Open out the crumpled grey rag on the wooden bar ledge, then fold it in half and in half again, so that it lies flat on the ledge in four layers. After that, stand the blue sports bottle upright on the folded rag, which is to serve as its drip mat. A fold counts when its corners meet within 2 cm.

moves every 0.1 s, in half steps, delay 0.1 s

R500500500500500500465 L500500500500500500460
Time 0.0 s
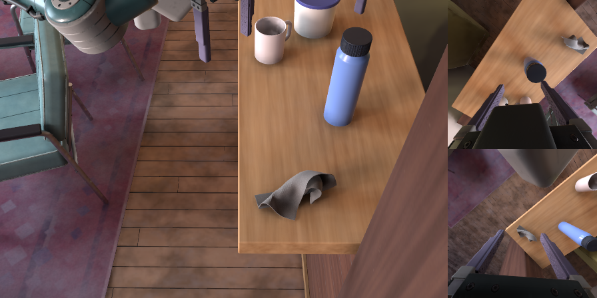C551 R498629407500600500572500569080e455591379 L569641454500600500428500431080e542589502

R489516481502500496500e475502474 L481502482498512501500
R469540450506500489500e429512437 L451508450494532502500
R451560423510500484500e389514416 L426512424491548502500
R445568415511500482500e373524422 L418514418490552504500
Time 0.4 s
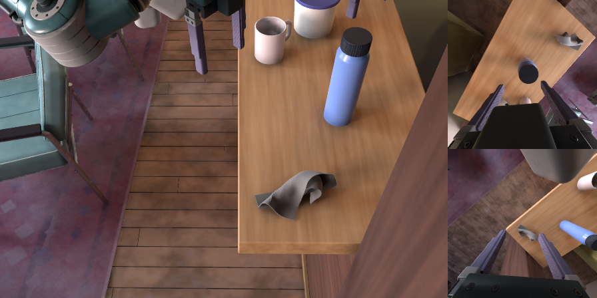C551 R493635399507600503572493569062e444593369 L561643446499600497417498444072e542590499

R445566415511500482500 L418514418490554504500
R446562417511500482500 L420518421490554506500
R447556424510500484500 L421526418490554504500
R453546434508500485500 L419536417489552502500e501510443
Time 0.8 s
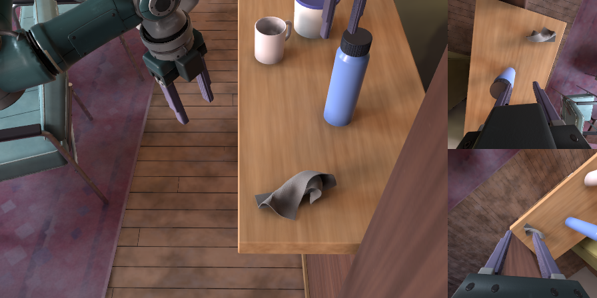C551 R482647383519598511570479568045e420600360 L546646430495600492403493478040e543592490

R461536446505500488500e418526500 L421546415489550499500
R465530451505500488500 L423554418489550499500
R465528454505500490500 L425560420487550498500
R462526453505500490500 L425562420486550499500
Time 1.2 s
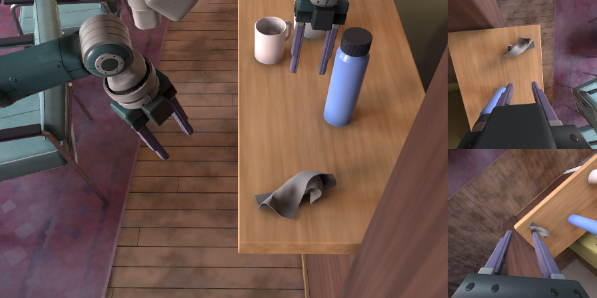C551 R475654373527595515568470567045e404604361 L530656414492599487401493512040e542596477

R463526455506500489500 L426562418486550499500
R463526455506500489500 L425562417487550498500
R465526454506500489500 L426560418486550496500
R465526454505500490500 L426560418486548496500e455534428
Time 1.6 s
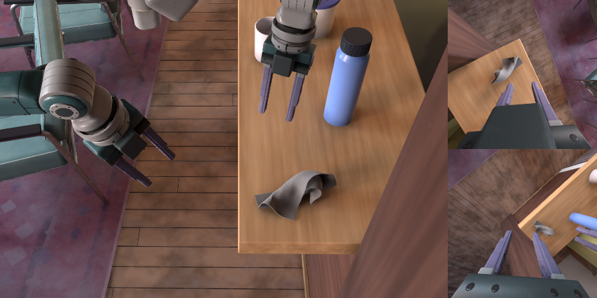C551 R469658366533593519566464566045e396605363 L518666400488598484409496541040e538601466

R471520464503502492500 L445546440490538498500e461524444
L471526467
hold
L504500499497500500500
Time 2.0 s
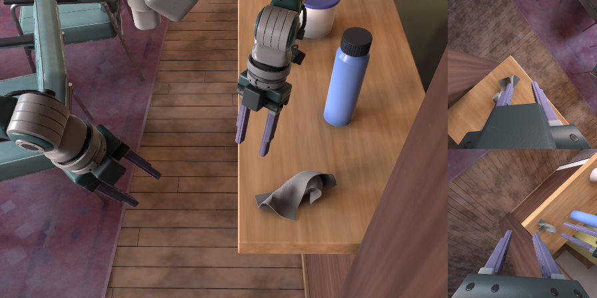C551 R465661360537591520564459565045e389605365 L508674390485597481420499559040e531606454

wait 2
L500500500
hold
R500506500 L500504500
R500516500e500514500 L500516500e500514500
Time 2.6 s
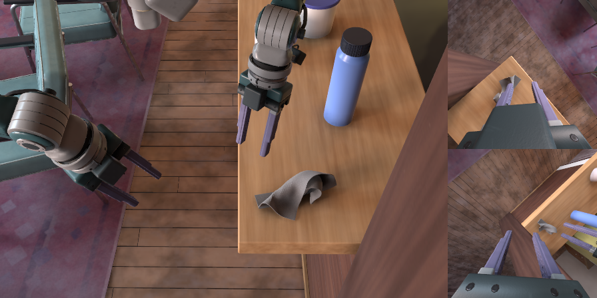C551 R465661360537591520565459565045e389605365 L508674390485597480419500559040e531607455

R500532500e500530500 L500532500e500530500
R500546500e500542500 L501546502e500544500
R500554500e500546500 L500554500e499550498
R500554500e500550500 L500554500e499552498
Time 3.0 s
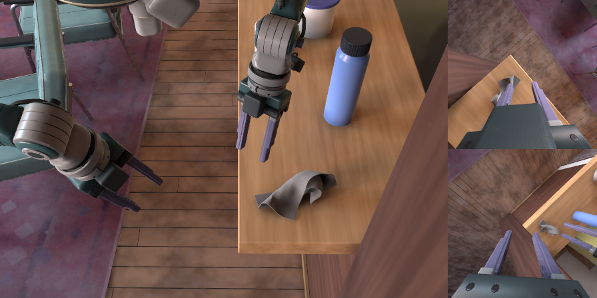C551 R465667360537591520565459565045e390610365 L508679390485597480420500559040e531611455

R500552500e498552501 L500554500e500552500
R500550500e498550501 L500550500e500550500
R500548500e500546500 L500548500e500548500
R500546500e500546500 L500546500e500546500
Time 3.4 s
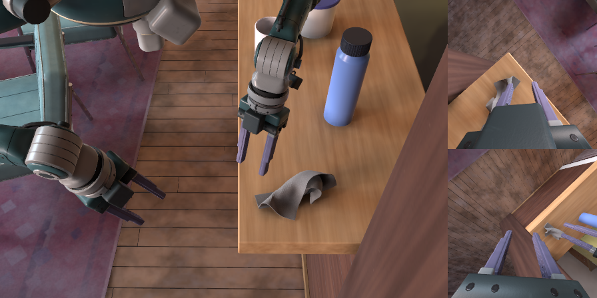C551 R465679360537591520564459565045e390621365 L508691390485597480420500559040e531624455

R500544500e500546500 L500544500e500546500
R500544500e500546500 L500544500e500544500
R500542500e500544500 L500542500e500544500
R500534500e499540498 L500534500e502538499
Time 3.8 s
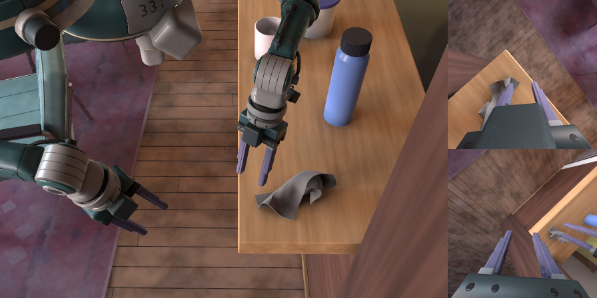C551 R465687360537591520565459565045e390630365 L508700390485597480419500559040e531632455

R500522500e499530498 L500522500e503528503
hold
hold
hold
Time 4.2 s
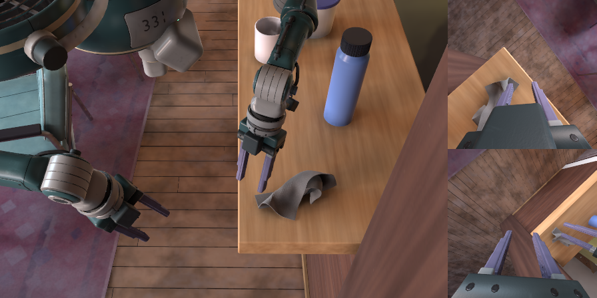C551 R465691360537591520565459565045e389634365 L508703390485597480419500559040e531636455

hold
hold
R535504504512526505495 L503488513497498503505
R572508506524554509500 L508476525493498504500
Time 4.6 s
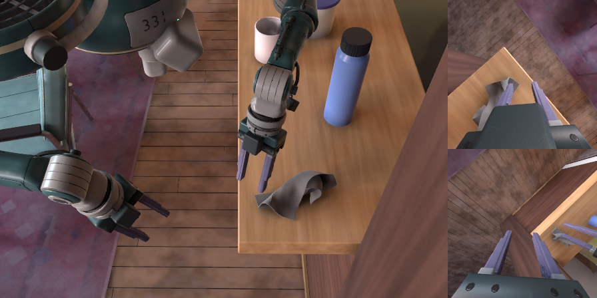C551 R466691360537591520568459561045e391635364 L508703391485597480419500559040e532636456

R597512511532572512500 L515468532490496506500
R597512511530574513500 L513470534490498506500
R597512511530574513500 L511472533491496508500
R597512511530574513500 L512474532491498508500
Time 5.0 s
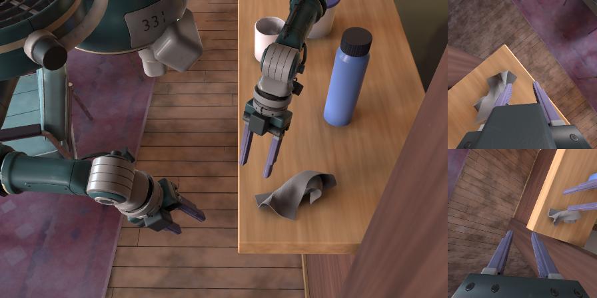C551 R485693362539590521590458514040e407639362 L511697397482594473418501557045e538634466

R595516515532574512500 L512474532491498508500
R594518519532574512500 L512476532488498508500
R593524525532574512500 L511478533488496508500
R593526530533574514500 L513480534488496511500
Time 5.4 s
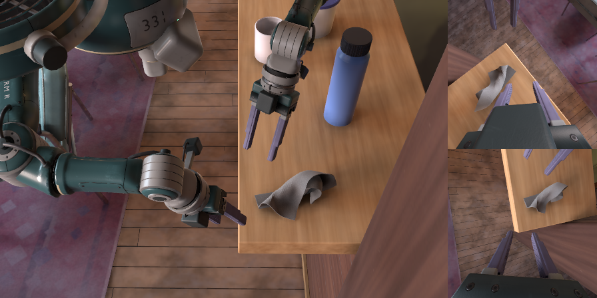C551 R503697366541589521587469461040e424642364 L513692403478591465417501555045e541633478

R591530535533572514500 L512482532488496511500
R590530536532572515500 L515482532488496511500
R588532537530570513500 L514484531488494508500
R581530535529566512500 L514484528488496508500
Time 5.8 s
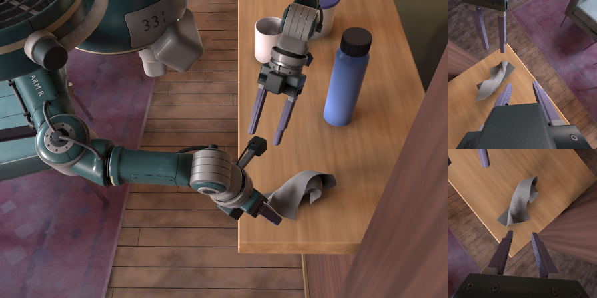C551 R520703373541589521560491421040e441645372 L516688410474586457415500553045e542633490

R555522524519544507500 L506490519492498507500
R524508509508520503500 L502496509
hold
hold
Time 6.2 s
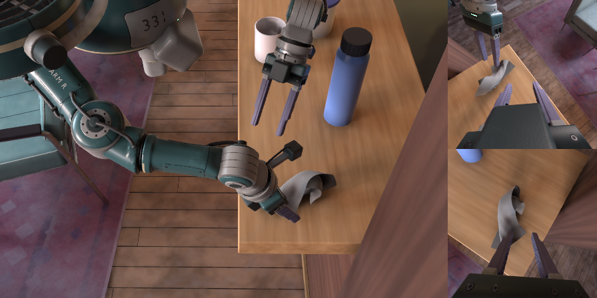C551 R527705376542588521544500410040e448645377 L517687412472584454414500552045e542633495

hold
R503504500
R505506503
R507508505503500500500
R507510505
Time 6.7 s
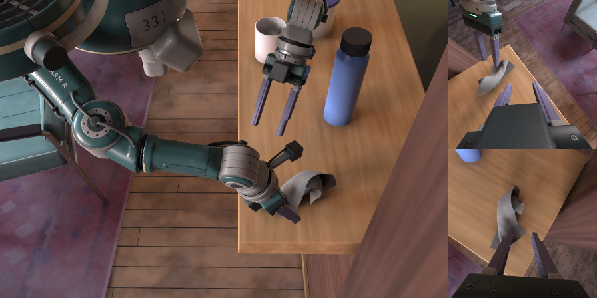C551 R528706377542588521544500410040e449645378 L517687412472584454415500552045e542633495

R507510505504500502500
R508510506501500502500
R508510503
R507512502
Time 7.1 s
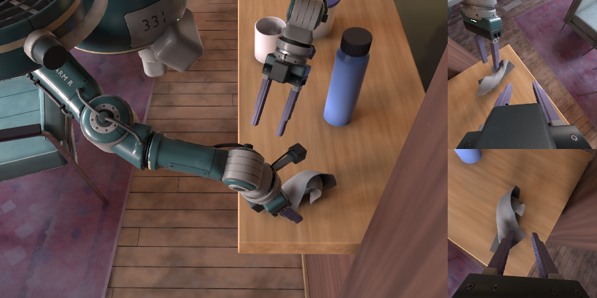C551 R529708377541588522544502410040e452645381 L517687412472584454415500552045e542633495

R504512502
R501512502
R500512500
R500514500
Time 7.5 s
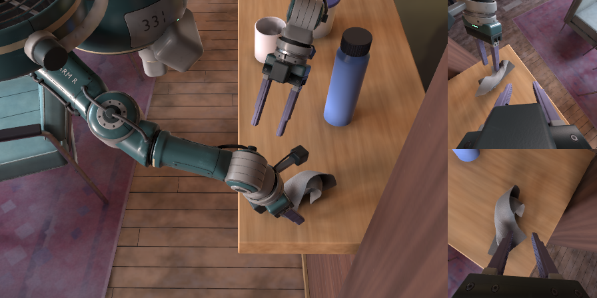C551 R530710378541588522544502410040e454645383 L517687412472584454415500552045e542633495

R500514500
R500512500
R500512500
R500512500
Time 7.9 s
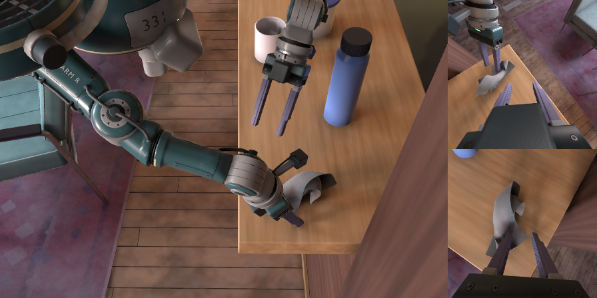C551 R529712378541588522544502410040e454646384 L517687412472584454415500552045e542633495

R500500500
hold
hold
hold
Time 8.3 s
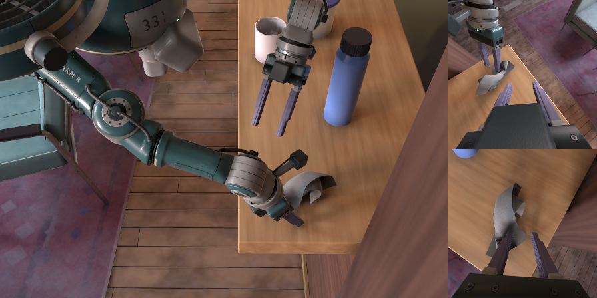C551 R530712378541588522544502410040e455646384 L517687412472584454415500552045e542633495

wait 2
R498502501500500500460
R498504504
R497504508
R495504512
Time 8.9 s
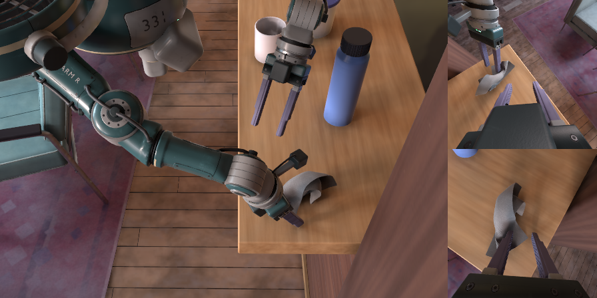C551 R529712378541588523544502410034e454646384 L517687412472584454415500552045e542633495

R491504514
R491504514
R491504514
R493504514
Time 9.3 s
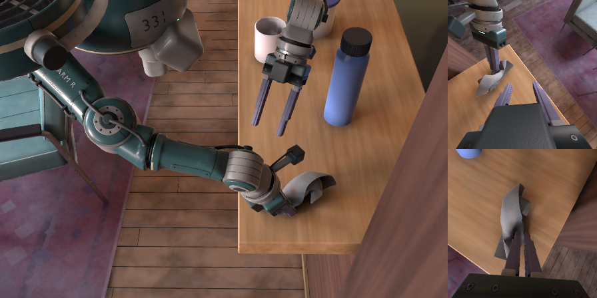C551 R528712381542588522544502410003e451648381 L517687412472584454415500552045e542633495

R494504511
hold
hold
hold
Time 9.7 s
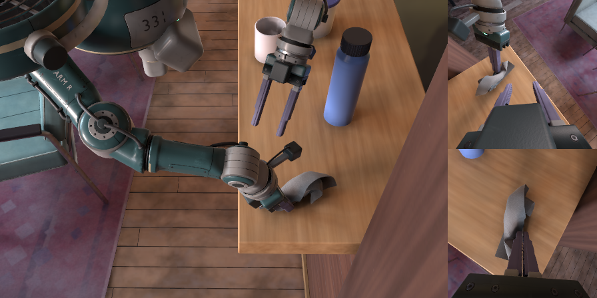C551 R528712382542588522544502410002e449649380 L517687412472584454415500552045e542633495

hold
R493470501500496500500
R487436498500490497500
R485410495499488496500
R483408496500486497500
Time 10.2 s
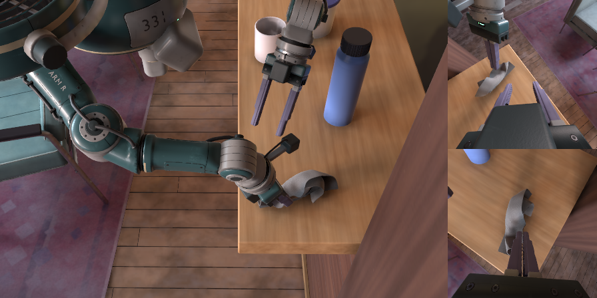C551 R526703382542588524548501412002e446645375 L517687412472584454415500552045e542633495

R479406497502484496500
R473406494502478496500
R465406493503474497500
R461406495503470497500
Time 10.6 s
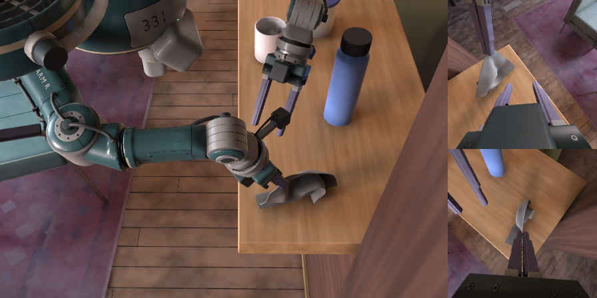C551 R521684381541586529559500419002e441638370 L517687412472584454415500552045e542633495

R457408493503470497500
R454412493503468497500
R448418492503468500500
R442428495504466499500
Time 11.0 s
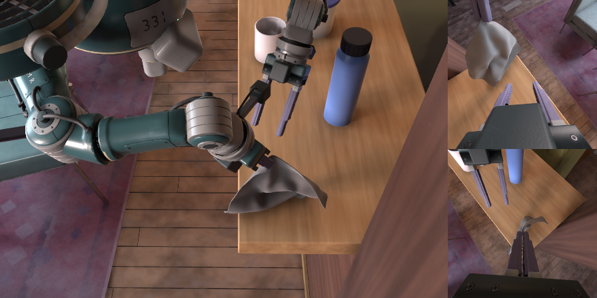C551 R512667379536585538574500432002e438630366 L517687412472584454415500552045e542633495

R436442497504466499500
R432454498504466499500
R431462500504466499500
R433468500504468499500
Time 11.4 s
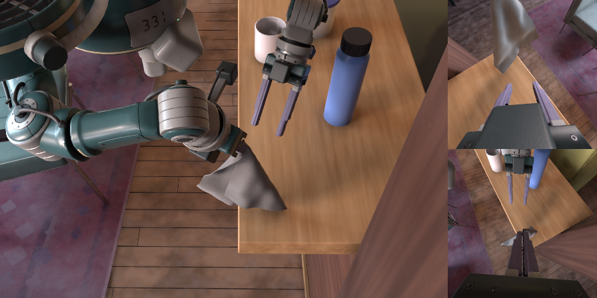C551 R499657379527584547587500450002e432627364 L517687412472584454415500552045e542633495

R453480501503476500500
R479492500
hold
hold
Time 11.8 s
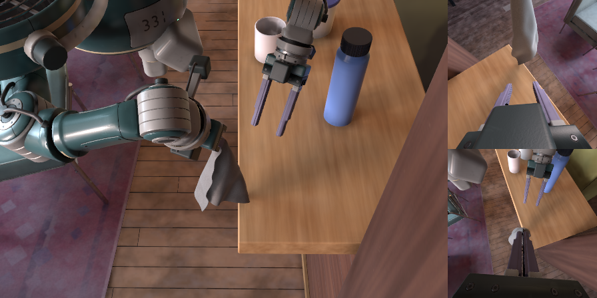C551 R493655378522583551591500459002e430626363 L517687412472584454415500552045e542633495

hold
hold
hold
hold
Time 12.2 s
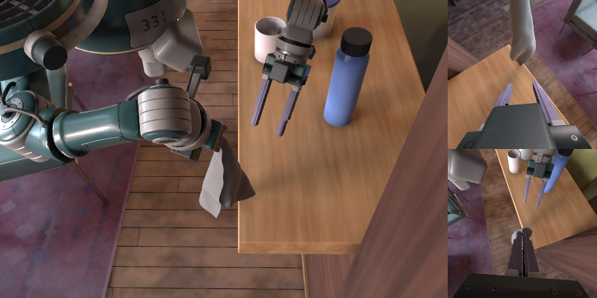C551 R493655378522583551591500459002e431626363 L517687412472584454415500552045e542633495

hold
hold
hold
hold
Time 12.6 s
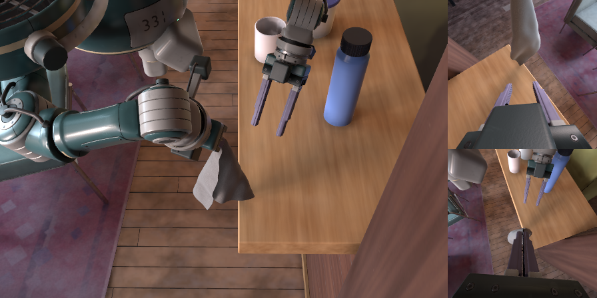C551 R493655378522583551591500459002e431626363 L517687412472584454415500552045e542633495

hold
hold
hold
hold
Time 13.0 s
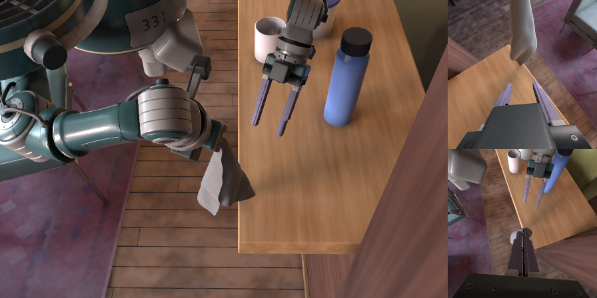C551 R493655378522583551591500459002e431626363 L517687412472584454415500552045e542633495

hold
hold
hold
hold
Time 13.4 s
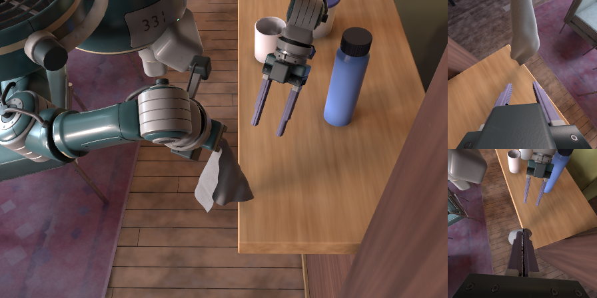C551 R493655378522583551591500459002e431626363 L517687412472584454415500552045e542633495

hold
hold
hold
hold
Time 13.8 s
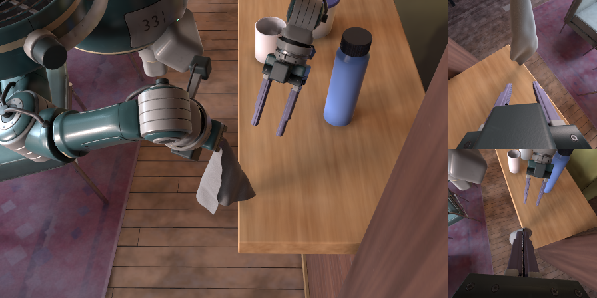C551 R493655378522583551591500459002e431626363 L517687412472584454415500552045e542633495

hold
hold
hold
hold
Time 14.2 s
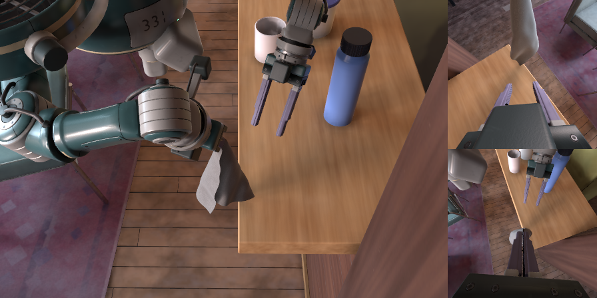C551 R493655378522583551591500459002e431626363 L517687412472584454415500552045e542633495

hold
hold
hold
hold
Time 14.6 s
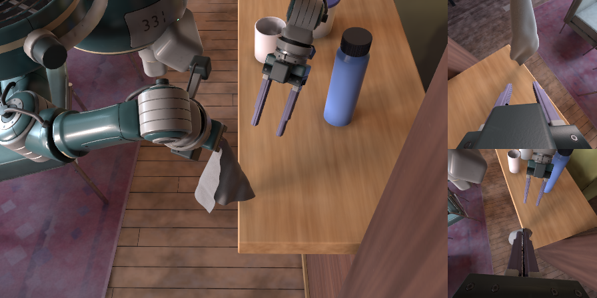C551 R493655378522583551591500459002e431626363 L517687412472584454415500552045e542633495

hold
hold
hold
hold
R492506509493478495500 L502498493500510500500
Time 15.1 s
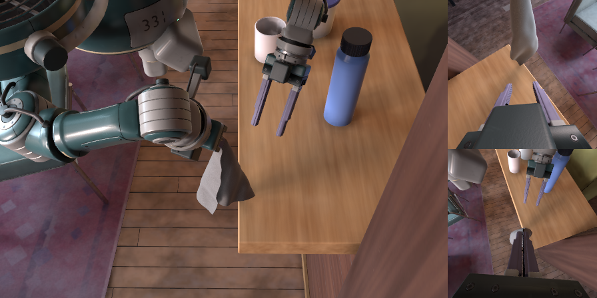C551 R493655378522583551591500459002e431626363 L517687412472584454415500552045e542633495

R487510519485456492500 L504496486502520499500
R484514524480442489500e510486502 L505494482500528497500
R483512523478440490500e507474502 L505494482500528497500e501502480
R482514521478440490500e507478502 L504496483500528497500e500500463
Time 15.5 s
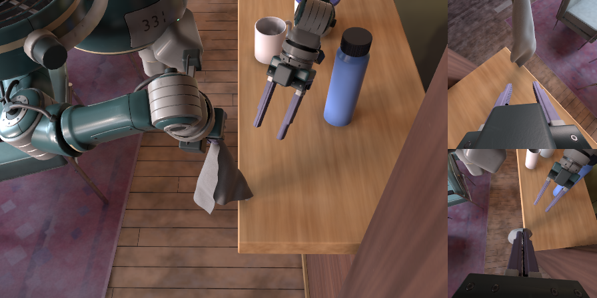C551 R491657382513587547599492486002e432625363 L518686410467585458422500563045e542633491

R484512522479442492500e510482505 L504498483500526497500
R487514522481442490500e510484505 L505498485502526496500
R487512522481440490500e512484505 L508496485500528497500
R488510523481440490500e510486505 L507494486502528499500
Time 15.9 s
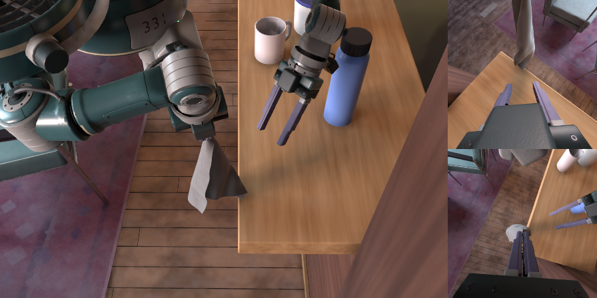C551 R488660387501593536594487532002e434620364 L519686406461585466437501577045e542633482

R490512522483440493500e514488507 L508496488500526500500
R491512524488440495500 L506498492500524500500
R493510522490438498500 L506498492498524501500
R493512522492436499500 L508500493498526501500
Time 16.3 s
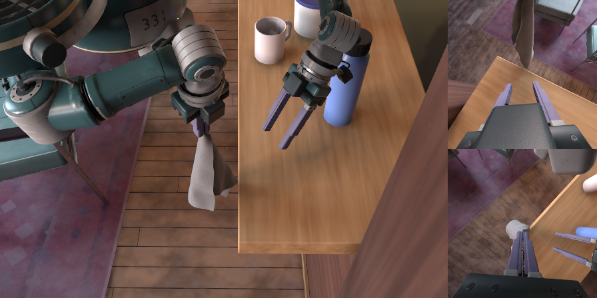C551 R486662391493597525572488568002e438619366 L520685404455585474451501587045e541633475

R493512522491438502500 L506498495498526501500
R496510522493438501500 L507498496498526501500
R497510524493438501500 L507498496500524503500
R498510523493438501500 L509498498500524503500
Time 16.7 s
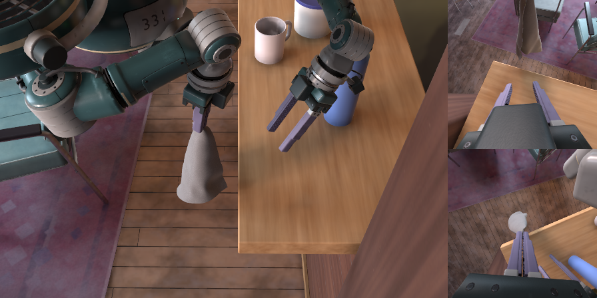C551 R485664395483597515538492592002e444619369 L522685403449584481467501594045e539633469

R498510523492438499500 L509498498498524501500
R498510523492436499500 L509498498498526501500
R500510521493440501500 L507500496498524501500
R502506514496462501500 L506500498
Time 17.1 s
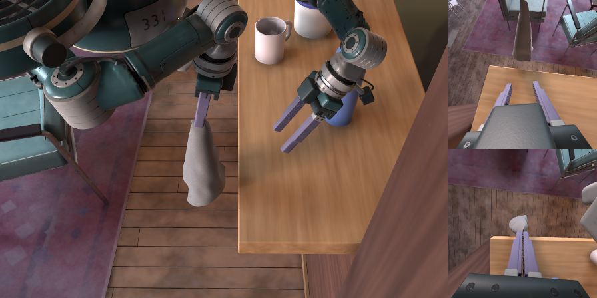C551 R485666400480598501497498600002e449619373 L523684403446583489483502599045e536632461

L503500500500506500500
L500500500
R500500500500500500500
R500500500
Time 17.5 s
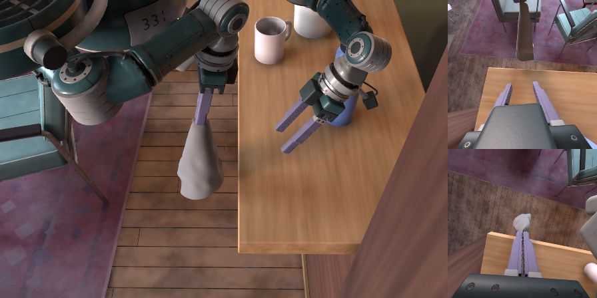C551 R485666400480598499490499600002e450619374 L523684403445583491486502599045e535632459

hold
hold
hold
hold
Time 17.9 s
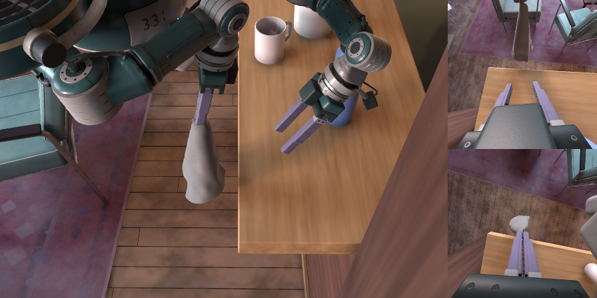C551 R485666401479598499490499600002e450619374 L523684403445583491486502599045e535632460

hold
hold
hold
hold
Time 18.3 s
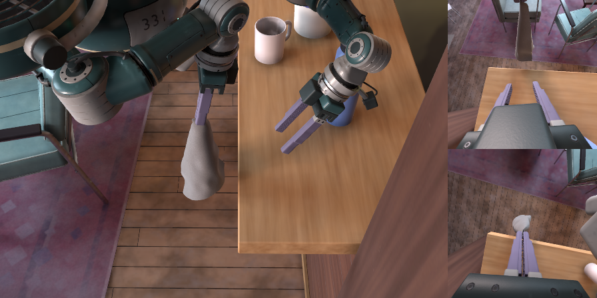C551 R485666400479598499490499600002e450619374 L523684403445583491486502599045e535632460

hold
hold
hold
hold
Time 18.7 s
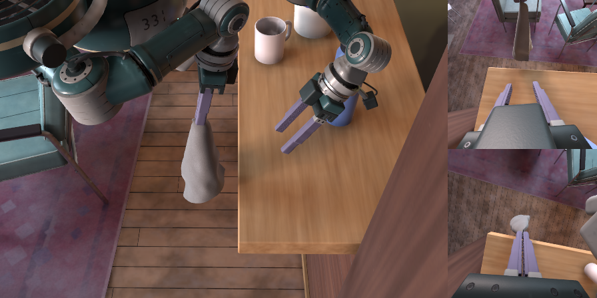C551 R485666400479598499490499600002e450619374 L523684403445583491486502599045e535632460

hold
hold
hold
hold
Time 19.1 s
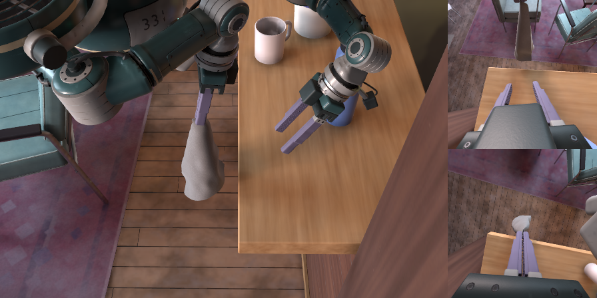C551 R485666400479598499490499600002e450619374 L523684403445583491486502599045e535632460

hold
hold
hold
hold
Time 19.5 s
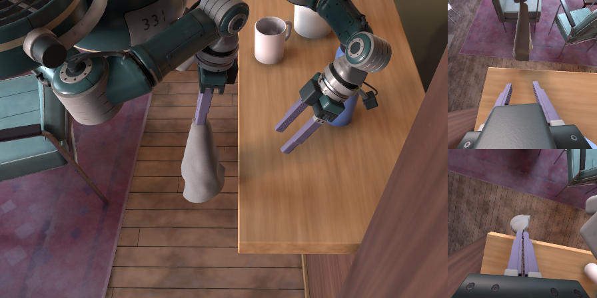C551 R485666400479598499490499600002e450619374 L523684403445583491486502599045e535632460

R500496500 L500496500
R500484500e499482498 L500484500e500484500
R500466500e499464498 L500468500e500466500
R500450500e499448498 L502452499e500448500
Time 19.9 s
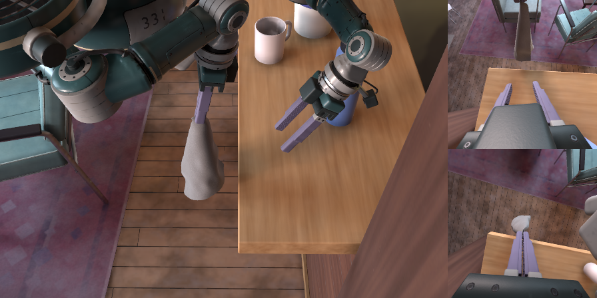C551 R485663401479598499490499600002e450616374 L523681403445583491486502599045e535629460

R500444500e500444500 L500444500e500444500
R500440500e500444500 L500440500e501444502
R500446500e500446500 L500444500e501448502
R500458500e499454498 L500456500e500454500
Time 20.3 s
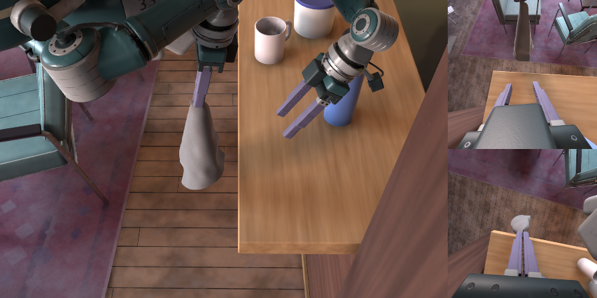C551 R485652401480598499490499600002e450605374 L523670403445583491486502599045e535619460

R500476500e499472498 L500474500e499470498
hold
hold
hold
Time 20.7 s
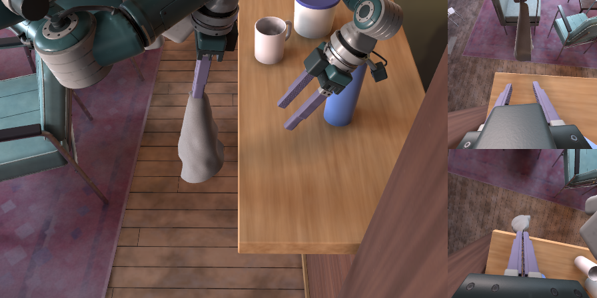C551 R485649401479598499490499600002e450601374 L523667403445583491486502599045e535615460

hold
hold
hold
hold
R495502491501508507500 L489512499497488508495
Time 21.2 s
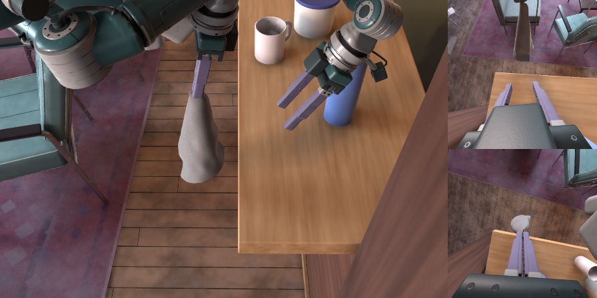C551 R485649401479598499490499600002e450601374 L523667403445583491486502599045e535615460

R488504484501516513500e500494500 L476524500495476515500
R484504479500522518500e501494502 L467530502493468519500
R486504478500524518500e503488503 L466528501493466519500
R486504478500524518500 L469528501492466521500
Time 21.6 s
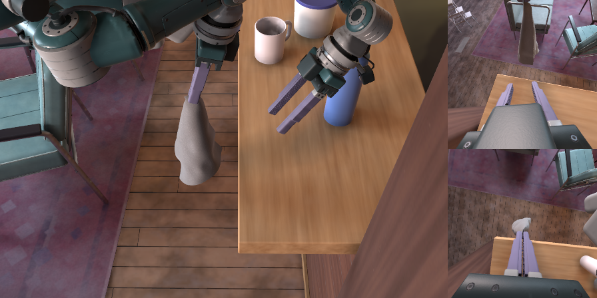C551 R482650397469595503503498600002e450600374 L518672403440577477468503595040e538621469

R487504479499524517500 L469528498493466522500
R486504481499524520500e504498505 L470528499493466522500
R487504482500522518500 L473526500493468519500
R491502487499516511500 L482518500495480512500
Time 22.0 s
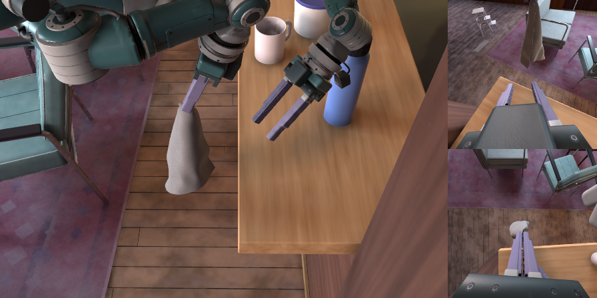C551 R480650393459591509520499598002e451600375 L512677402437566460447502585040e538628480

L492506499497492505500
hold
hold
hold
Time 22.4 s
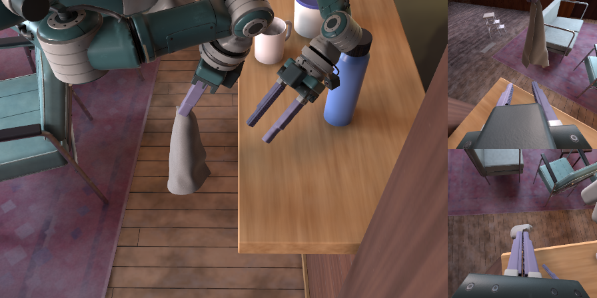C551 R479651392458590510523500597002e450600375 L511678402437564456444502583040e538629482

hold
hold
hold
hold
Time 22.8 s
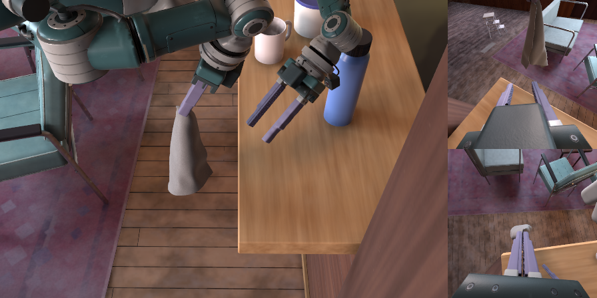C551 R479651392458590510522500597002e450600375 L511678402437564456444501583040e538629482

hold
hold
hold
hold
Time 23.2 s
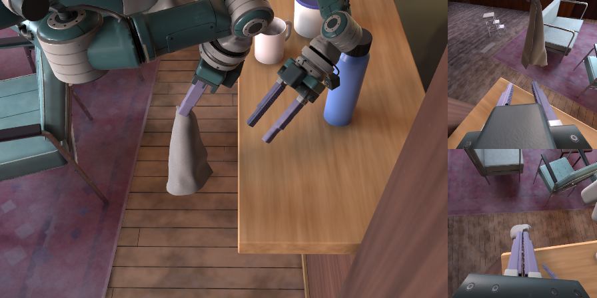C551 R479651392458590510522500597002e450600375 L511678402437564456444501583040e538629482

hold
hold
hold
hold
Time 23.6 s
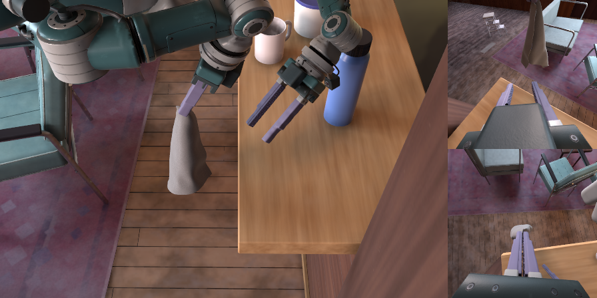C551 R479651392458590510522500597002e450600375 L511678402437564456444501583040e538629482

hold
hold
hold
hold
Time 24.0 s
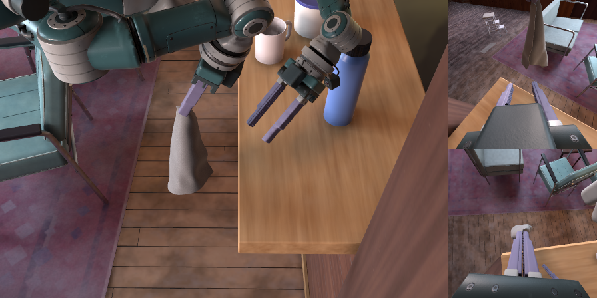C551 R479651392458590510522500597002e450600375 L511678402437564456444501583040e538629482

hold
hold
hold
L472518495494478502487
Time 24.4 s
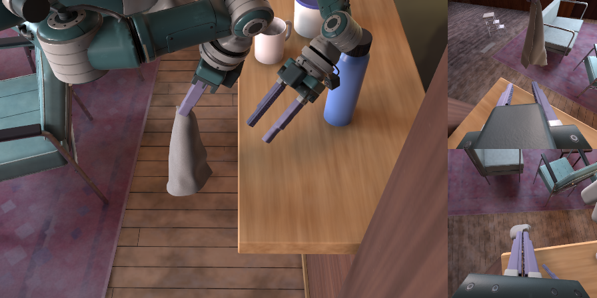C551 R479651392458590510522500597002e450600375 L511678402437564456444501583040e538629482

L444532493484460506500
L428538494471462509500
L438532490461476507500
L451534487453492504500
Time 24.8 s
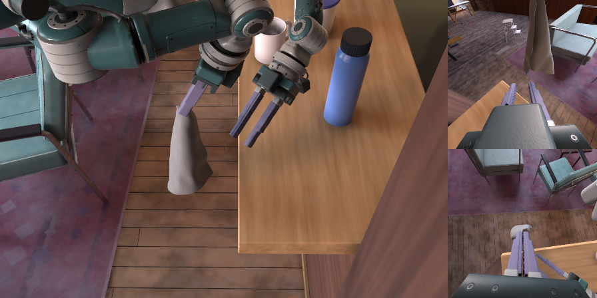C551 R479650392458590510522500597002e450600375 L500684401446553434428511568027e535636493

L458536489448502501500
L464538486449506497500
L466534482455506497500
L468524472472504498500
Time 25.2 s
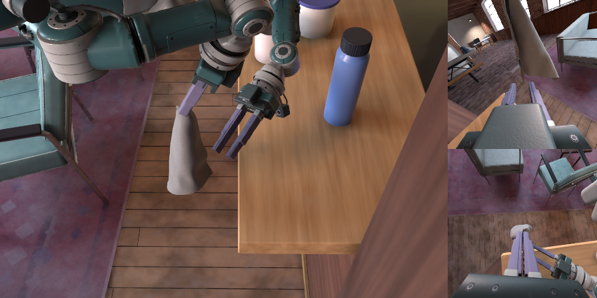C551 R479651392458590510522500597002e451600375 L493691398444530422429532563027e522652495

L468518464
L473512463e488510465
L475512466e494506468
L479510470
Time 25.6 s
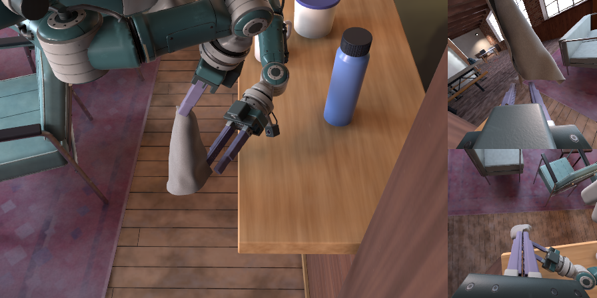C551 R479651392458590510522500597002e451600375 L487694391444525421430536561027e517656489

L481510472
L486506481
L493504492502500499473
hold
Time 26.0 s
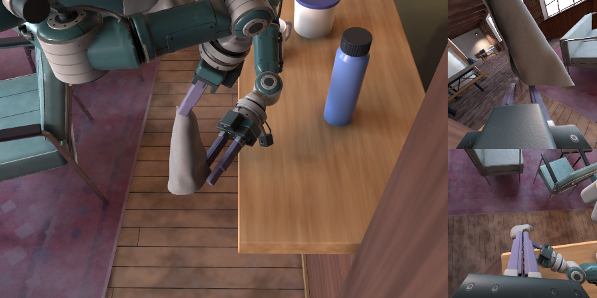C551 R479650392458590510522500597002e451600375 L484696387444526421430536562027e515657485

hold
hold
hold
hold
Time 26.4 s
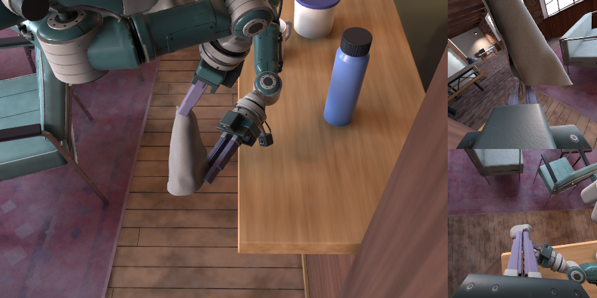C551 R479651392458590510522500597002e450600375 L485696387444526421430536562006e515657485

hold
hold
hold
hold
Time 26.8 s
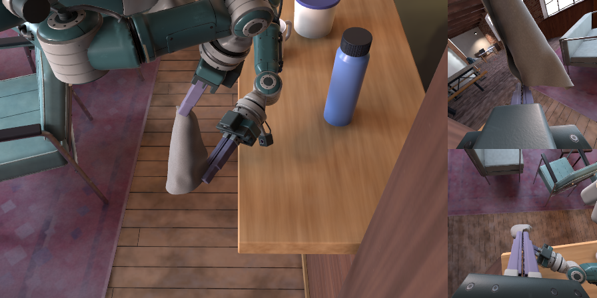C551 R479651392458590510522500597002e450600375 L485696387444526421430536562002e515657485

hold
hold
hold
hold
hold
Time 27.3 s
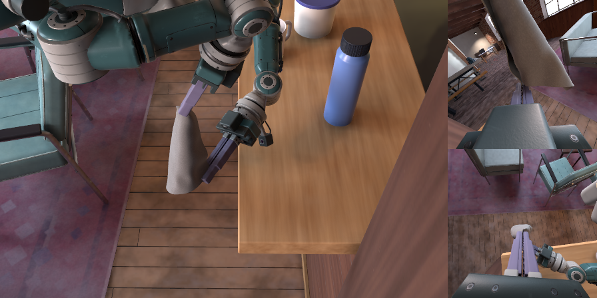C551 R479651392458590510522500597002e450600375 L485696387444526421430536562002e515657485

hold
hold
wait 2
R500498500499498493500 L528488502520508501500
R500498497498496486500 L559476507540514503500
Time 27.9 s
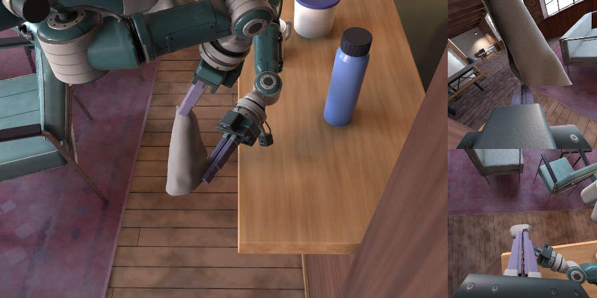C551 R479651392458590510522500597002e450600375 L485696387444526421430536562002e515657485

R505496496496496480500e474500480 L583466510554520504500
R504498499496496480500 L580466515557520501500
R508498503496496480500e483508486 L577464515549524489500
R511496506497494481500e485508489 L575460516540526476500
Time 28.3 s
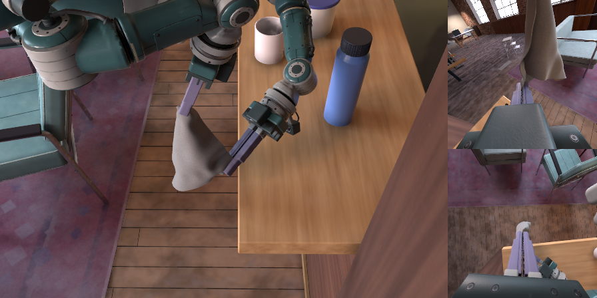C551 R480650392468594506520500598002e446600371 L497690389435546439437514577002e529644478

R516496512497492481500e492510494 L574456518532532467500
R520496517497492481500 L572454519528534462500
R527496522497492481500 L574452523524532461500
R531496526499492480500 L573450526518530460500
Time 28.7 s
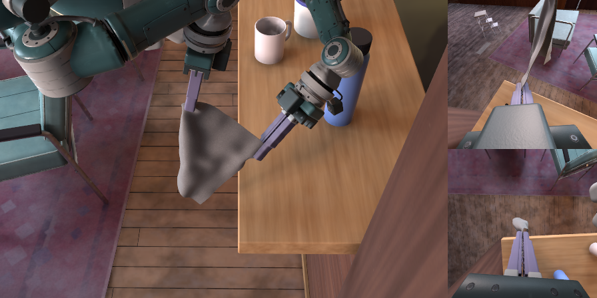C551 R483649395482598503514500599002e445601370 L514681393439573468457504590002e534625464

R536498532499492477500 L574448533510526460500
R537498537499492477500 L574446536504526459500e516438510
R541498538499492477500e515508511 L574446542500524460500e521442527
R541498538499492477500e519510513 L571446542500522460500e521444530
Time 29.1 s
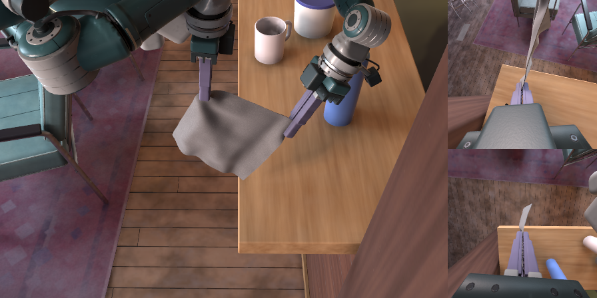C551 R490649401496600501509500600002e447601372 L528671400457589482475507596002e538613464

R541500538500494479500 L565450541500518463500
R539498538499494480500 L560454538501514467500
R539498538500496482500e515490514 L553458536499512472500
R537500537498496483500 L549458537500512473500
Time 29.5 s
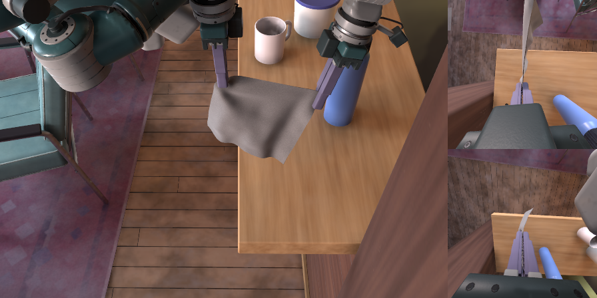C551 R498648408510600500504500600002e451601375 L541661408478596485488512599002e541605471

R536500535498496483500 L544460536500510473500
R539500535500496482500 L544458536502510475500
R537500537500498482500 L544460536502510475500
R536500535500498484500 L543460534500510476500e505492530
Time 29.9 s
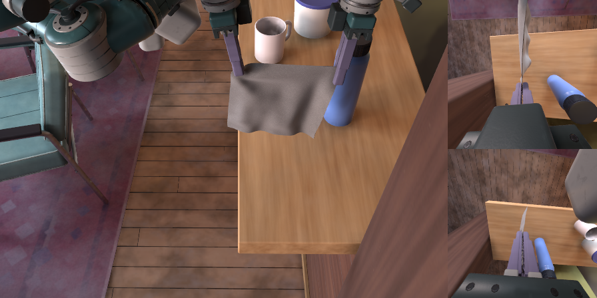C551 R504648414520598499502500600002e453601377 L548654414492599486496513599002e542602476

R523500523499498490500 L530474525500506484500e504502520
R511500509 L512490511499502493500
L501500502
hold
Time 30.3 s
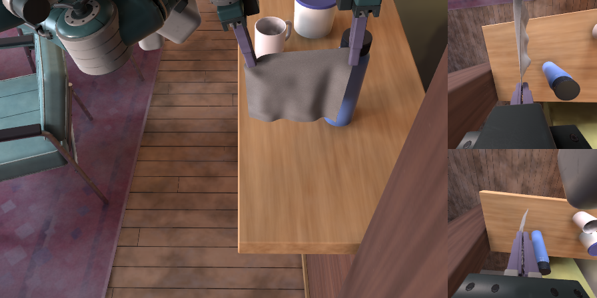C551 R509648419527596499501500600002e456601380 L554649419503599486502514599002e542601480

hold
hold
hold
hold
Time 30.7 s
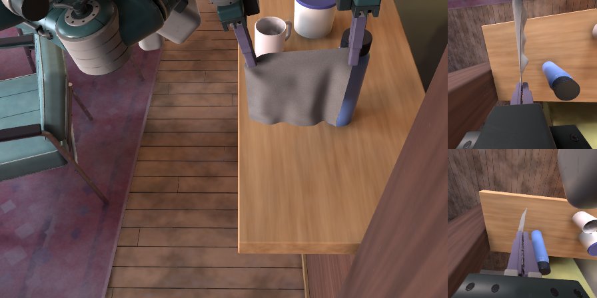C551 R509648419527596499501500600002e456601380 L554649419503599486502514599002e542601480

hold
hold
hold
hold
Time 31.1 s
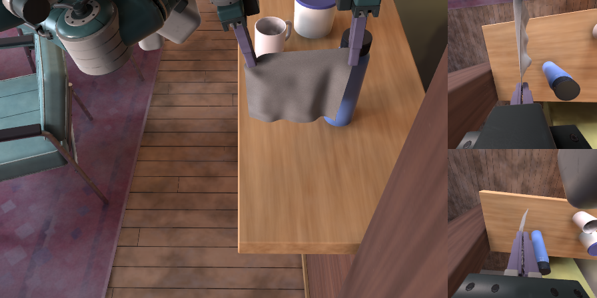C551 R509648419527596499501500600002e456601380 L554649419503599486502514599002e542601480

hold
hold
hold
hold
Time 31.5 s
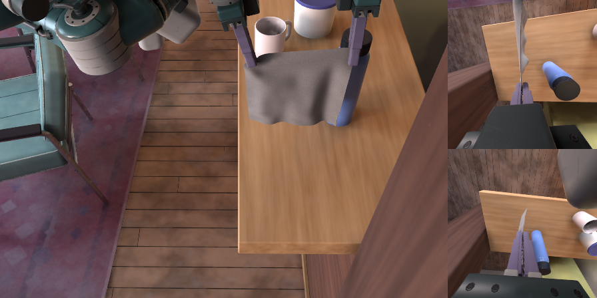C551 R509648419527596499501500600002e456601380 L554649419503599486502514599002e542601480

hold
hold
hold
hold
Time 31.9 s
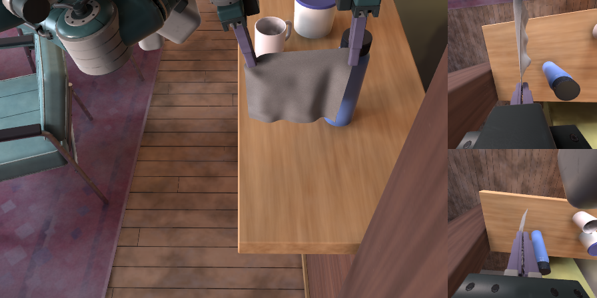C551 R509648419527596499501500600002e456601380 L554649419503599486502514599002e542601480

hold
hold
hold
hold
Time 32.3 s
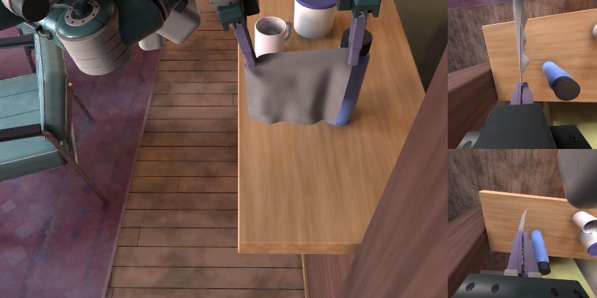C551 R509648419527596499501500600002e456601380 L554649419503599486502514599002e542601480

hold
hold
hold
hold
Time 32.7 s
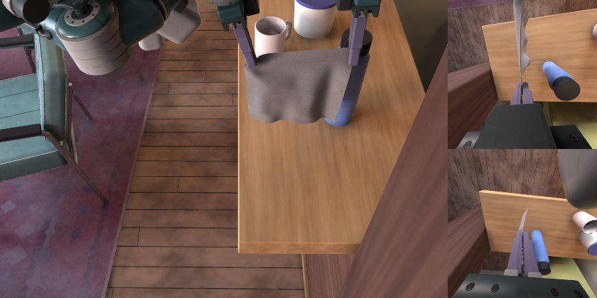C551 R509648419527596499501500600002e456601380 L554649419503599486502514599002e542601480

R498506501 L500506500
R498520501e499522498 L500522500e500522497
R499540498e499542498 L500540500e500540497
R499554498e499556498 L500554500e500554497
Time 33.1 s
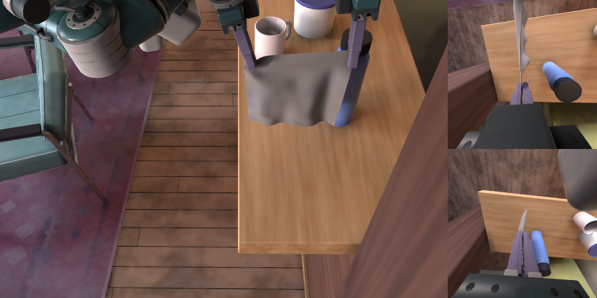C551 R509652419527596499501500600002e456605379 L554653419503599486502514599002e542605480

R500560500e499556498 L502558499e500554500
R500560500e499556498 L502560499e500556500
R498556501e499554498 L500556500e500554500
R500546500e499550498 L500546500e500550500
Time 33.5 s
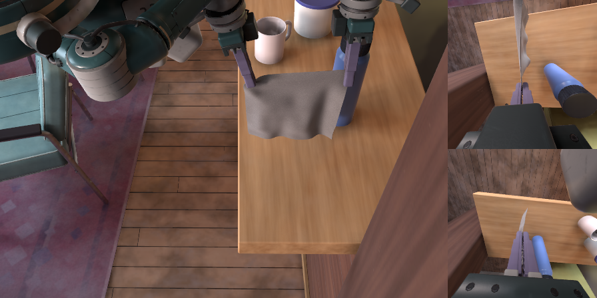C551 R509664419527596500501500600002e455615379 L554664418503599486502514599002e542616480

R500534500e500542500 L501534502e499542498
R500518500 L501518502
L500506500
R500500500
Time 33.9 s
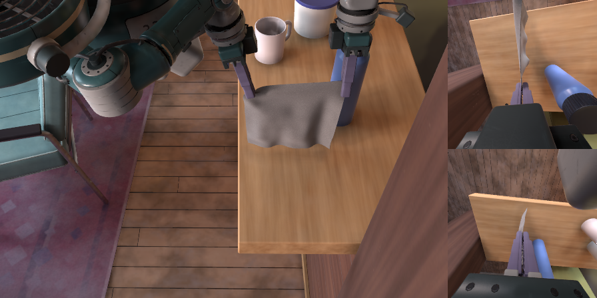C551 R509668419527596499501500600002e456621379 L554668419503599486502514599002e542621480

hold
hold
hold
hold
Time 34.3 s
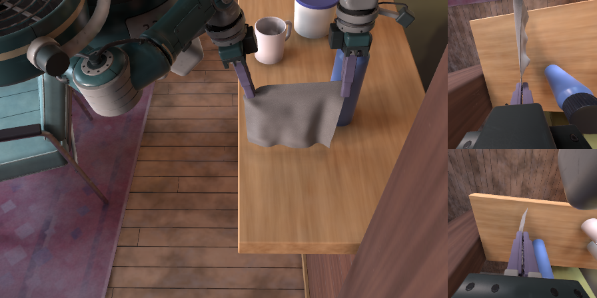C551 R509668419527596499501500600002e456621379 L554669418503599486502514599002e542621480

hold
hold
hold
R498524486 L501522486502500499500
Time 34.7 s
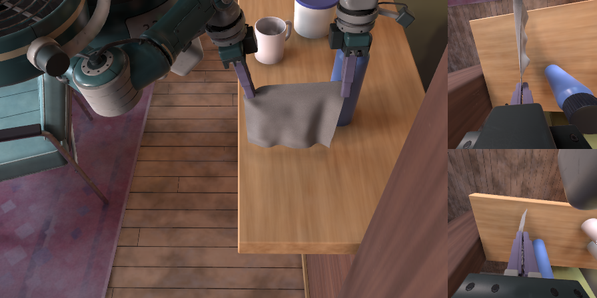C551 R509668419527596499501500600002e456621379 L554669418503599486502514599002e542621480

R498548470501502502500 L501546470500500497500
R497562454503502503500 L499562453499500496500
R498560449503502503500 L499560450498500494500
R499558445503502500500 L499558445496500495500
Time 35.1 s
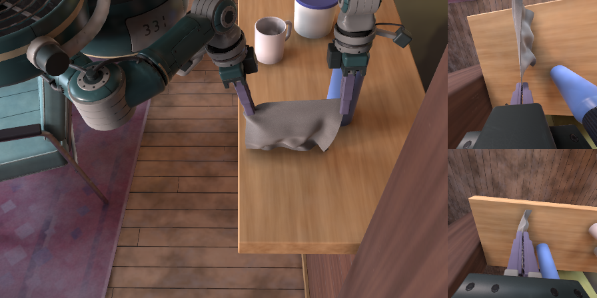C551 R509678412526597501503499600002e452627375 L554678411505599487502513599002e541625474

R498558443503502500500 L499558445495500494500
R498558443503502503500 L500558442495500494500
R498558443503502503500 L500556442493500492500
R498554443503504503500 L499552445493500492500
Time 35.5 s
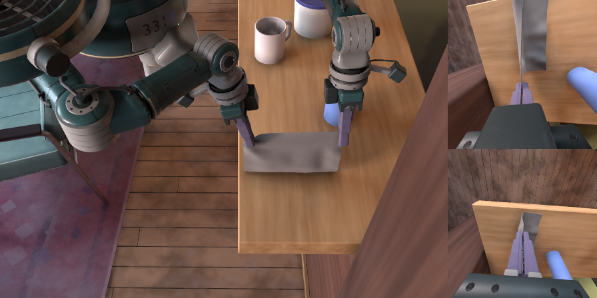C551 R509690401525597502504497600002e446633371 L554690400508598484502516599002e538631464

R498550443 L499550445493500492500
R499548445503504503500 L499548445492500491500
R499546448503504503500 L501546446492500491500
R499542450501506502500 L499542450492500491500
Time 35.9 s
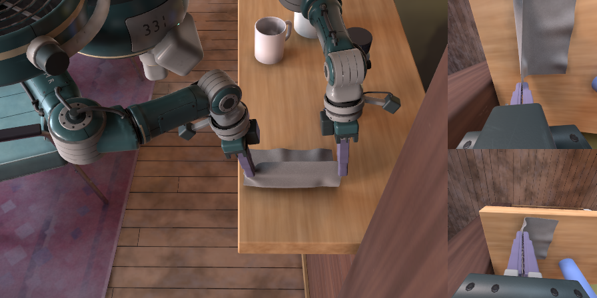C551 R509699390523597504507495600002e443638370 L554699390513597480503520598002e532635456

R498536452 L499536453492500491500
R499530456500504500500 L500530457491500492500
R500526460500504500538 L501526462491500492538
R500516476 L502516475
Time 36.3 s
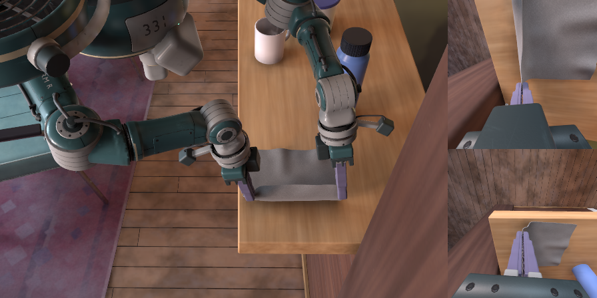C551 R508706382523597503510494599002e441640369 L554706381518595475504525597002e526639449

R499506490 L501506489
R500500500500500500500
hold
hold
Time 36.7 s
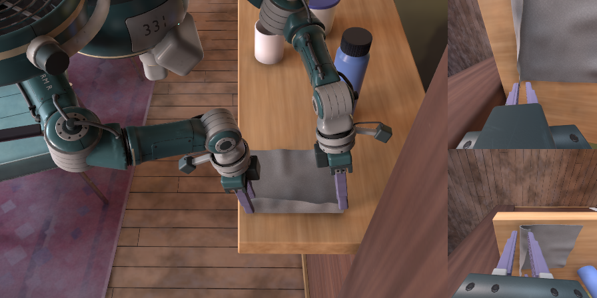C551 R508707380523597503510494599031e440641369 L554706380519595474504526597023e525640447

hold
hold
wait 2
R500500497 L500500497
R501498486 L498498486493500495500
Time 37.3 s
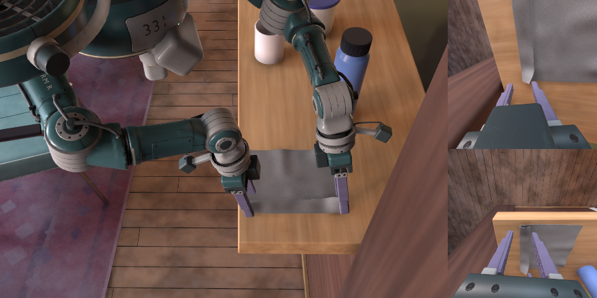C551 R508706381523597503510494599040e440641369 L554706380519595474504526596040e525640447

R500490473 L496490474486500493500
R499472474501504502500 L495472476489502494500
R500452484503508500500 L495454486
R500438494503510500500 L496438493502502499500
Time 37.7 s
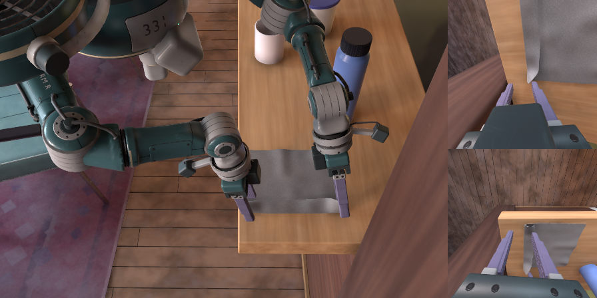C551 R508704377522597503511494599040e440639369 L553704377522592468505531595040e526639448

R500438500503510500500 L496440501506502500500
R500458503 L497458503
hold
hold
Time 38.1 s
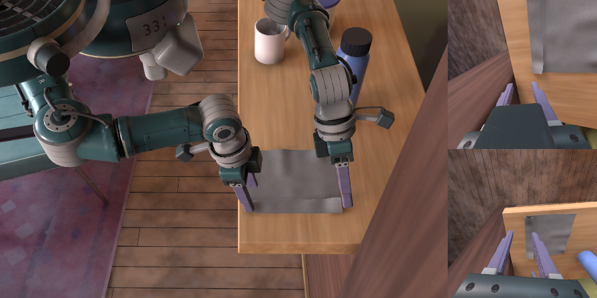C551 R508693376523597504517493598040e440634367 L552693376522593470507529595040e527634448

hold
hold
R513518534494500490500 L500514516501500502488
R527536567489498481500 L501528531503500503500e523506530
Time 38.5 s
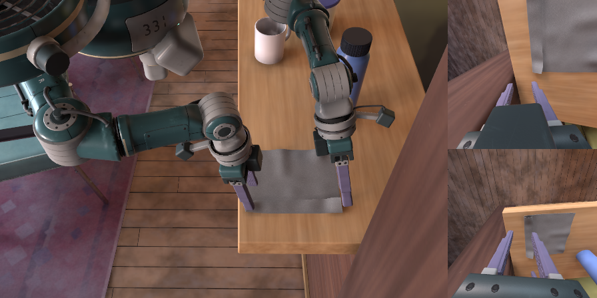C551 R509694378524597502517494598040e440635367 L552694376522593470507529595040e527634449

R535546592489498475500 L501540544505498503500
R535544589490498474500 L501540544505498503500
R531544582489498475500 L500538537504498505500
R525544568490498479500 L499536530
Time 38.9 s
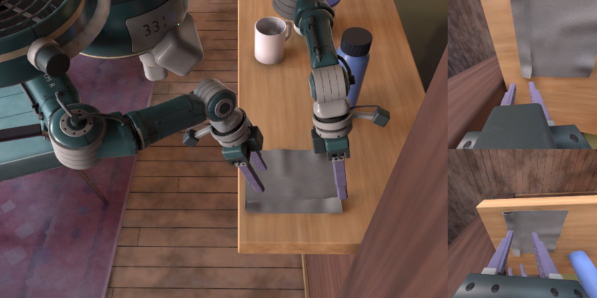C551 R515703395540592495515499599040e443642371 L552701385520594473505526596028e532637455

R517540544494498487500 L500534516
R507536520 L500534503
R501534504 L502532496
R500532500 L499530490
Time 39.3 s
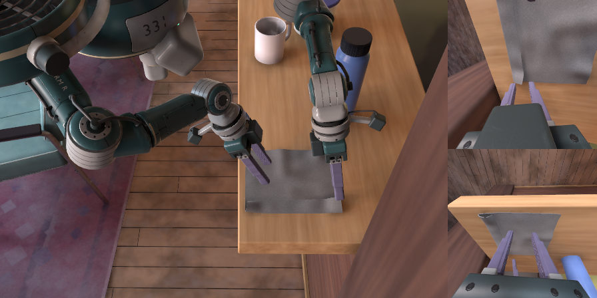C551 R518710401545589493514501599040e445647374 L553708386519594473505526596028e531640456

R500520500 L498520483
L498508473
R499504498 L498498470496500498500
L498492470492500497500
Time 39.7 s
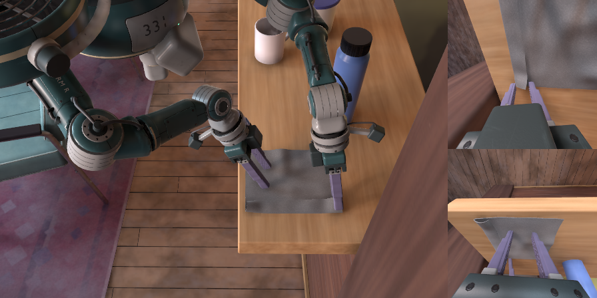C551 R518712401546589493514500599040e445648375 L552710382519594473505527596028e527641451

L501488470489500494500
L499486469489500494500
L499490469
L501496467496500498500
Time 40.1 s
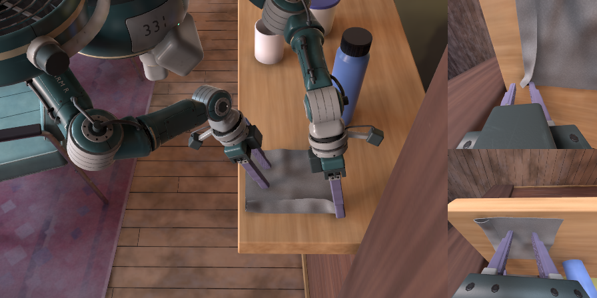C551 R518712401546589493514500599040e445648375 L552708376523592467506532594028e525641448

L499502469493500498500
L498506473492500497500
L499508480490500495500
L498508483492500497500
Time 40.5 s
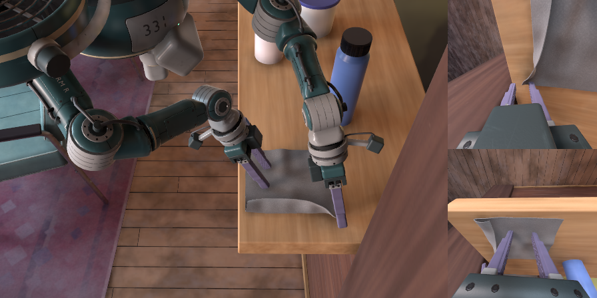C551 R518712401546589493514500599040e445648375 L552709371524590464506536593028e521642445

L501506492
L500502494497500500500
hold
L500500500
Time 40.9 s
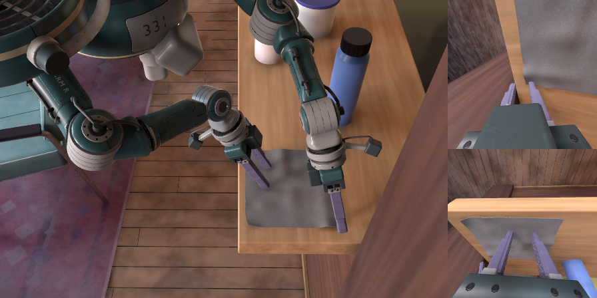C551 R518712401546589493514500599040e445648375 L552709369525588460507539592028e520643444

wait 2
R494480500507514502503 L498474507504502499515
R491460502517528504500 L496450517509504498500
R489454509529548506500 L498448534514510498500
R486468515538562510500 L499466551518514500500
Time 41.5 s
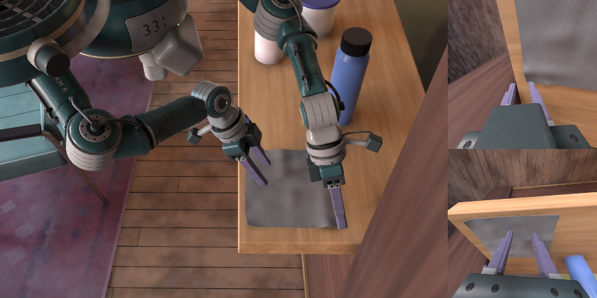C551 R517708401544590494525494597042e445646374 L552704371525589463509536593029e525639447

R483482523545572512500 L501484568521518500500
R484488524546578513500 L502490575523520499500e541478547
R484492527546580513500e498526513 L502496581523522499500
R485492529546580513500 L503498580524522500500
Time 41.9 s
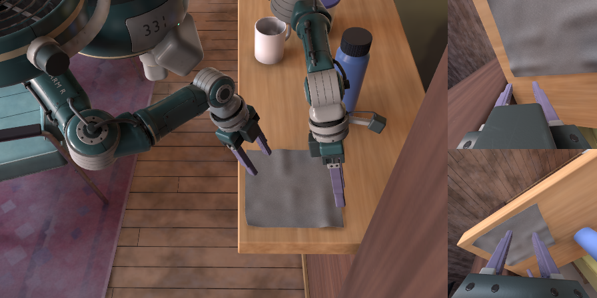C551 R514704405535593502568473568043e445649375 L552700384522594473520523595043e533635456

R487494527546582513500 L503502580524524500500
R488498526543584516500 L501504574523524502500
R491502526537586518500 L501510568518526503500
R493504525531586521500 L501514565515528505500
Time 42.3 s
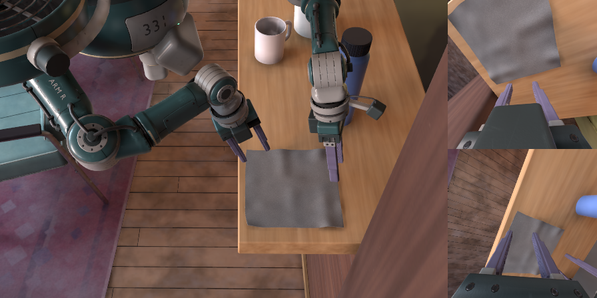C551 R511703410531594511592467520043e444653377 L552700397519597482534510594043e537634462

R494508524528584523500 L501518562515530508500
R494510524530586525500 L502518560515530508500
R495510525530586525500 L502518560514530507500
R497508524525580523500 L502516557514528507500
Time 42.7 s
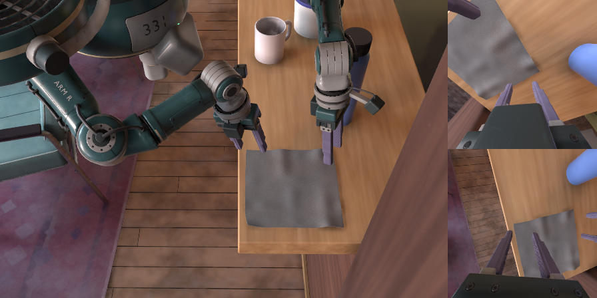C551 R510704415523596516588487454043e447657383 L552703411512599490553503585043e540634472

R498506515517554517500 L500512540510518505500
R498502507508524506500 L500504516504508502500
hold
hold
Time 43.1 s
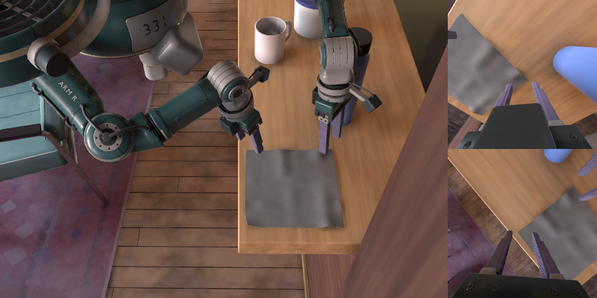C551 R509705418519596519569500428043e448659385 L552705417508599494562500578043e541635475

L500500500
R503506500500500497500 L503506500492498491500
R504516505505502490500 L508516501479494476500
R504524507506502489500 L508524501474494470500
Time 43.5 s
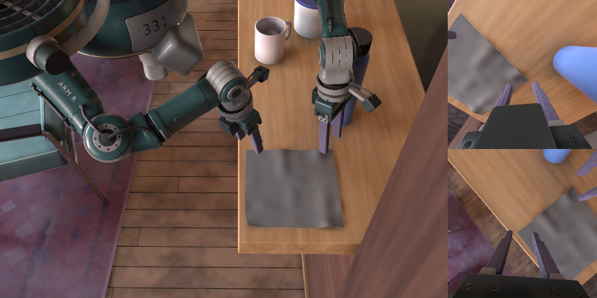C551 R510706418521596519569499428043e447660385 L553706417512599491561500579043e542635478

R501528504505502490500e480526504 L503528500479496479500
R501528502 L502528499489498491500
R502528499 L501530502
R500522500 L500522500
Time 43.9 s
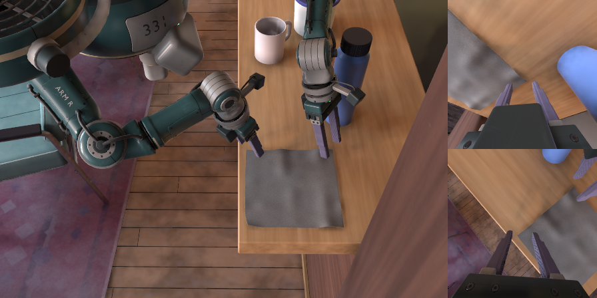C551 R510711419526594522568498427043e443664385 L554711417525595480559502581043e542638482

R500512500 L500512500
R503506497500500500460 L496506498500500500460
R506506492500500500460 L492506494500500500460
R509506489501502502460 L488506486500500500460
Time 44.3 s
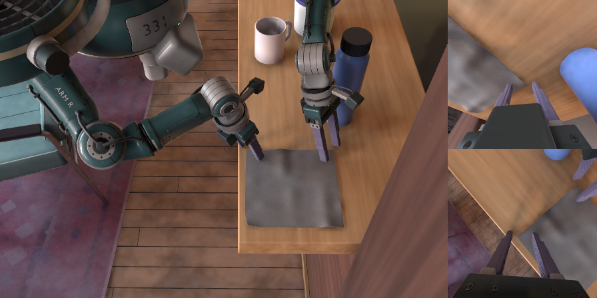C551 R511713419527594522569497427042e443664386 L554713417525594479559502581043e541639482

R509504486 L486504483
R508504485500500503465 L487504485502500499466
R508506488 L488504486
R505506490 L491506492
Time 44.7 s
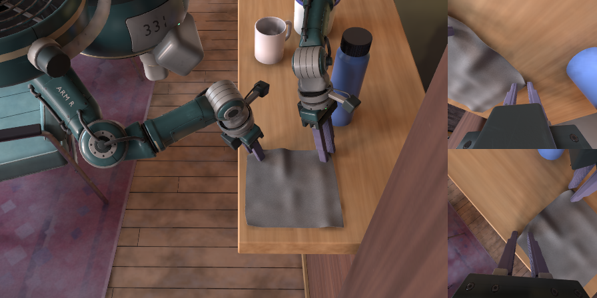C551 R513713416527594521568497427012e445663386 L552713413526594479559502581012e541639479

R502506496 L495506497501500502500
hold
hold
hold
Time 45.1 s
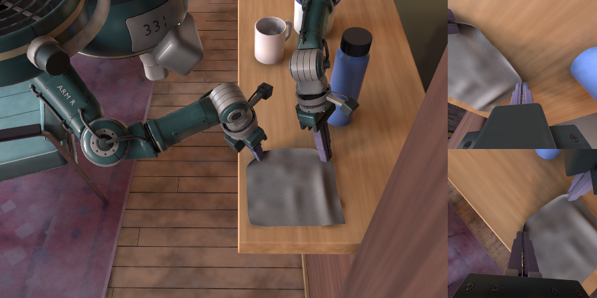C551 R514713415526594522568498427002e445662386 L551713413526594479559502581002e541640478

R497480487504520502500 L495480488493486504500
R498456473510538502500 L495456476484472506500e503482497
R499442459511552504500 L498442462477462510500
R502448453510554505500 L500448457476460513500
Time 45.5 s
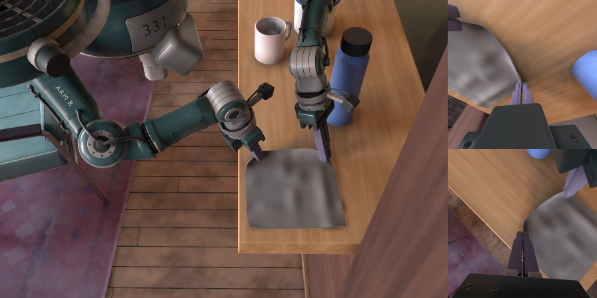C551 R514708412529593521556501417002e444661383 L550708410526593476549509587002e541637478

R501458449507558508500 L498458452478458517500
R499466445505562509500 L498466449477456520500
R497476442503564513500 L497474444476454521500
R497484442503564513500 L497484444476452521500
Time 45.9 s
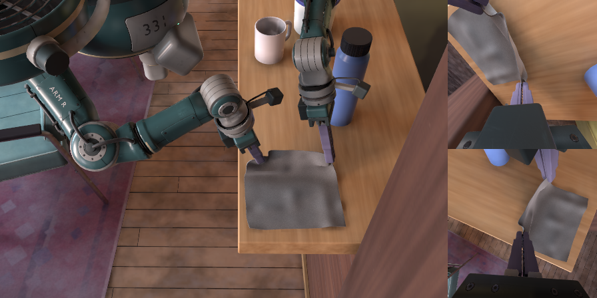C551 R514700403531594515525507403002e443659381 L550700402524592469525525594002e541637475

R498496443502562511500e508498503 L496496447479450521500
R499504450501558510500 L497502454482448521500
R499506469500538506500 L499504472486464515500
L499502487
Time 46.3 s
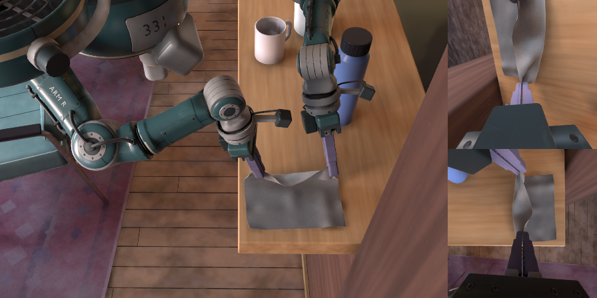C551 R513699391527596503479509403002e445658381 L550699391522591464485540590002e538639468

L500502497498498501500
L500500500
hold
hold
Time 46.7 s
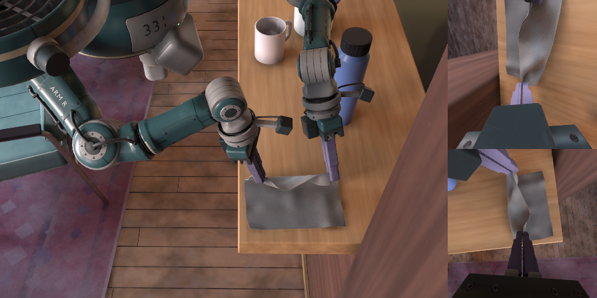C551 R513699391527596502476509403002e445658381 L550699390521590463482541589002e538640468

hold
R499510477500520503500 L499510480494482508500
R497520454498538507500 L499520459488466516500
R497528444498546510500 L496528447485456519500
R498528452497544508500 L497528454486458517500
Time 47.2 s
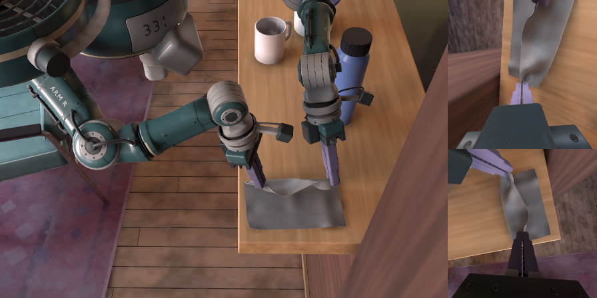C551 R513701385524597498461507408002e446658382 L549701385521590462467543584002e535642463

R498530462498540507500 L498530464488460516500
R499532469497534505500 L499530472489466515500
R499534474497530505500 L499530477489468512500
R499532480497528505520 L499528480491472511520
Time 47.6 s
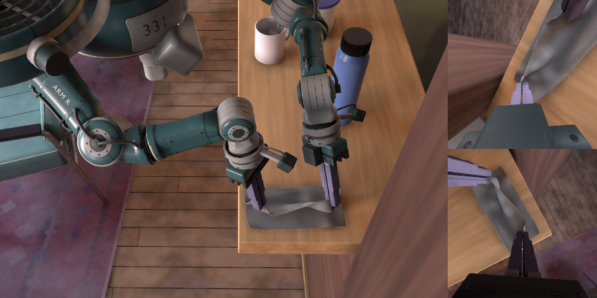C551 R513708378518598491439504421002e448658383 L549707378521589460442545569002e530646457

R499522487500520503500 L499516487492482507500
R500512494 L500502494497492503500
hold
R497502500
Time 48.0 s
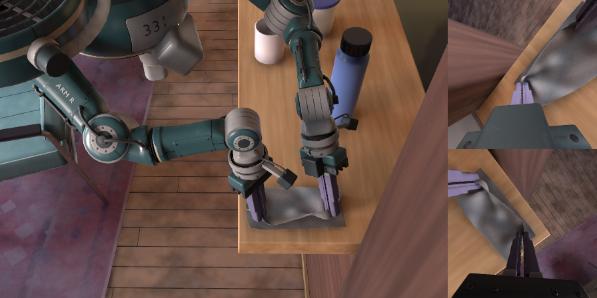C551 R513711376515598489430502428013e449658385 L549710376522588459434544560007e529647455

R495502494 L506502495
R488502489 L512502489
R484500485 L515500484
R484498485 L514498483
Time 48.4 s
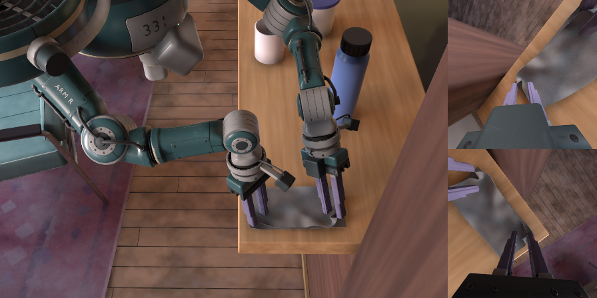C551 R511712374515598489430502428022e447659383 L550710375522589459434544560022e527647453

R486496483 L517496483
R487496485 L515496484
R484500485 L517498483
R484502485 L514500485
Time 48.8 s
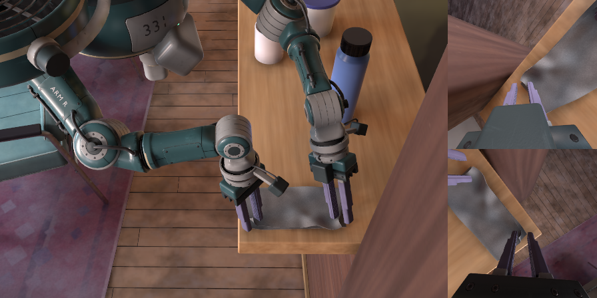C551 R508711371515598489431502428022e444659381 L553709372522589459434544560022e523645448

R487486488 L512486489
R493464492 L508464493
R497438497 L506438498
R500426497e506458476 L502426499
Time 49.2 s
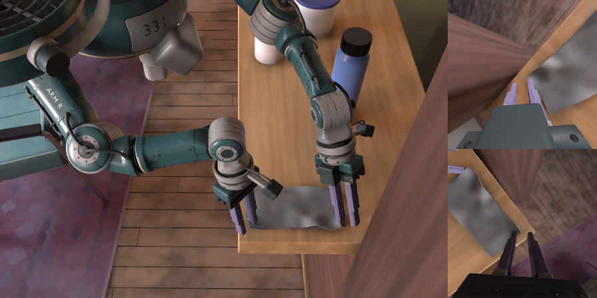C551 R506708369515598489431502428022e442658379 L555706370522588459434544560022e521643445

R500444500e506464479 L501446502
L500476500
hold
hold
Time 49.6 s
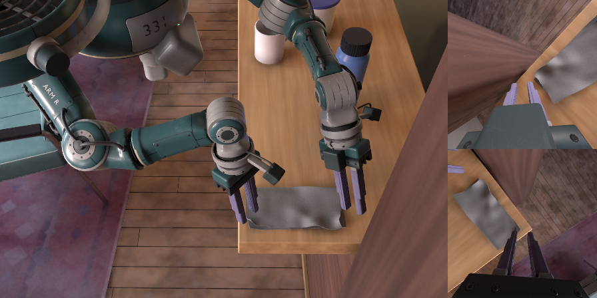C551 R506698369515598489431502428022e443653376 L556696370522588459434545560022e525639447

hold
R488496489503500495500 L462500512502482514528e511496506
R476490481505500488500 L425500523505466530536
R465488475507500483500 L400500529507456536500
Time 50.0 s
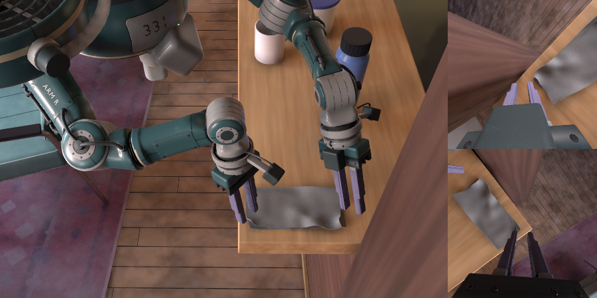C551 R505698368517598490431505428022e439653374 L551696371520590461427540556022e526639449

R466488476510500484500 L399504530509454537500
R465488475510500484500 L403512529511456533500
R468488475510500484500 L407520528512458529500
R466488476510500484500 L412528524513460524500
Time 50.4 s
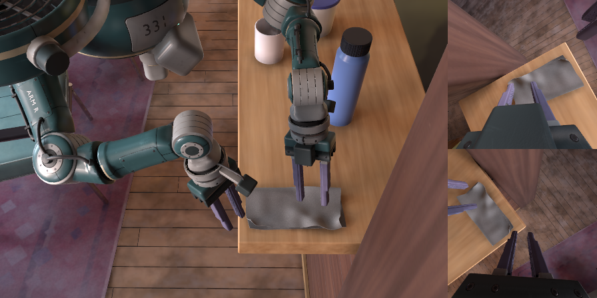C551 R499695364527596495431515429022e430655371 L535697376510594469409521535041e527640450

R468488475510500484500 L413532522513462521500
R466488474510500484500 L415534521514464519500
R469488477510500484500 L421532519514466519500
R478492484 L448522513509478513500
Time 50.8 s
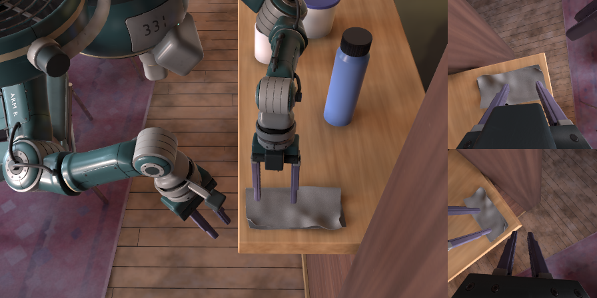C551 R492693358539592501434529430022e416656368 L516703381502598480400504509058e522646447

L478510506505490506500
R500500500
hold
hold
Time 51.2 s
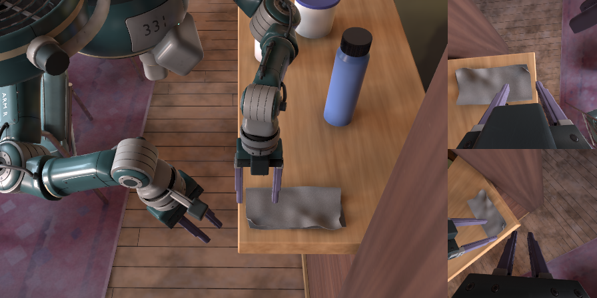C551 R490692357542591503435532431022e414657368 L511705382500599483400500502058e521647447

L502518499499500498500
R500500500 L502538496499500496500
L500546497
L499536498e493508498
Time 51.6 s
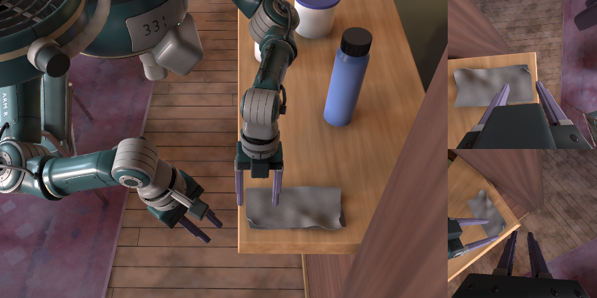C551 R490692357542591503435532431022e414656368 L512710381501599483400501502058e519649446

L500520500
L503506500500500500460
L511504501500500500460
L520504501500500500460
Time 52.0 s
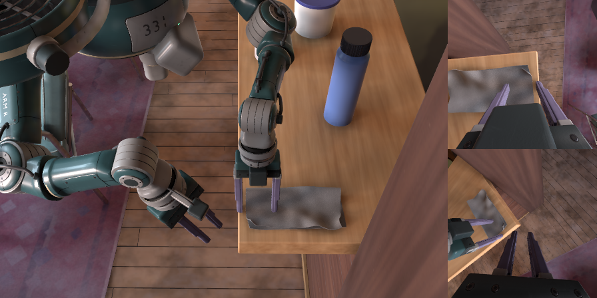C551 R490692357542591503435532431022e414657368 L512713381502598483400502502058e519649446

L525502502
L527502500500500500490
L527502500500500500490
L524502500500500500490
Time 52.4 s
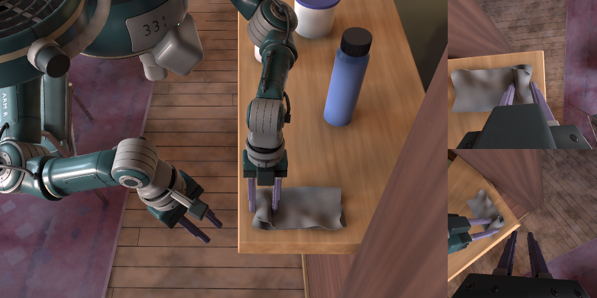C551 R490692357542591503435532431022e414657368 L516713381502598483400502502025e520648446

L517502501500500500490
L508502501500500500490
L501504502500500500493
hold
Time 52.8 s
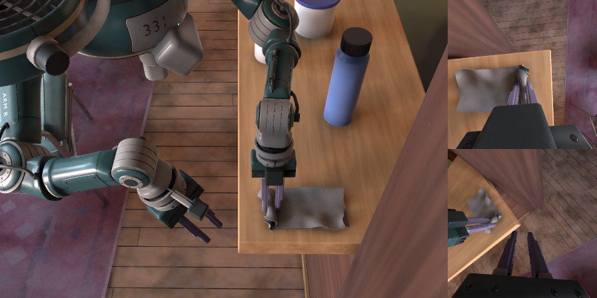C551 R490692357542591503435532431022e414657368 L519713381502598482400502502012e520648447

hold
L506482500493500501500
L511460501484500500495
L518446500483500502500
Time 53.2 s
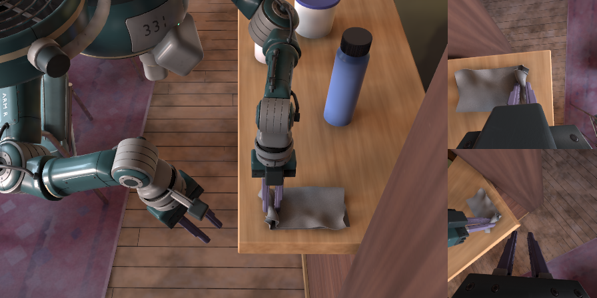C551 R490692357542591503435532431022e414657368 L519711381502598480400502502011e523648449

L523446499487500501504
L530454498
L538462498
L548476498
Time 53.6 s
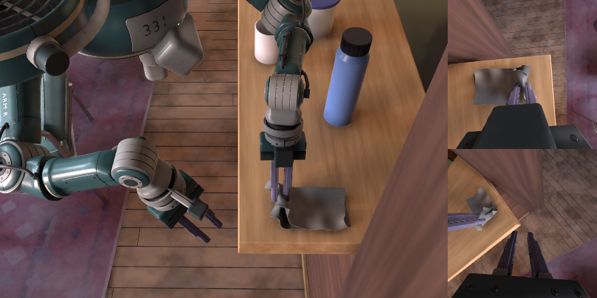C551 R490692357542591503435532431022e414657368 L523702381502596472400502502011e527646453

L554488498
L554506498
L548516498
L531516496
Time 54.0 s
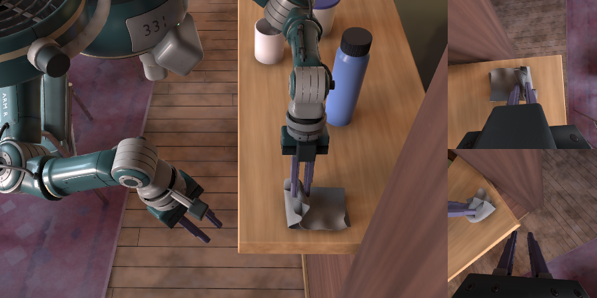C551 R490692357542591503435532431022e414657368 L534700380501596473400502502011e528643452

hold
L503502500
hold
hold
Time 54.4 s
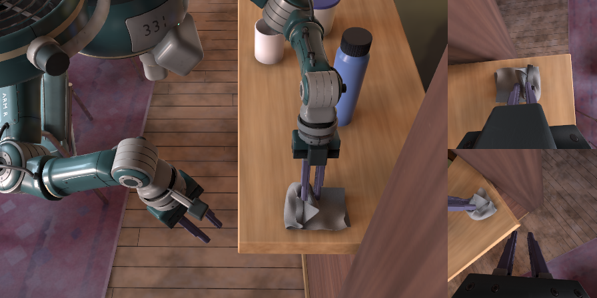C551 R490692357542591503435532431022e414657368 L537701380501596472400502502011e528643452

hold
hold
R530502513515518492500
R559502528531536486500
R580502537539548484500
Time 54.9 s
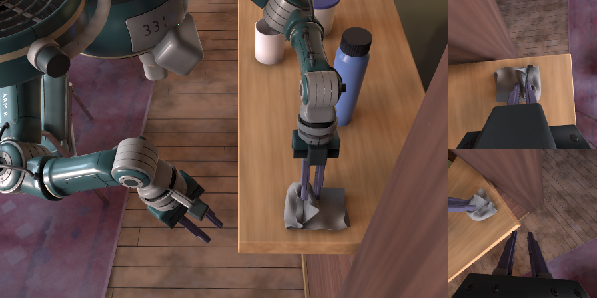C551 R491692357543590504433534434022e415657368 L537701380501596472400502502011e528643452

R580500537539548484500
R580500534538548483500
R579502532538548483500
R572508528534542484500
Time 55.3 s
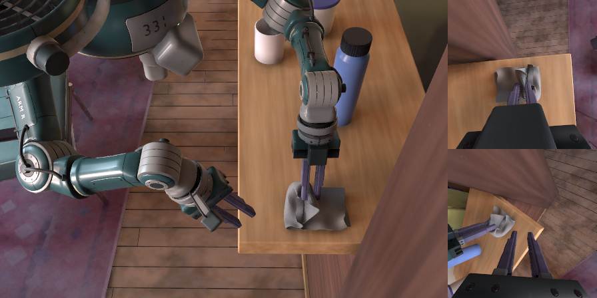C551 R507692365555583512423555469022e424661372 L537701380502596472400502502011e528643452

R562514523529534488500
R551522516521524490500
R546530513513514494500
R540536510509508495500
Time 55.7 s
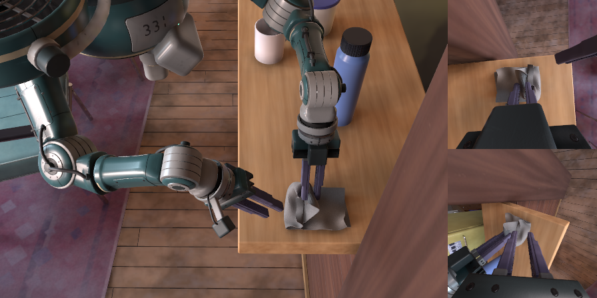C551 R520696370565575514424565502022e431666379 L537701380502596472400502502011e528643452

R535536507507506496500
R522524504
hold
hold
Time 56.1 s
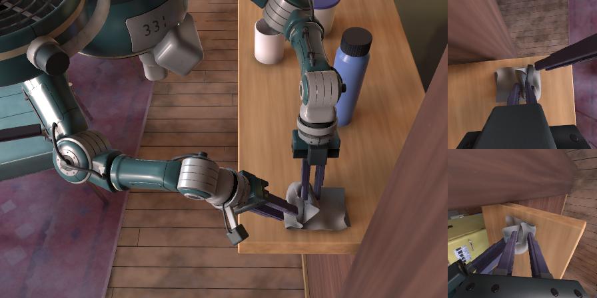C551 R526701371567573515426566507022e435666381 L537701380502596472400502502011e528643452

hold
R506508500500500500494
R514516504
R521522506
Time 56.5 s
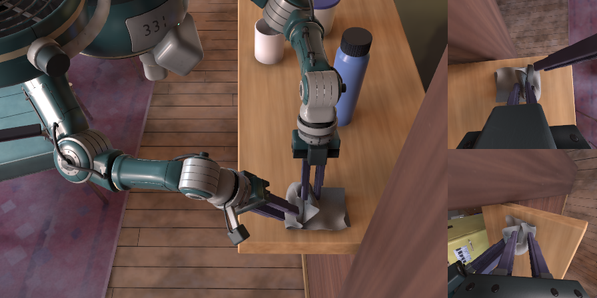C551 R527702371567573514426567507022e435666382 L537701380501596472400502502011e528643452

R524524506
R522524504
R520522504
R513514502
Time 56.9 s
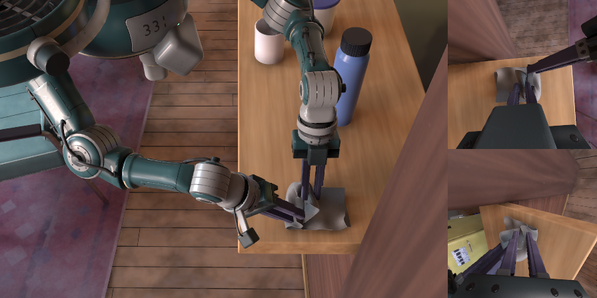C551 R531707372567573515426566507016e440665384 L537701380502596472400502502011e528643452

hold
hold
R499500498500500500492
R499500498500500500492
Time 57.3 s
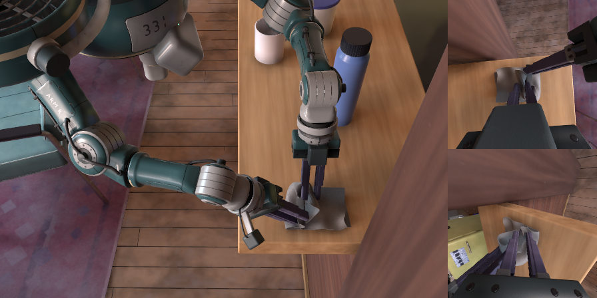C551 R532708372567573515426567507016e441665384 L537701380501596472400502502011e528643452

R500500500500500500492
hold
R500500500500500500493
hold
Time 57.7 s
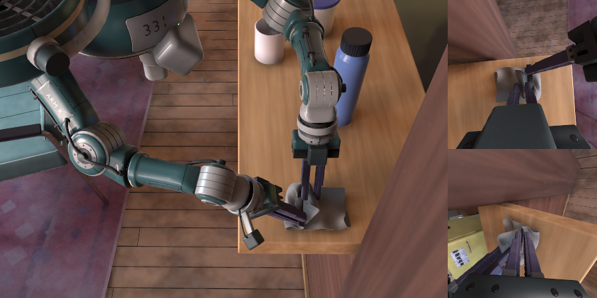C551 R532708372567573515426567507003e441665384 L537701380501596472400502502011e528643452

R500500500500500500495
hold
hold
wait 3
R496486498 L507506499
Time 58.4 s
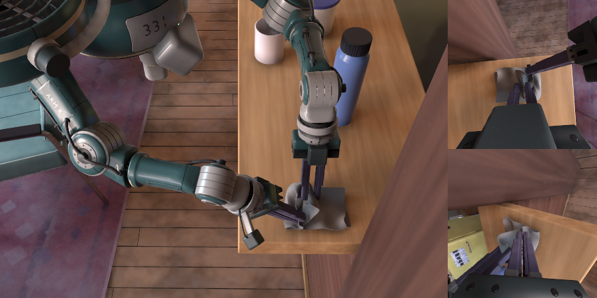C551 R532708372567573515426567507002e441665384 L537701380501596472400502502011e528643452

R493470498 L516514500
R489456496496502498500 L520520499496500501500
R490452498493504498500 L517522498493500501500
R489452499494502500500 L513522499494500502500
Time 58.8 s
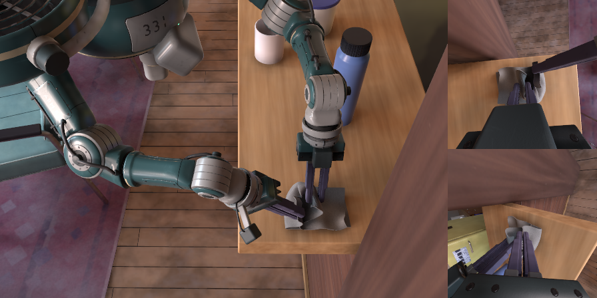C551 R531702372567573513426567507002e439665383 L540704380501596471400501502011e527644451

R492454499e498496494 L508522501498500501525
R494468500 L504514499
hold
hold
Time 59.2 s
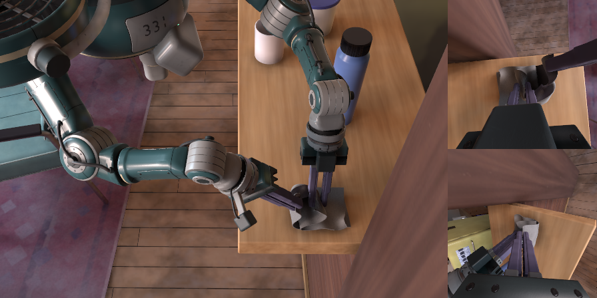C551 R529694372567573511426567506002e438665382 L541708380500595470400501502017e526645452

hold
hold
hold
hold
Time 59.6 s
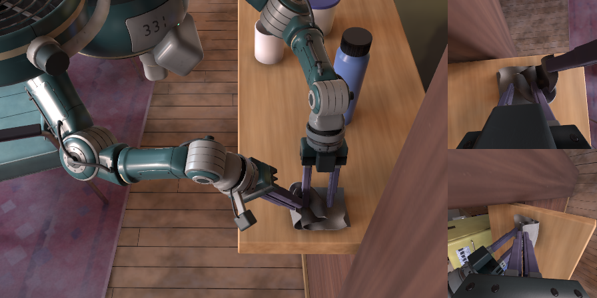C551 R529695372567573511426567506002e438665382 L541708380500595470400501502036e526645452

hold
L497498500
L492498499
L489498499
L490498501
hold
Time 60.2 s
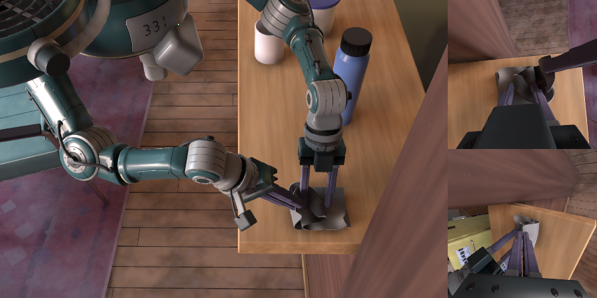C551 R529695372567573511426567506002e438665382 L540707380500595469400501502036e527646452

hold
hold
hold
L501486504
L504472507
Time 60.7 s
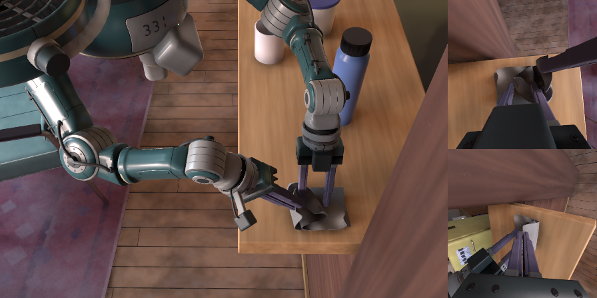C551 R529695372567573511426567506002e438665382 L539707380500595470400501502036e527646452

L505460509
L505458509
L505454512498500501500
L508448515497500500500e523476523
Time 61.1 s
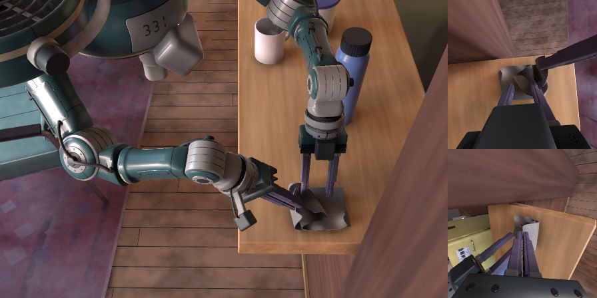C551 R529695372567573511426567506002e438665382 L540698382500595469400501502036e530643455

L510444515497500500500
L509448513
L505464509498500501500
hold
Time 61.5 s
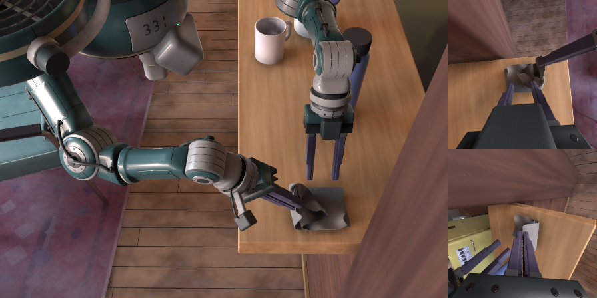C551 R529695372567573511426567506002e438664382 L542689384500595468400501502036e533639458

hold
hold
R497500500 L501510492503474500490
R493500501 L502518485506448500500
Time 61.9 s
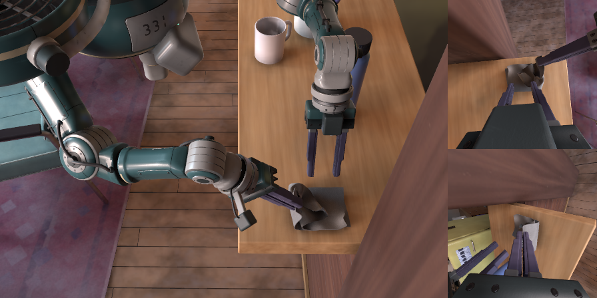C551 R529695372567573511426567506002e438664382 L542689384502595468400501497036e534638458

R489500499 L503524482507432502500
R489500499 L501524483505430503500
R489500499 L498530483504432502500
R489502499 L496538483504436502500
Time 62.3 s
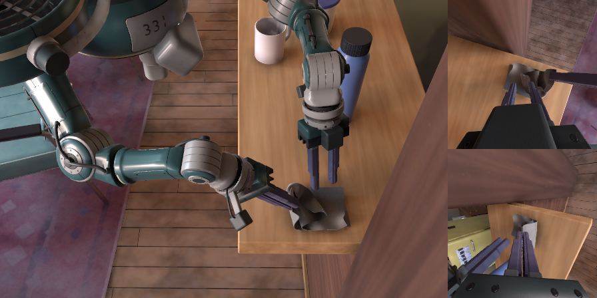C551 R527695372567573511426567506002e436665381 L542694381513596475412500453026e528639451

R489502499 L491546484503438503500
R490500501 L490548485501446502500
L491534489500464500500
hold
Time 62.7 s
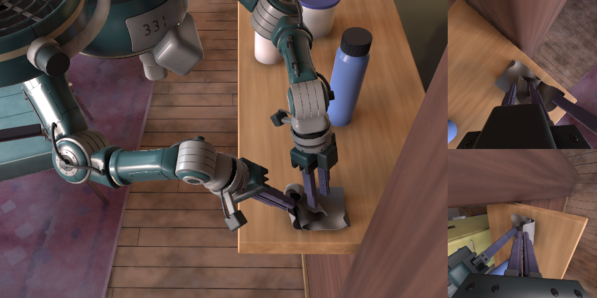C551 R525695372567573511426567506002e434666381 L540702378519597483433500425026e519641443

R500500500
hold
hold
L503514495
L505526488
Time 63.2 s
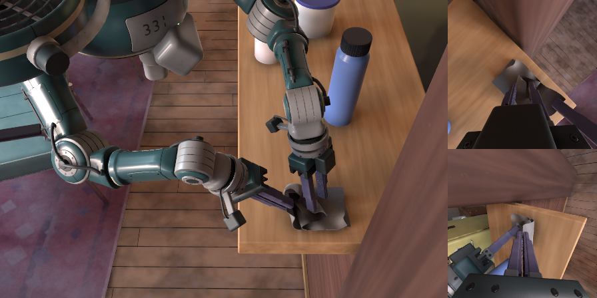C551 R525695372567573511426567506002e434666381 L541702378520597483434500425026e519641443

L504534489
L502528496
L500522500500500500500
L500516500
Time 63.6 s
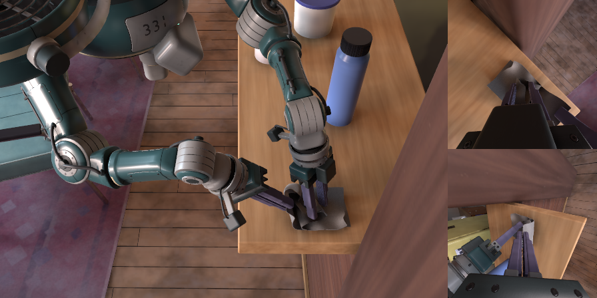C551 R525695372567573511426567506002e434666381 L541708376520597483434500425026e514642440

hold
L500504500
hold
L500500500500500500490
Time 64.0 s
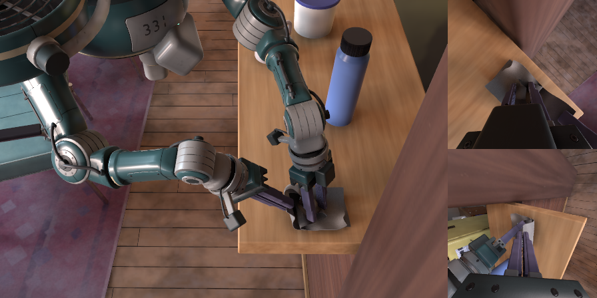C551 R525695372567573511426567506002e434666381 L541710376520597483434500425026e513642439

L501500502500500500490
L501500502500500500490
L501500502500500500490
L500500500500500500492
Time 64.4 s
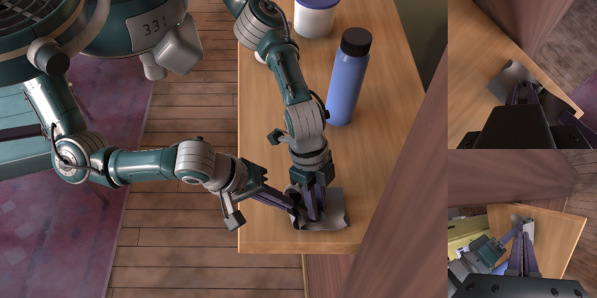C551 R525695372567573511426567506002e434666381 L541710377520597483434500425014e513643439

L500500500500500500493
L500500500500500500494
L500500500500500500494
L501498502500500500495
L503496503500500500495
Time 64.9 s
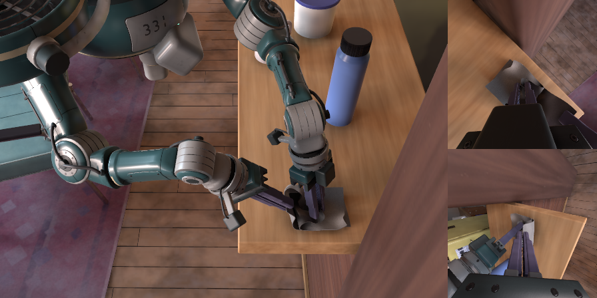C551 R525695372567573511426567506002e434666381 L541710377520597483434500425010e514643439

L504496505500500500495
L503496503
L503496503
L501496502
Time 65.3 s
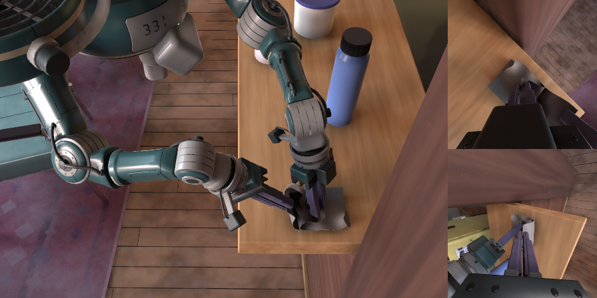C551 R525695372567573511426567506002e434666381 L542709377520597483434500425010e515643441

hold
hold
hold
L502482496500522497500
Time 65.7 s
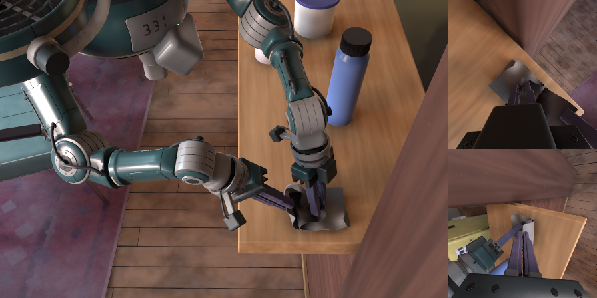C551 R525695372567573511426567506002e434666381 L542709378520597483434500425010e516643441

L503466492502544496500
L506458489502556493500
L504462489502558493500
L504466489499560490500
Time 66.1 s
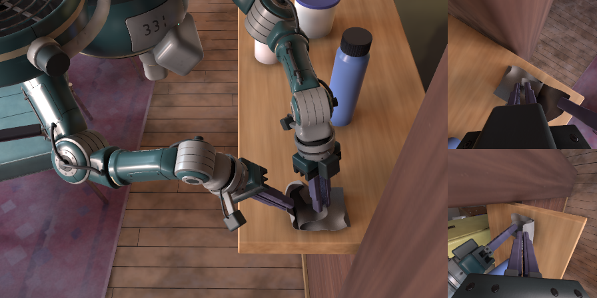C551 R525695372567573511426567506002e434666381 L543702376517596478414504450009e519641443

L505468488499560490500
L505470488499562490500e515482508
L505472488499558490500e512480505
L505482493499538493500
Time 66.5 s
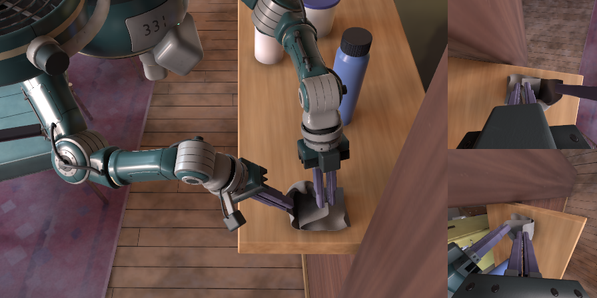C551 R525695372567573511426567506002e434666381 L544696373513595471401510488009e522638445

L500492497499516498500
hold
hold
hold
hold
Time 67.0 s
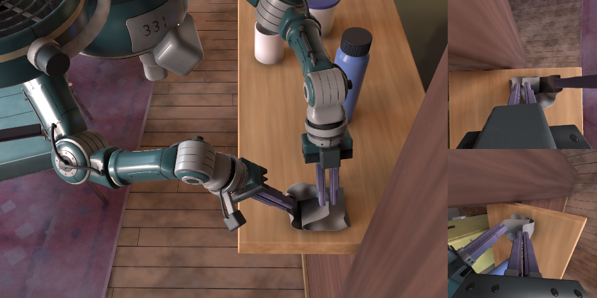C551 R525695372567573511426567506002e434666381 L544695373512595470401511495009e523637445

hold
hold
R497502500 L502502499499502498500
R484510500 L513508497500510494500
R470518499 L526518496499520490500
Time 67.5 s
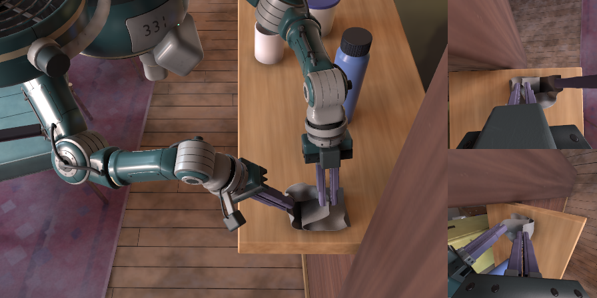C551 R524695372567573511426567506002e433667381 L545695373512594469401512498009e523637445

R462526499499500498500 L529524493498524486500
R462526499498502494500 L529528496497526484500
R466528501496502493500 L526528496496524483500
R469526501495502491500 L524528497495522486500
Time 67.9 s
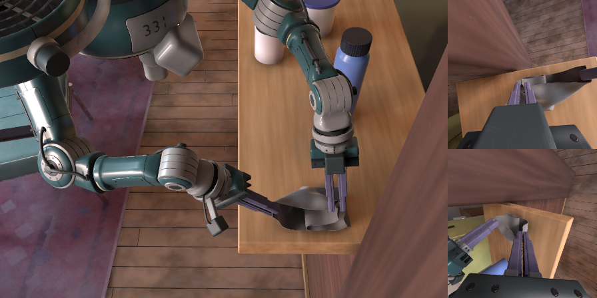C551 R517700372570571509428570506002e424672382 L550700372515593466403521514003e522640445

R480518499 L519520497498514489500
R487510498499500498500
R490504498
L517500504499498496490
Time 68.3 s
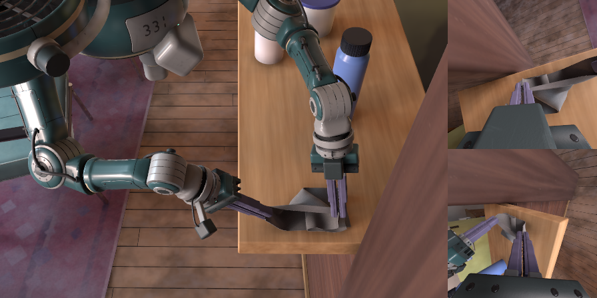C551 R516702372573568507431572505002e421674383 L550703371515592463405524520005e522641445

hold
L517500504500498494500
hold
hold
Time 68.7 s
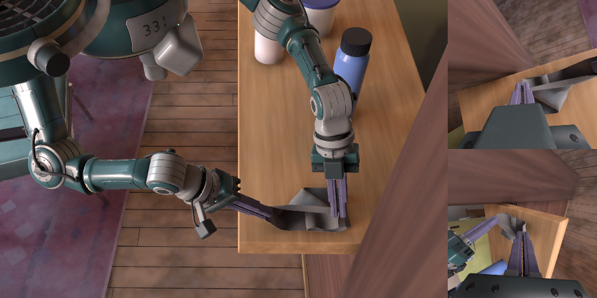C551 R516702372573568507431573505002e421674383 L550703371515592463405524520004e522641445

hold
hold
hold
R493490501500498506500 L514488507500494497500
R495478504501498507500 L512476511502488499500
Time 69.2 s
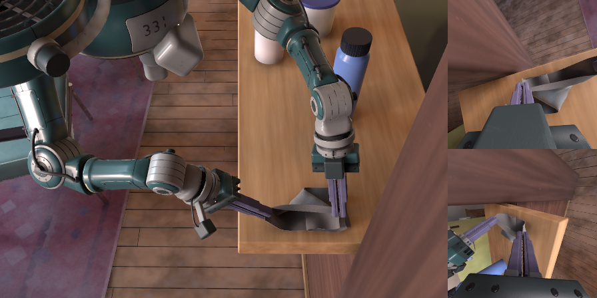C551 R516702372573568507431572505002e421673383 L550703371515592463405524520003e522641445

R500468506502498509500 L513468512503484500500
R501468507502498509500 L508468512504482502500
R508468506502498509500 L504468510503482503500
R515472505504498507500 L497472508502484506500
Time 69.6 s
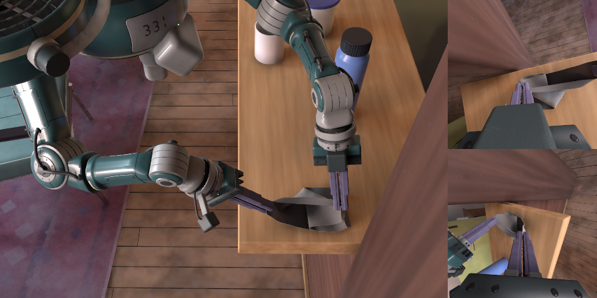C551 R517697373570571508429570505002e423672382 L550698373516593466403521513003e524639446

R525478502504498505500 L487478506504486507500
R533484498503498503500 L476482500505486509500
R539494496 L468492496507488508500
R540502494 L469498495505492506500
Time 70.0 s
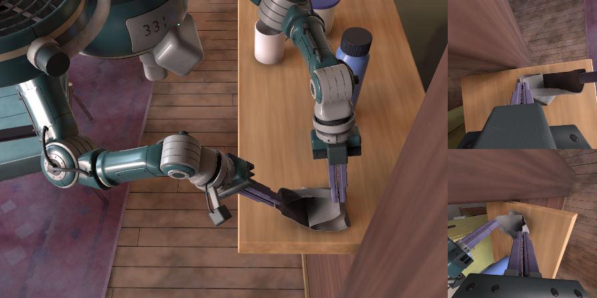C551 R521693373567573511426567506002e430668380 L548693374515594469402517504002e524637446

R527504498 L479500497503496503500
R513502499 L492500499501498502500
R502500499
hold
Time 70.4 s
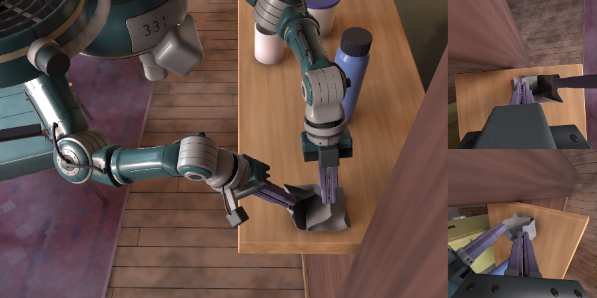C551 R526693373567573511426567506002e435666381 L544693373514595472401515500002e522636444

hold
L513514499499524490500
L523528499497550481500
L530540501498564473500
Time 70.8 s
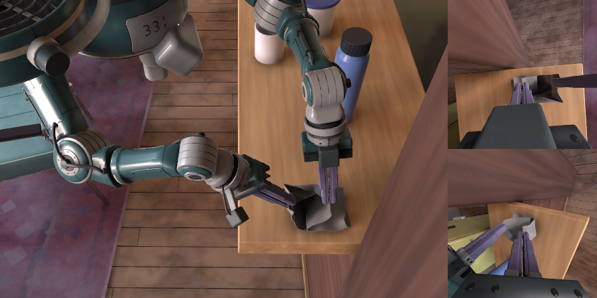C551 R526693372567573511426567506002e435666381 L545694373515594471402518509002e523638445

L528542502499564472500
L525542502502558472500
L521544503503554473500
L515542502504542478500
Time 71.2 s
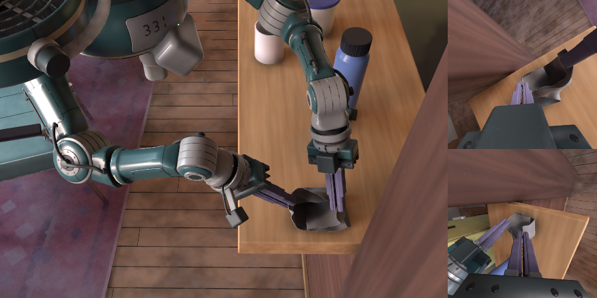C551 R526693373567573511426567506002e435666381 L551702373518592464419534547002e525643448

L511538501504530483500
L506526500503516492500
L504512502
hold
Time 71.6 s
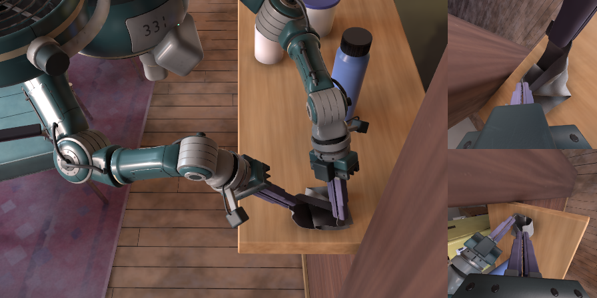C551 R526693372567573511426567506002e435666381 L552708373520591462432540561003e524645448

hold
R514496498
R530496498 L504502502500500500515
R543498497 L504500502499496498500
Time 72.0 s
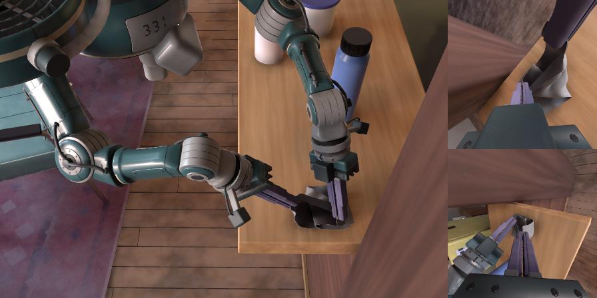C551 R529693372567573511426567506002e438664381 L552709374519591463432540562002e523645448

R540502497 L500498500496494498500
R524502497 L497500500497494497500
R510500499 L500500500
L505502496
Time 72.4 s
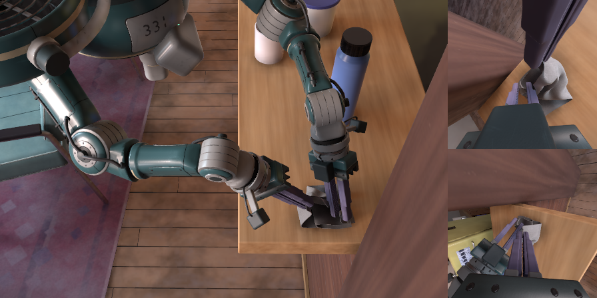C551 R534694372567573511426567506002e442662382 L552709374522590462431542559018e524645449

L512502495497500500500
L513500494496500498500
L513498494495500497500
L513496494495500497500
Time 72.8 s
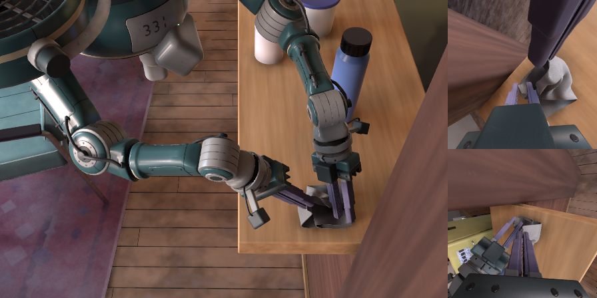C551 R535694372567573511426567506002e443662382 L555709373523589460431544558018e524645448

L515496492495500497500
L514500495
L513502494
L509492495497500500500
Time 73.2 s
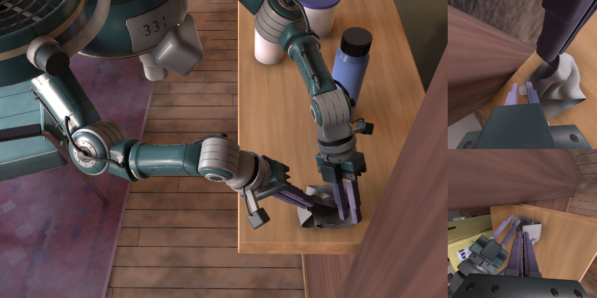C551 R535694372567573511426567506002e443662382 L557709371524588458432546557018e522645447

L506478498498498501500
L502458506501492507500
L498444515503486513512
L487440530503474524500e537468534
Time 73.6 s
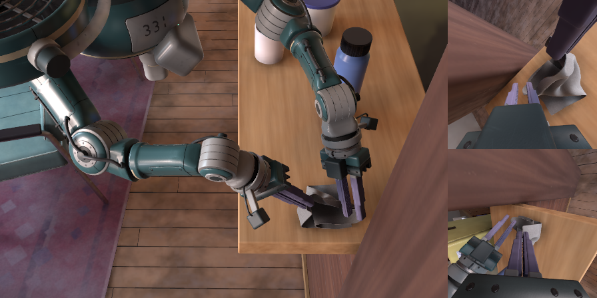C551 R535694372567573511426567506002e443662382 L558702372522588459428543554018e525642449

R500500500 L474446546502464530500
L468458557503456534500
L463466558504456531500
L476482539503470521500
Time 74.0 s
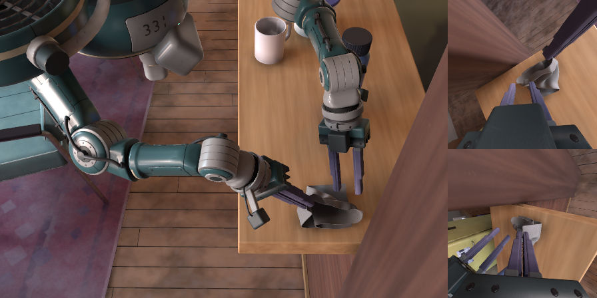C551 R535694372567573511426567506002e442661382 L552692382514592465409526532030e533638458

L487494519
hold
hold
hold
R501498504502500499500 L500502497505524493504
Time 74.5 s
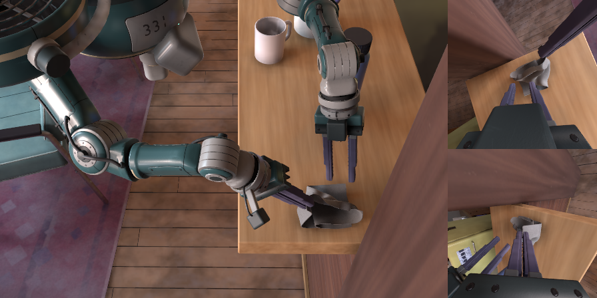C551 R535694372567573511426567506002e442661382 L551692384512593466406522527030e534638459

R501496510504498499500 L502502496507548486500
R502494514507498499500 L500502494507564481500
R500492516 L502502496507564481500
R502492514504498499500 L502504496507564481500
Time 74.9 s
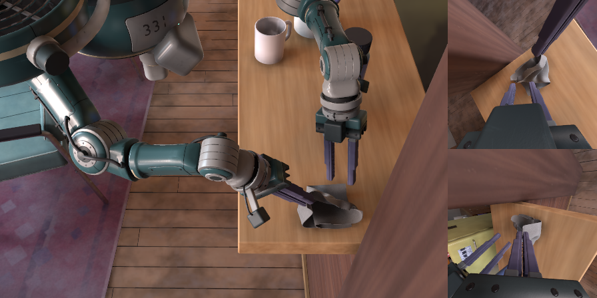C551 R535693374568572514426567507002e443662383 L551692383510594466422528555032e533638458

R499494514504498499500 L502504496507564481500
R502496514507498499500 L500502494507566481500
R500494516507498499500 L502502496507566481500
R502494514 L502502496507566481500
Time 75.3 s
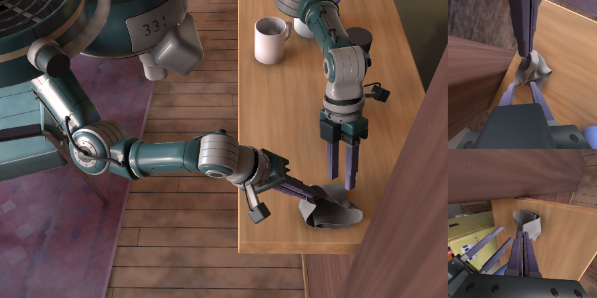C551 R535692377568571517427568509002e443662383 L551693383508594467456533584034e532637456

R501494513504498499500 L500504497507562481500
R499496508 L500502497504540486500
hold
hold
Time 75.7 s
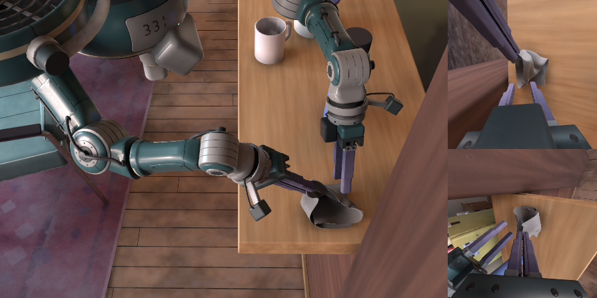C551 R535690379568571519427568509002e443662383 L551693382507595468490532594034e531637454

L500500500500500500500
hold
hold
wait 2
L493504504505522493504
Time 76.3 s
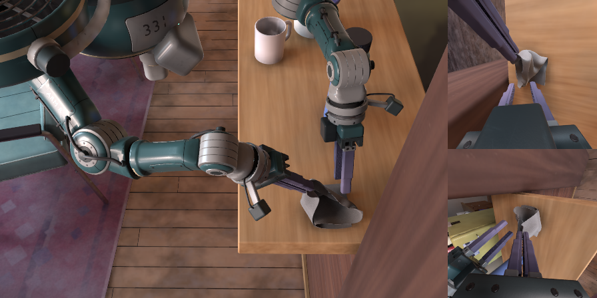C551 R535690379568571519427568509002e443662383 L551693382507595468491532594034e531637454

L488506508509544486500
L485510508511558482500
L488512505511560482500
L490520501511556485500
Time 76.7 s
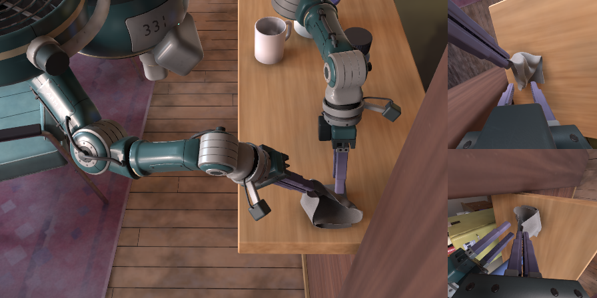C551 R535690379568571519427568509002e443662383 L549694383507596472520527594038e531637454

L495528497508548488500
L499532493506532492500
L502532493503518495500
L502530490
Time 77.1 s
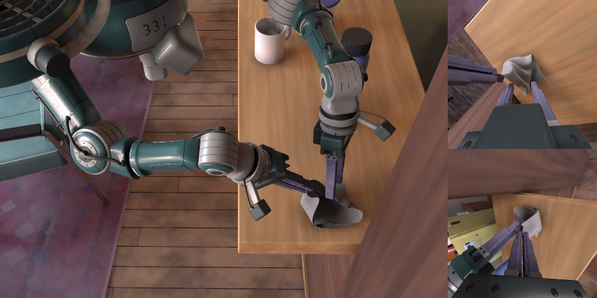C551 R535690379568571519427568509002e443662383 L548700382506597475548519586038e527638450

L502530493500502500462
L500520494
hold
L502500499
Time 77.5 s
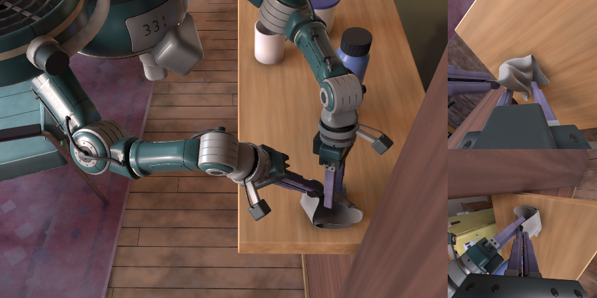C551 R535690379568571519427568509002e443662383 L549704381506597475549519585038e525640447

hold
hold
hold
hold
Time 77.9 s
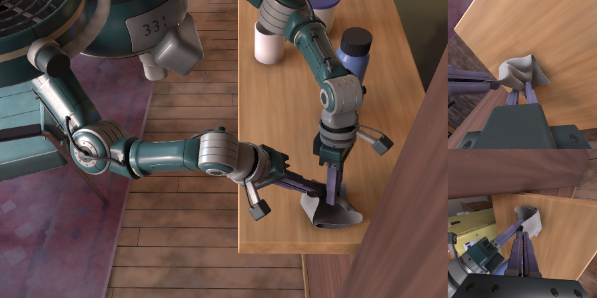C551 R535690379568571519427568509002e443662383 L549704381506597475549519585012e525640447

hold
hold
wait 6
R496500498 L491488511497492497500
R493502495499500498500 L482474521495486497500e550492554
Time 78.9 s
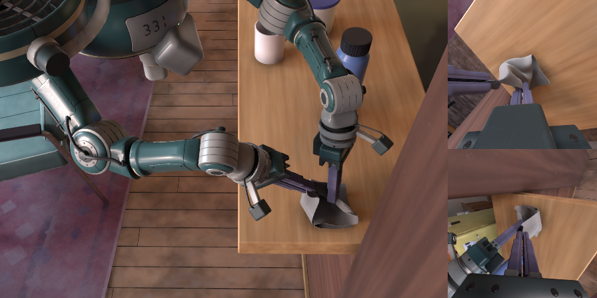C551 R535691379568571519427568509002e443662383 L548704381507597475548519586002e526640449

R489504494497500500500 L477466531495482497500
R489504494497502500500 L474464531494480500500
R489504494497502500500 L470464529492478497500
R488506495496502498500 L470466529490474495500
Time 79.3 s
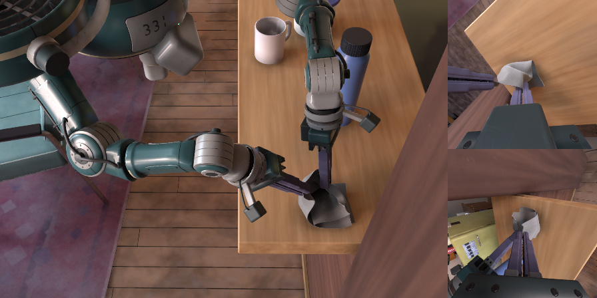C551 R533691378569571518427568509002e441663383 L544698386512595472539521590002e533638458

R486506493493502498500 L468470528492472494500
R485508492492504499500 L470470526492472494500
R481514487492504499500 L467478523492472494500
R477518486492504499500 L462486520492472494500
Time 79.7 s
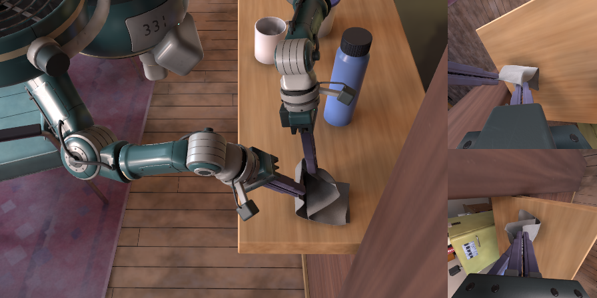C551 R530692377570570514429570507002e437666383 L537691392523592468522527594002e537636465

R471522485490506501500 L457502514493472495500
R474520485489506502500 L457510511495476497500
R483516486490506501500 L470512508497486500500
R491510487 L487504506500494500500
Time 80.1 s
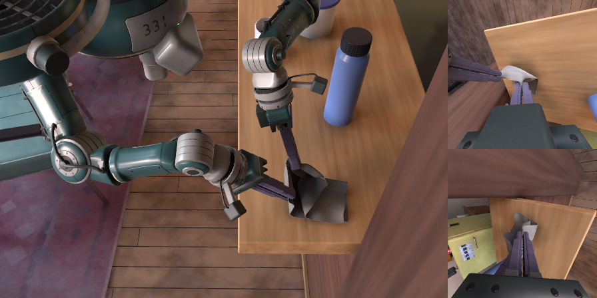C551 R526695377570570510429570505002e432669383 L529693393530589467507532594002e536639462

hold
hold
hold
L500498500503502500522
L502498496
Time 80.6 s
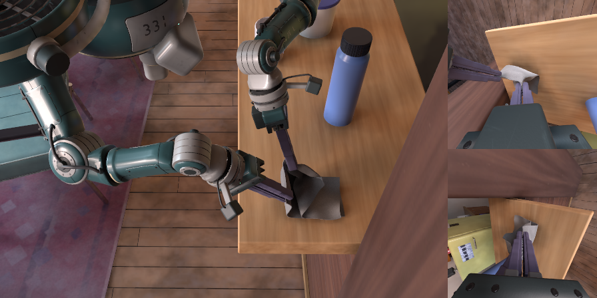C551 R526695377571570510429571505002e431669383 L529693393531589467507532594002e535639462

L502498496
L502494499501500502500
L498480504
L496464511500498500510
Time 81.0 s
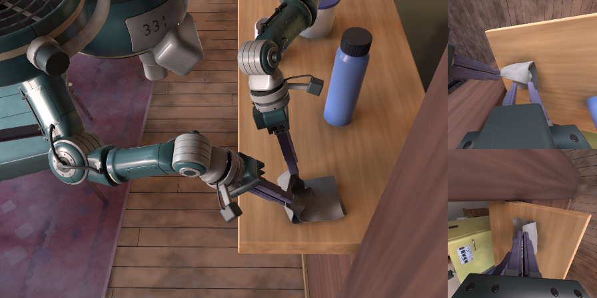C551 R526696375570571507429570505002e431669383 L529691392530590468507531595024e535638462

L499458511497488505500
L504464507493472514500
L511476498488452523500
L516486494485438529500
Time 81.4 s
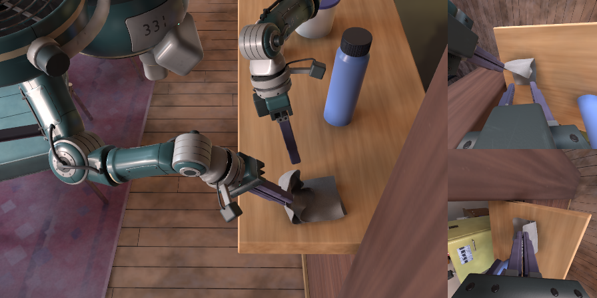C551 R526696375570571508429570505002e431669383 L530684394528591469488535593034e536636462

L518494490481430533500
L521494487481426533500
L521494487481426533500
L519492486481428533500
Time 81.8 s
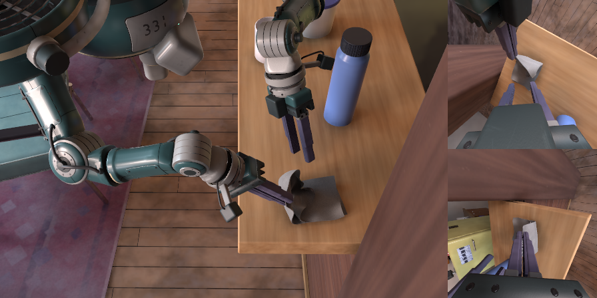C551 R526696375570571508429570505002e431669383 L533683392523593470445538575034e536637462

L521494487481428533500
L521494487481428533500
L521494487481428533500
L519494486482432531500e500504503
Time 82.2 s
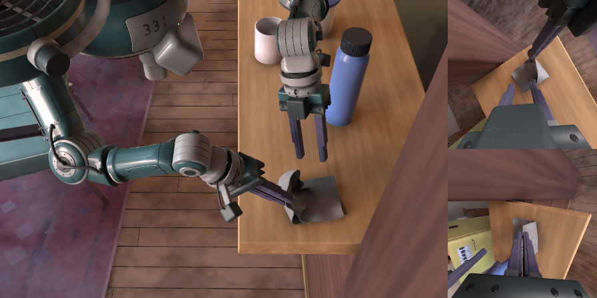C551 R526696375570571508429570505002e431669383 L538682389517593468408526528034e535640462

L515494490487454522500
L506496495
hold
hold
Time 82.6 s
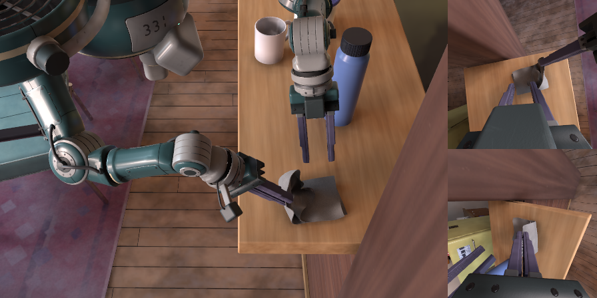C551 R526696375570571508429570505002e431669383 L539681388514593466402518507034e535640462

hold
L503506503501470510490
L505514506503438521500
L505518506504420529500
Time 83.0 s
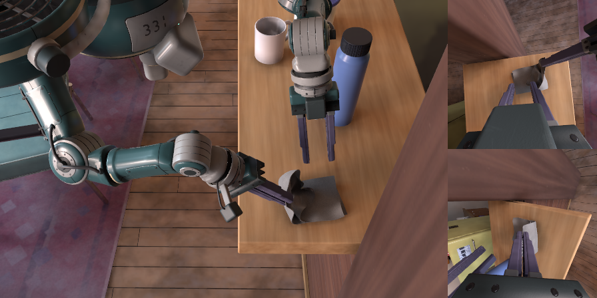C551 R526696375570571508429570505002e431669383 L540682388515594469401512490034e534641461

L504518505505418530500
L504516505504420529500
L504516505504418529500
L502516506504418529500
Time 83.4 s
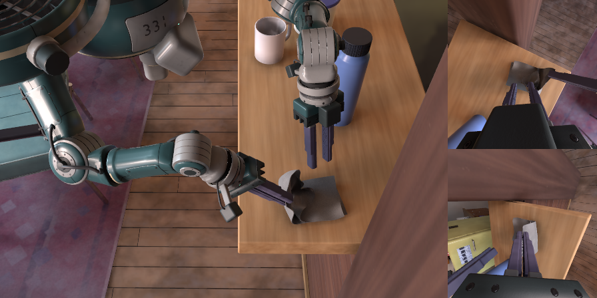C551 R526696375570571508429570505002e431669383 L541686390510597478421495439024e531642456

L501520504504418529500
L501534504505422524500
L500550503507426520500
L498562501508434515500
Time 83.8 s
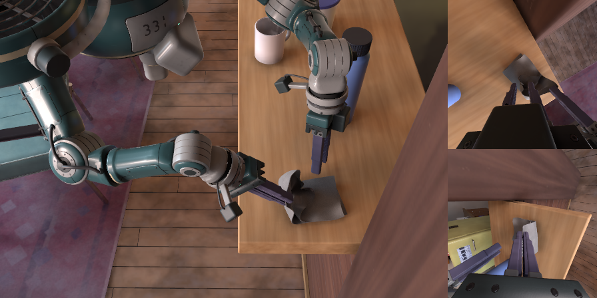C551 R526696375570571508429570505002e431669383 L541690390503599484458487410024e529643453

L496566501508446509500
L496560501505468506500
L494552500
L493544498500498500500
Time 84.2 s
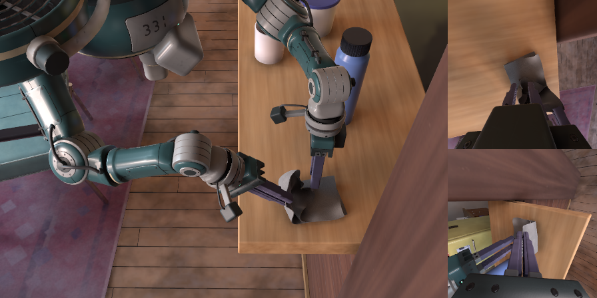C551 R526696375570571508429570505002e431669383 L540702390500599490489490401024e525646450

L493538498
L494534500
L494528500
L497518500
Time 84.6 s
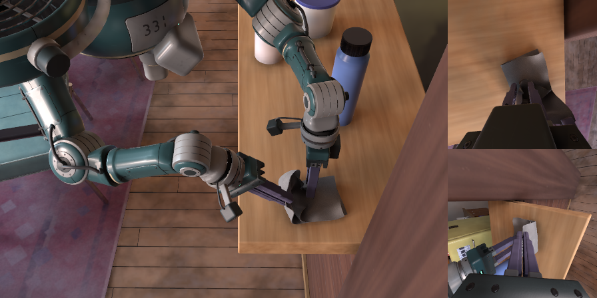C551 R526696375570571508429570505002e431669383 L539710390501599490489490401024e523649450

L500508500500500500476
L501502502
L500500503
L501500507
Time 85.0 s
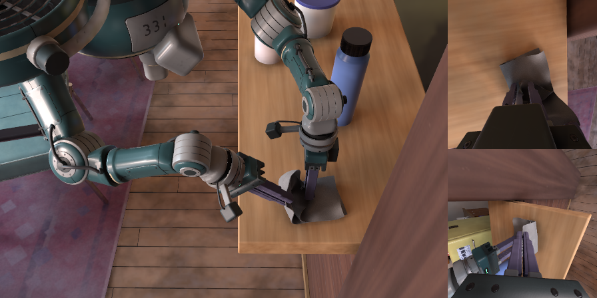C551 R526696375570571508429570505002e431669383 L539712390501599490489490401024e522650450

L502500509
L501500507
L498500504e508498509
L500500503
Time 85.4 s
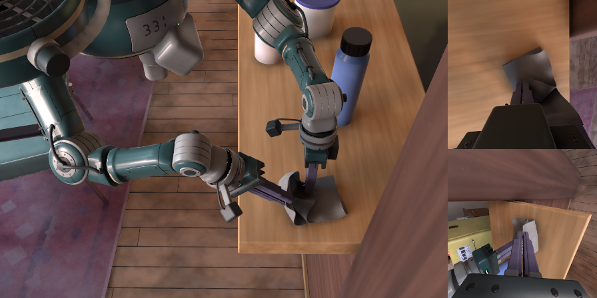C551 R526696375570571508429570505002e431669383 L539712392501599490489490401002e523651452

hold
hold
hold
R502500496498502501500 L505482493497520497500
R502500493 L512466487496540495500
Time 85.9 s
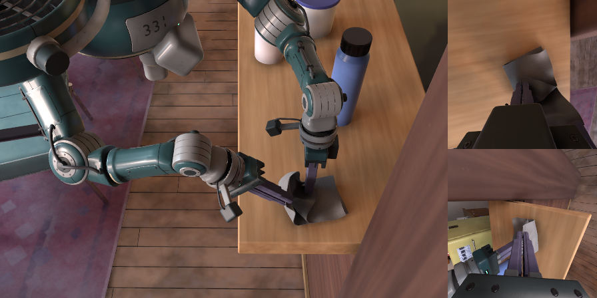C551 R526696375570571508429570505002e432669383 L539711392501599490489490401002e524650452

R502500490498502501500 L517454483493554492500
R501498492498502501500 L514458480495556491500
R500498494 L508464479492558488500
R503498497 L504468478491560487500
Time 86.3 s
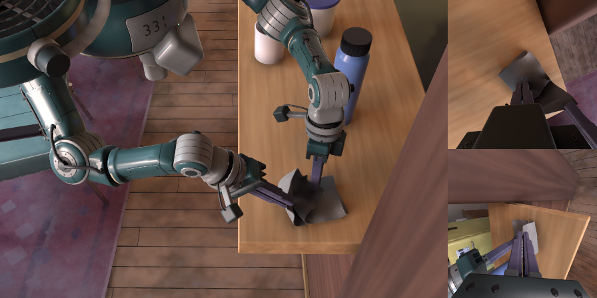C551 R526696374570571506428570505002e432669382 L541704389501599486459488409002e525647451

R503498497 L500470476490562485500
L499472474490562485500
R502498499 L496474474491562484500
R502498499 L493478477490562482500
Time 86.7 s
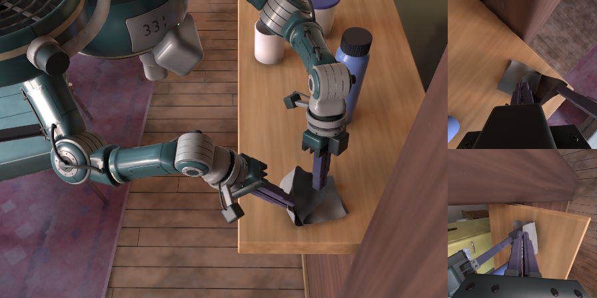C551 R526695373570571505428570505002e433668382 L542698384504597478422489438002e527644451

R502496499 L489480478490560479500
R502496499 L486484481492560478500
L483486483493560477500
R503496500 L484488485494556478500
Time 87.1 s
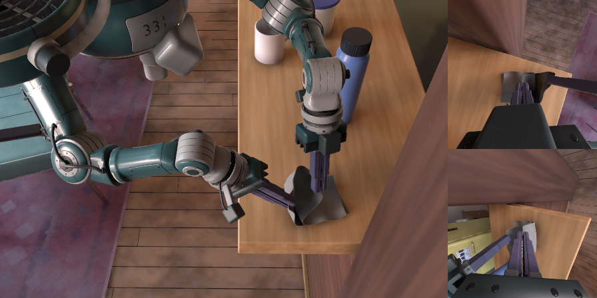C551 R527695373570572505428570505002e433668382 L539694380506595470403499475002e528644452

L489492491495536486500
R502498499 L495496494
hold
L500500500500500500500
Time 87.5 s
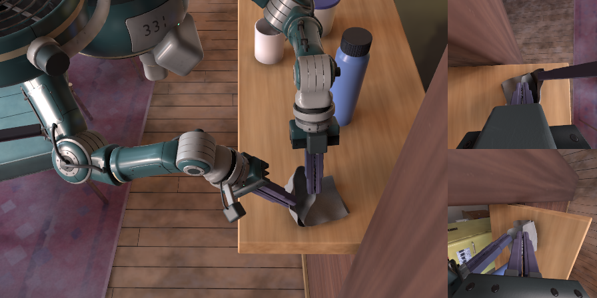C551 R527694373570572505428569505002e433668382 L538692378508594466400507495002e528644453

R500500500 L500500500
hold
hold
R515500508497492497500 L515508502497496500500
R527500516496484495500 L529516506496490501500
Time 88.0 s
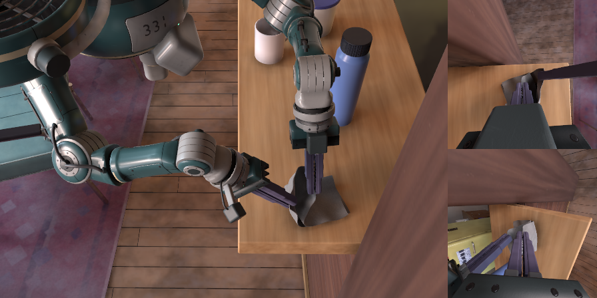C551 R528694373570571506429570504002e434668382 L538693378508594466400507495002e528644453

R537500518495480494500 L542524509494488500500
R536506517495480494500 L539526508494488500500e509506516
R535512512492482494500 L536530505493488501500
R532516509492486494500 L536534505493488501500
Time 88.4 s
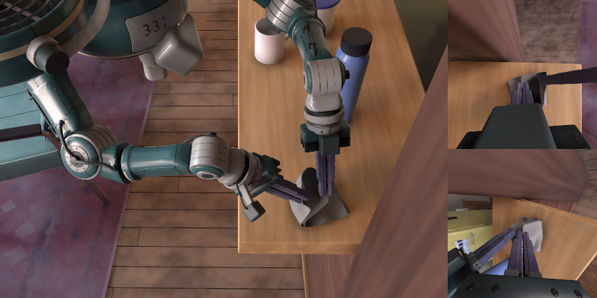C551 R535695377571569513431572492002e439665383 L546698380511592463401506486002e530646456

R528520508493488495500 L531538502494490500500
R525524505493492498500 L530538501496492498500
R524524506494494500500 L524536497496492498500
R520522504496496498500 L521534497496494498500
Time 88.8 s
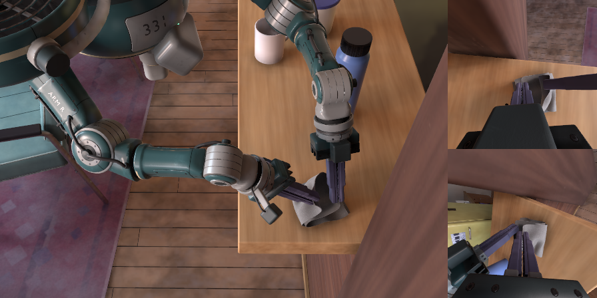C551 R540700378572568514434573484002e444663385 L552705380513591461402505480002e529649457

R514520504 L516530497
R511516504 L511524498
R507510502 L506514498
R503504500498500501500 L502506499
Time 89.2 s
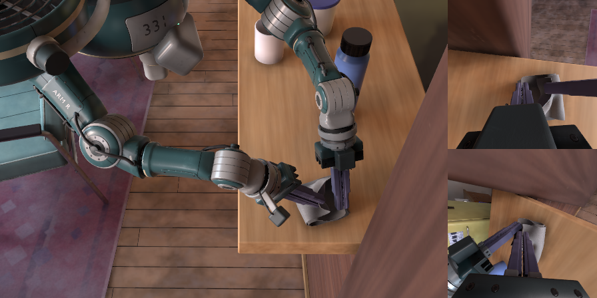C551 R542703379572568515434573483002e446662387 L554710379514591460402506479002e527650456

hold
hold
hold
L500500500500500500516
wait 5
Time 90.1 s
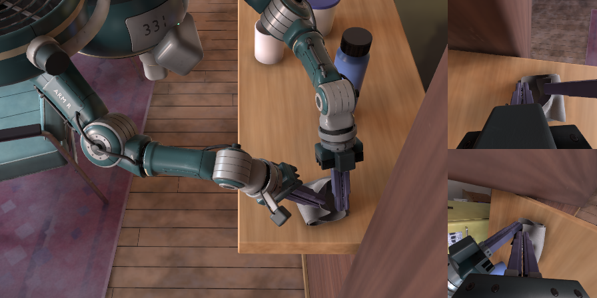C551 R542703379572568514434573483002e446662387 L554710379514590460402506479002e527650455

hold
hold
hold
hold
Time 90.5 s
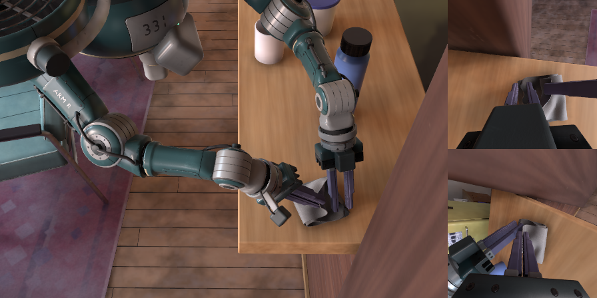C551 R542703379572568514434573483002e446662387 L554710379514590460402506479018e527650455

hold
L502500499
L504500499
L507500499
L511500501499500496500
L518500503498502494500
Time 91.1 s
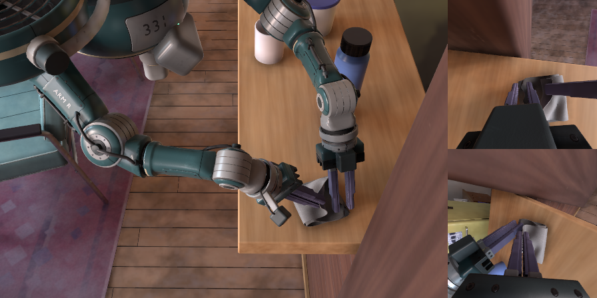C551 R542703379572568514434573483002e446662387 L555710379514590460402506479018e527650455

L524500503498502494500
L527500503498502494500
L525500502498502494500
L524500503498502494500
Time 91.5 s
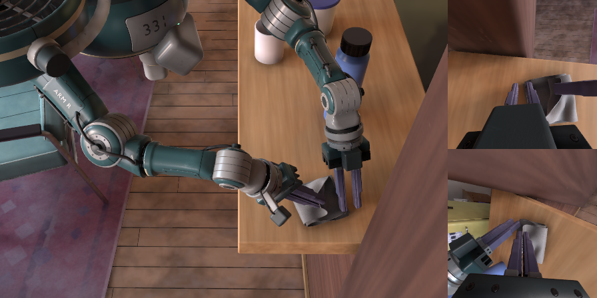C551 R542703379572568514434573483002e446662387 L559710380517589458403510480018e527650456

L521496503
L514488504
L508474506
L501458513
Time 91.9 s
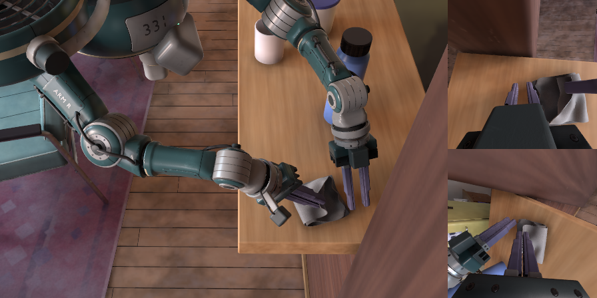C551 R542703379572568514434573483002e446662387 L563709380519588457403511480018e529649456

L492448528503500503500
L478444548509498508500
L465448563515496511500
L457454567517496514500
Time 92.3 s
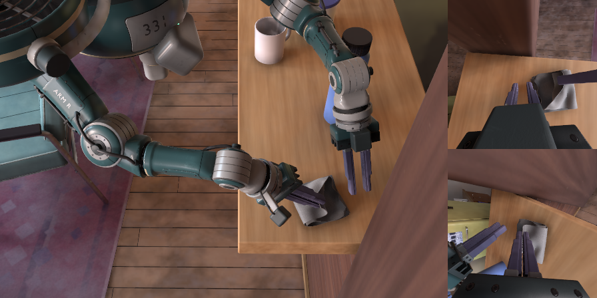C551 R542703379572568515434573483002e446662387 L560699387517590460402509480018e534647465

L464470553515498514500
L480486528509498508500
hold
hold
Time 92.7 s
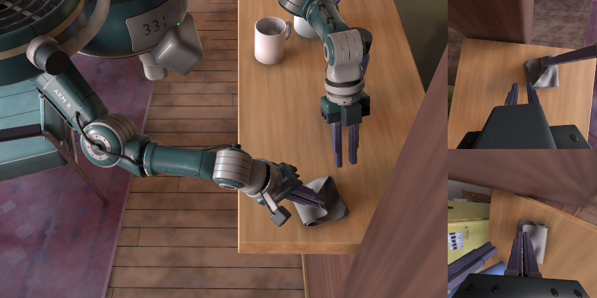C551 R542703379572568514434573483002e446662387 L555694395512594468402505478018e536646468

hold
R510506502502508496500
R517512504502516493500
R521516506503522495500
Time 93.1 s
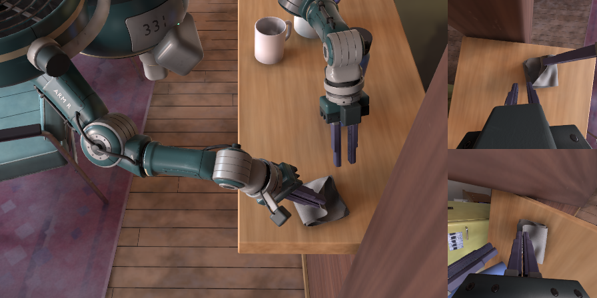C551 R543704379573567513434574485002e446663388 L555694395512594468402505478018e536646468

R518516503503520495500
R515516502502518496500
R513514502502516496524
R510506502
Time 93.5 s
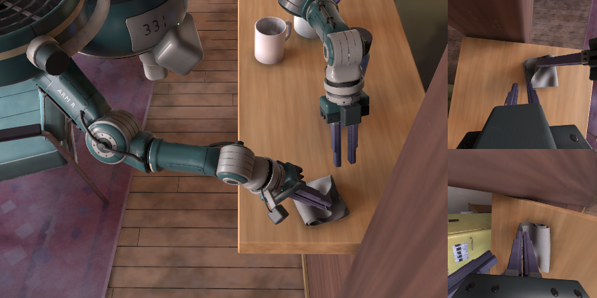C551 R547707379576565504435576495002e447665392 L555694395512594468402505478018e536646468

R508498501502506499500
R506492498 L500500500
R506490500
R508490501499502498500
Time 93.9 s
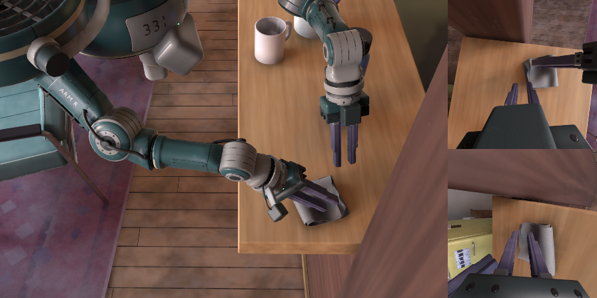C551 R548706380577564502436577498026e448665393 L555694395512594468402505478018e536646468

R511492501500504497500
R516496500500506497500
R523498499500508497500
R528500499499510496500
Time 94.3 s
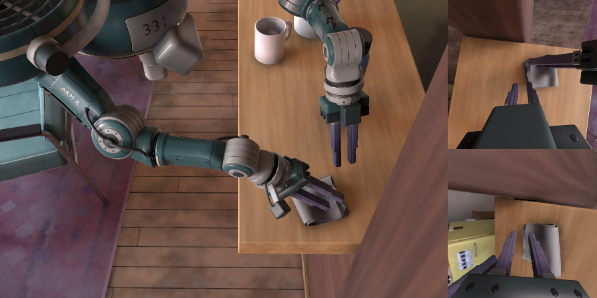C551 R551705379578563499437578500026e451663394 L555694395512594468402505478018e536646468

R533500498500510494500
R533502498500508494500
R531502499500506497500
R526500499
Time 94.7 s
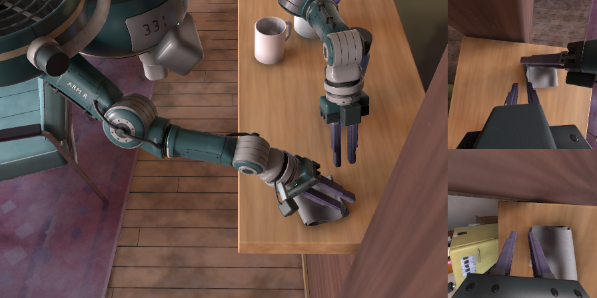C551 R556705379579561495440580504026e455660397 L555694395512594468402505478018e536646468

R519490497
R508472493e501488486
R498456491498500501500e480510467
R481454482494494508500
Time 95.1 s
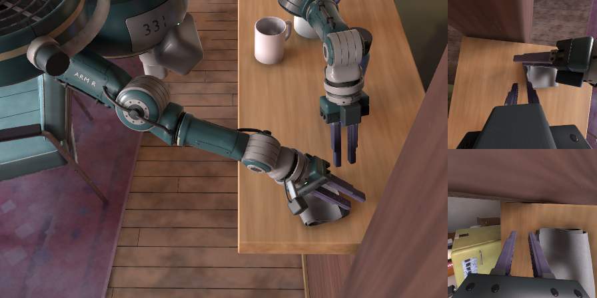C551 R560702378580560494440580504026e459654396 L555694395512594468402505478018e536646468

R468456472492486515500
R453462461490482519500
R444468454493480519500
R437476449493480519500
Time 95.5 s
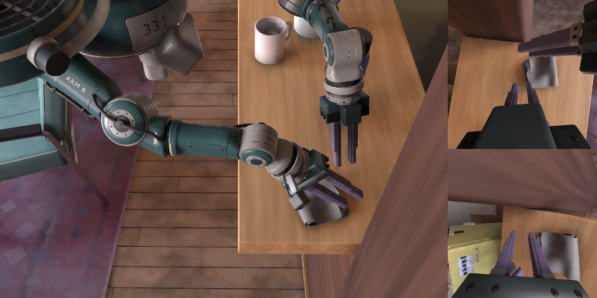C551 R553694373574567497433574495026e454653387 L555694395512594468402505479018e536646468

R438480450495482518500
R457488466496488511500
R480496486
hold
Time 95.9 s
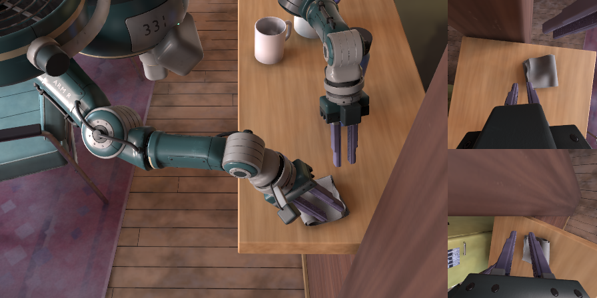C551 R543690365567574502427567485026e450650381 L555694395512594468402505478018e536646468

hold
hold
L492512473496498501482
L484524448493496504500
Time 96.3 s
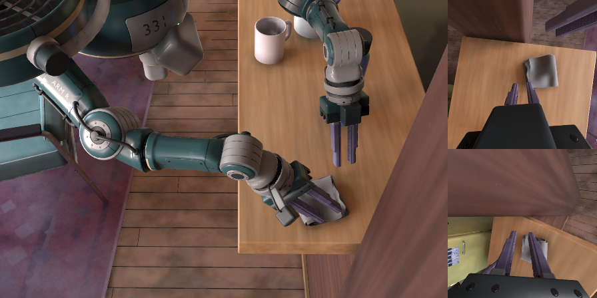C551 R543691365567574502427567485026e450651381 L555694394512594467403505478018e536646467

L479532431491494505500
L481530432491494502500
L483532438490494501500
L487534448493494501500
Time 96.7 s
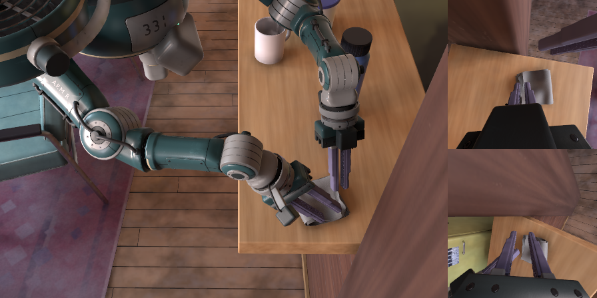C551 R543691365567574502427567485026e450651381 L551700381511592463403501474000e530647457

L492534467496496501500
L497532481
L498534491
L498532494
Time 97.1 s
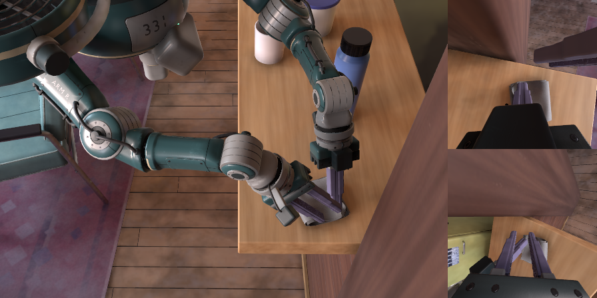C551 R543691365567574502427567485026e450651381 L549707376511592461404500473000e525649452

L500522497
hold
hold
hold
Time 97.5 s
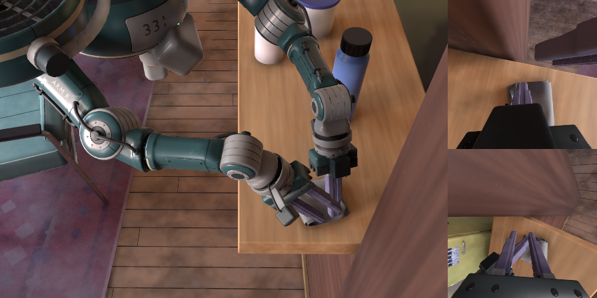C551 R543691365567574502427567485026e450650381 L549710376511591461404500473000e524649451

L500500500
L500502500
hold
L500504500
hold
L501504502
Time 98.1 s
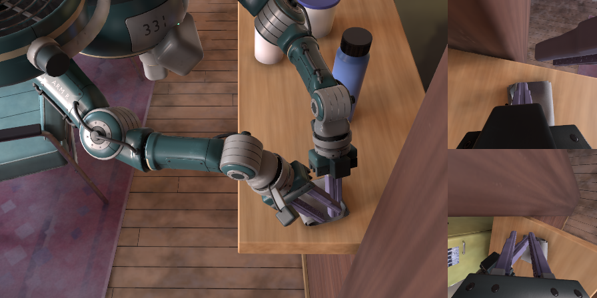C551 R543691365567574502427567485026e450651381 L549710376511591461404500473000e524649451

L504502505
L507504508
L508502509
L508504509
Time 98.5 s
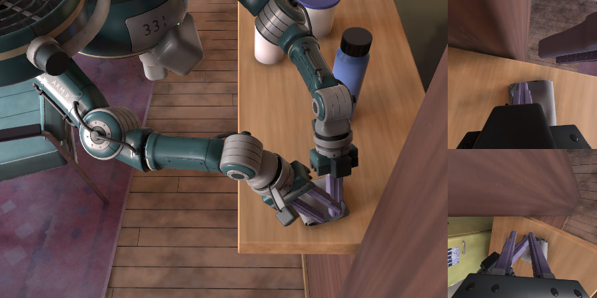C551 R543691365567574502427567485026e450651381 L550711377511591461404500473000e524650452

L509504511
L508504509
L507502508
L503502503
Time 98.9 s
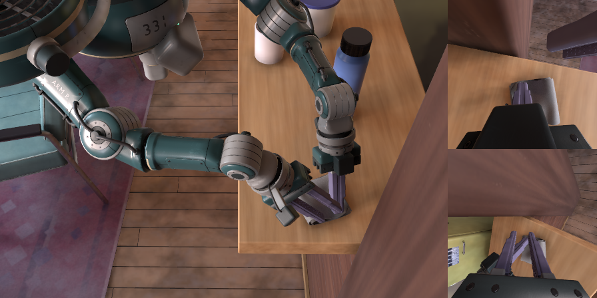C551 R543691365567574502427567485026e450651381 L552711378511591461404500473000e525650453

hold
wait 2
L500494500
L501488502
L507482499498500501500
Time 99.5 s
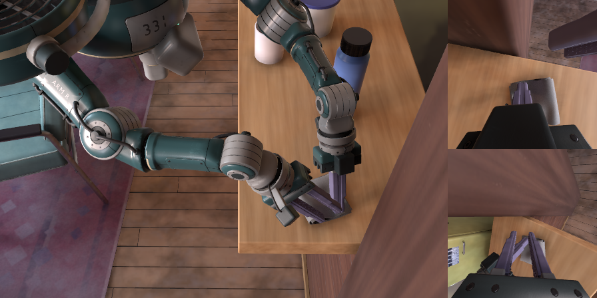C551 R543691365567574502427567485026e450651381 L552711379511591461404500473000e526650454

L513482497497500503523
L514486495495500504500
L514492495495500504500
hold
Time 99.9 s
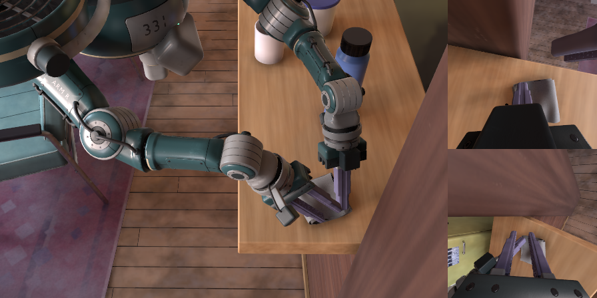C551 R543691365567574502427567485026e450651381 L554708378510591460404498473000e526649453

L504498499
hold
hold
hold
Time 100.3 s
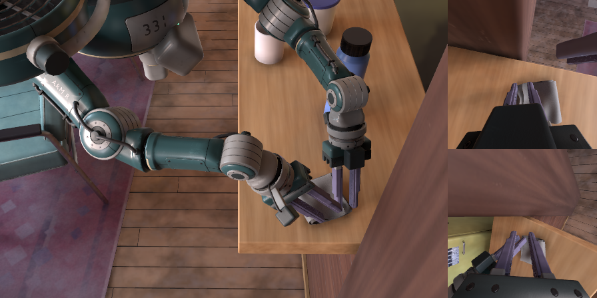C551 R543691365567574502427567485026e450651381 L555708378509591458404497473023e526648453

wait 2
L498504501500484500503
L497508503500468500500
L497514503500462500500
L500516503500468500500
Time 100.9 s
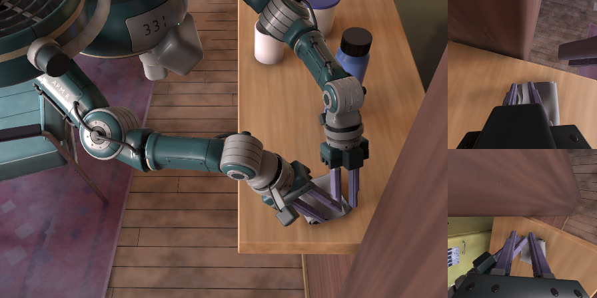C551 R543691365567574502427567485026e450650381 L555708378514591460408497461026e526650454

L498518501500482500500
L500516500
hold
L500504500500500500494
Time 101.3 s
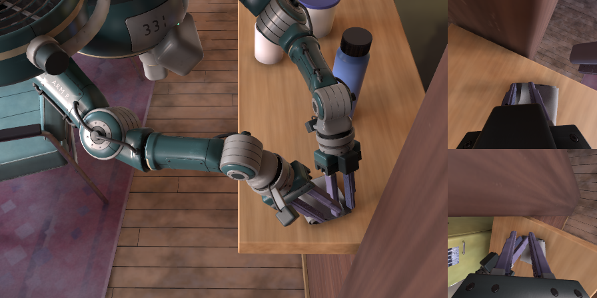C551 R543691365567574502427567485026e450650381 L555711379518591462413497450026e525651453

L501502502
L503502503500500500490
L505502503500500500490
L505504503500500500494
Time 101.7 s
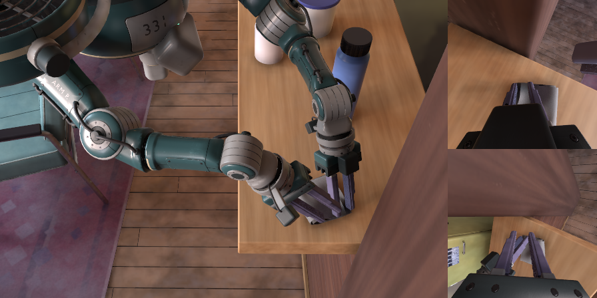C551 R543691365567574502427567485026e450651381 L555712378518590462413496450018e525651453

L505502503
L504502505
hold
hold
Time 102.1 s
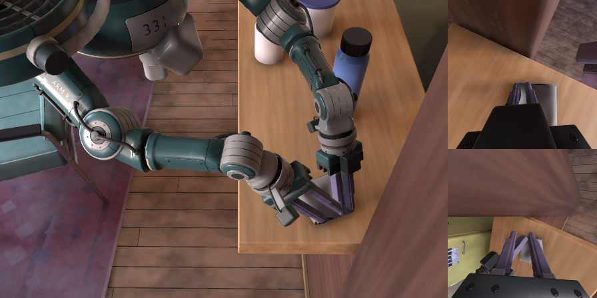C551 R543691365567574502427567485026e450651381 L556712379518590461413496450012e525651454

L501496502
L500488503
L498474504
L497466505500500500503
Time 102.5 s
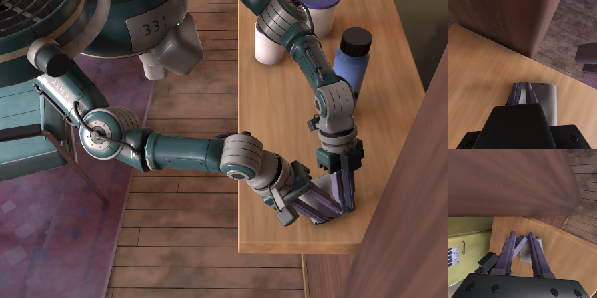C551 R543691365567574502427567485026e450651381 L556710380518591462413496450012e526651455

L498474504
hold
hold
hold
hold
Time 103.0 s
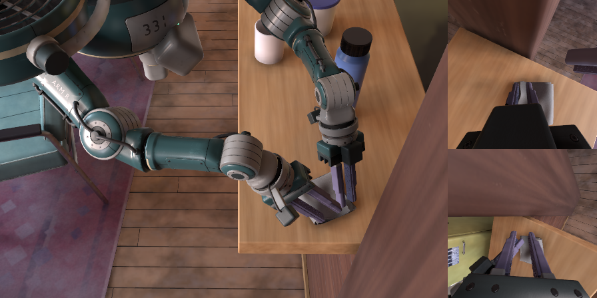C551 R543691365567574502427567485026e450651381 L556706380518590462413496450015e527650456

hold
L499506498498494504515
L499512498495490510500
L500520500494490511500
L500522500494492508500
L501522502
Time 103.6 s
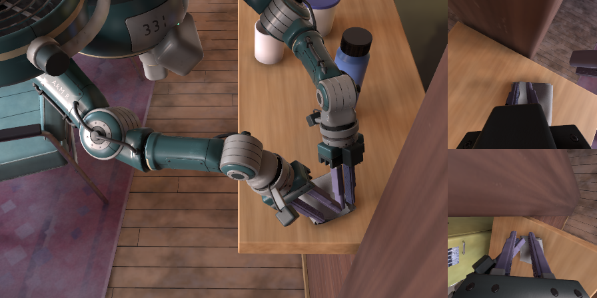C551 R543691365567574502427567485026e450651381 L555708380516590460416491446019e527651456

L500518500
hold
L500504500500500500496
L501504502
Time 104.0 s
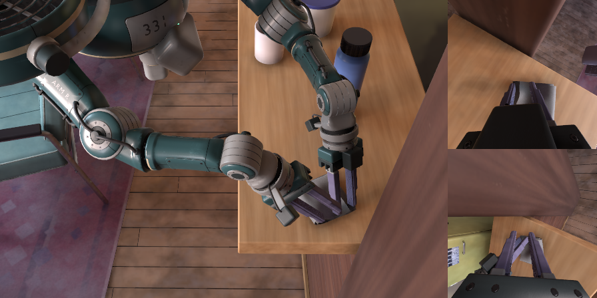C551 R543691365567574502427567485026e450650381 L556711380515590459417489445030e526653456

L503504503500500500490
L504504505500500500490
L504504505500500500490
L503504503
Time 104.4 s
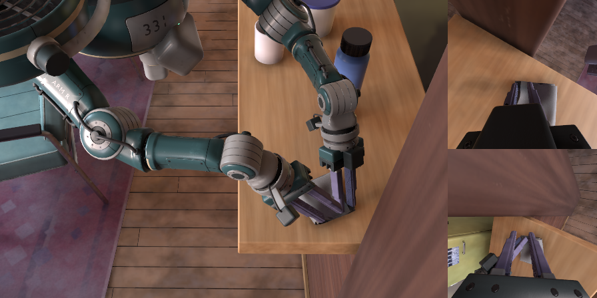C551 R543691365567574502427567485026e450651381 L556712380516590459417489445017e526653456

L503504503501500502496
L504504505
L503504503
hold
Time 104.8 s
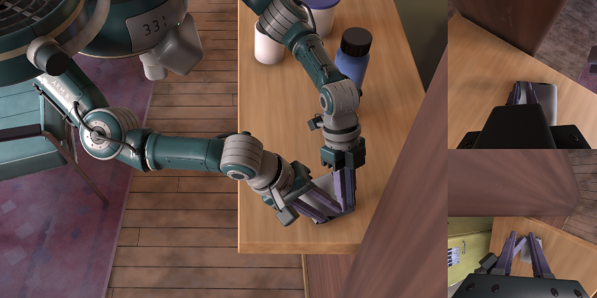C551 R543691365567574502427567485026e450651381 L557712381515590459417489445013e526652456

L503502503
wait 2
L501492502
L500478503500500500509
L498462504
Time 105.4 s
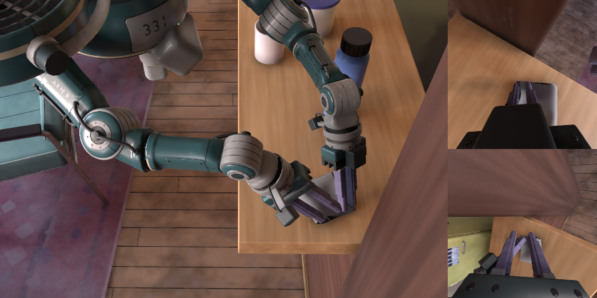C551 R543691365567574502427567485026e450651381 L557711381515590459417489445013e527652457

L497456505
L497468505
hold
hold
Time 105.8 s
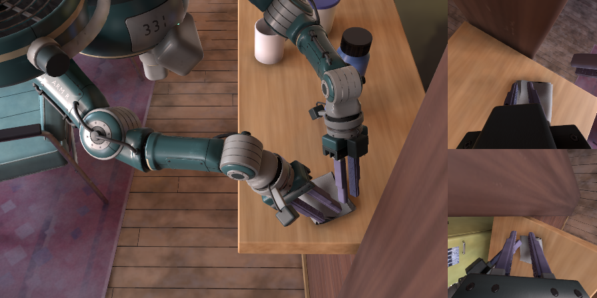C551 R543691365567574502427567485026e450651381 L557704382515590459417489445022e529651459

hold
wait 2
R500522518497490500474
R499542535494478500500
R498558549493472498500
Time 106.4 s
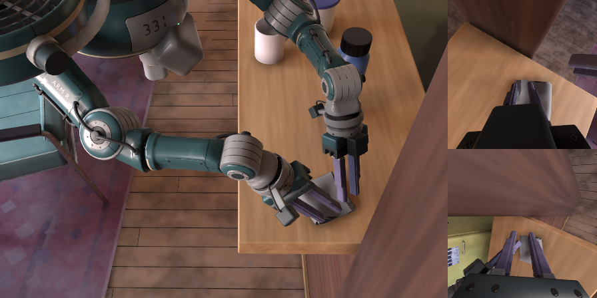C551 R543693367567574504427566482025e450652382 L557704382515590459417489445022e529651459

R498554547493472498500
R499548541494476500500
R499540530496482501500
R500532516
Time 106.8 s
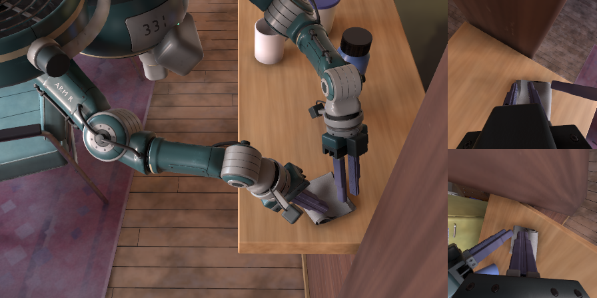C551 R543702374566574511432566468000e450655384 L557704382515590459417489445022e529651459

R500528506
R500522500
R501516502
R504508502
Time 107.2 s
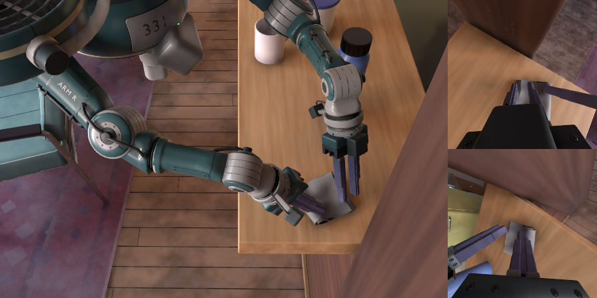C551 R543708377566574513433565465000e451656386 L557704382515590459417489445022e529651459

R508504503
R511500506
R512500508
R511500506
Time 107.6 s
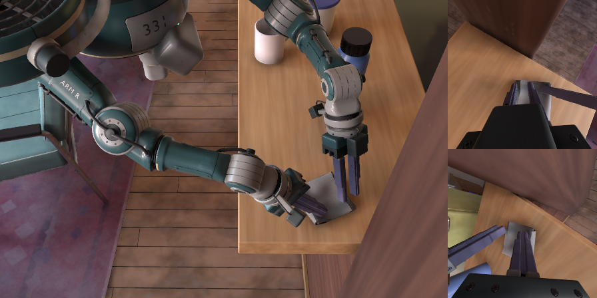C551 R544709378566574513433565465000e454655388 L557704382515590459417489445022e529651459

R512498505
hold
hold
hold
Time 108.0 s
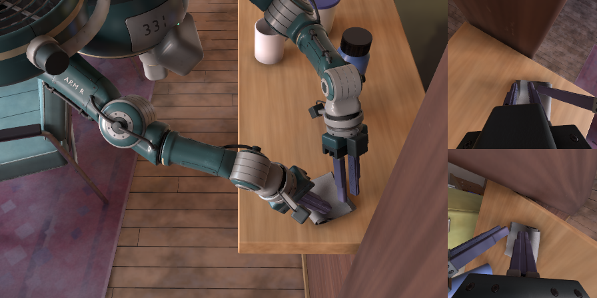C551 R546709378566574513433565465000e456653390 L557704382515590459417489445022e529651459

R496490495 L500508503503506495509
R493482492 L498516504505514490500
R489476488 L497520505506516489500
R488476486 L498518504505514490500
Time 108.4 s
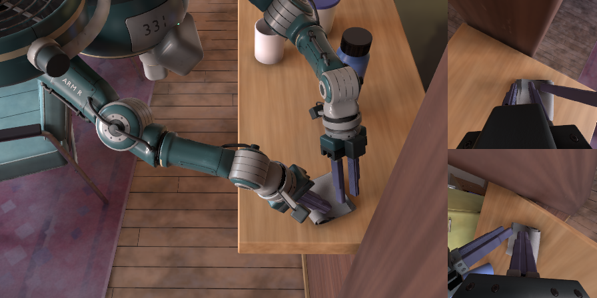C551 R545706377566574513433565465000e454654387 L556706383516590461413494450031e529652459

R487478482 L500516503
R484480479 L498514501
R483480475 L498514501
R483480475 L500514500
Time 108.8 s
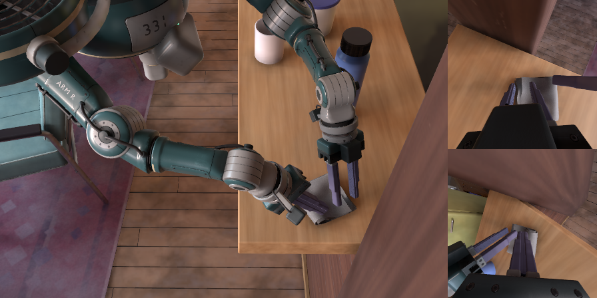C551 R542702373566574513433565465000e450654384 L556709383517590461412497453031e528653459

R483480475 L501514502
R486482478 L501512502
R490488485 L498508501
hold
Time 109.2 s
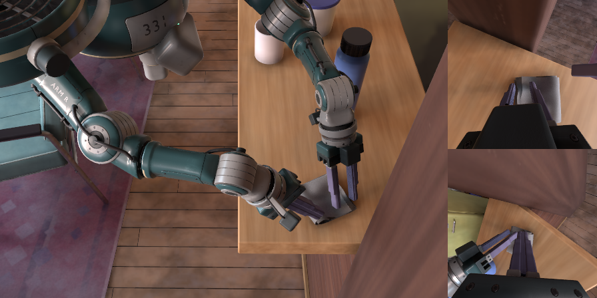C551 R539698369566574513433565465000e448653381 L556712383517590461412497453031e528654459

hold
hold
hold
L500500500500500500491
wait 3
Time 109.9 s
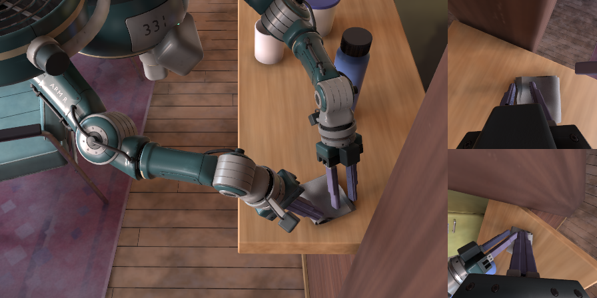C551 R539698369566574513433565465000e448653380 L556712383517590461412497453026e528654459

L500502500500500500496
hold
L500502500
hold
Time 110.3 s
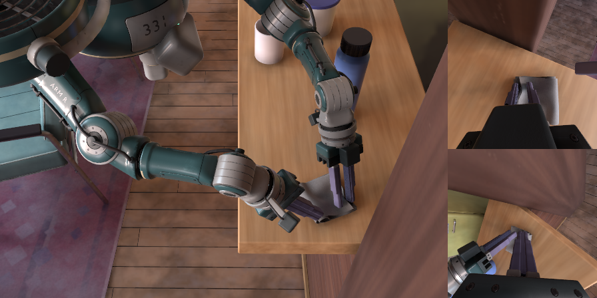C551 R539698369566574513433565465000e448653380 L556712383517590461412497453018e528654459

L500500500500500500493
hold
hold
hold
L500502500500500500496
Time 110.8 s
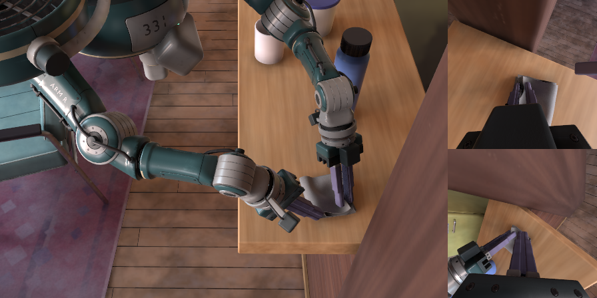C551 R539698369566574513433565465000e448653380 L556712383517590461412497453011e528654459

hold
L500502500500500500495
hold
hold
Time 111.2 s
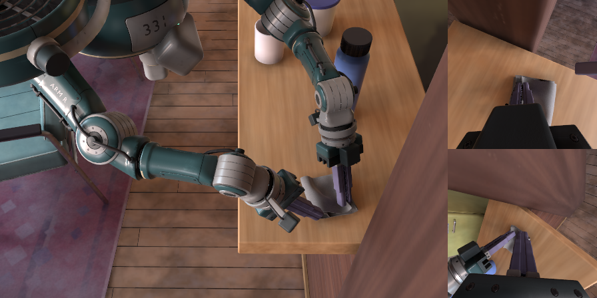C551 R539698369566574513433565465000e448653380 L556712383517590461412497453003e528654459

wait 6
L500498500
L500492500
L500488500
L500488500
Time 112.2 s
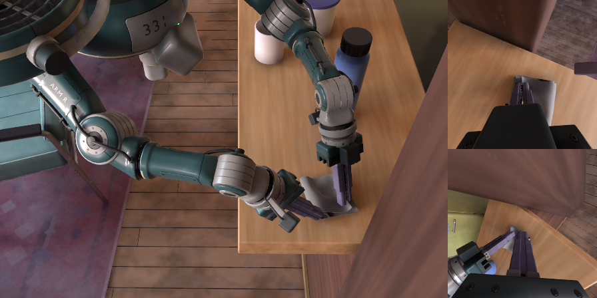C551 R539698369566574513433565465000e448653380 L556710383517590461412497453003e528653459

L500492500
hold
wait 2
L504500502
L507500502
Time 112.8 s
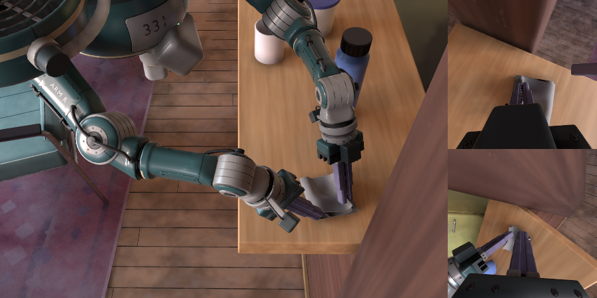C551 R539698369566574513433565465000e448653380 L556709383517590461412497453003e528653460

L508500501
L508500501
L507502502
L507504502
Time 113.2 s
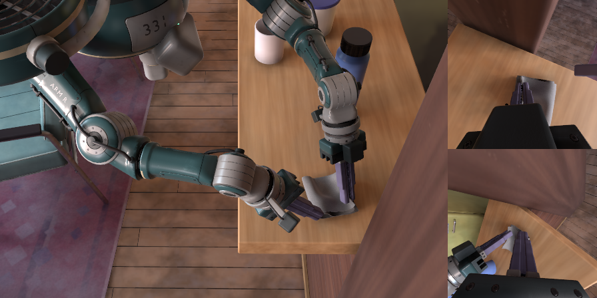C551 R539698369566574513433565465000e448653380 L558709383517590461412497453003e528653459

hold
hold
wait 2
L500502500500500500511
L500502500500500500525
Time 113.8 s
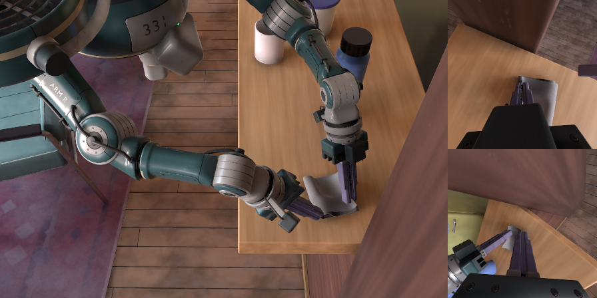C551 R539698369566574513433565465000e448653380 L558710384517590461412497453003e528653459

hold
L501500502
hold
hold
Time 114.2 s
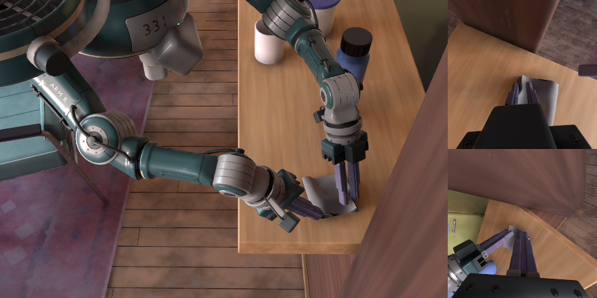C551 R539698369566574513433565465000e448653380 L559710384517590461412497453025e528653459

hold
L502500499500500500512
L506500500
L508500501
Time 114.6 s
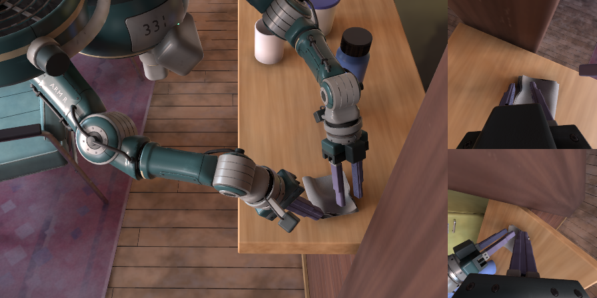C551 R539698369566574513433565465000e448653380 L559710384517590461412497453040e528652459

L515500502
L520498504
L522492504
L520486504
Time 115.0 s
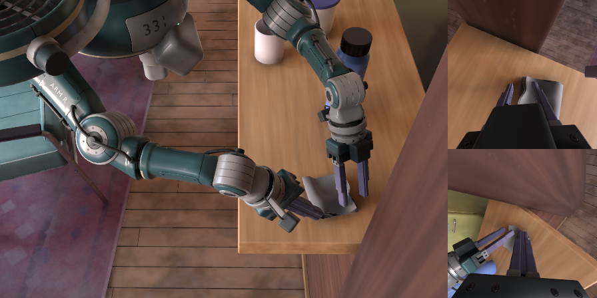C551 R539698369566574513433565465000e448653380 L562710384517590461412497453040e529651458

L511474501
L500464500
L486454496
L479454494e512484505
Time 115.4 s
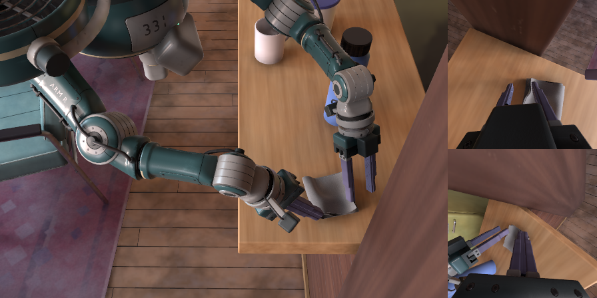C551 R539698369566574513433565465000e448653380 L563705385517590461412496453040e530649459

L482470495
L493488498
L498500501501500502500
hold
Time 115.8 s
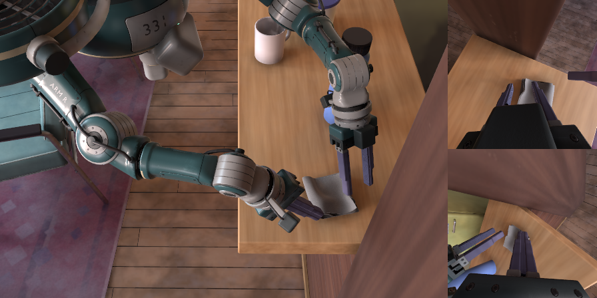C551 R539698369566574513433565465000e448653380 L561699384517590461412497453040e531648460

hold
L500500500
L493506498500500500460
L483516496
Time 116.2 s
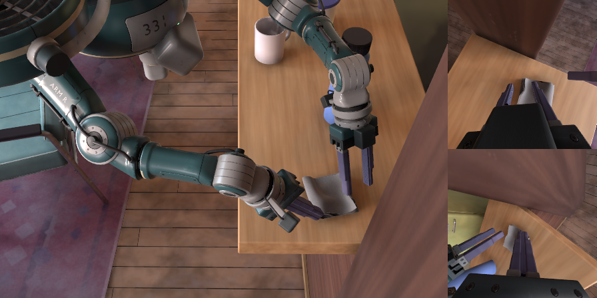C551 R539698369566574513433565465000e448653381 L560700384517591461412497453040e531648459

L475526495500506497500
L472528495503518495500
L478528496503520495500
L483524496502514496500
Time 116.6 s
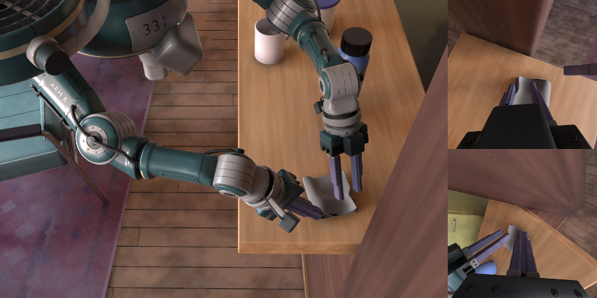C551 R539698369566574513433565465000e448653381 L556704383516591461409499459027e530650460

L493522498
L500520500
L507520502
L511516504
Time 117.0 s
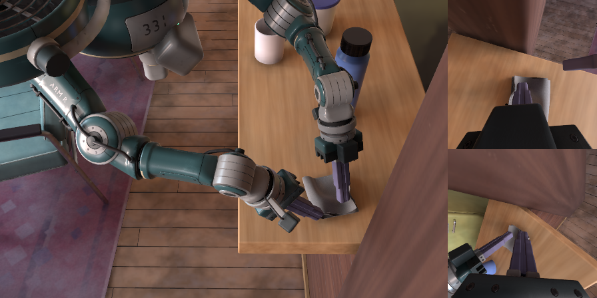C551 R539698369566574513433565465000e448653381 L555709383516591461407501463000e529652459

L515512502
L515508502
L514508501
L510508502
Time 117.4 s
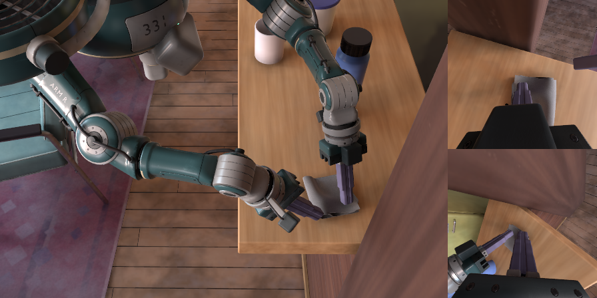C551 R539698369566574513433565465000e448653381 L558711383516591461407500463000e528652459

L507506502
hold
L503494500
L501482502
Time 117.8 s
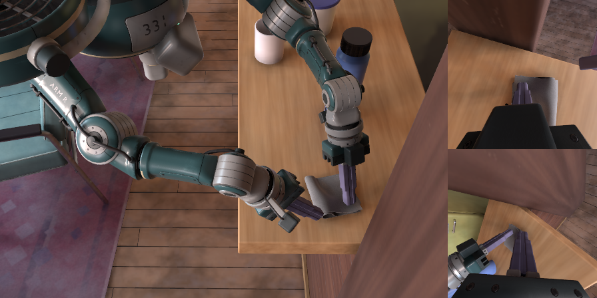C551 R539698369566574513433565465000e448653381 L559712383516591461407500463000e528652458

L503460500500500500522
L503440500
L502444499
L500466500
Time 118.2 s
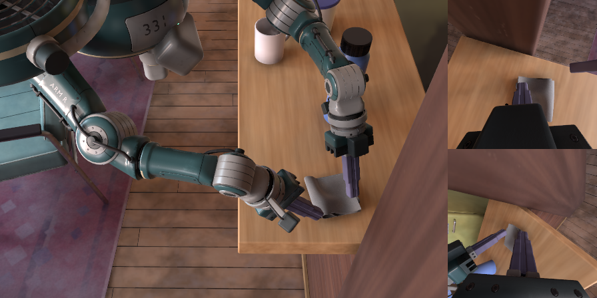C551 R539698369566574513433565465000e448653380 L559702383516590460407500463000e531649459

R500500500
hold
hold
hold
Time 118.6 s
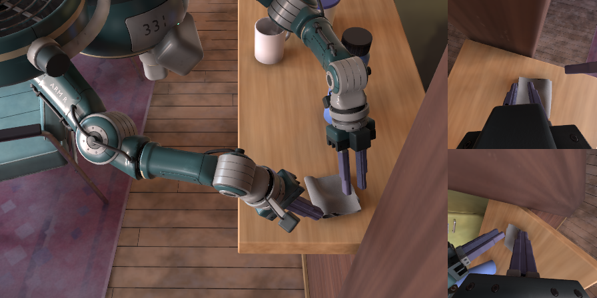C551 R539698369566574513433565465000e448653381 L559701384516591461407500463022e531648460

hold
L503514513505510503506
L507528526510518505500
L509536532512520505500
L505536524511518504500
L503532513
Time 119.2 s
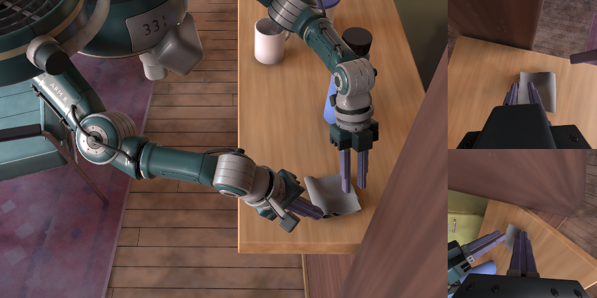C551 R539698369566574513433565465000e448653381 L560706388510593465404500473028e530648459

L501526504
L500522500
L500518500
hold
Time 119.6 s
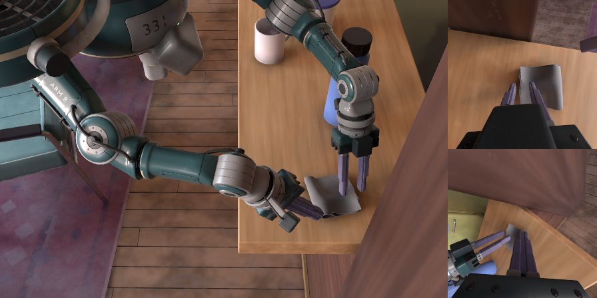C551 R539698369566574513433565465000e448653381 L561711389508594466403500476028e529649458

hold
hold
L500500500501500502494
hold
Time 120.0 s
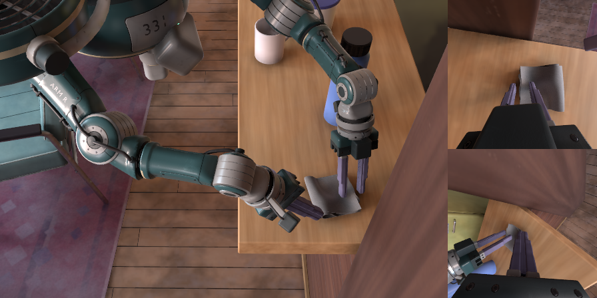C551 R539698369566574513433565465000e448653381 L561712389508594467403499476028e529649457

hold
hold
L497500500499500498490
L496500498499500498490
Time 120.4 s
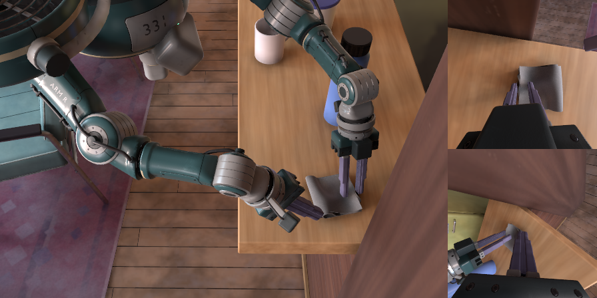C551 R539698369566574513433565465000e448653381 L560711389508594467403499476013e529649457

L494502500500500500496
L493502498
L492500499500500500497
L492500499
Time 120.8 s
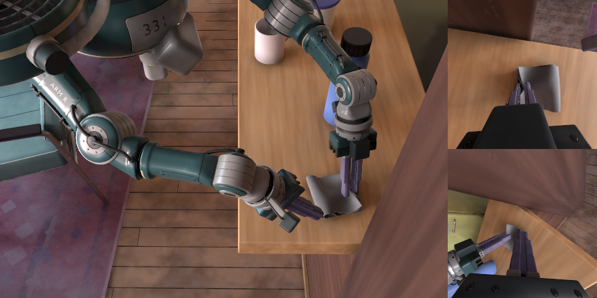C551 R539698369566574513433565465000e448653381 L559712389508594466403499476003e529650458

L493500498
L493500498
hold
L497502500
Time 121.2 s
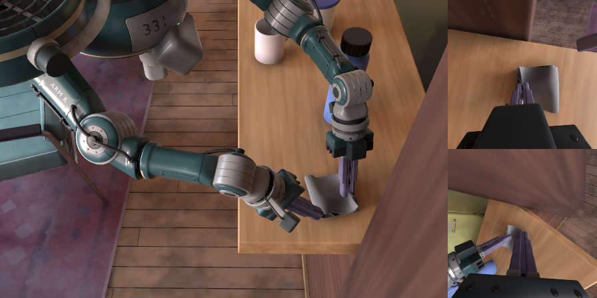C551 R539698369566574513433565465000e448653381 L558711388508594466403500476003e529650458

hold
L497500500
L497496500
L500492500
L500484500
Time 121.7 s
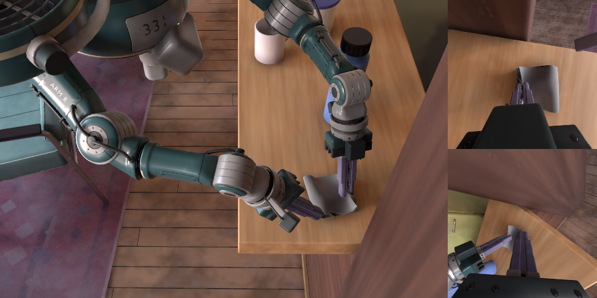C551 R539698369566574513433565465000e448653381 L558711388508594466403500476003e529650459

L500478500
L499476498
L499480498
L497486500
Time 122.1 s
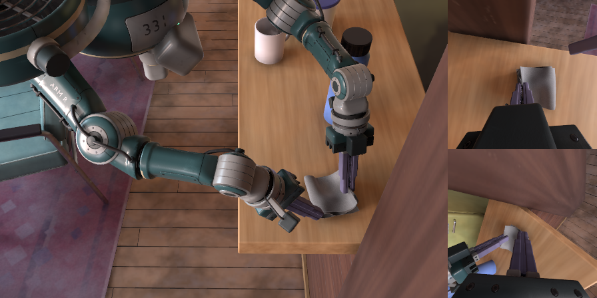C551 R539698369566574513433565465000e448653381 L557707388508594466403500476003e530649459

hold
L500498500
hold
hold
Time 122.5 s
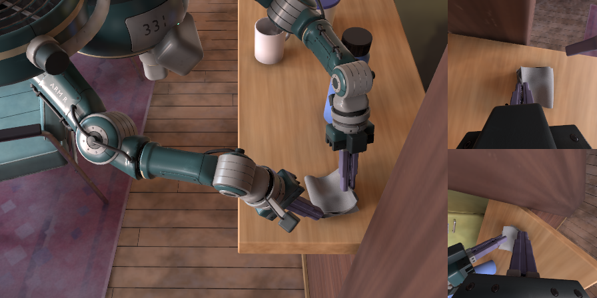C551 R539698369566574513433565465000e448653381 L557706388508594466403500476003e531649460

L494486500500500506500
L489472496498500510500
L483462496496500514500
L480462496496500514500
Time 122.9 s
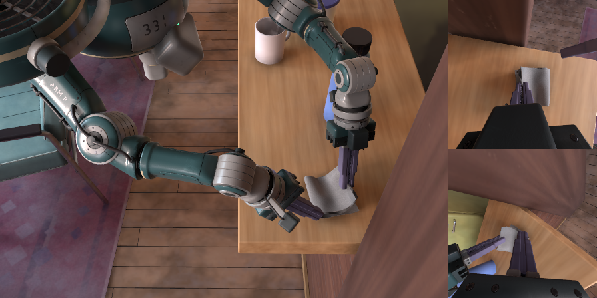C551 R539698369566574513433565465000e448653381 L556702388503594465403494476003e531647460

L475462495498500515500
L471464494498502515500
L467468492496502517500
L468474494496500514500
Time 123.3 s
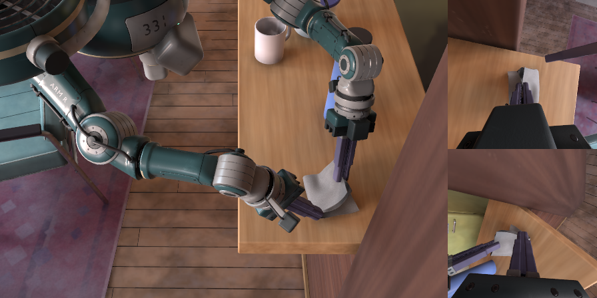C551 R539698369566574513433565465000e448653381 L550695387493593463404484477003e532645459

L478484496498500510500
hold
hold
hold
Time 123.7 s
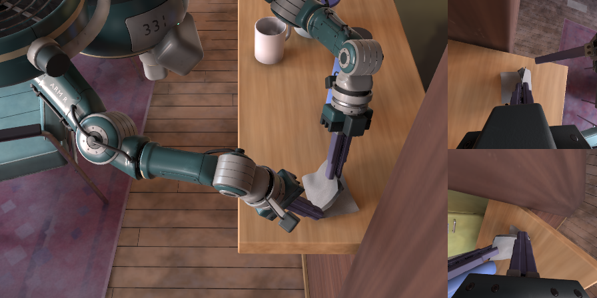C551 R539698369566574513433565465000e448653381 L547693386489592462405479477003e532645459

hold
L514510504500500494500
L527520506504500489500
L535532509504500486500
L533534508502500485500
L529540509502500485500e501508507
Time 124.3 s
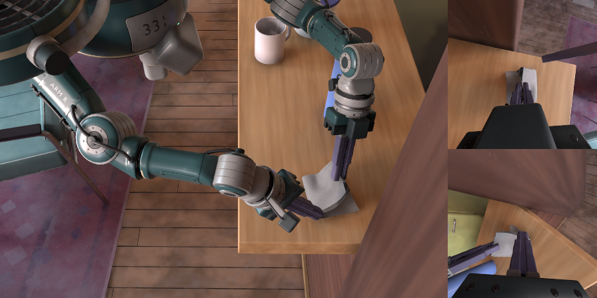C551 R539698369566574513433565465000e448653381 L552697387495593464404486477003e532646460

L525540507504500483500
L521540506504500486500
L517540504504500489500
L511540504502500493500
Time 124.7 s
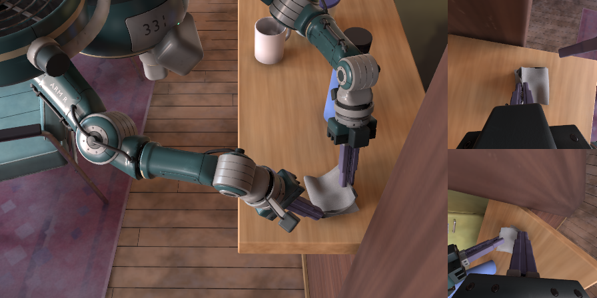C551 R539698369566574513433565465000e448653381 L557705389505594466403496477003e531648460

L507534502
L504520502500498497500
hold
L500500500499500498500
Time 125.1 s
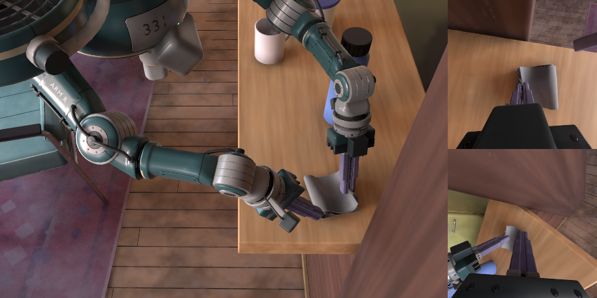C551 R539698369566574513433565465000e448653381 L558710389507594467403499476003e530650459

L500500500
hold
hold
L500500500500500500513
L500502500500500500529
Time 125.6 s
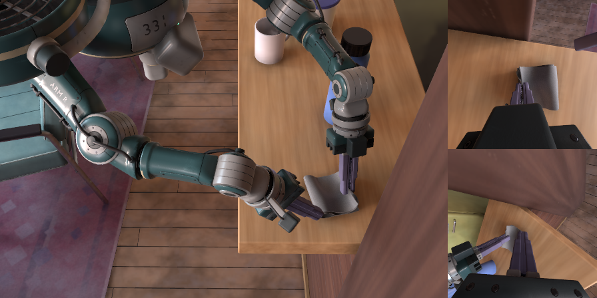C551 R539698369566574513433565465000e448653381 L558710389508594466403499476003e530650460

hold
hold
hold
hold
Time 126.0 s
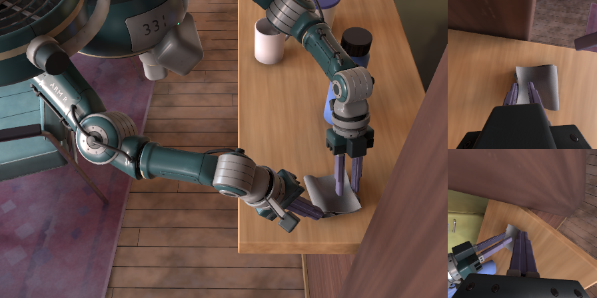C551 R539698369566574513433565465000e448653381 L558710389508594466403499476031e530650460

hold
L502500499500500500516
hold
L502496499
L500488500
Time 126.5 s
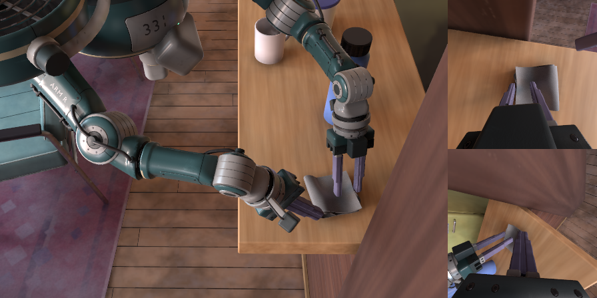C551 R539698369566574513433565465000e448653381 L558710389508594466403499476032e530650459

L502478499
L505466493
L508456485
L510456478
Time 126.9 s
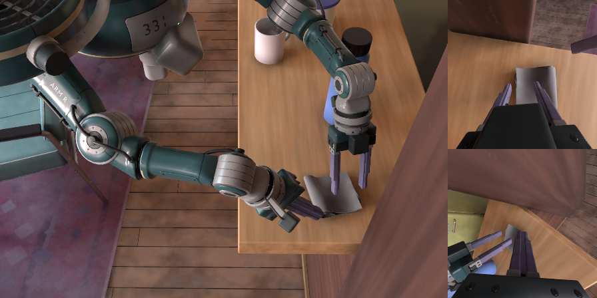C551 R539698369566574513433565465000e448653381 L559706388508594466403499476048e531647458

L513464475
L510478484
hold
hold
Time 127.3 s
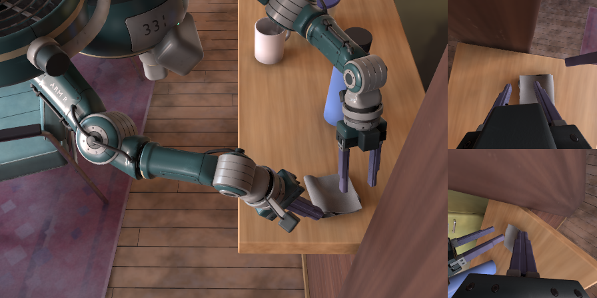C551 R539698369566574513433565465000e448653381 L561700385507594466403499476048e529642453

hold
L489516496502500499466
L478530496
L469540495
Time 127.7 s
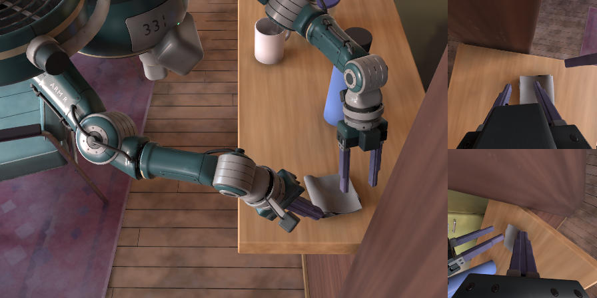C551 R539698369566574513433565465000e448653381 L560701384508594467403500476048e528644453

L472540495
L479536497
L487532498
L494526500
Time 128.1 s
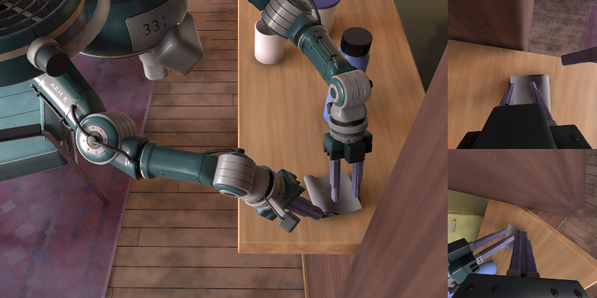C551 R539698369566574513433565465000e448653381 L555708383508594467403500476022e527648454

L497520500
L494512502
L491504505
L488502508
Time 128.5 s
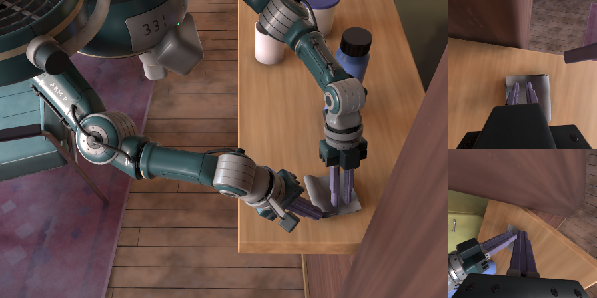C551 R539698369566574513433565465000e448653381 L554712383508594467403500476014e526650454

L487502509
L488500508
L488500508
L491492505500500500500
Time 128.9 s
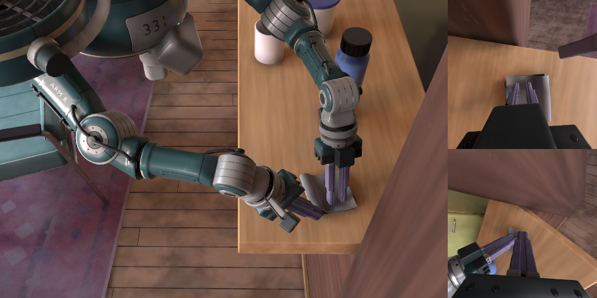C551 R539698369566574513433565465000e448653381 L552712385508594467403500476014e528651457

L497480503500500500516
L508464501
L520454499500500500534
L530448501
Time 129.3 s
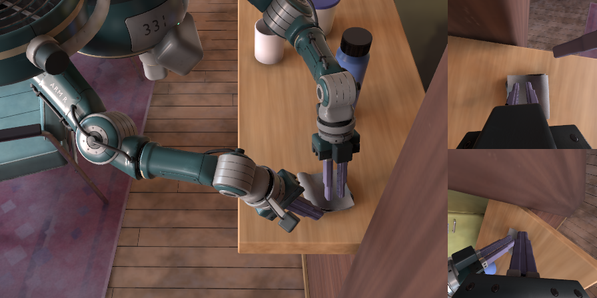C551 R539698369566574513433565465000e448653381 L552707386508594467403500476014e529649458

L532452504
L522468504
hold
hold
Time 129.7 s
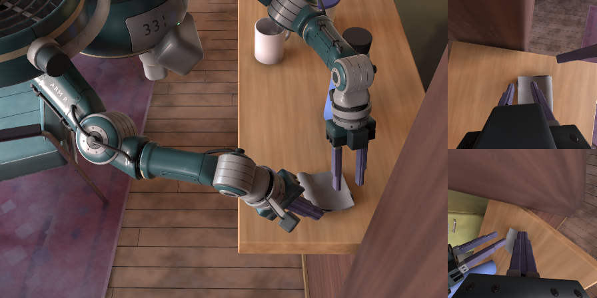C551 R539698369566574513433565465000e448653381 L557699386508594467403500476044e531646457

hold
hold
hold
L495514494502502490480
L489526488506504479500
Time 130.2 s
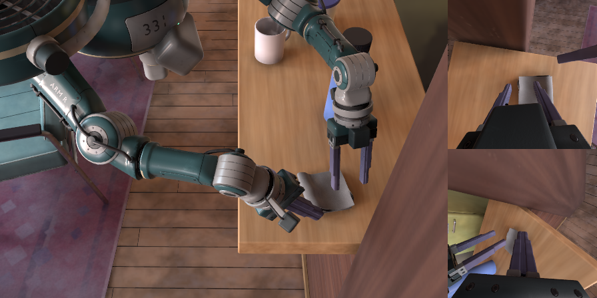C551 R539698369566574513433565465000e448653381 L557699386509594467403501476048e531646457

L488534489506502473500e490514495
L493532492505502472500
L499530498505500472500
L497528500506500476500
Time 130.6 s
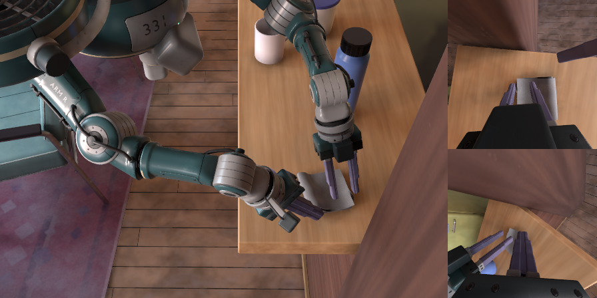C551 R539698369566574513433565465000e448653381 L555706384527592471405521478028e528649456

L497522500502500485500
L500518500
L500512506500500503500
L496508511499500508500
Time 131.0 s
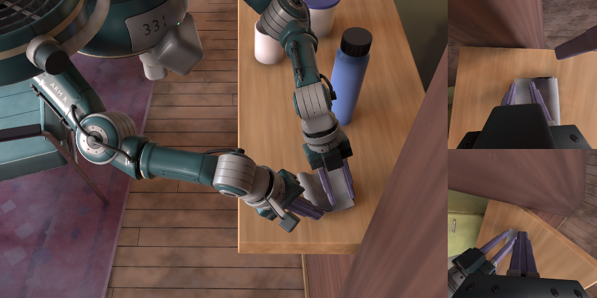C551 R539698369566574513433565465000e448653381 L555710384533590472406528479028e527651456

L493504514498500513500
L492504515496500514500
L492504515497500518500
L493506514497500521500
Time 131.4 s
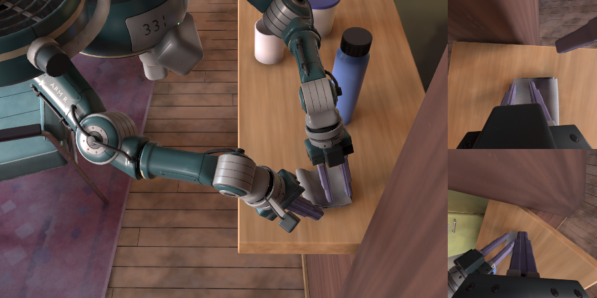C551 R539698369566574513433565465000e448653381 L553711387524592470404518478028e529652460

L495506510494500524500
L495506510494500524500
L497506508496500522500
L497504505497500518500
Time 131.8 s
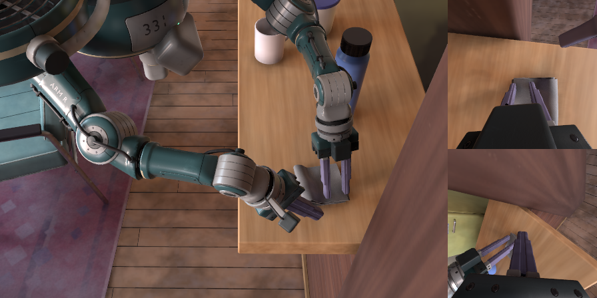C551 R539698369566574513433565465000e448653381 L553712389509594467403502478028e530652462

L497504503498500513500
L497500503
L498492501
L500478503502500499512
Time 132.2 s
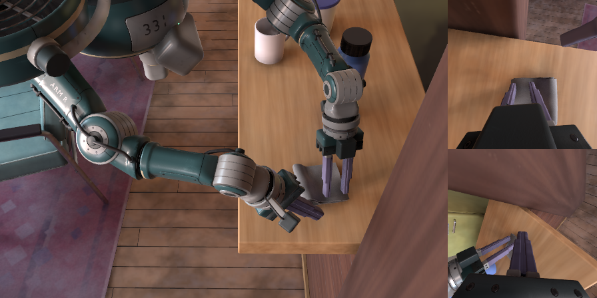C551 R539698369566574513433565465000e448653381 L552711389504594466403496478028e530652462

L505462503500498494500
L510450505502496493520
L509450508
L511454509500498497500
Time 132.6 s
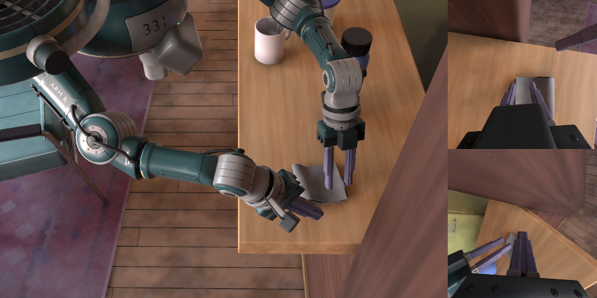C551 R539698369566574513433565465000e448653381 L553703390508594467403500476039e533649463

L507472508
hold
hold
hold
hold
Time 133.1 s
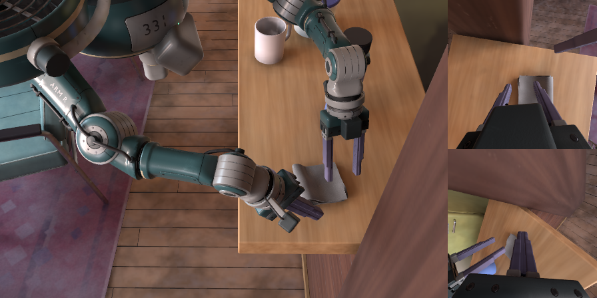C551 R539698369566574513433565465000e448653381 L554700391509594466403500476048e534648465

hold
R490496498500500500540 L472486532503502500500
R480492496500500500540 L445472564504504502500
R473492494500500500540 L430466590504506502500e528502587
R473490494500500500540 L431468595505506503500
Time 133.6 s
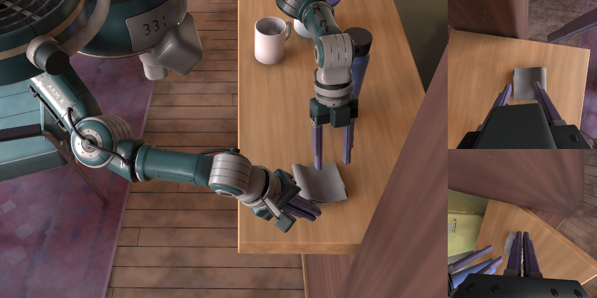C551 R536697368566574513433565465012e445655379 L546695401508594468402501478048e537649475

R473490494500500500538 L437470598505508503500
R473490494 L441476597504510505500
R473492494 L448478599502512506500
R475490495 L456482602501512507500
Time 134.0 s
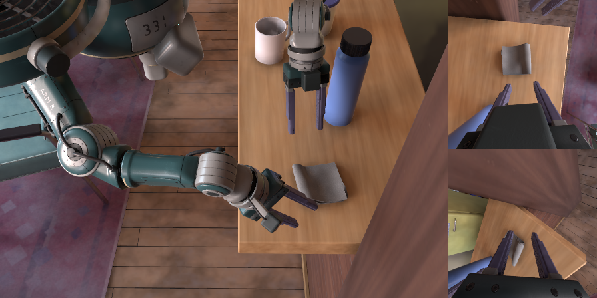C551 R531695367566574513433565465048e439656376 L535690419505595469401500484048e539647491

R475488495 L468482603500512506500
R473490494 L482482604497512505500
R475490493 L498482598491508505500
R476492494 L509482590486506505500
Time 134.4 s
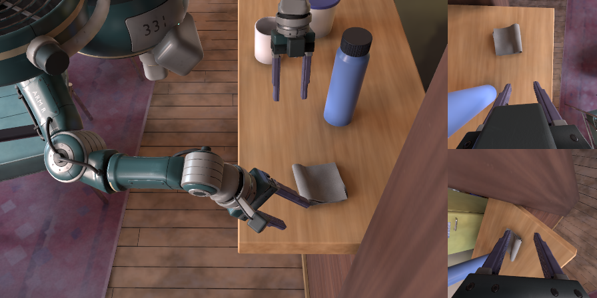C551 R526693366566574513433565465050e434657374 L531686439500594466400496491048e536638514

R483494496e487508498 L510486560489504502500
hold
hold
R496498498 L506498513497500503532
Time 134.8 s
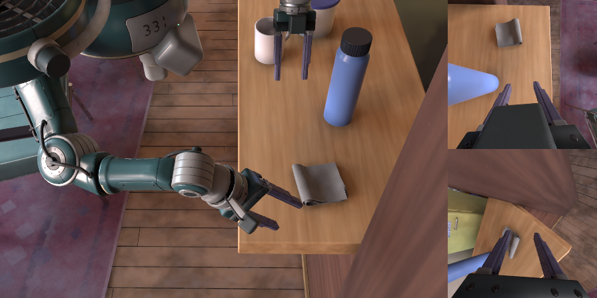C551 R524692365566574513433565465050e432658373 L532685446499592461400495493048e531627525

R487494498 L520490544489502502500e453442549
R478492496 L538482568480502501500e423418567
R475490495 L556474568473498500500
R473490494 L569472554469496495500
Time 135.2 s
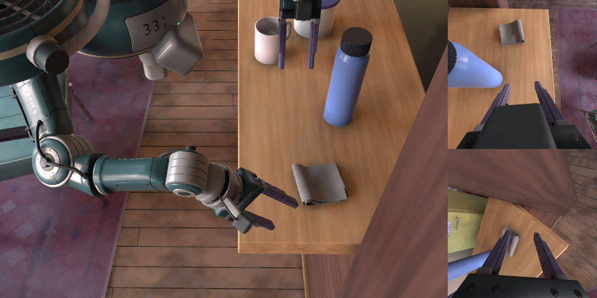C551 R521691364566574513433565465050e429658372 L538682456497587451400493494062e519614535

R475490493 L578468535465492491500
R475490493 L585466521464488486500
R475490493 L586466513464486486500
R479492494 L573470508470488489500
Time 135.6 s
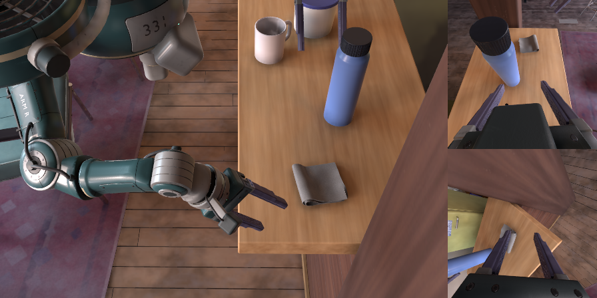C551 R516689363566574513433565465050e425658371 L554675462508573432401498487080e512615540

R487496498 L542484506
L514496501495498497500
hold
hold
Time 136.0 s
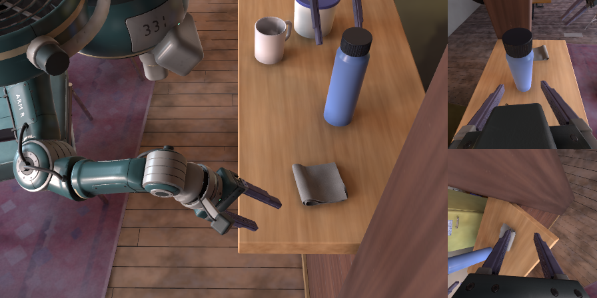C551 R514688363566574513433565465050e423658370 L559673463512567426401500485080e511617541

L503498470
L509496444
L511494424
L511496427
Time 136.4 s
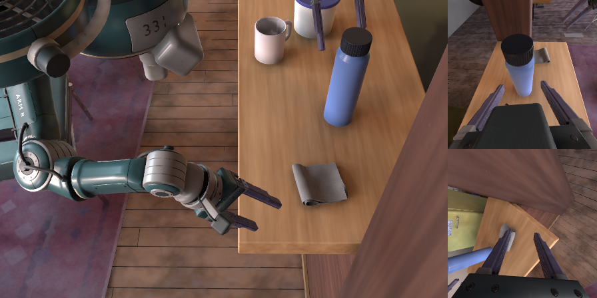C551 R514688363566574513433565465050e423658370 L561673454511567427401500485080e517618537

L510502435
L511508445
L507516457
L505522466
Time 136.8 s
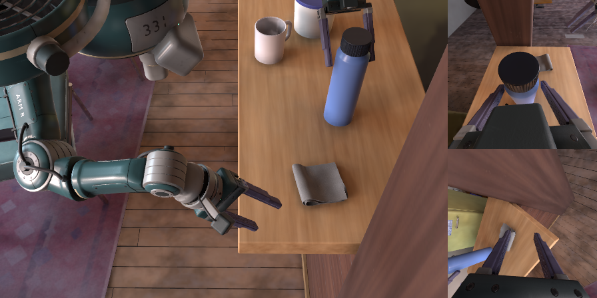C551 R514688363566574513433565465050e423658370 L562674444511567427401500485080e523621533

L503518482
hold
hold
L500500500500500500460
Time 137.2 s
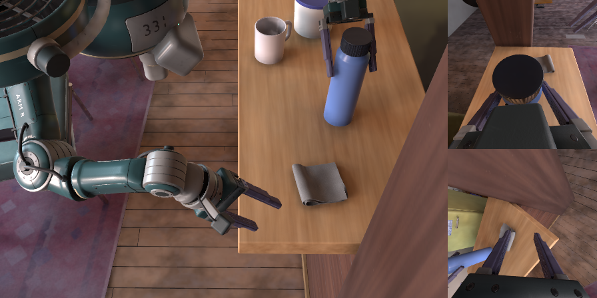C551 R514688363566574513433565465050e423658370 L563676440512567427401500485080e527624530

L500500500500500500460
L500500500500500500460
L500498500500500500460
L500500500500500500460
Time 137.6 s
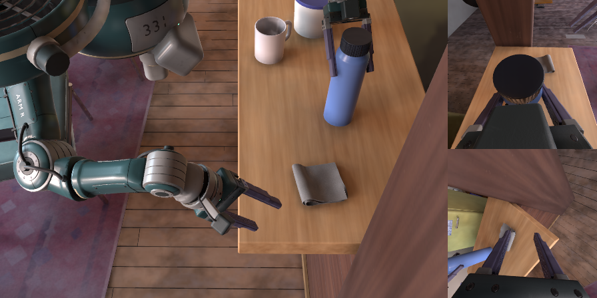C551 R514688363566574513433565465050e423658370 L563676440512567427401500485067e527624530

L500500500500500500490
L500500500500500500490
L500500500500500500490
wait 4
L500496500
L500484500
L500468500
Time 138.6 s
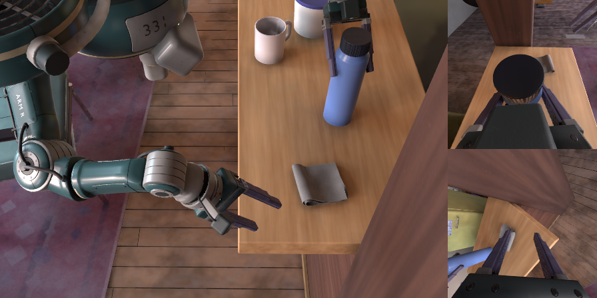C551 R514688363566574513433565465050e423658370 L563676440511567427401500485067e527624530

L500450500
L500442500
L500456500
hold
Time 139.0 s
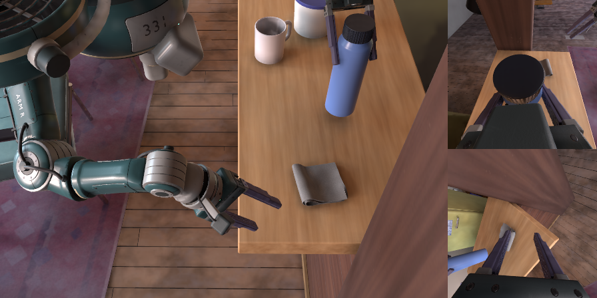C551 R514688363566574513433565465050e423658370 L563666440512567427401500484067e526622531

hold
hold
hold
L491500463
L478498426
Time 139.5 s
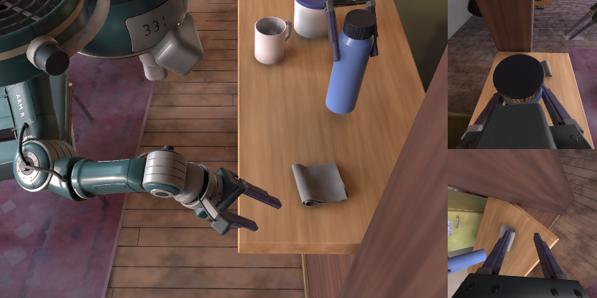C551 R514688363566574513433565465050e423658370 L563666440512567427401500484067e527623530

L468498400
L468496400
L470496402
L468496400e540534412
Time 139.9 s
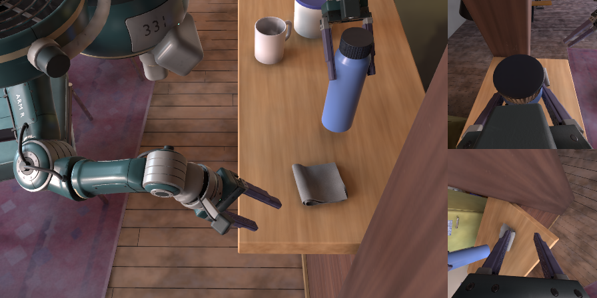C551 R514688363566574513433565465050e423658370 L557666422511567427401500485067e536631517

L470498402
L470498402
L470500404
L471504409
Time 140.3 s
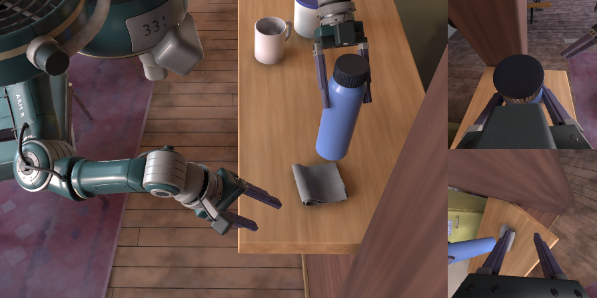C551 R514688363566574513433565465050e423658370 L552665403512567427401500485067e541637499

L479518436
L489532467
L496536490
L497526497
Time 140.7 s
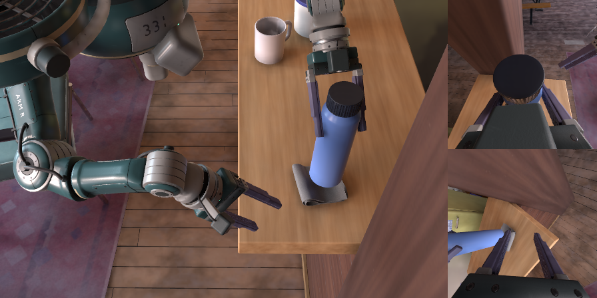C551 R514688363566574513433565465050e423658370 L548669391512567427401500484067e541640490

L498518501
L498516501
L498516501
L497514500
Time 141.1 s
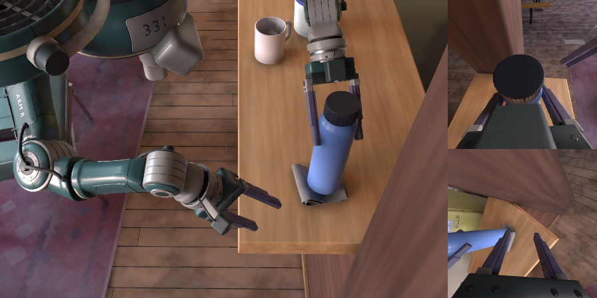C551 R514688363566574513433565465050e423658370 L548673391512567427401500484067e541642490

L497508500
hold
hold
hold
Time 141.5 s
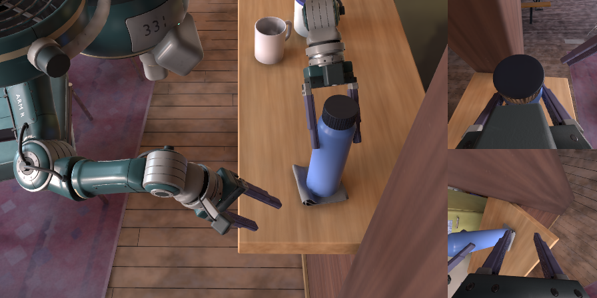C551 R514688363566574513433565465050e423658370 L547675391512567427401500484067e541642490

L500502500500500500513
hold
hold
hold
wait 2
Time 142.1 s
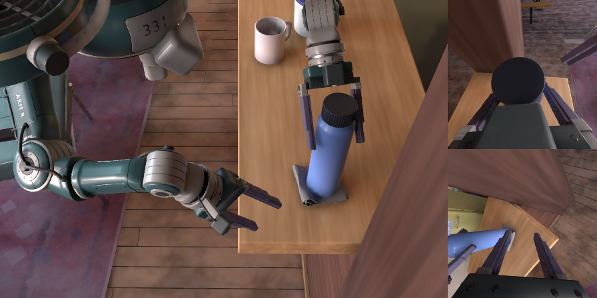C551 R514688363566574513433565465050e423658370 L547675391512567427401500484080e541642490

hold
hold
L500500506
L497500518
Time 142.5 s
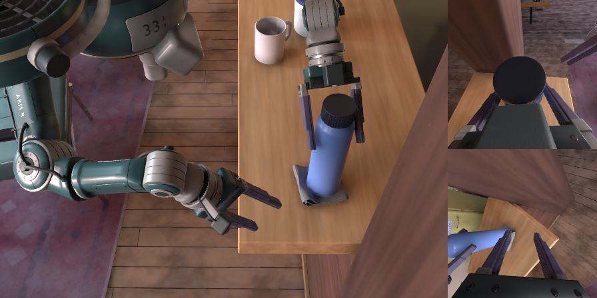C551 R514688363566574513433565465050e423658370 L547675391512567427401500484080e541642491

L495500536
L491500556
L489500573
L487500586
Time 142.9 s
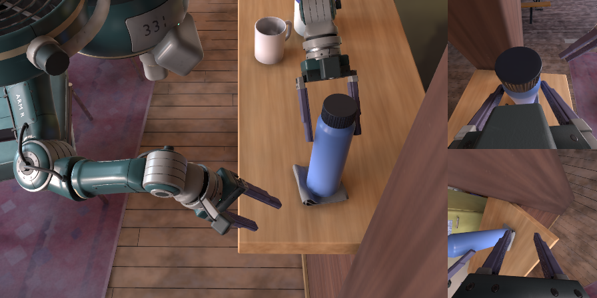C551 R514688363566574513433565465050e423658370 L546675399512567427401501484080e540641501

L490500586
L493500578
L502500570
L511500567
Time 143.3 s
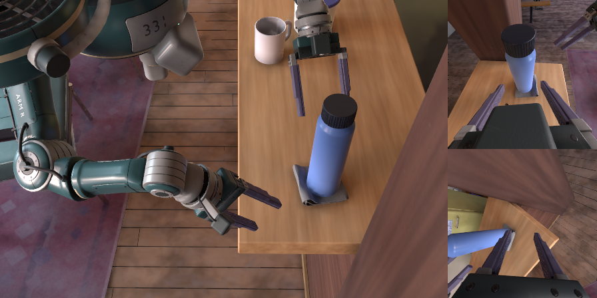C551 R514688363566574513433565465050e423658370 L544675415512567426401501484080e536634516

L519500558
L521500543
L518500527
hold
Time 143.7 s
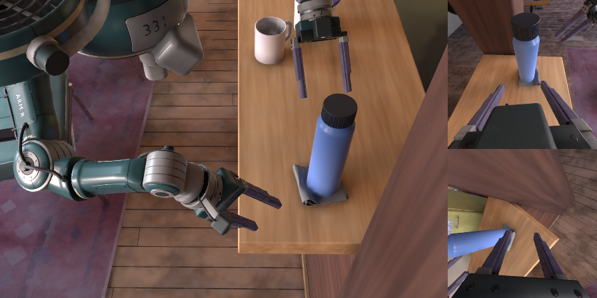C551 R514688363566574513433565465050e423658370 L548675425512567426401500484080e531628524

hold
hold
hold
hold
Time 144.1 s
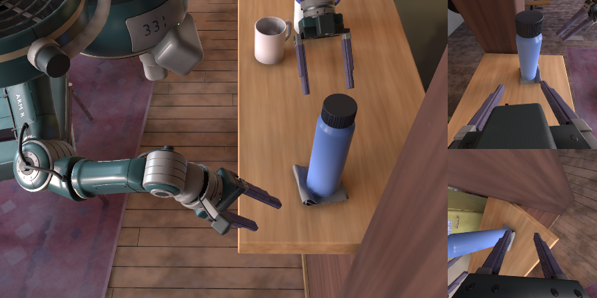C551 R514688363566574513433565465050e423658370 L548675426512567427401500484080e531628525

hold
hold
hold
hold
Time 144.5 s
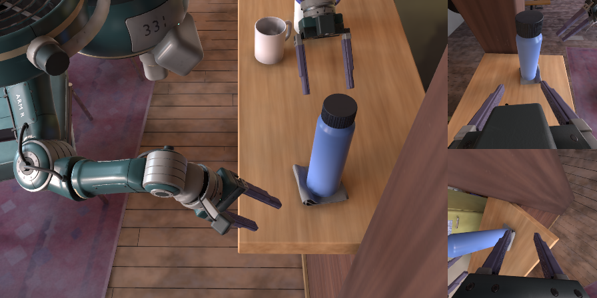C551 R514688363566574513433565465050e423658370 L548675426512567427401500484080e531628525

hold
hold
hold
hold
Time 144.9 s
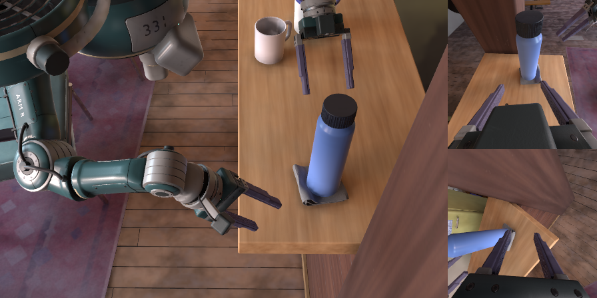C551 R514688363566574513433565465050e423658370 L548675426512567427401500484080e531628525

done
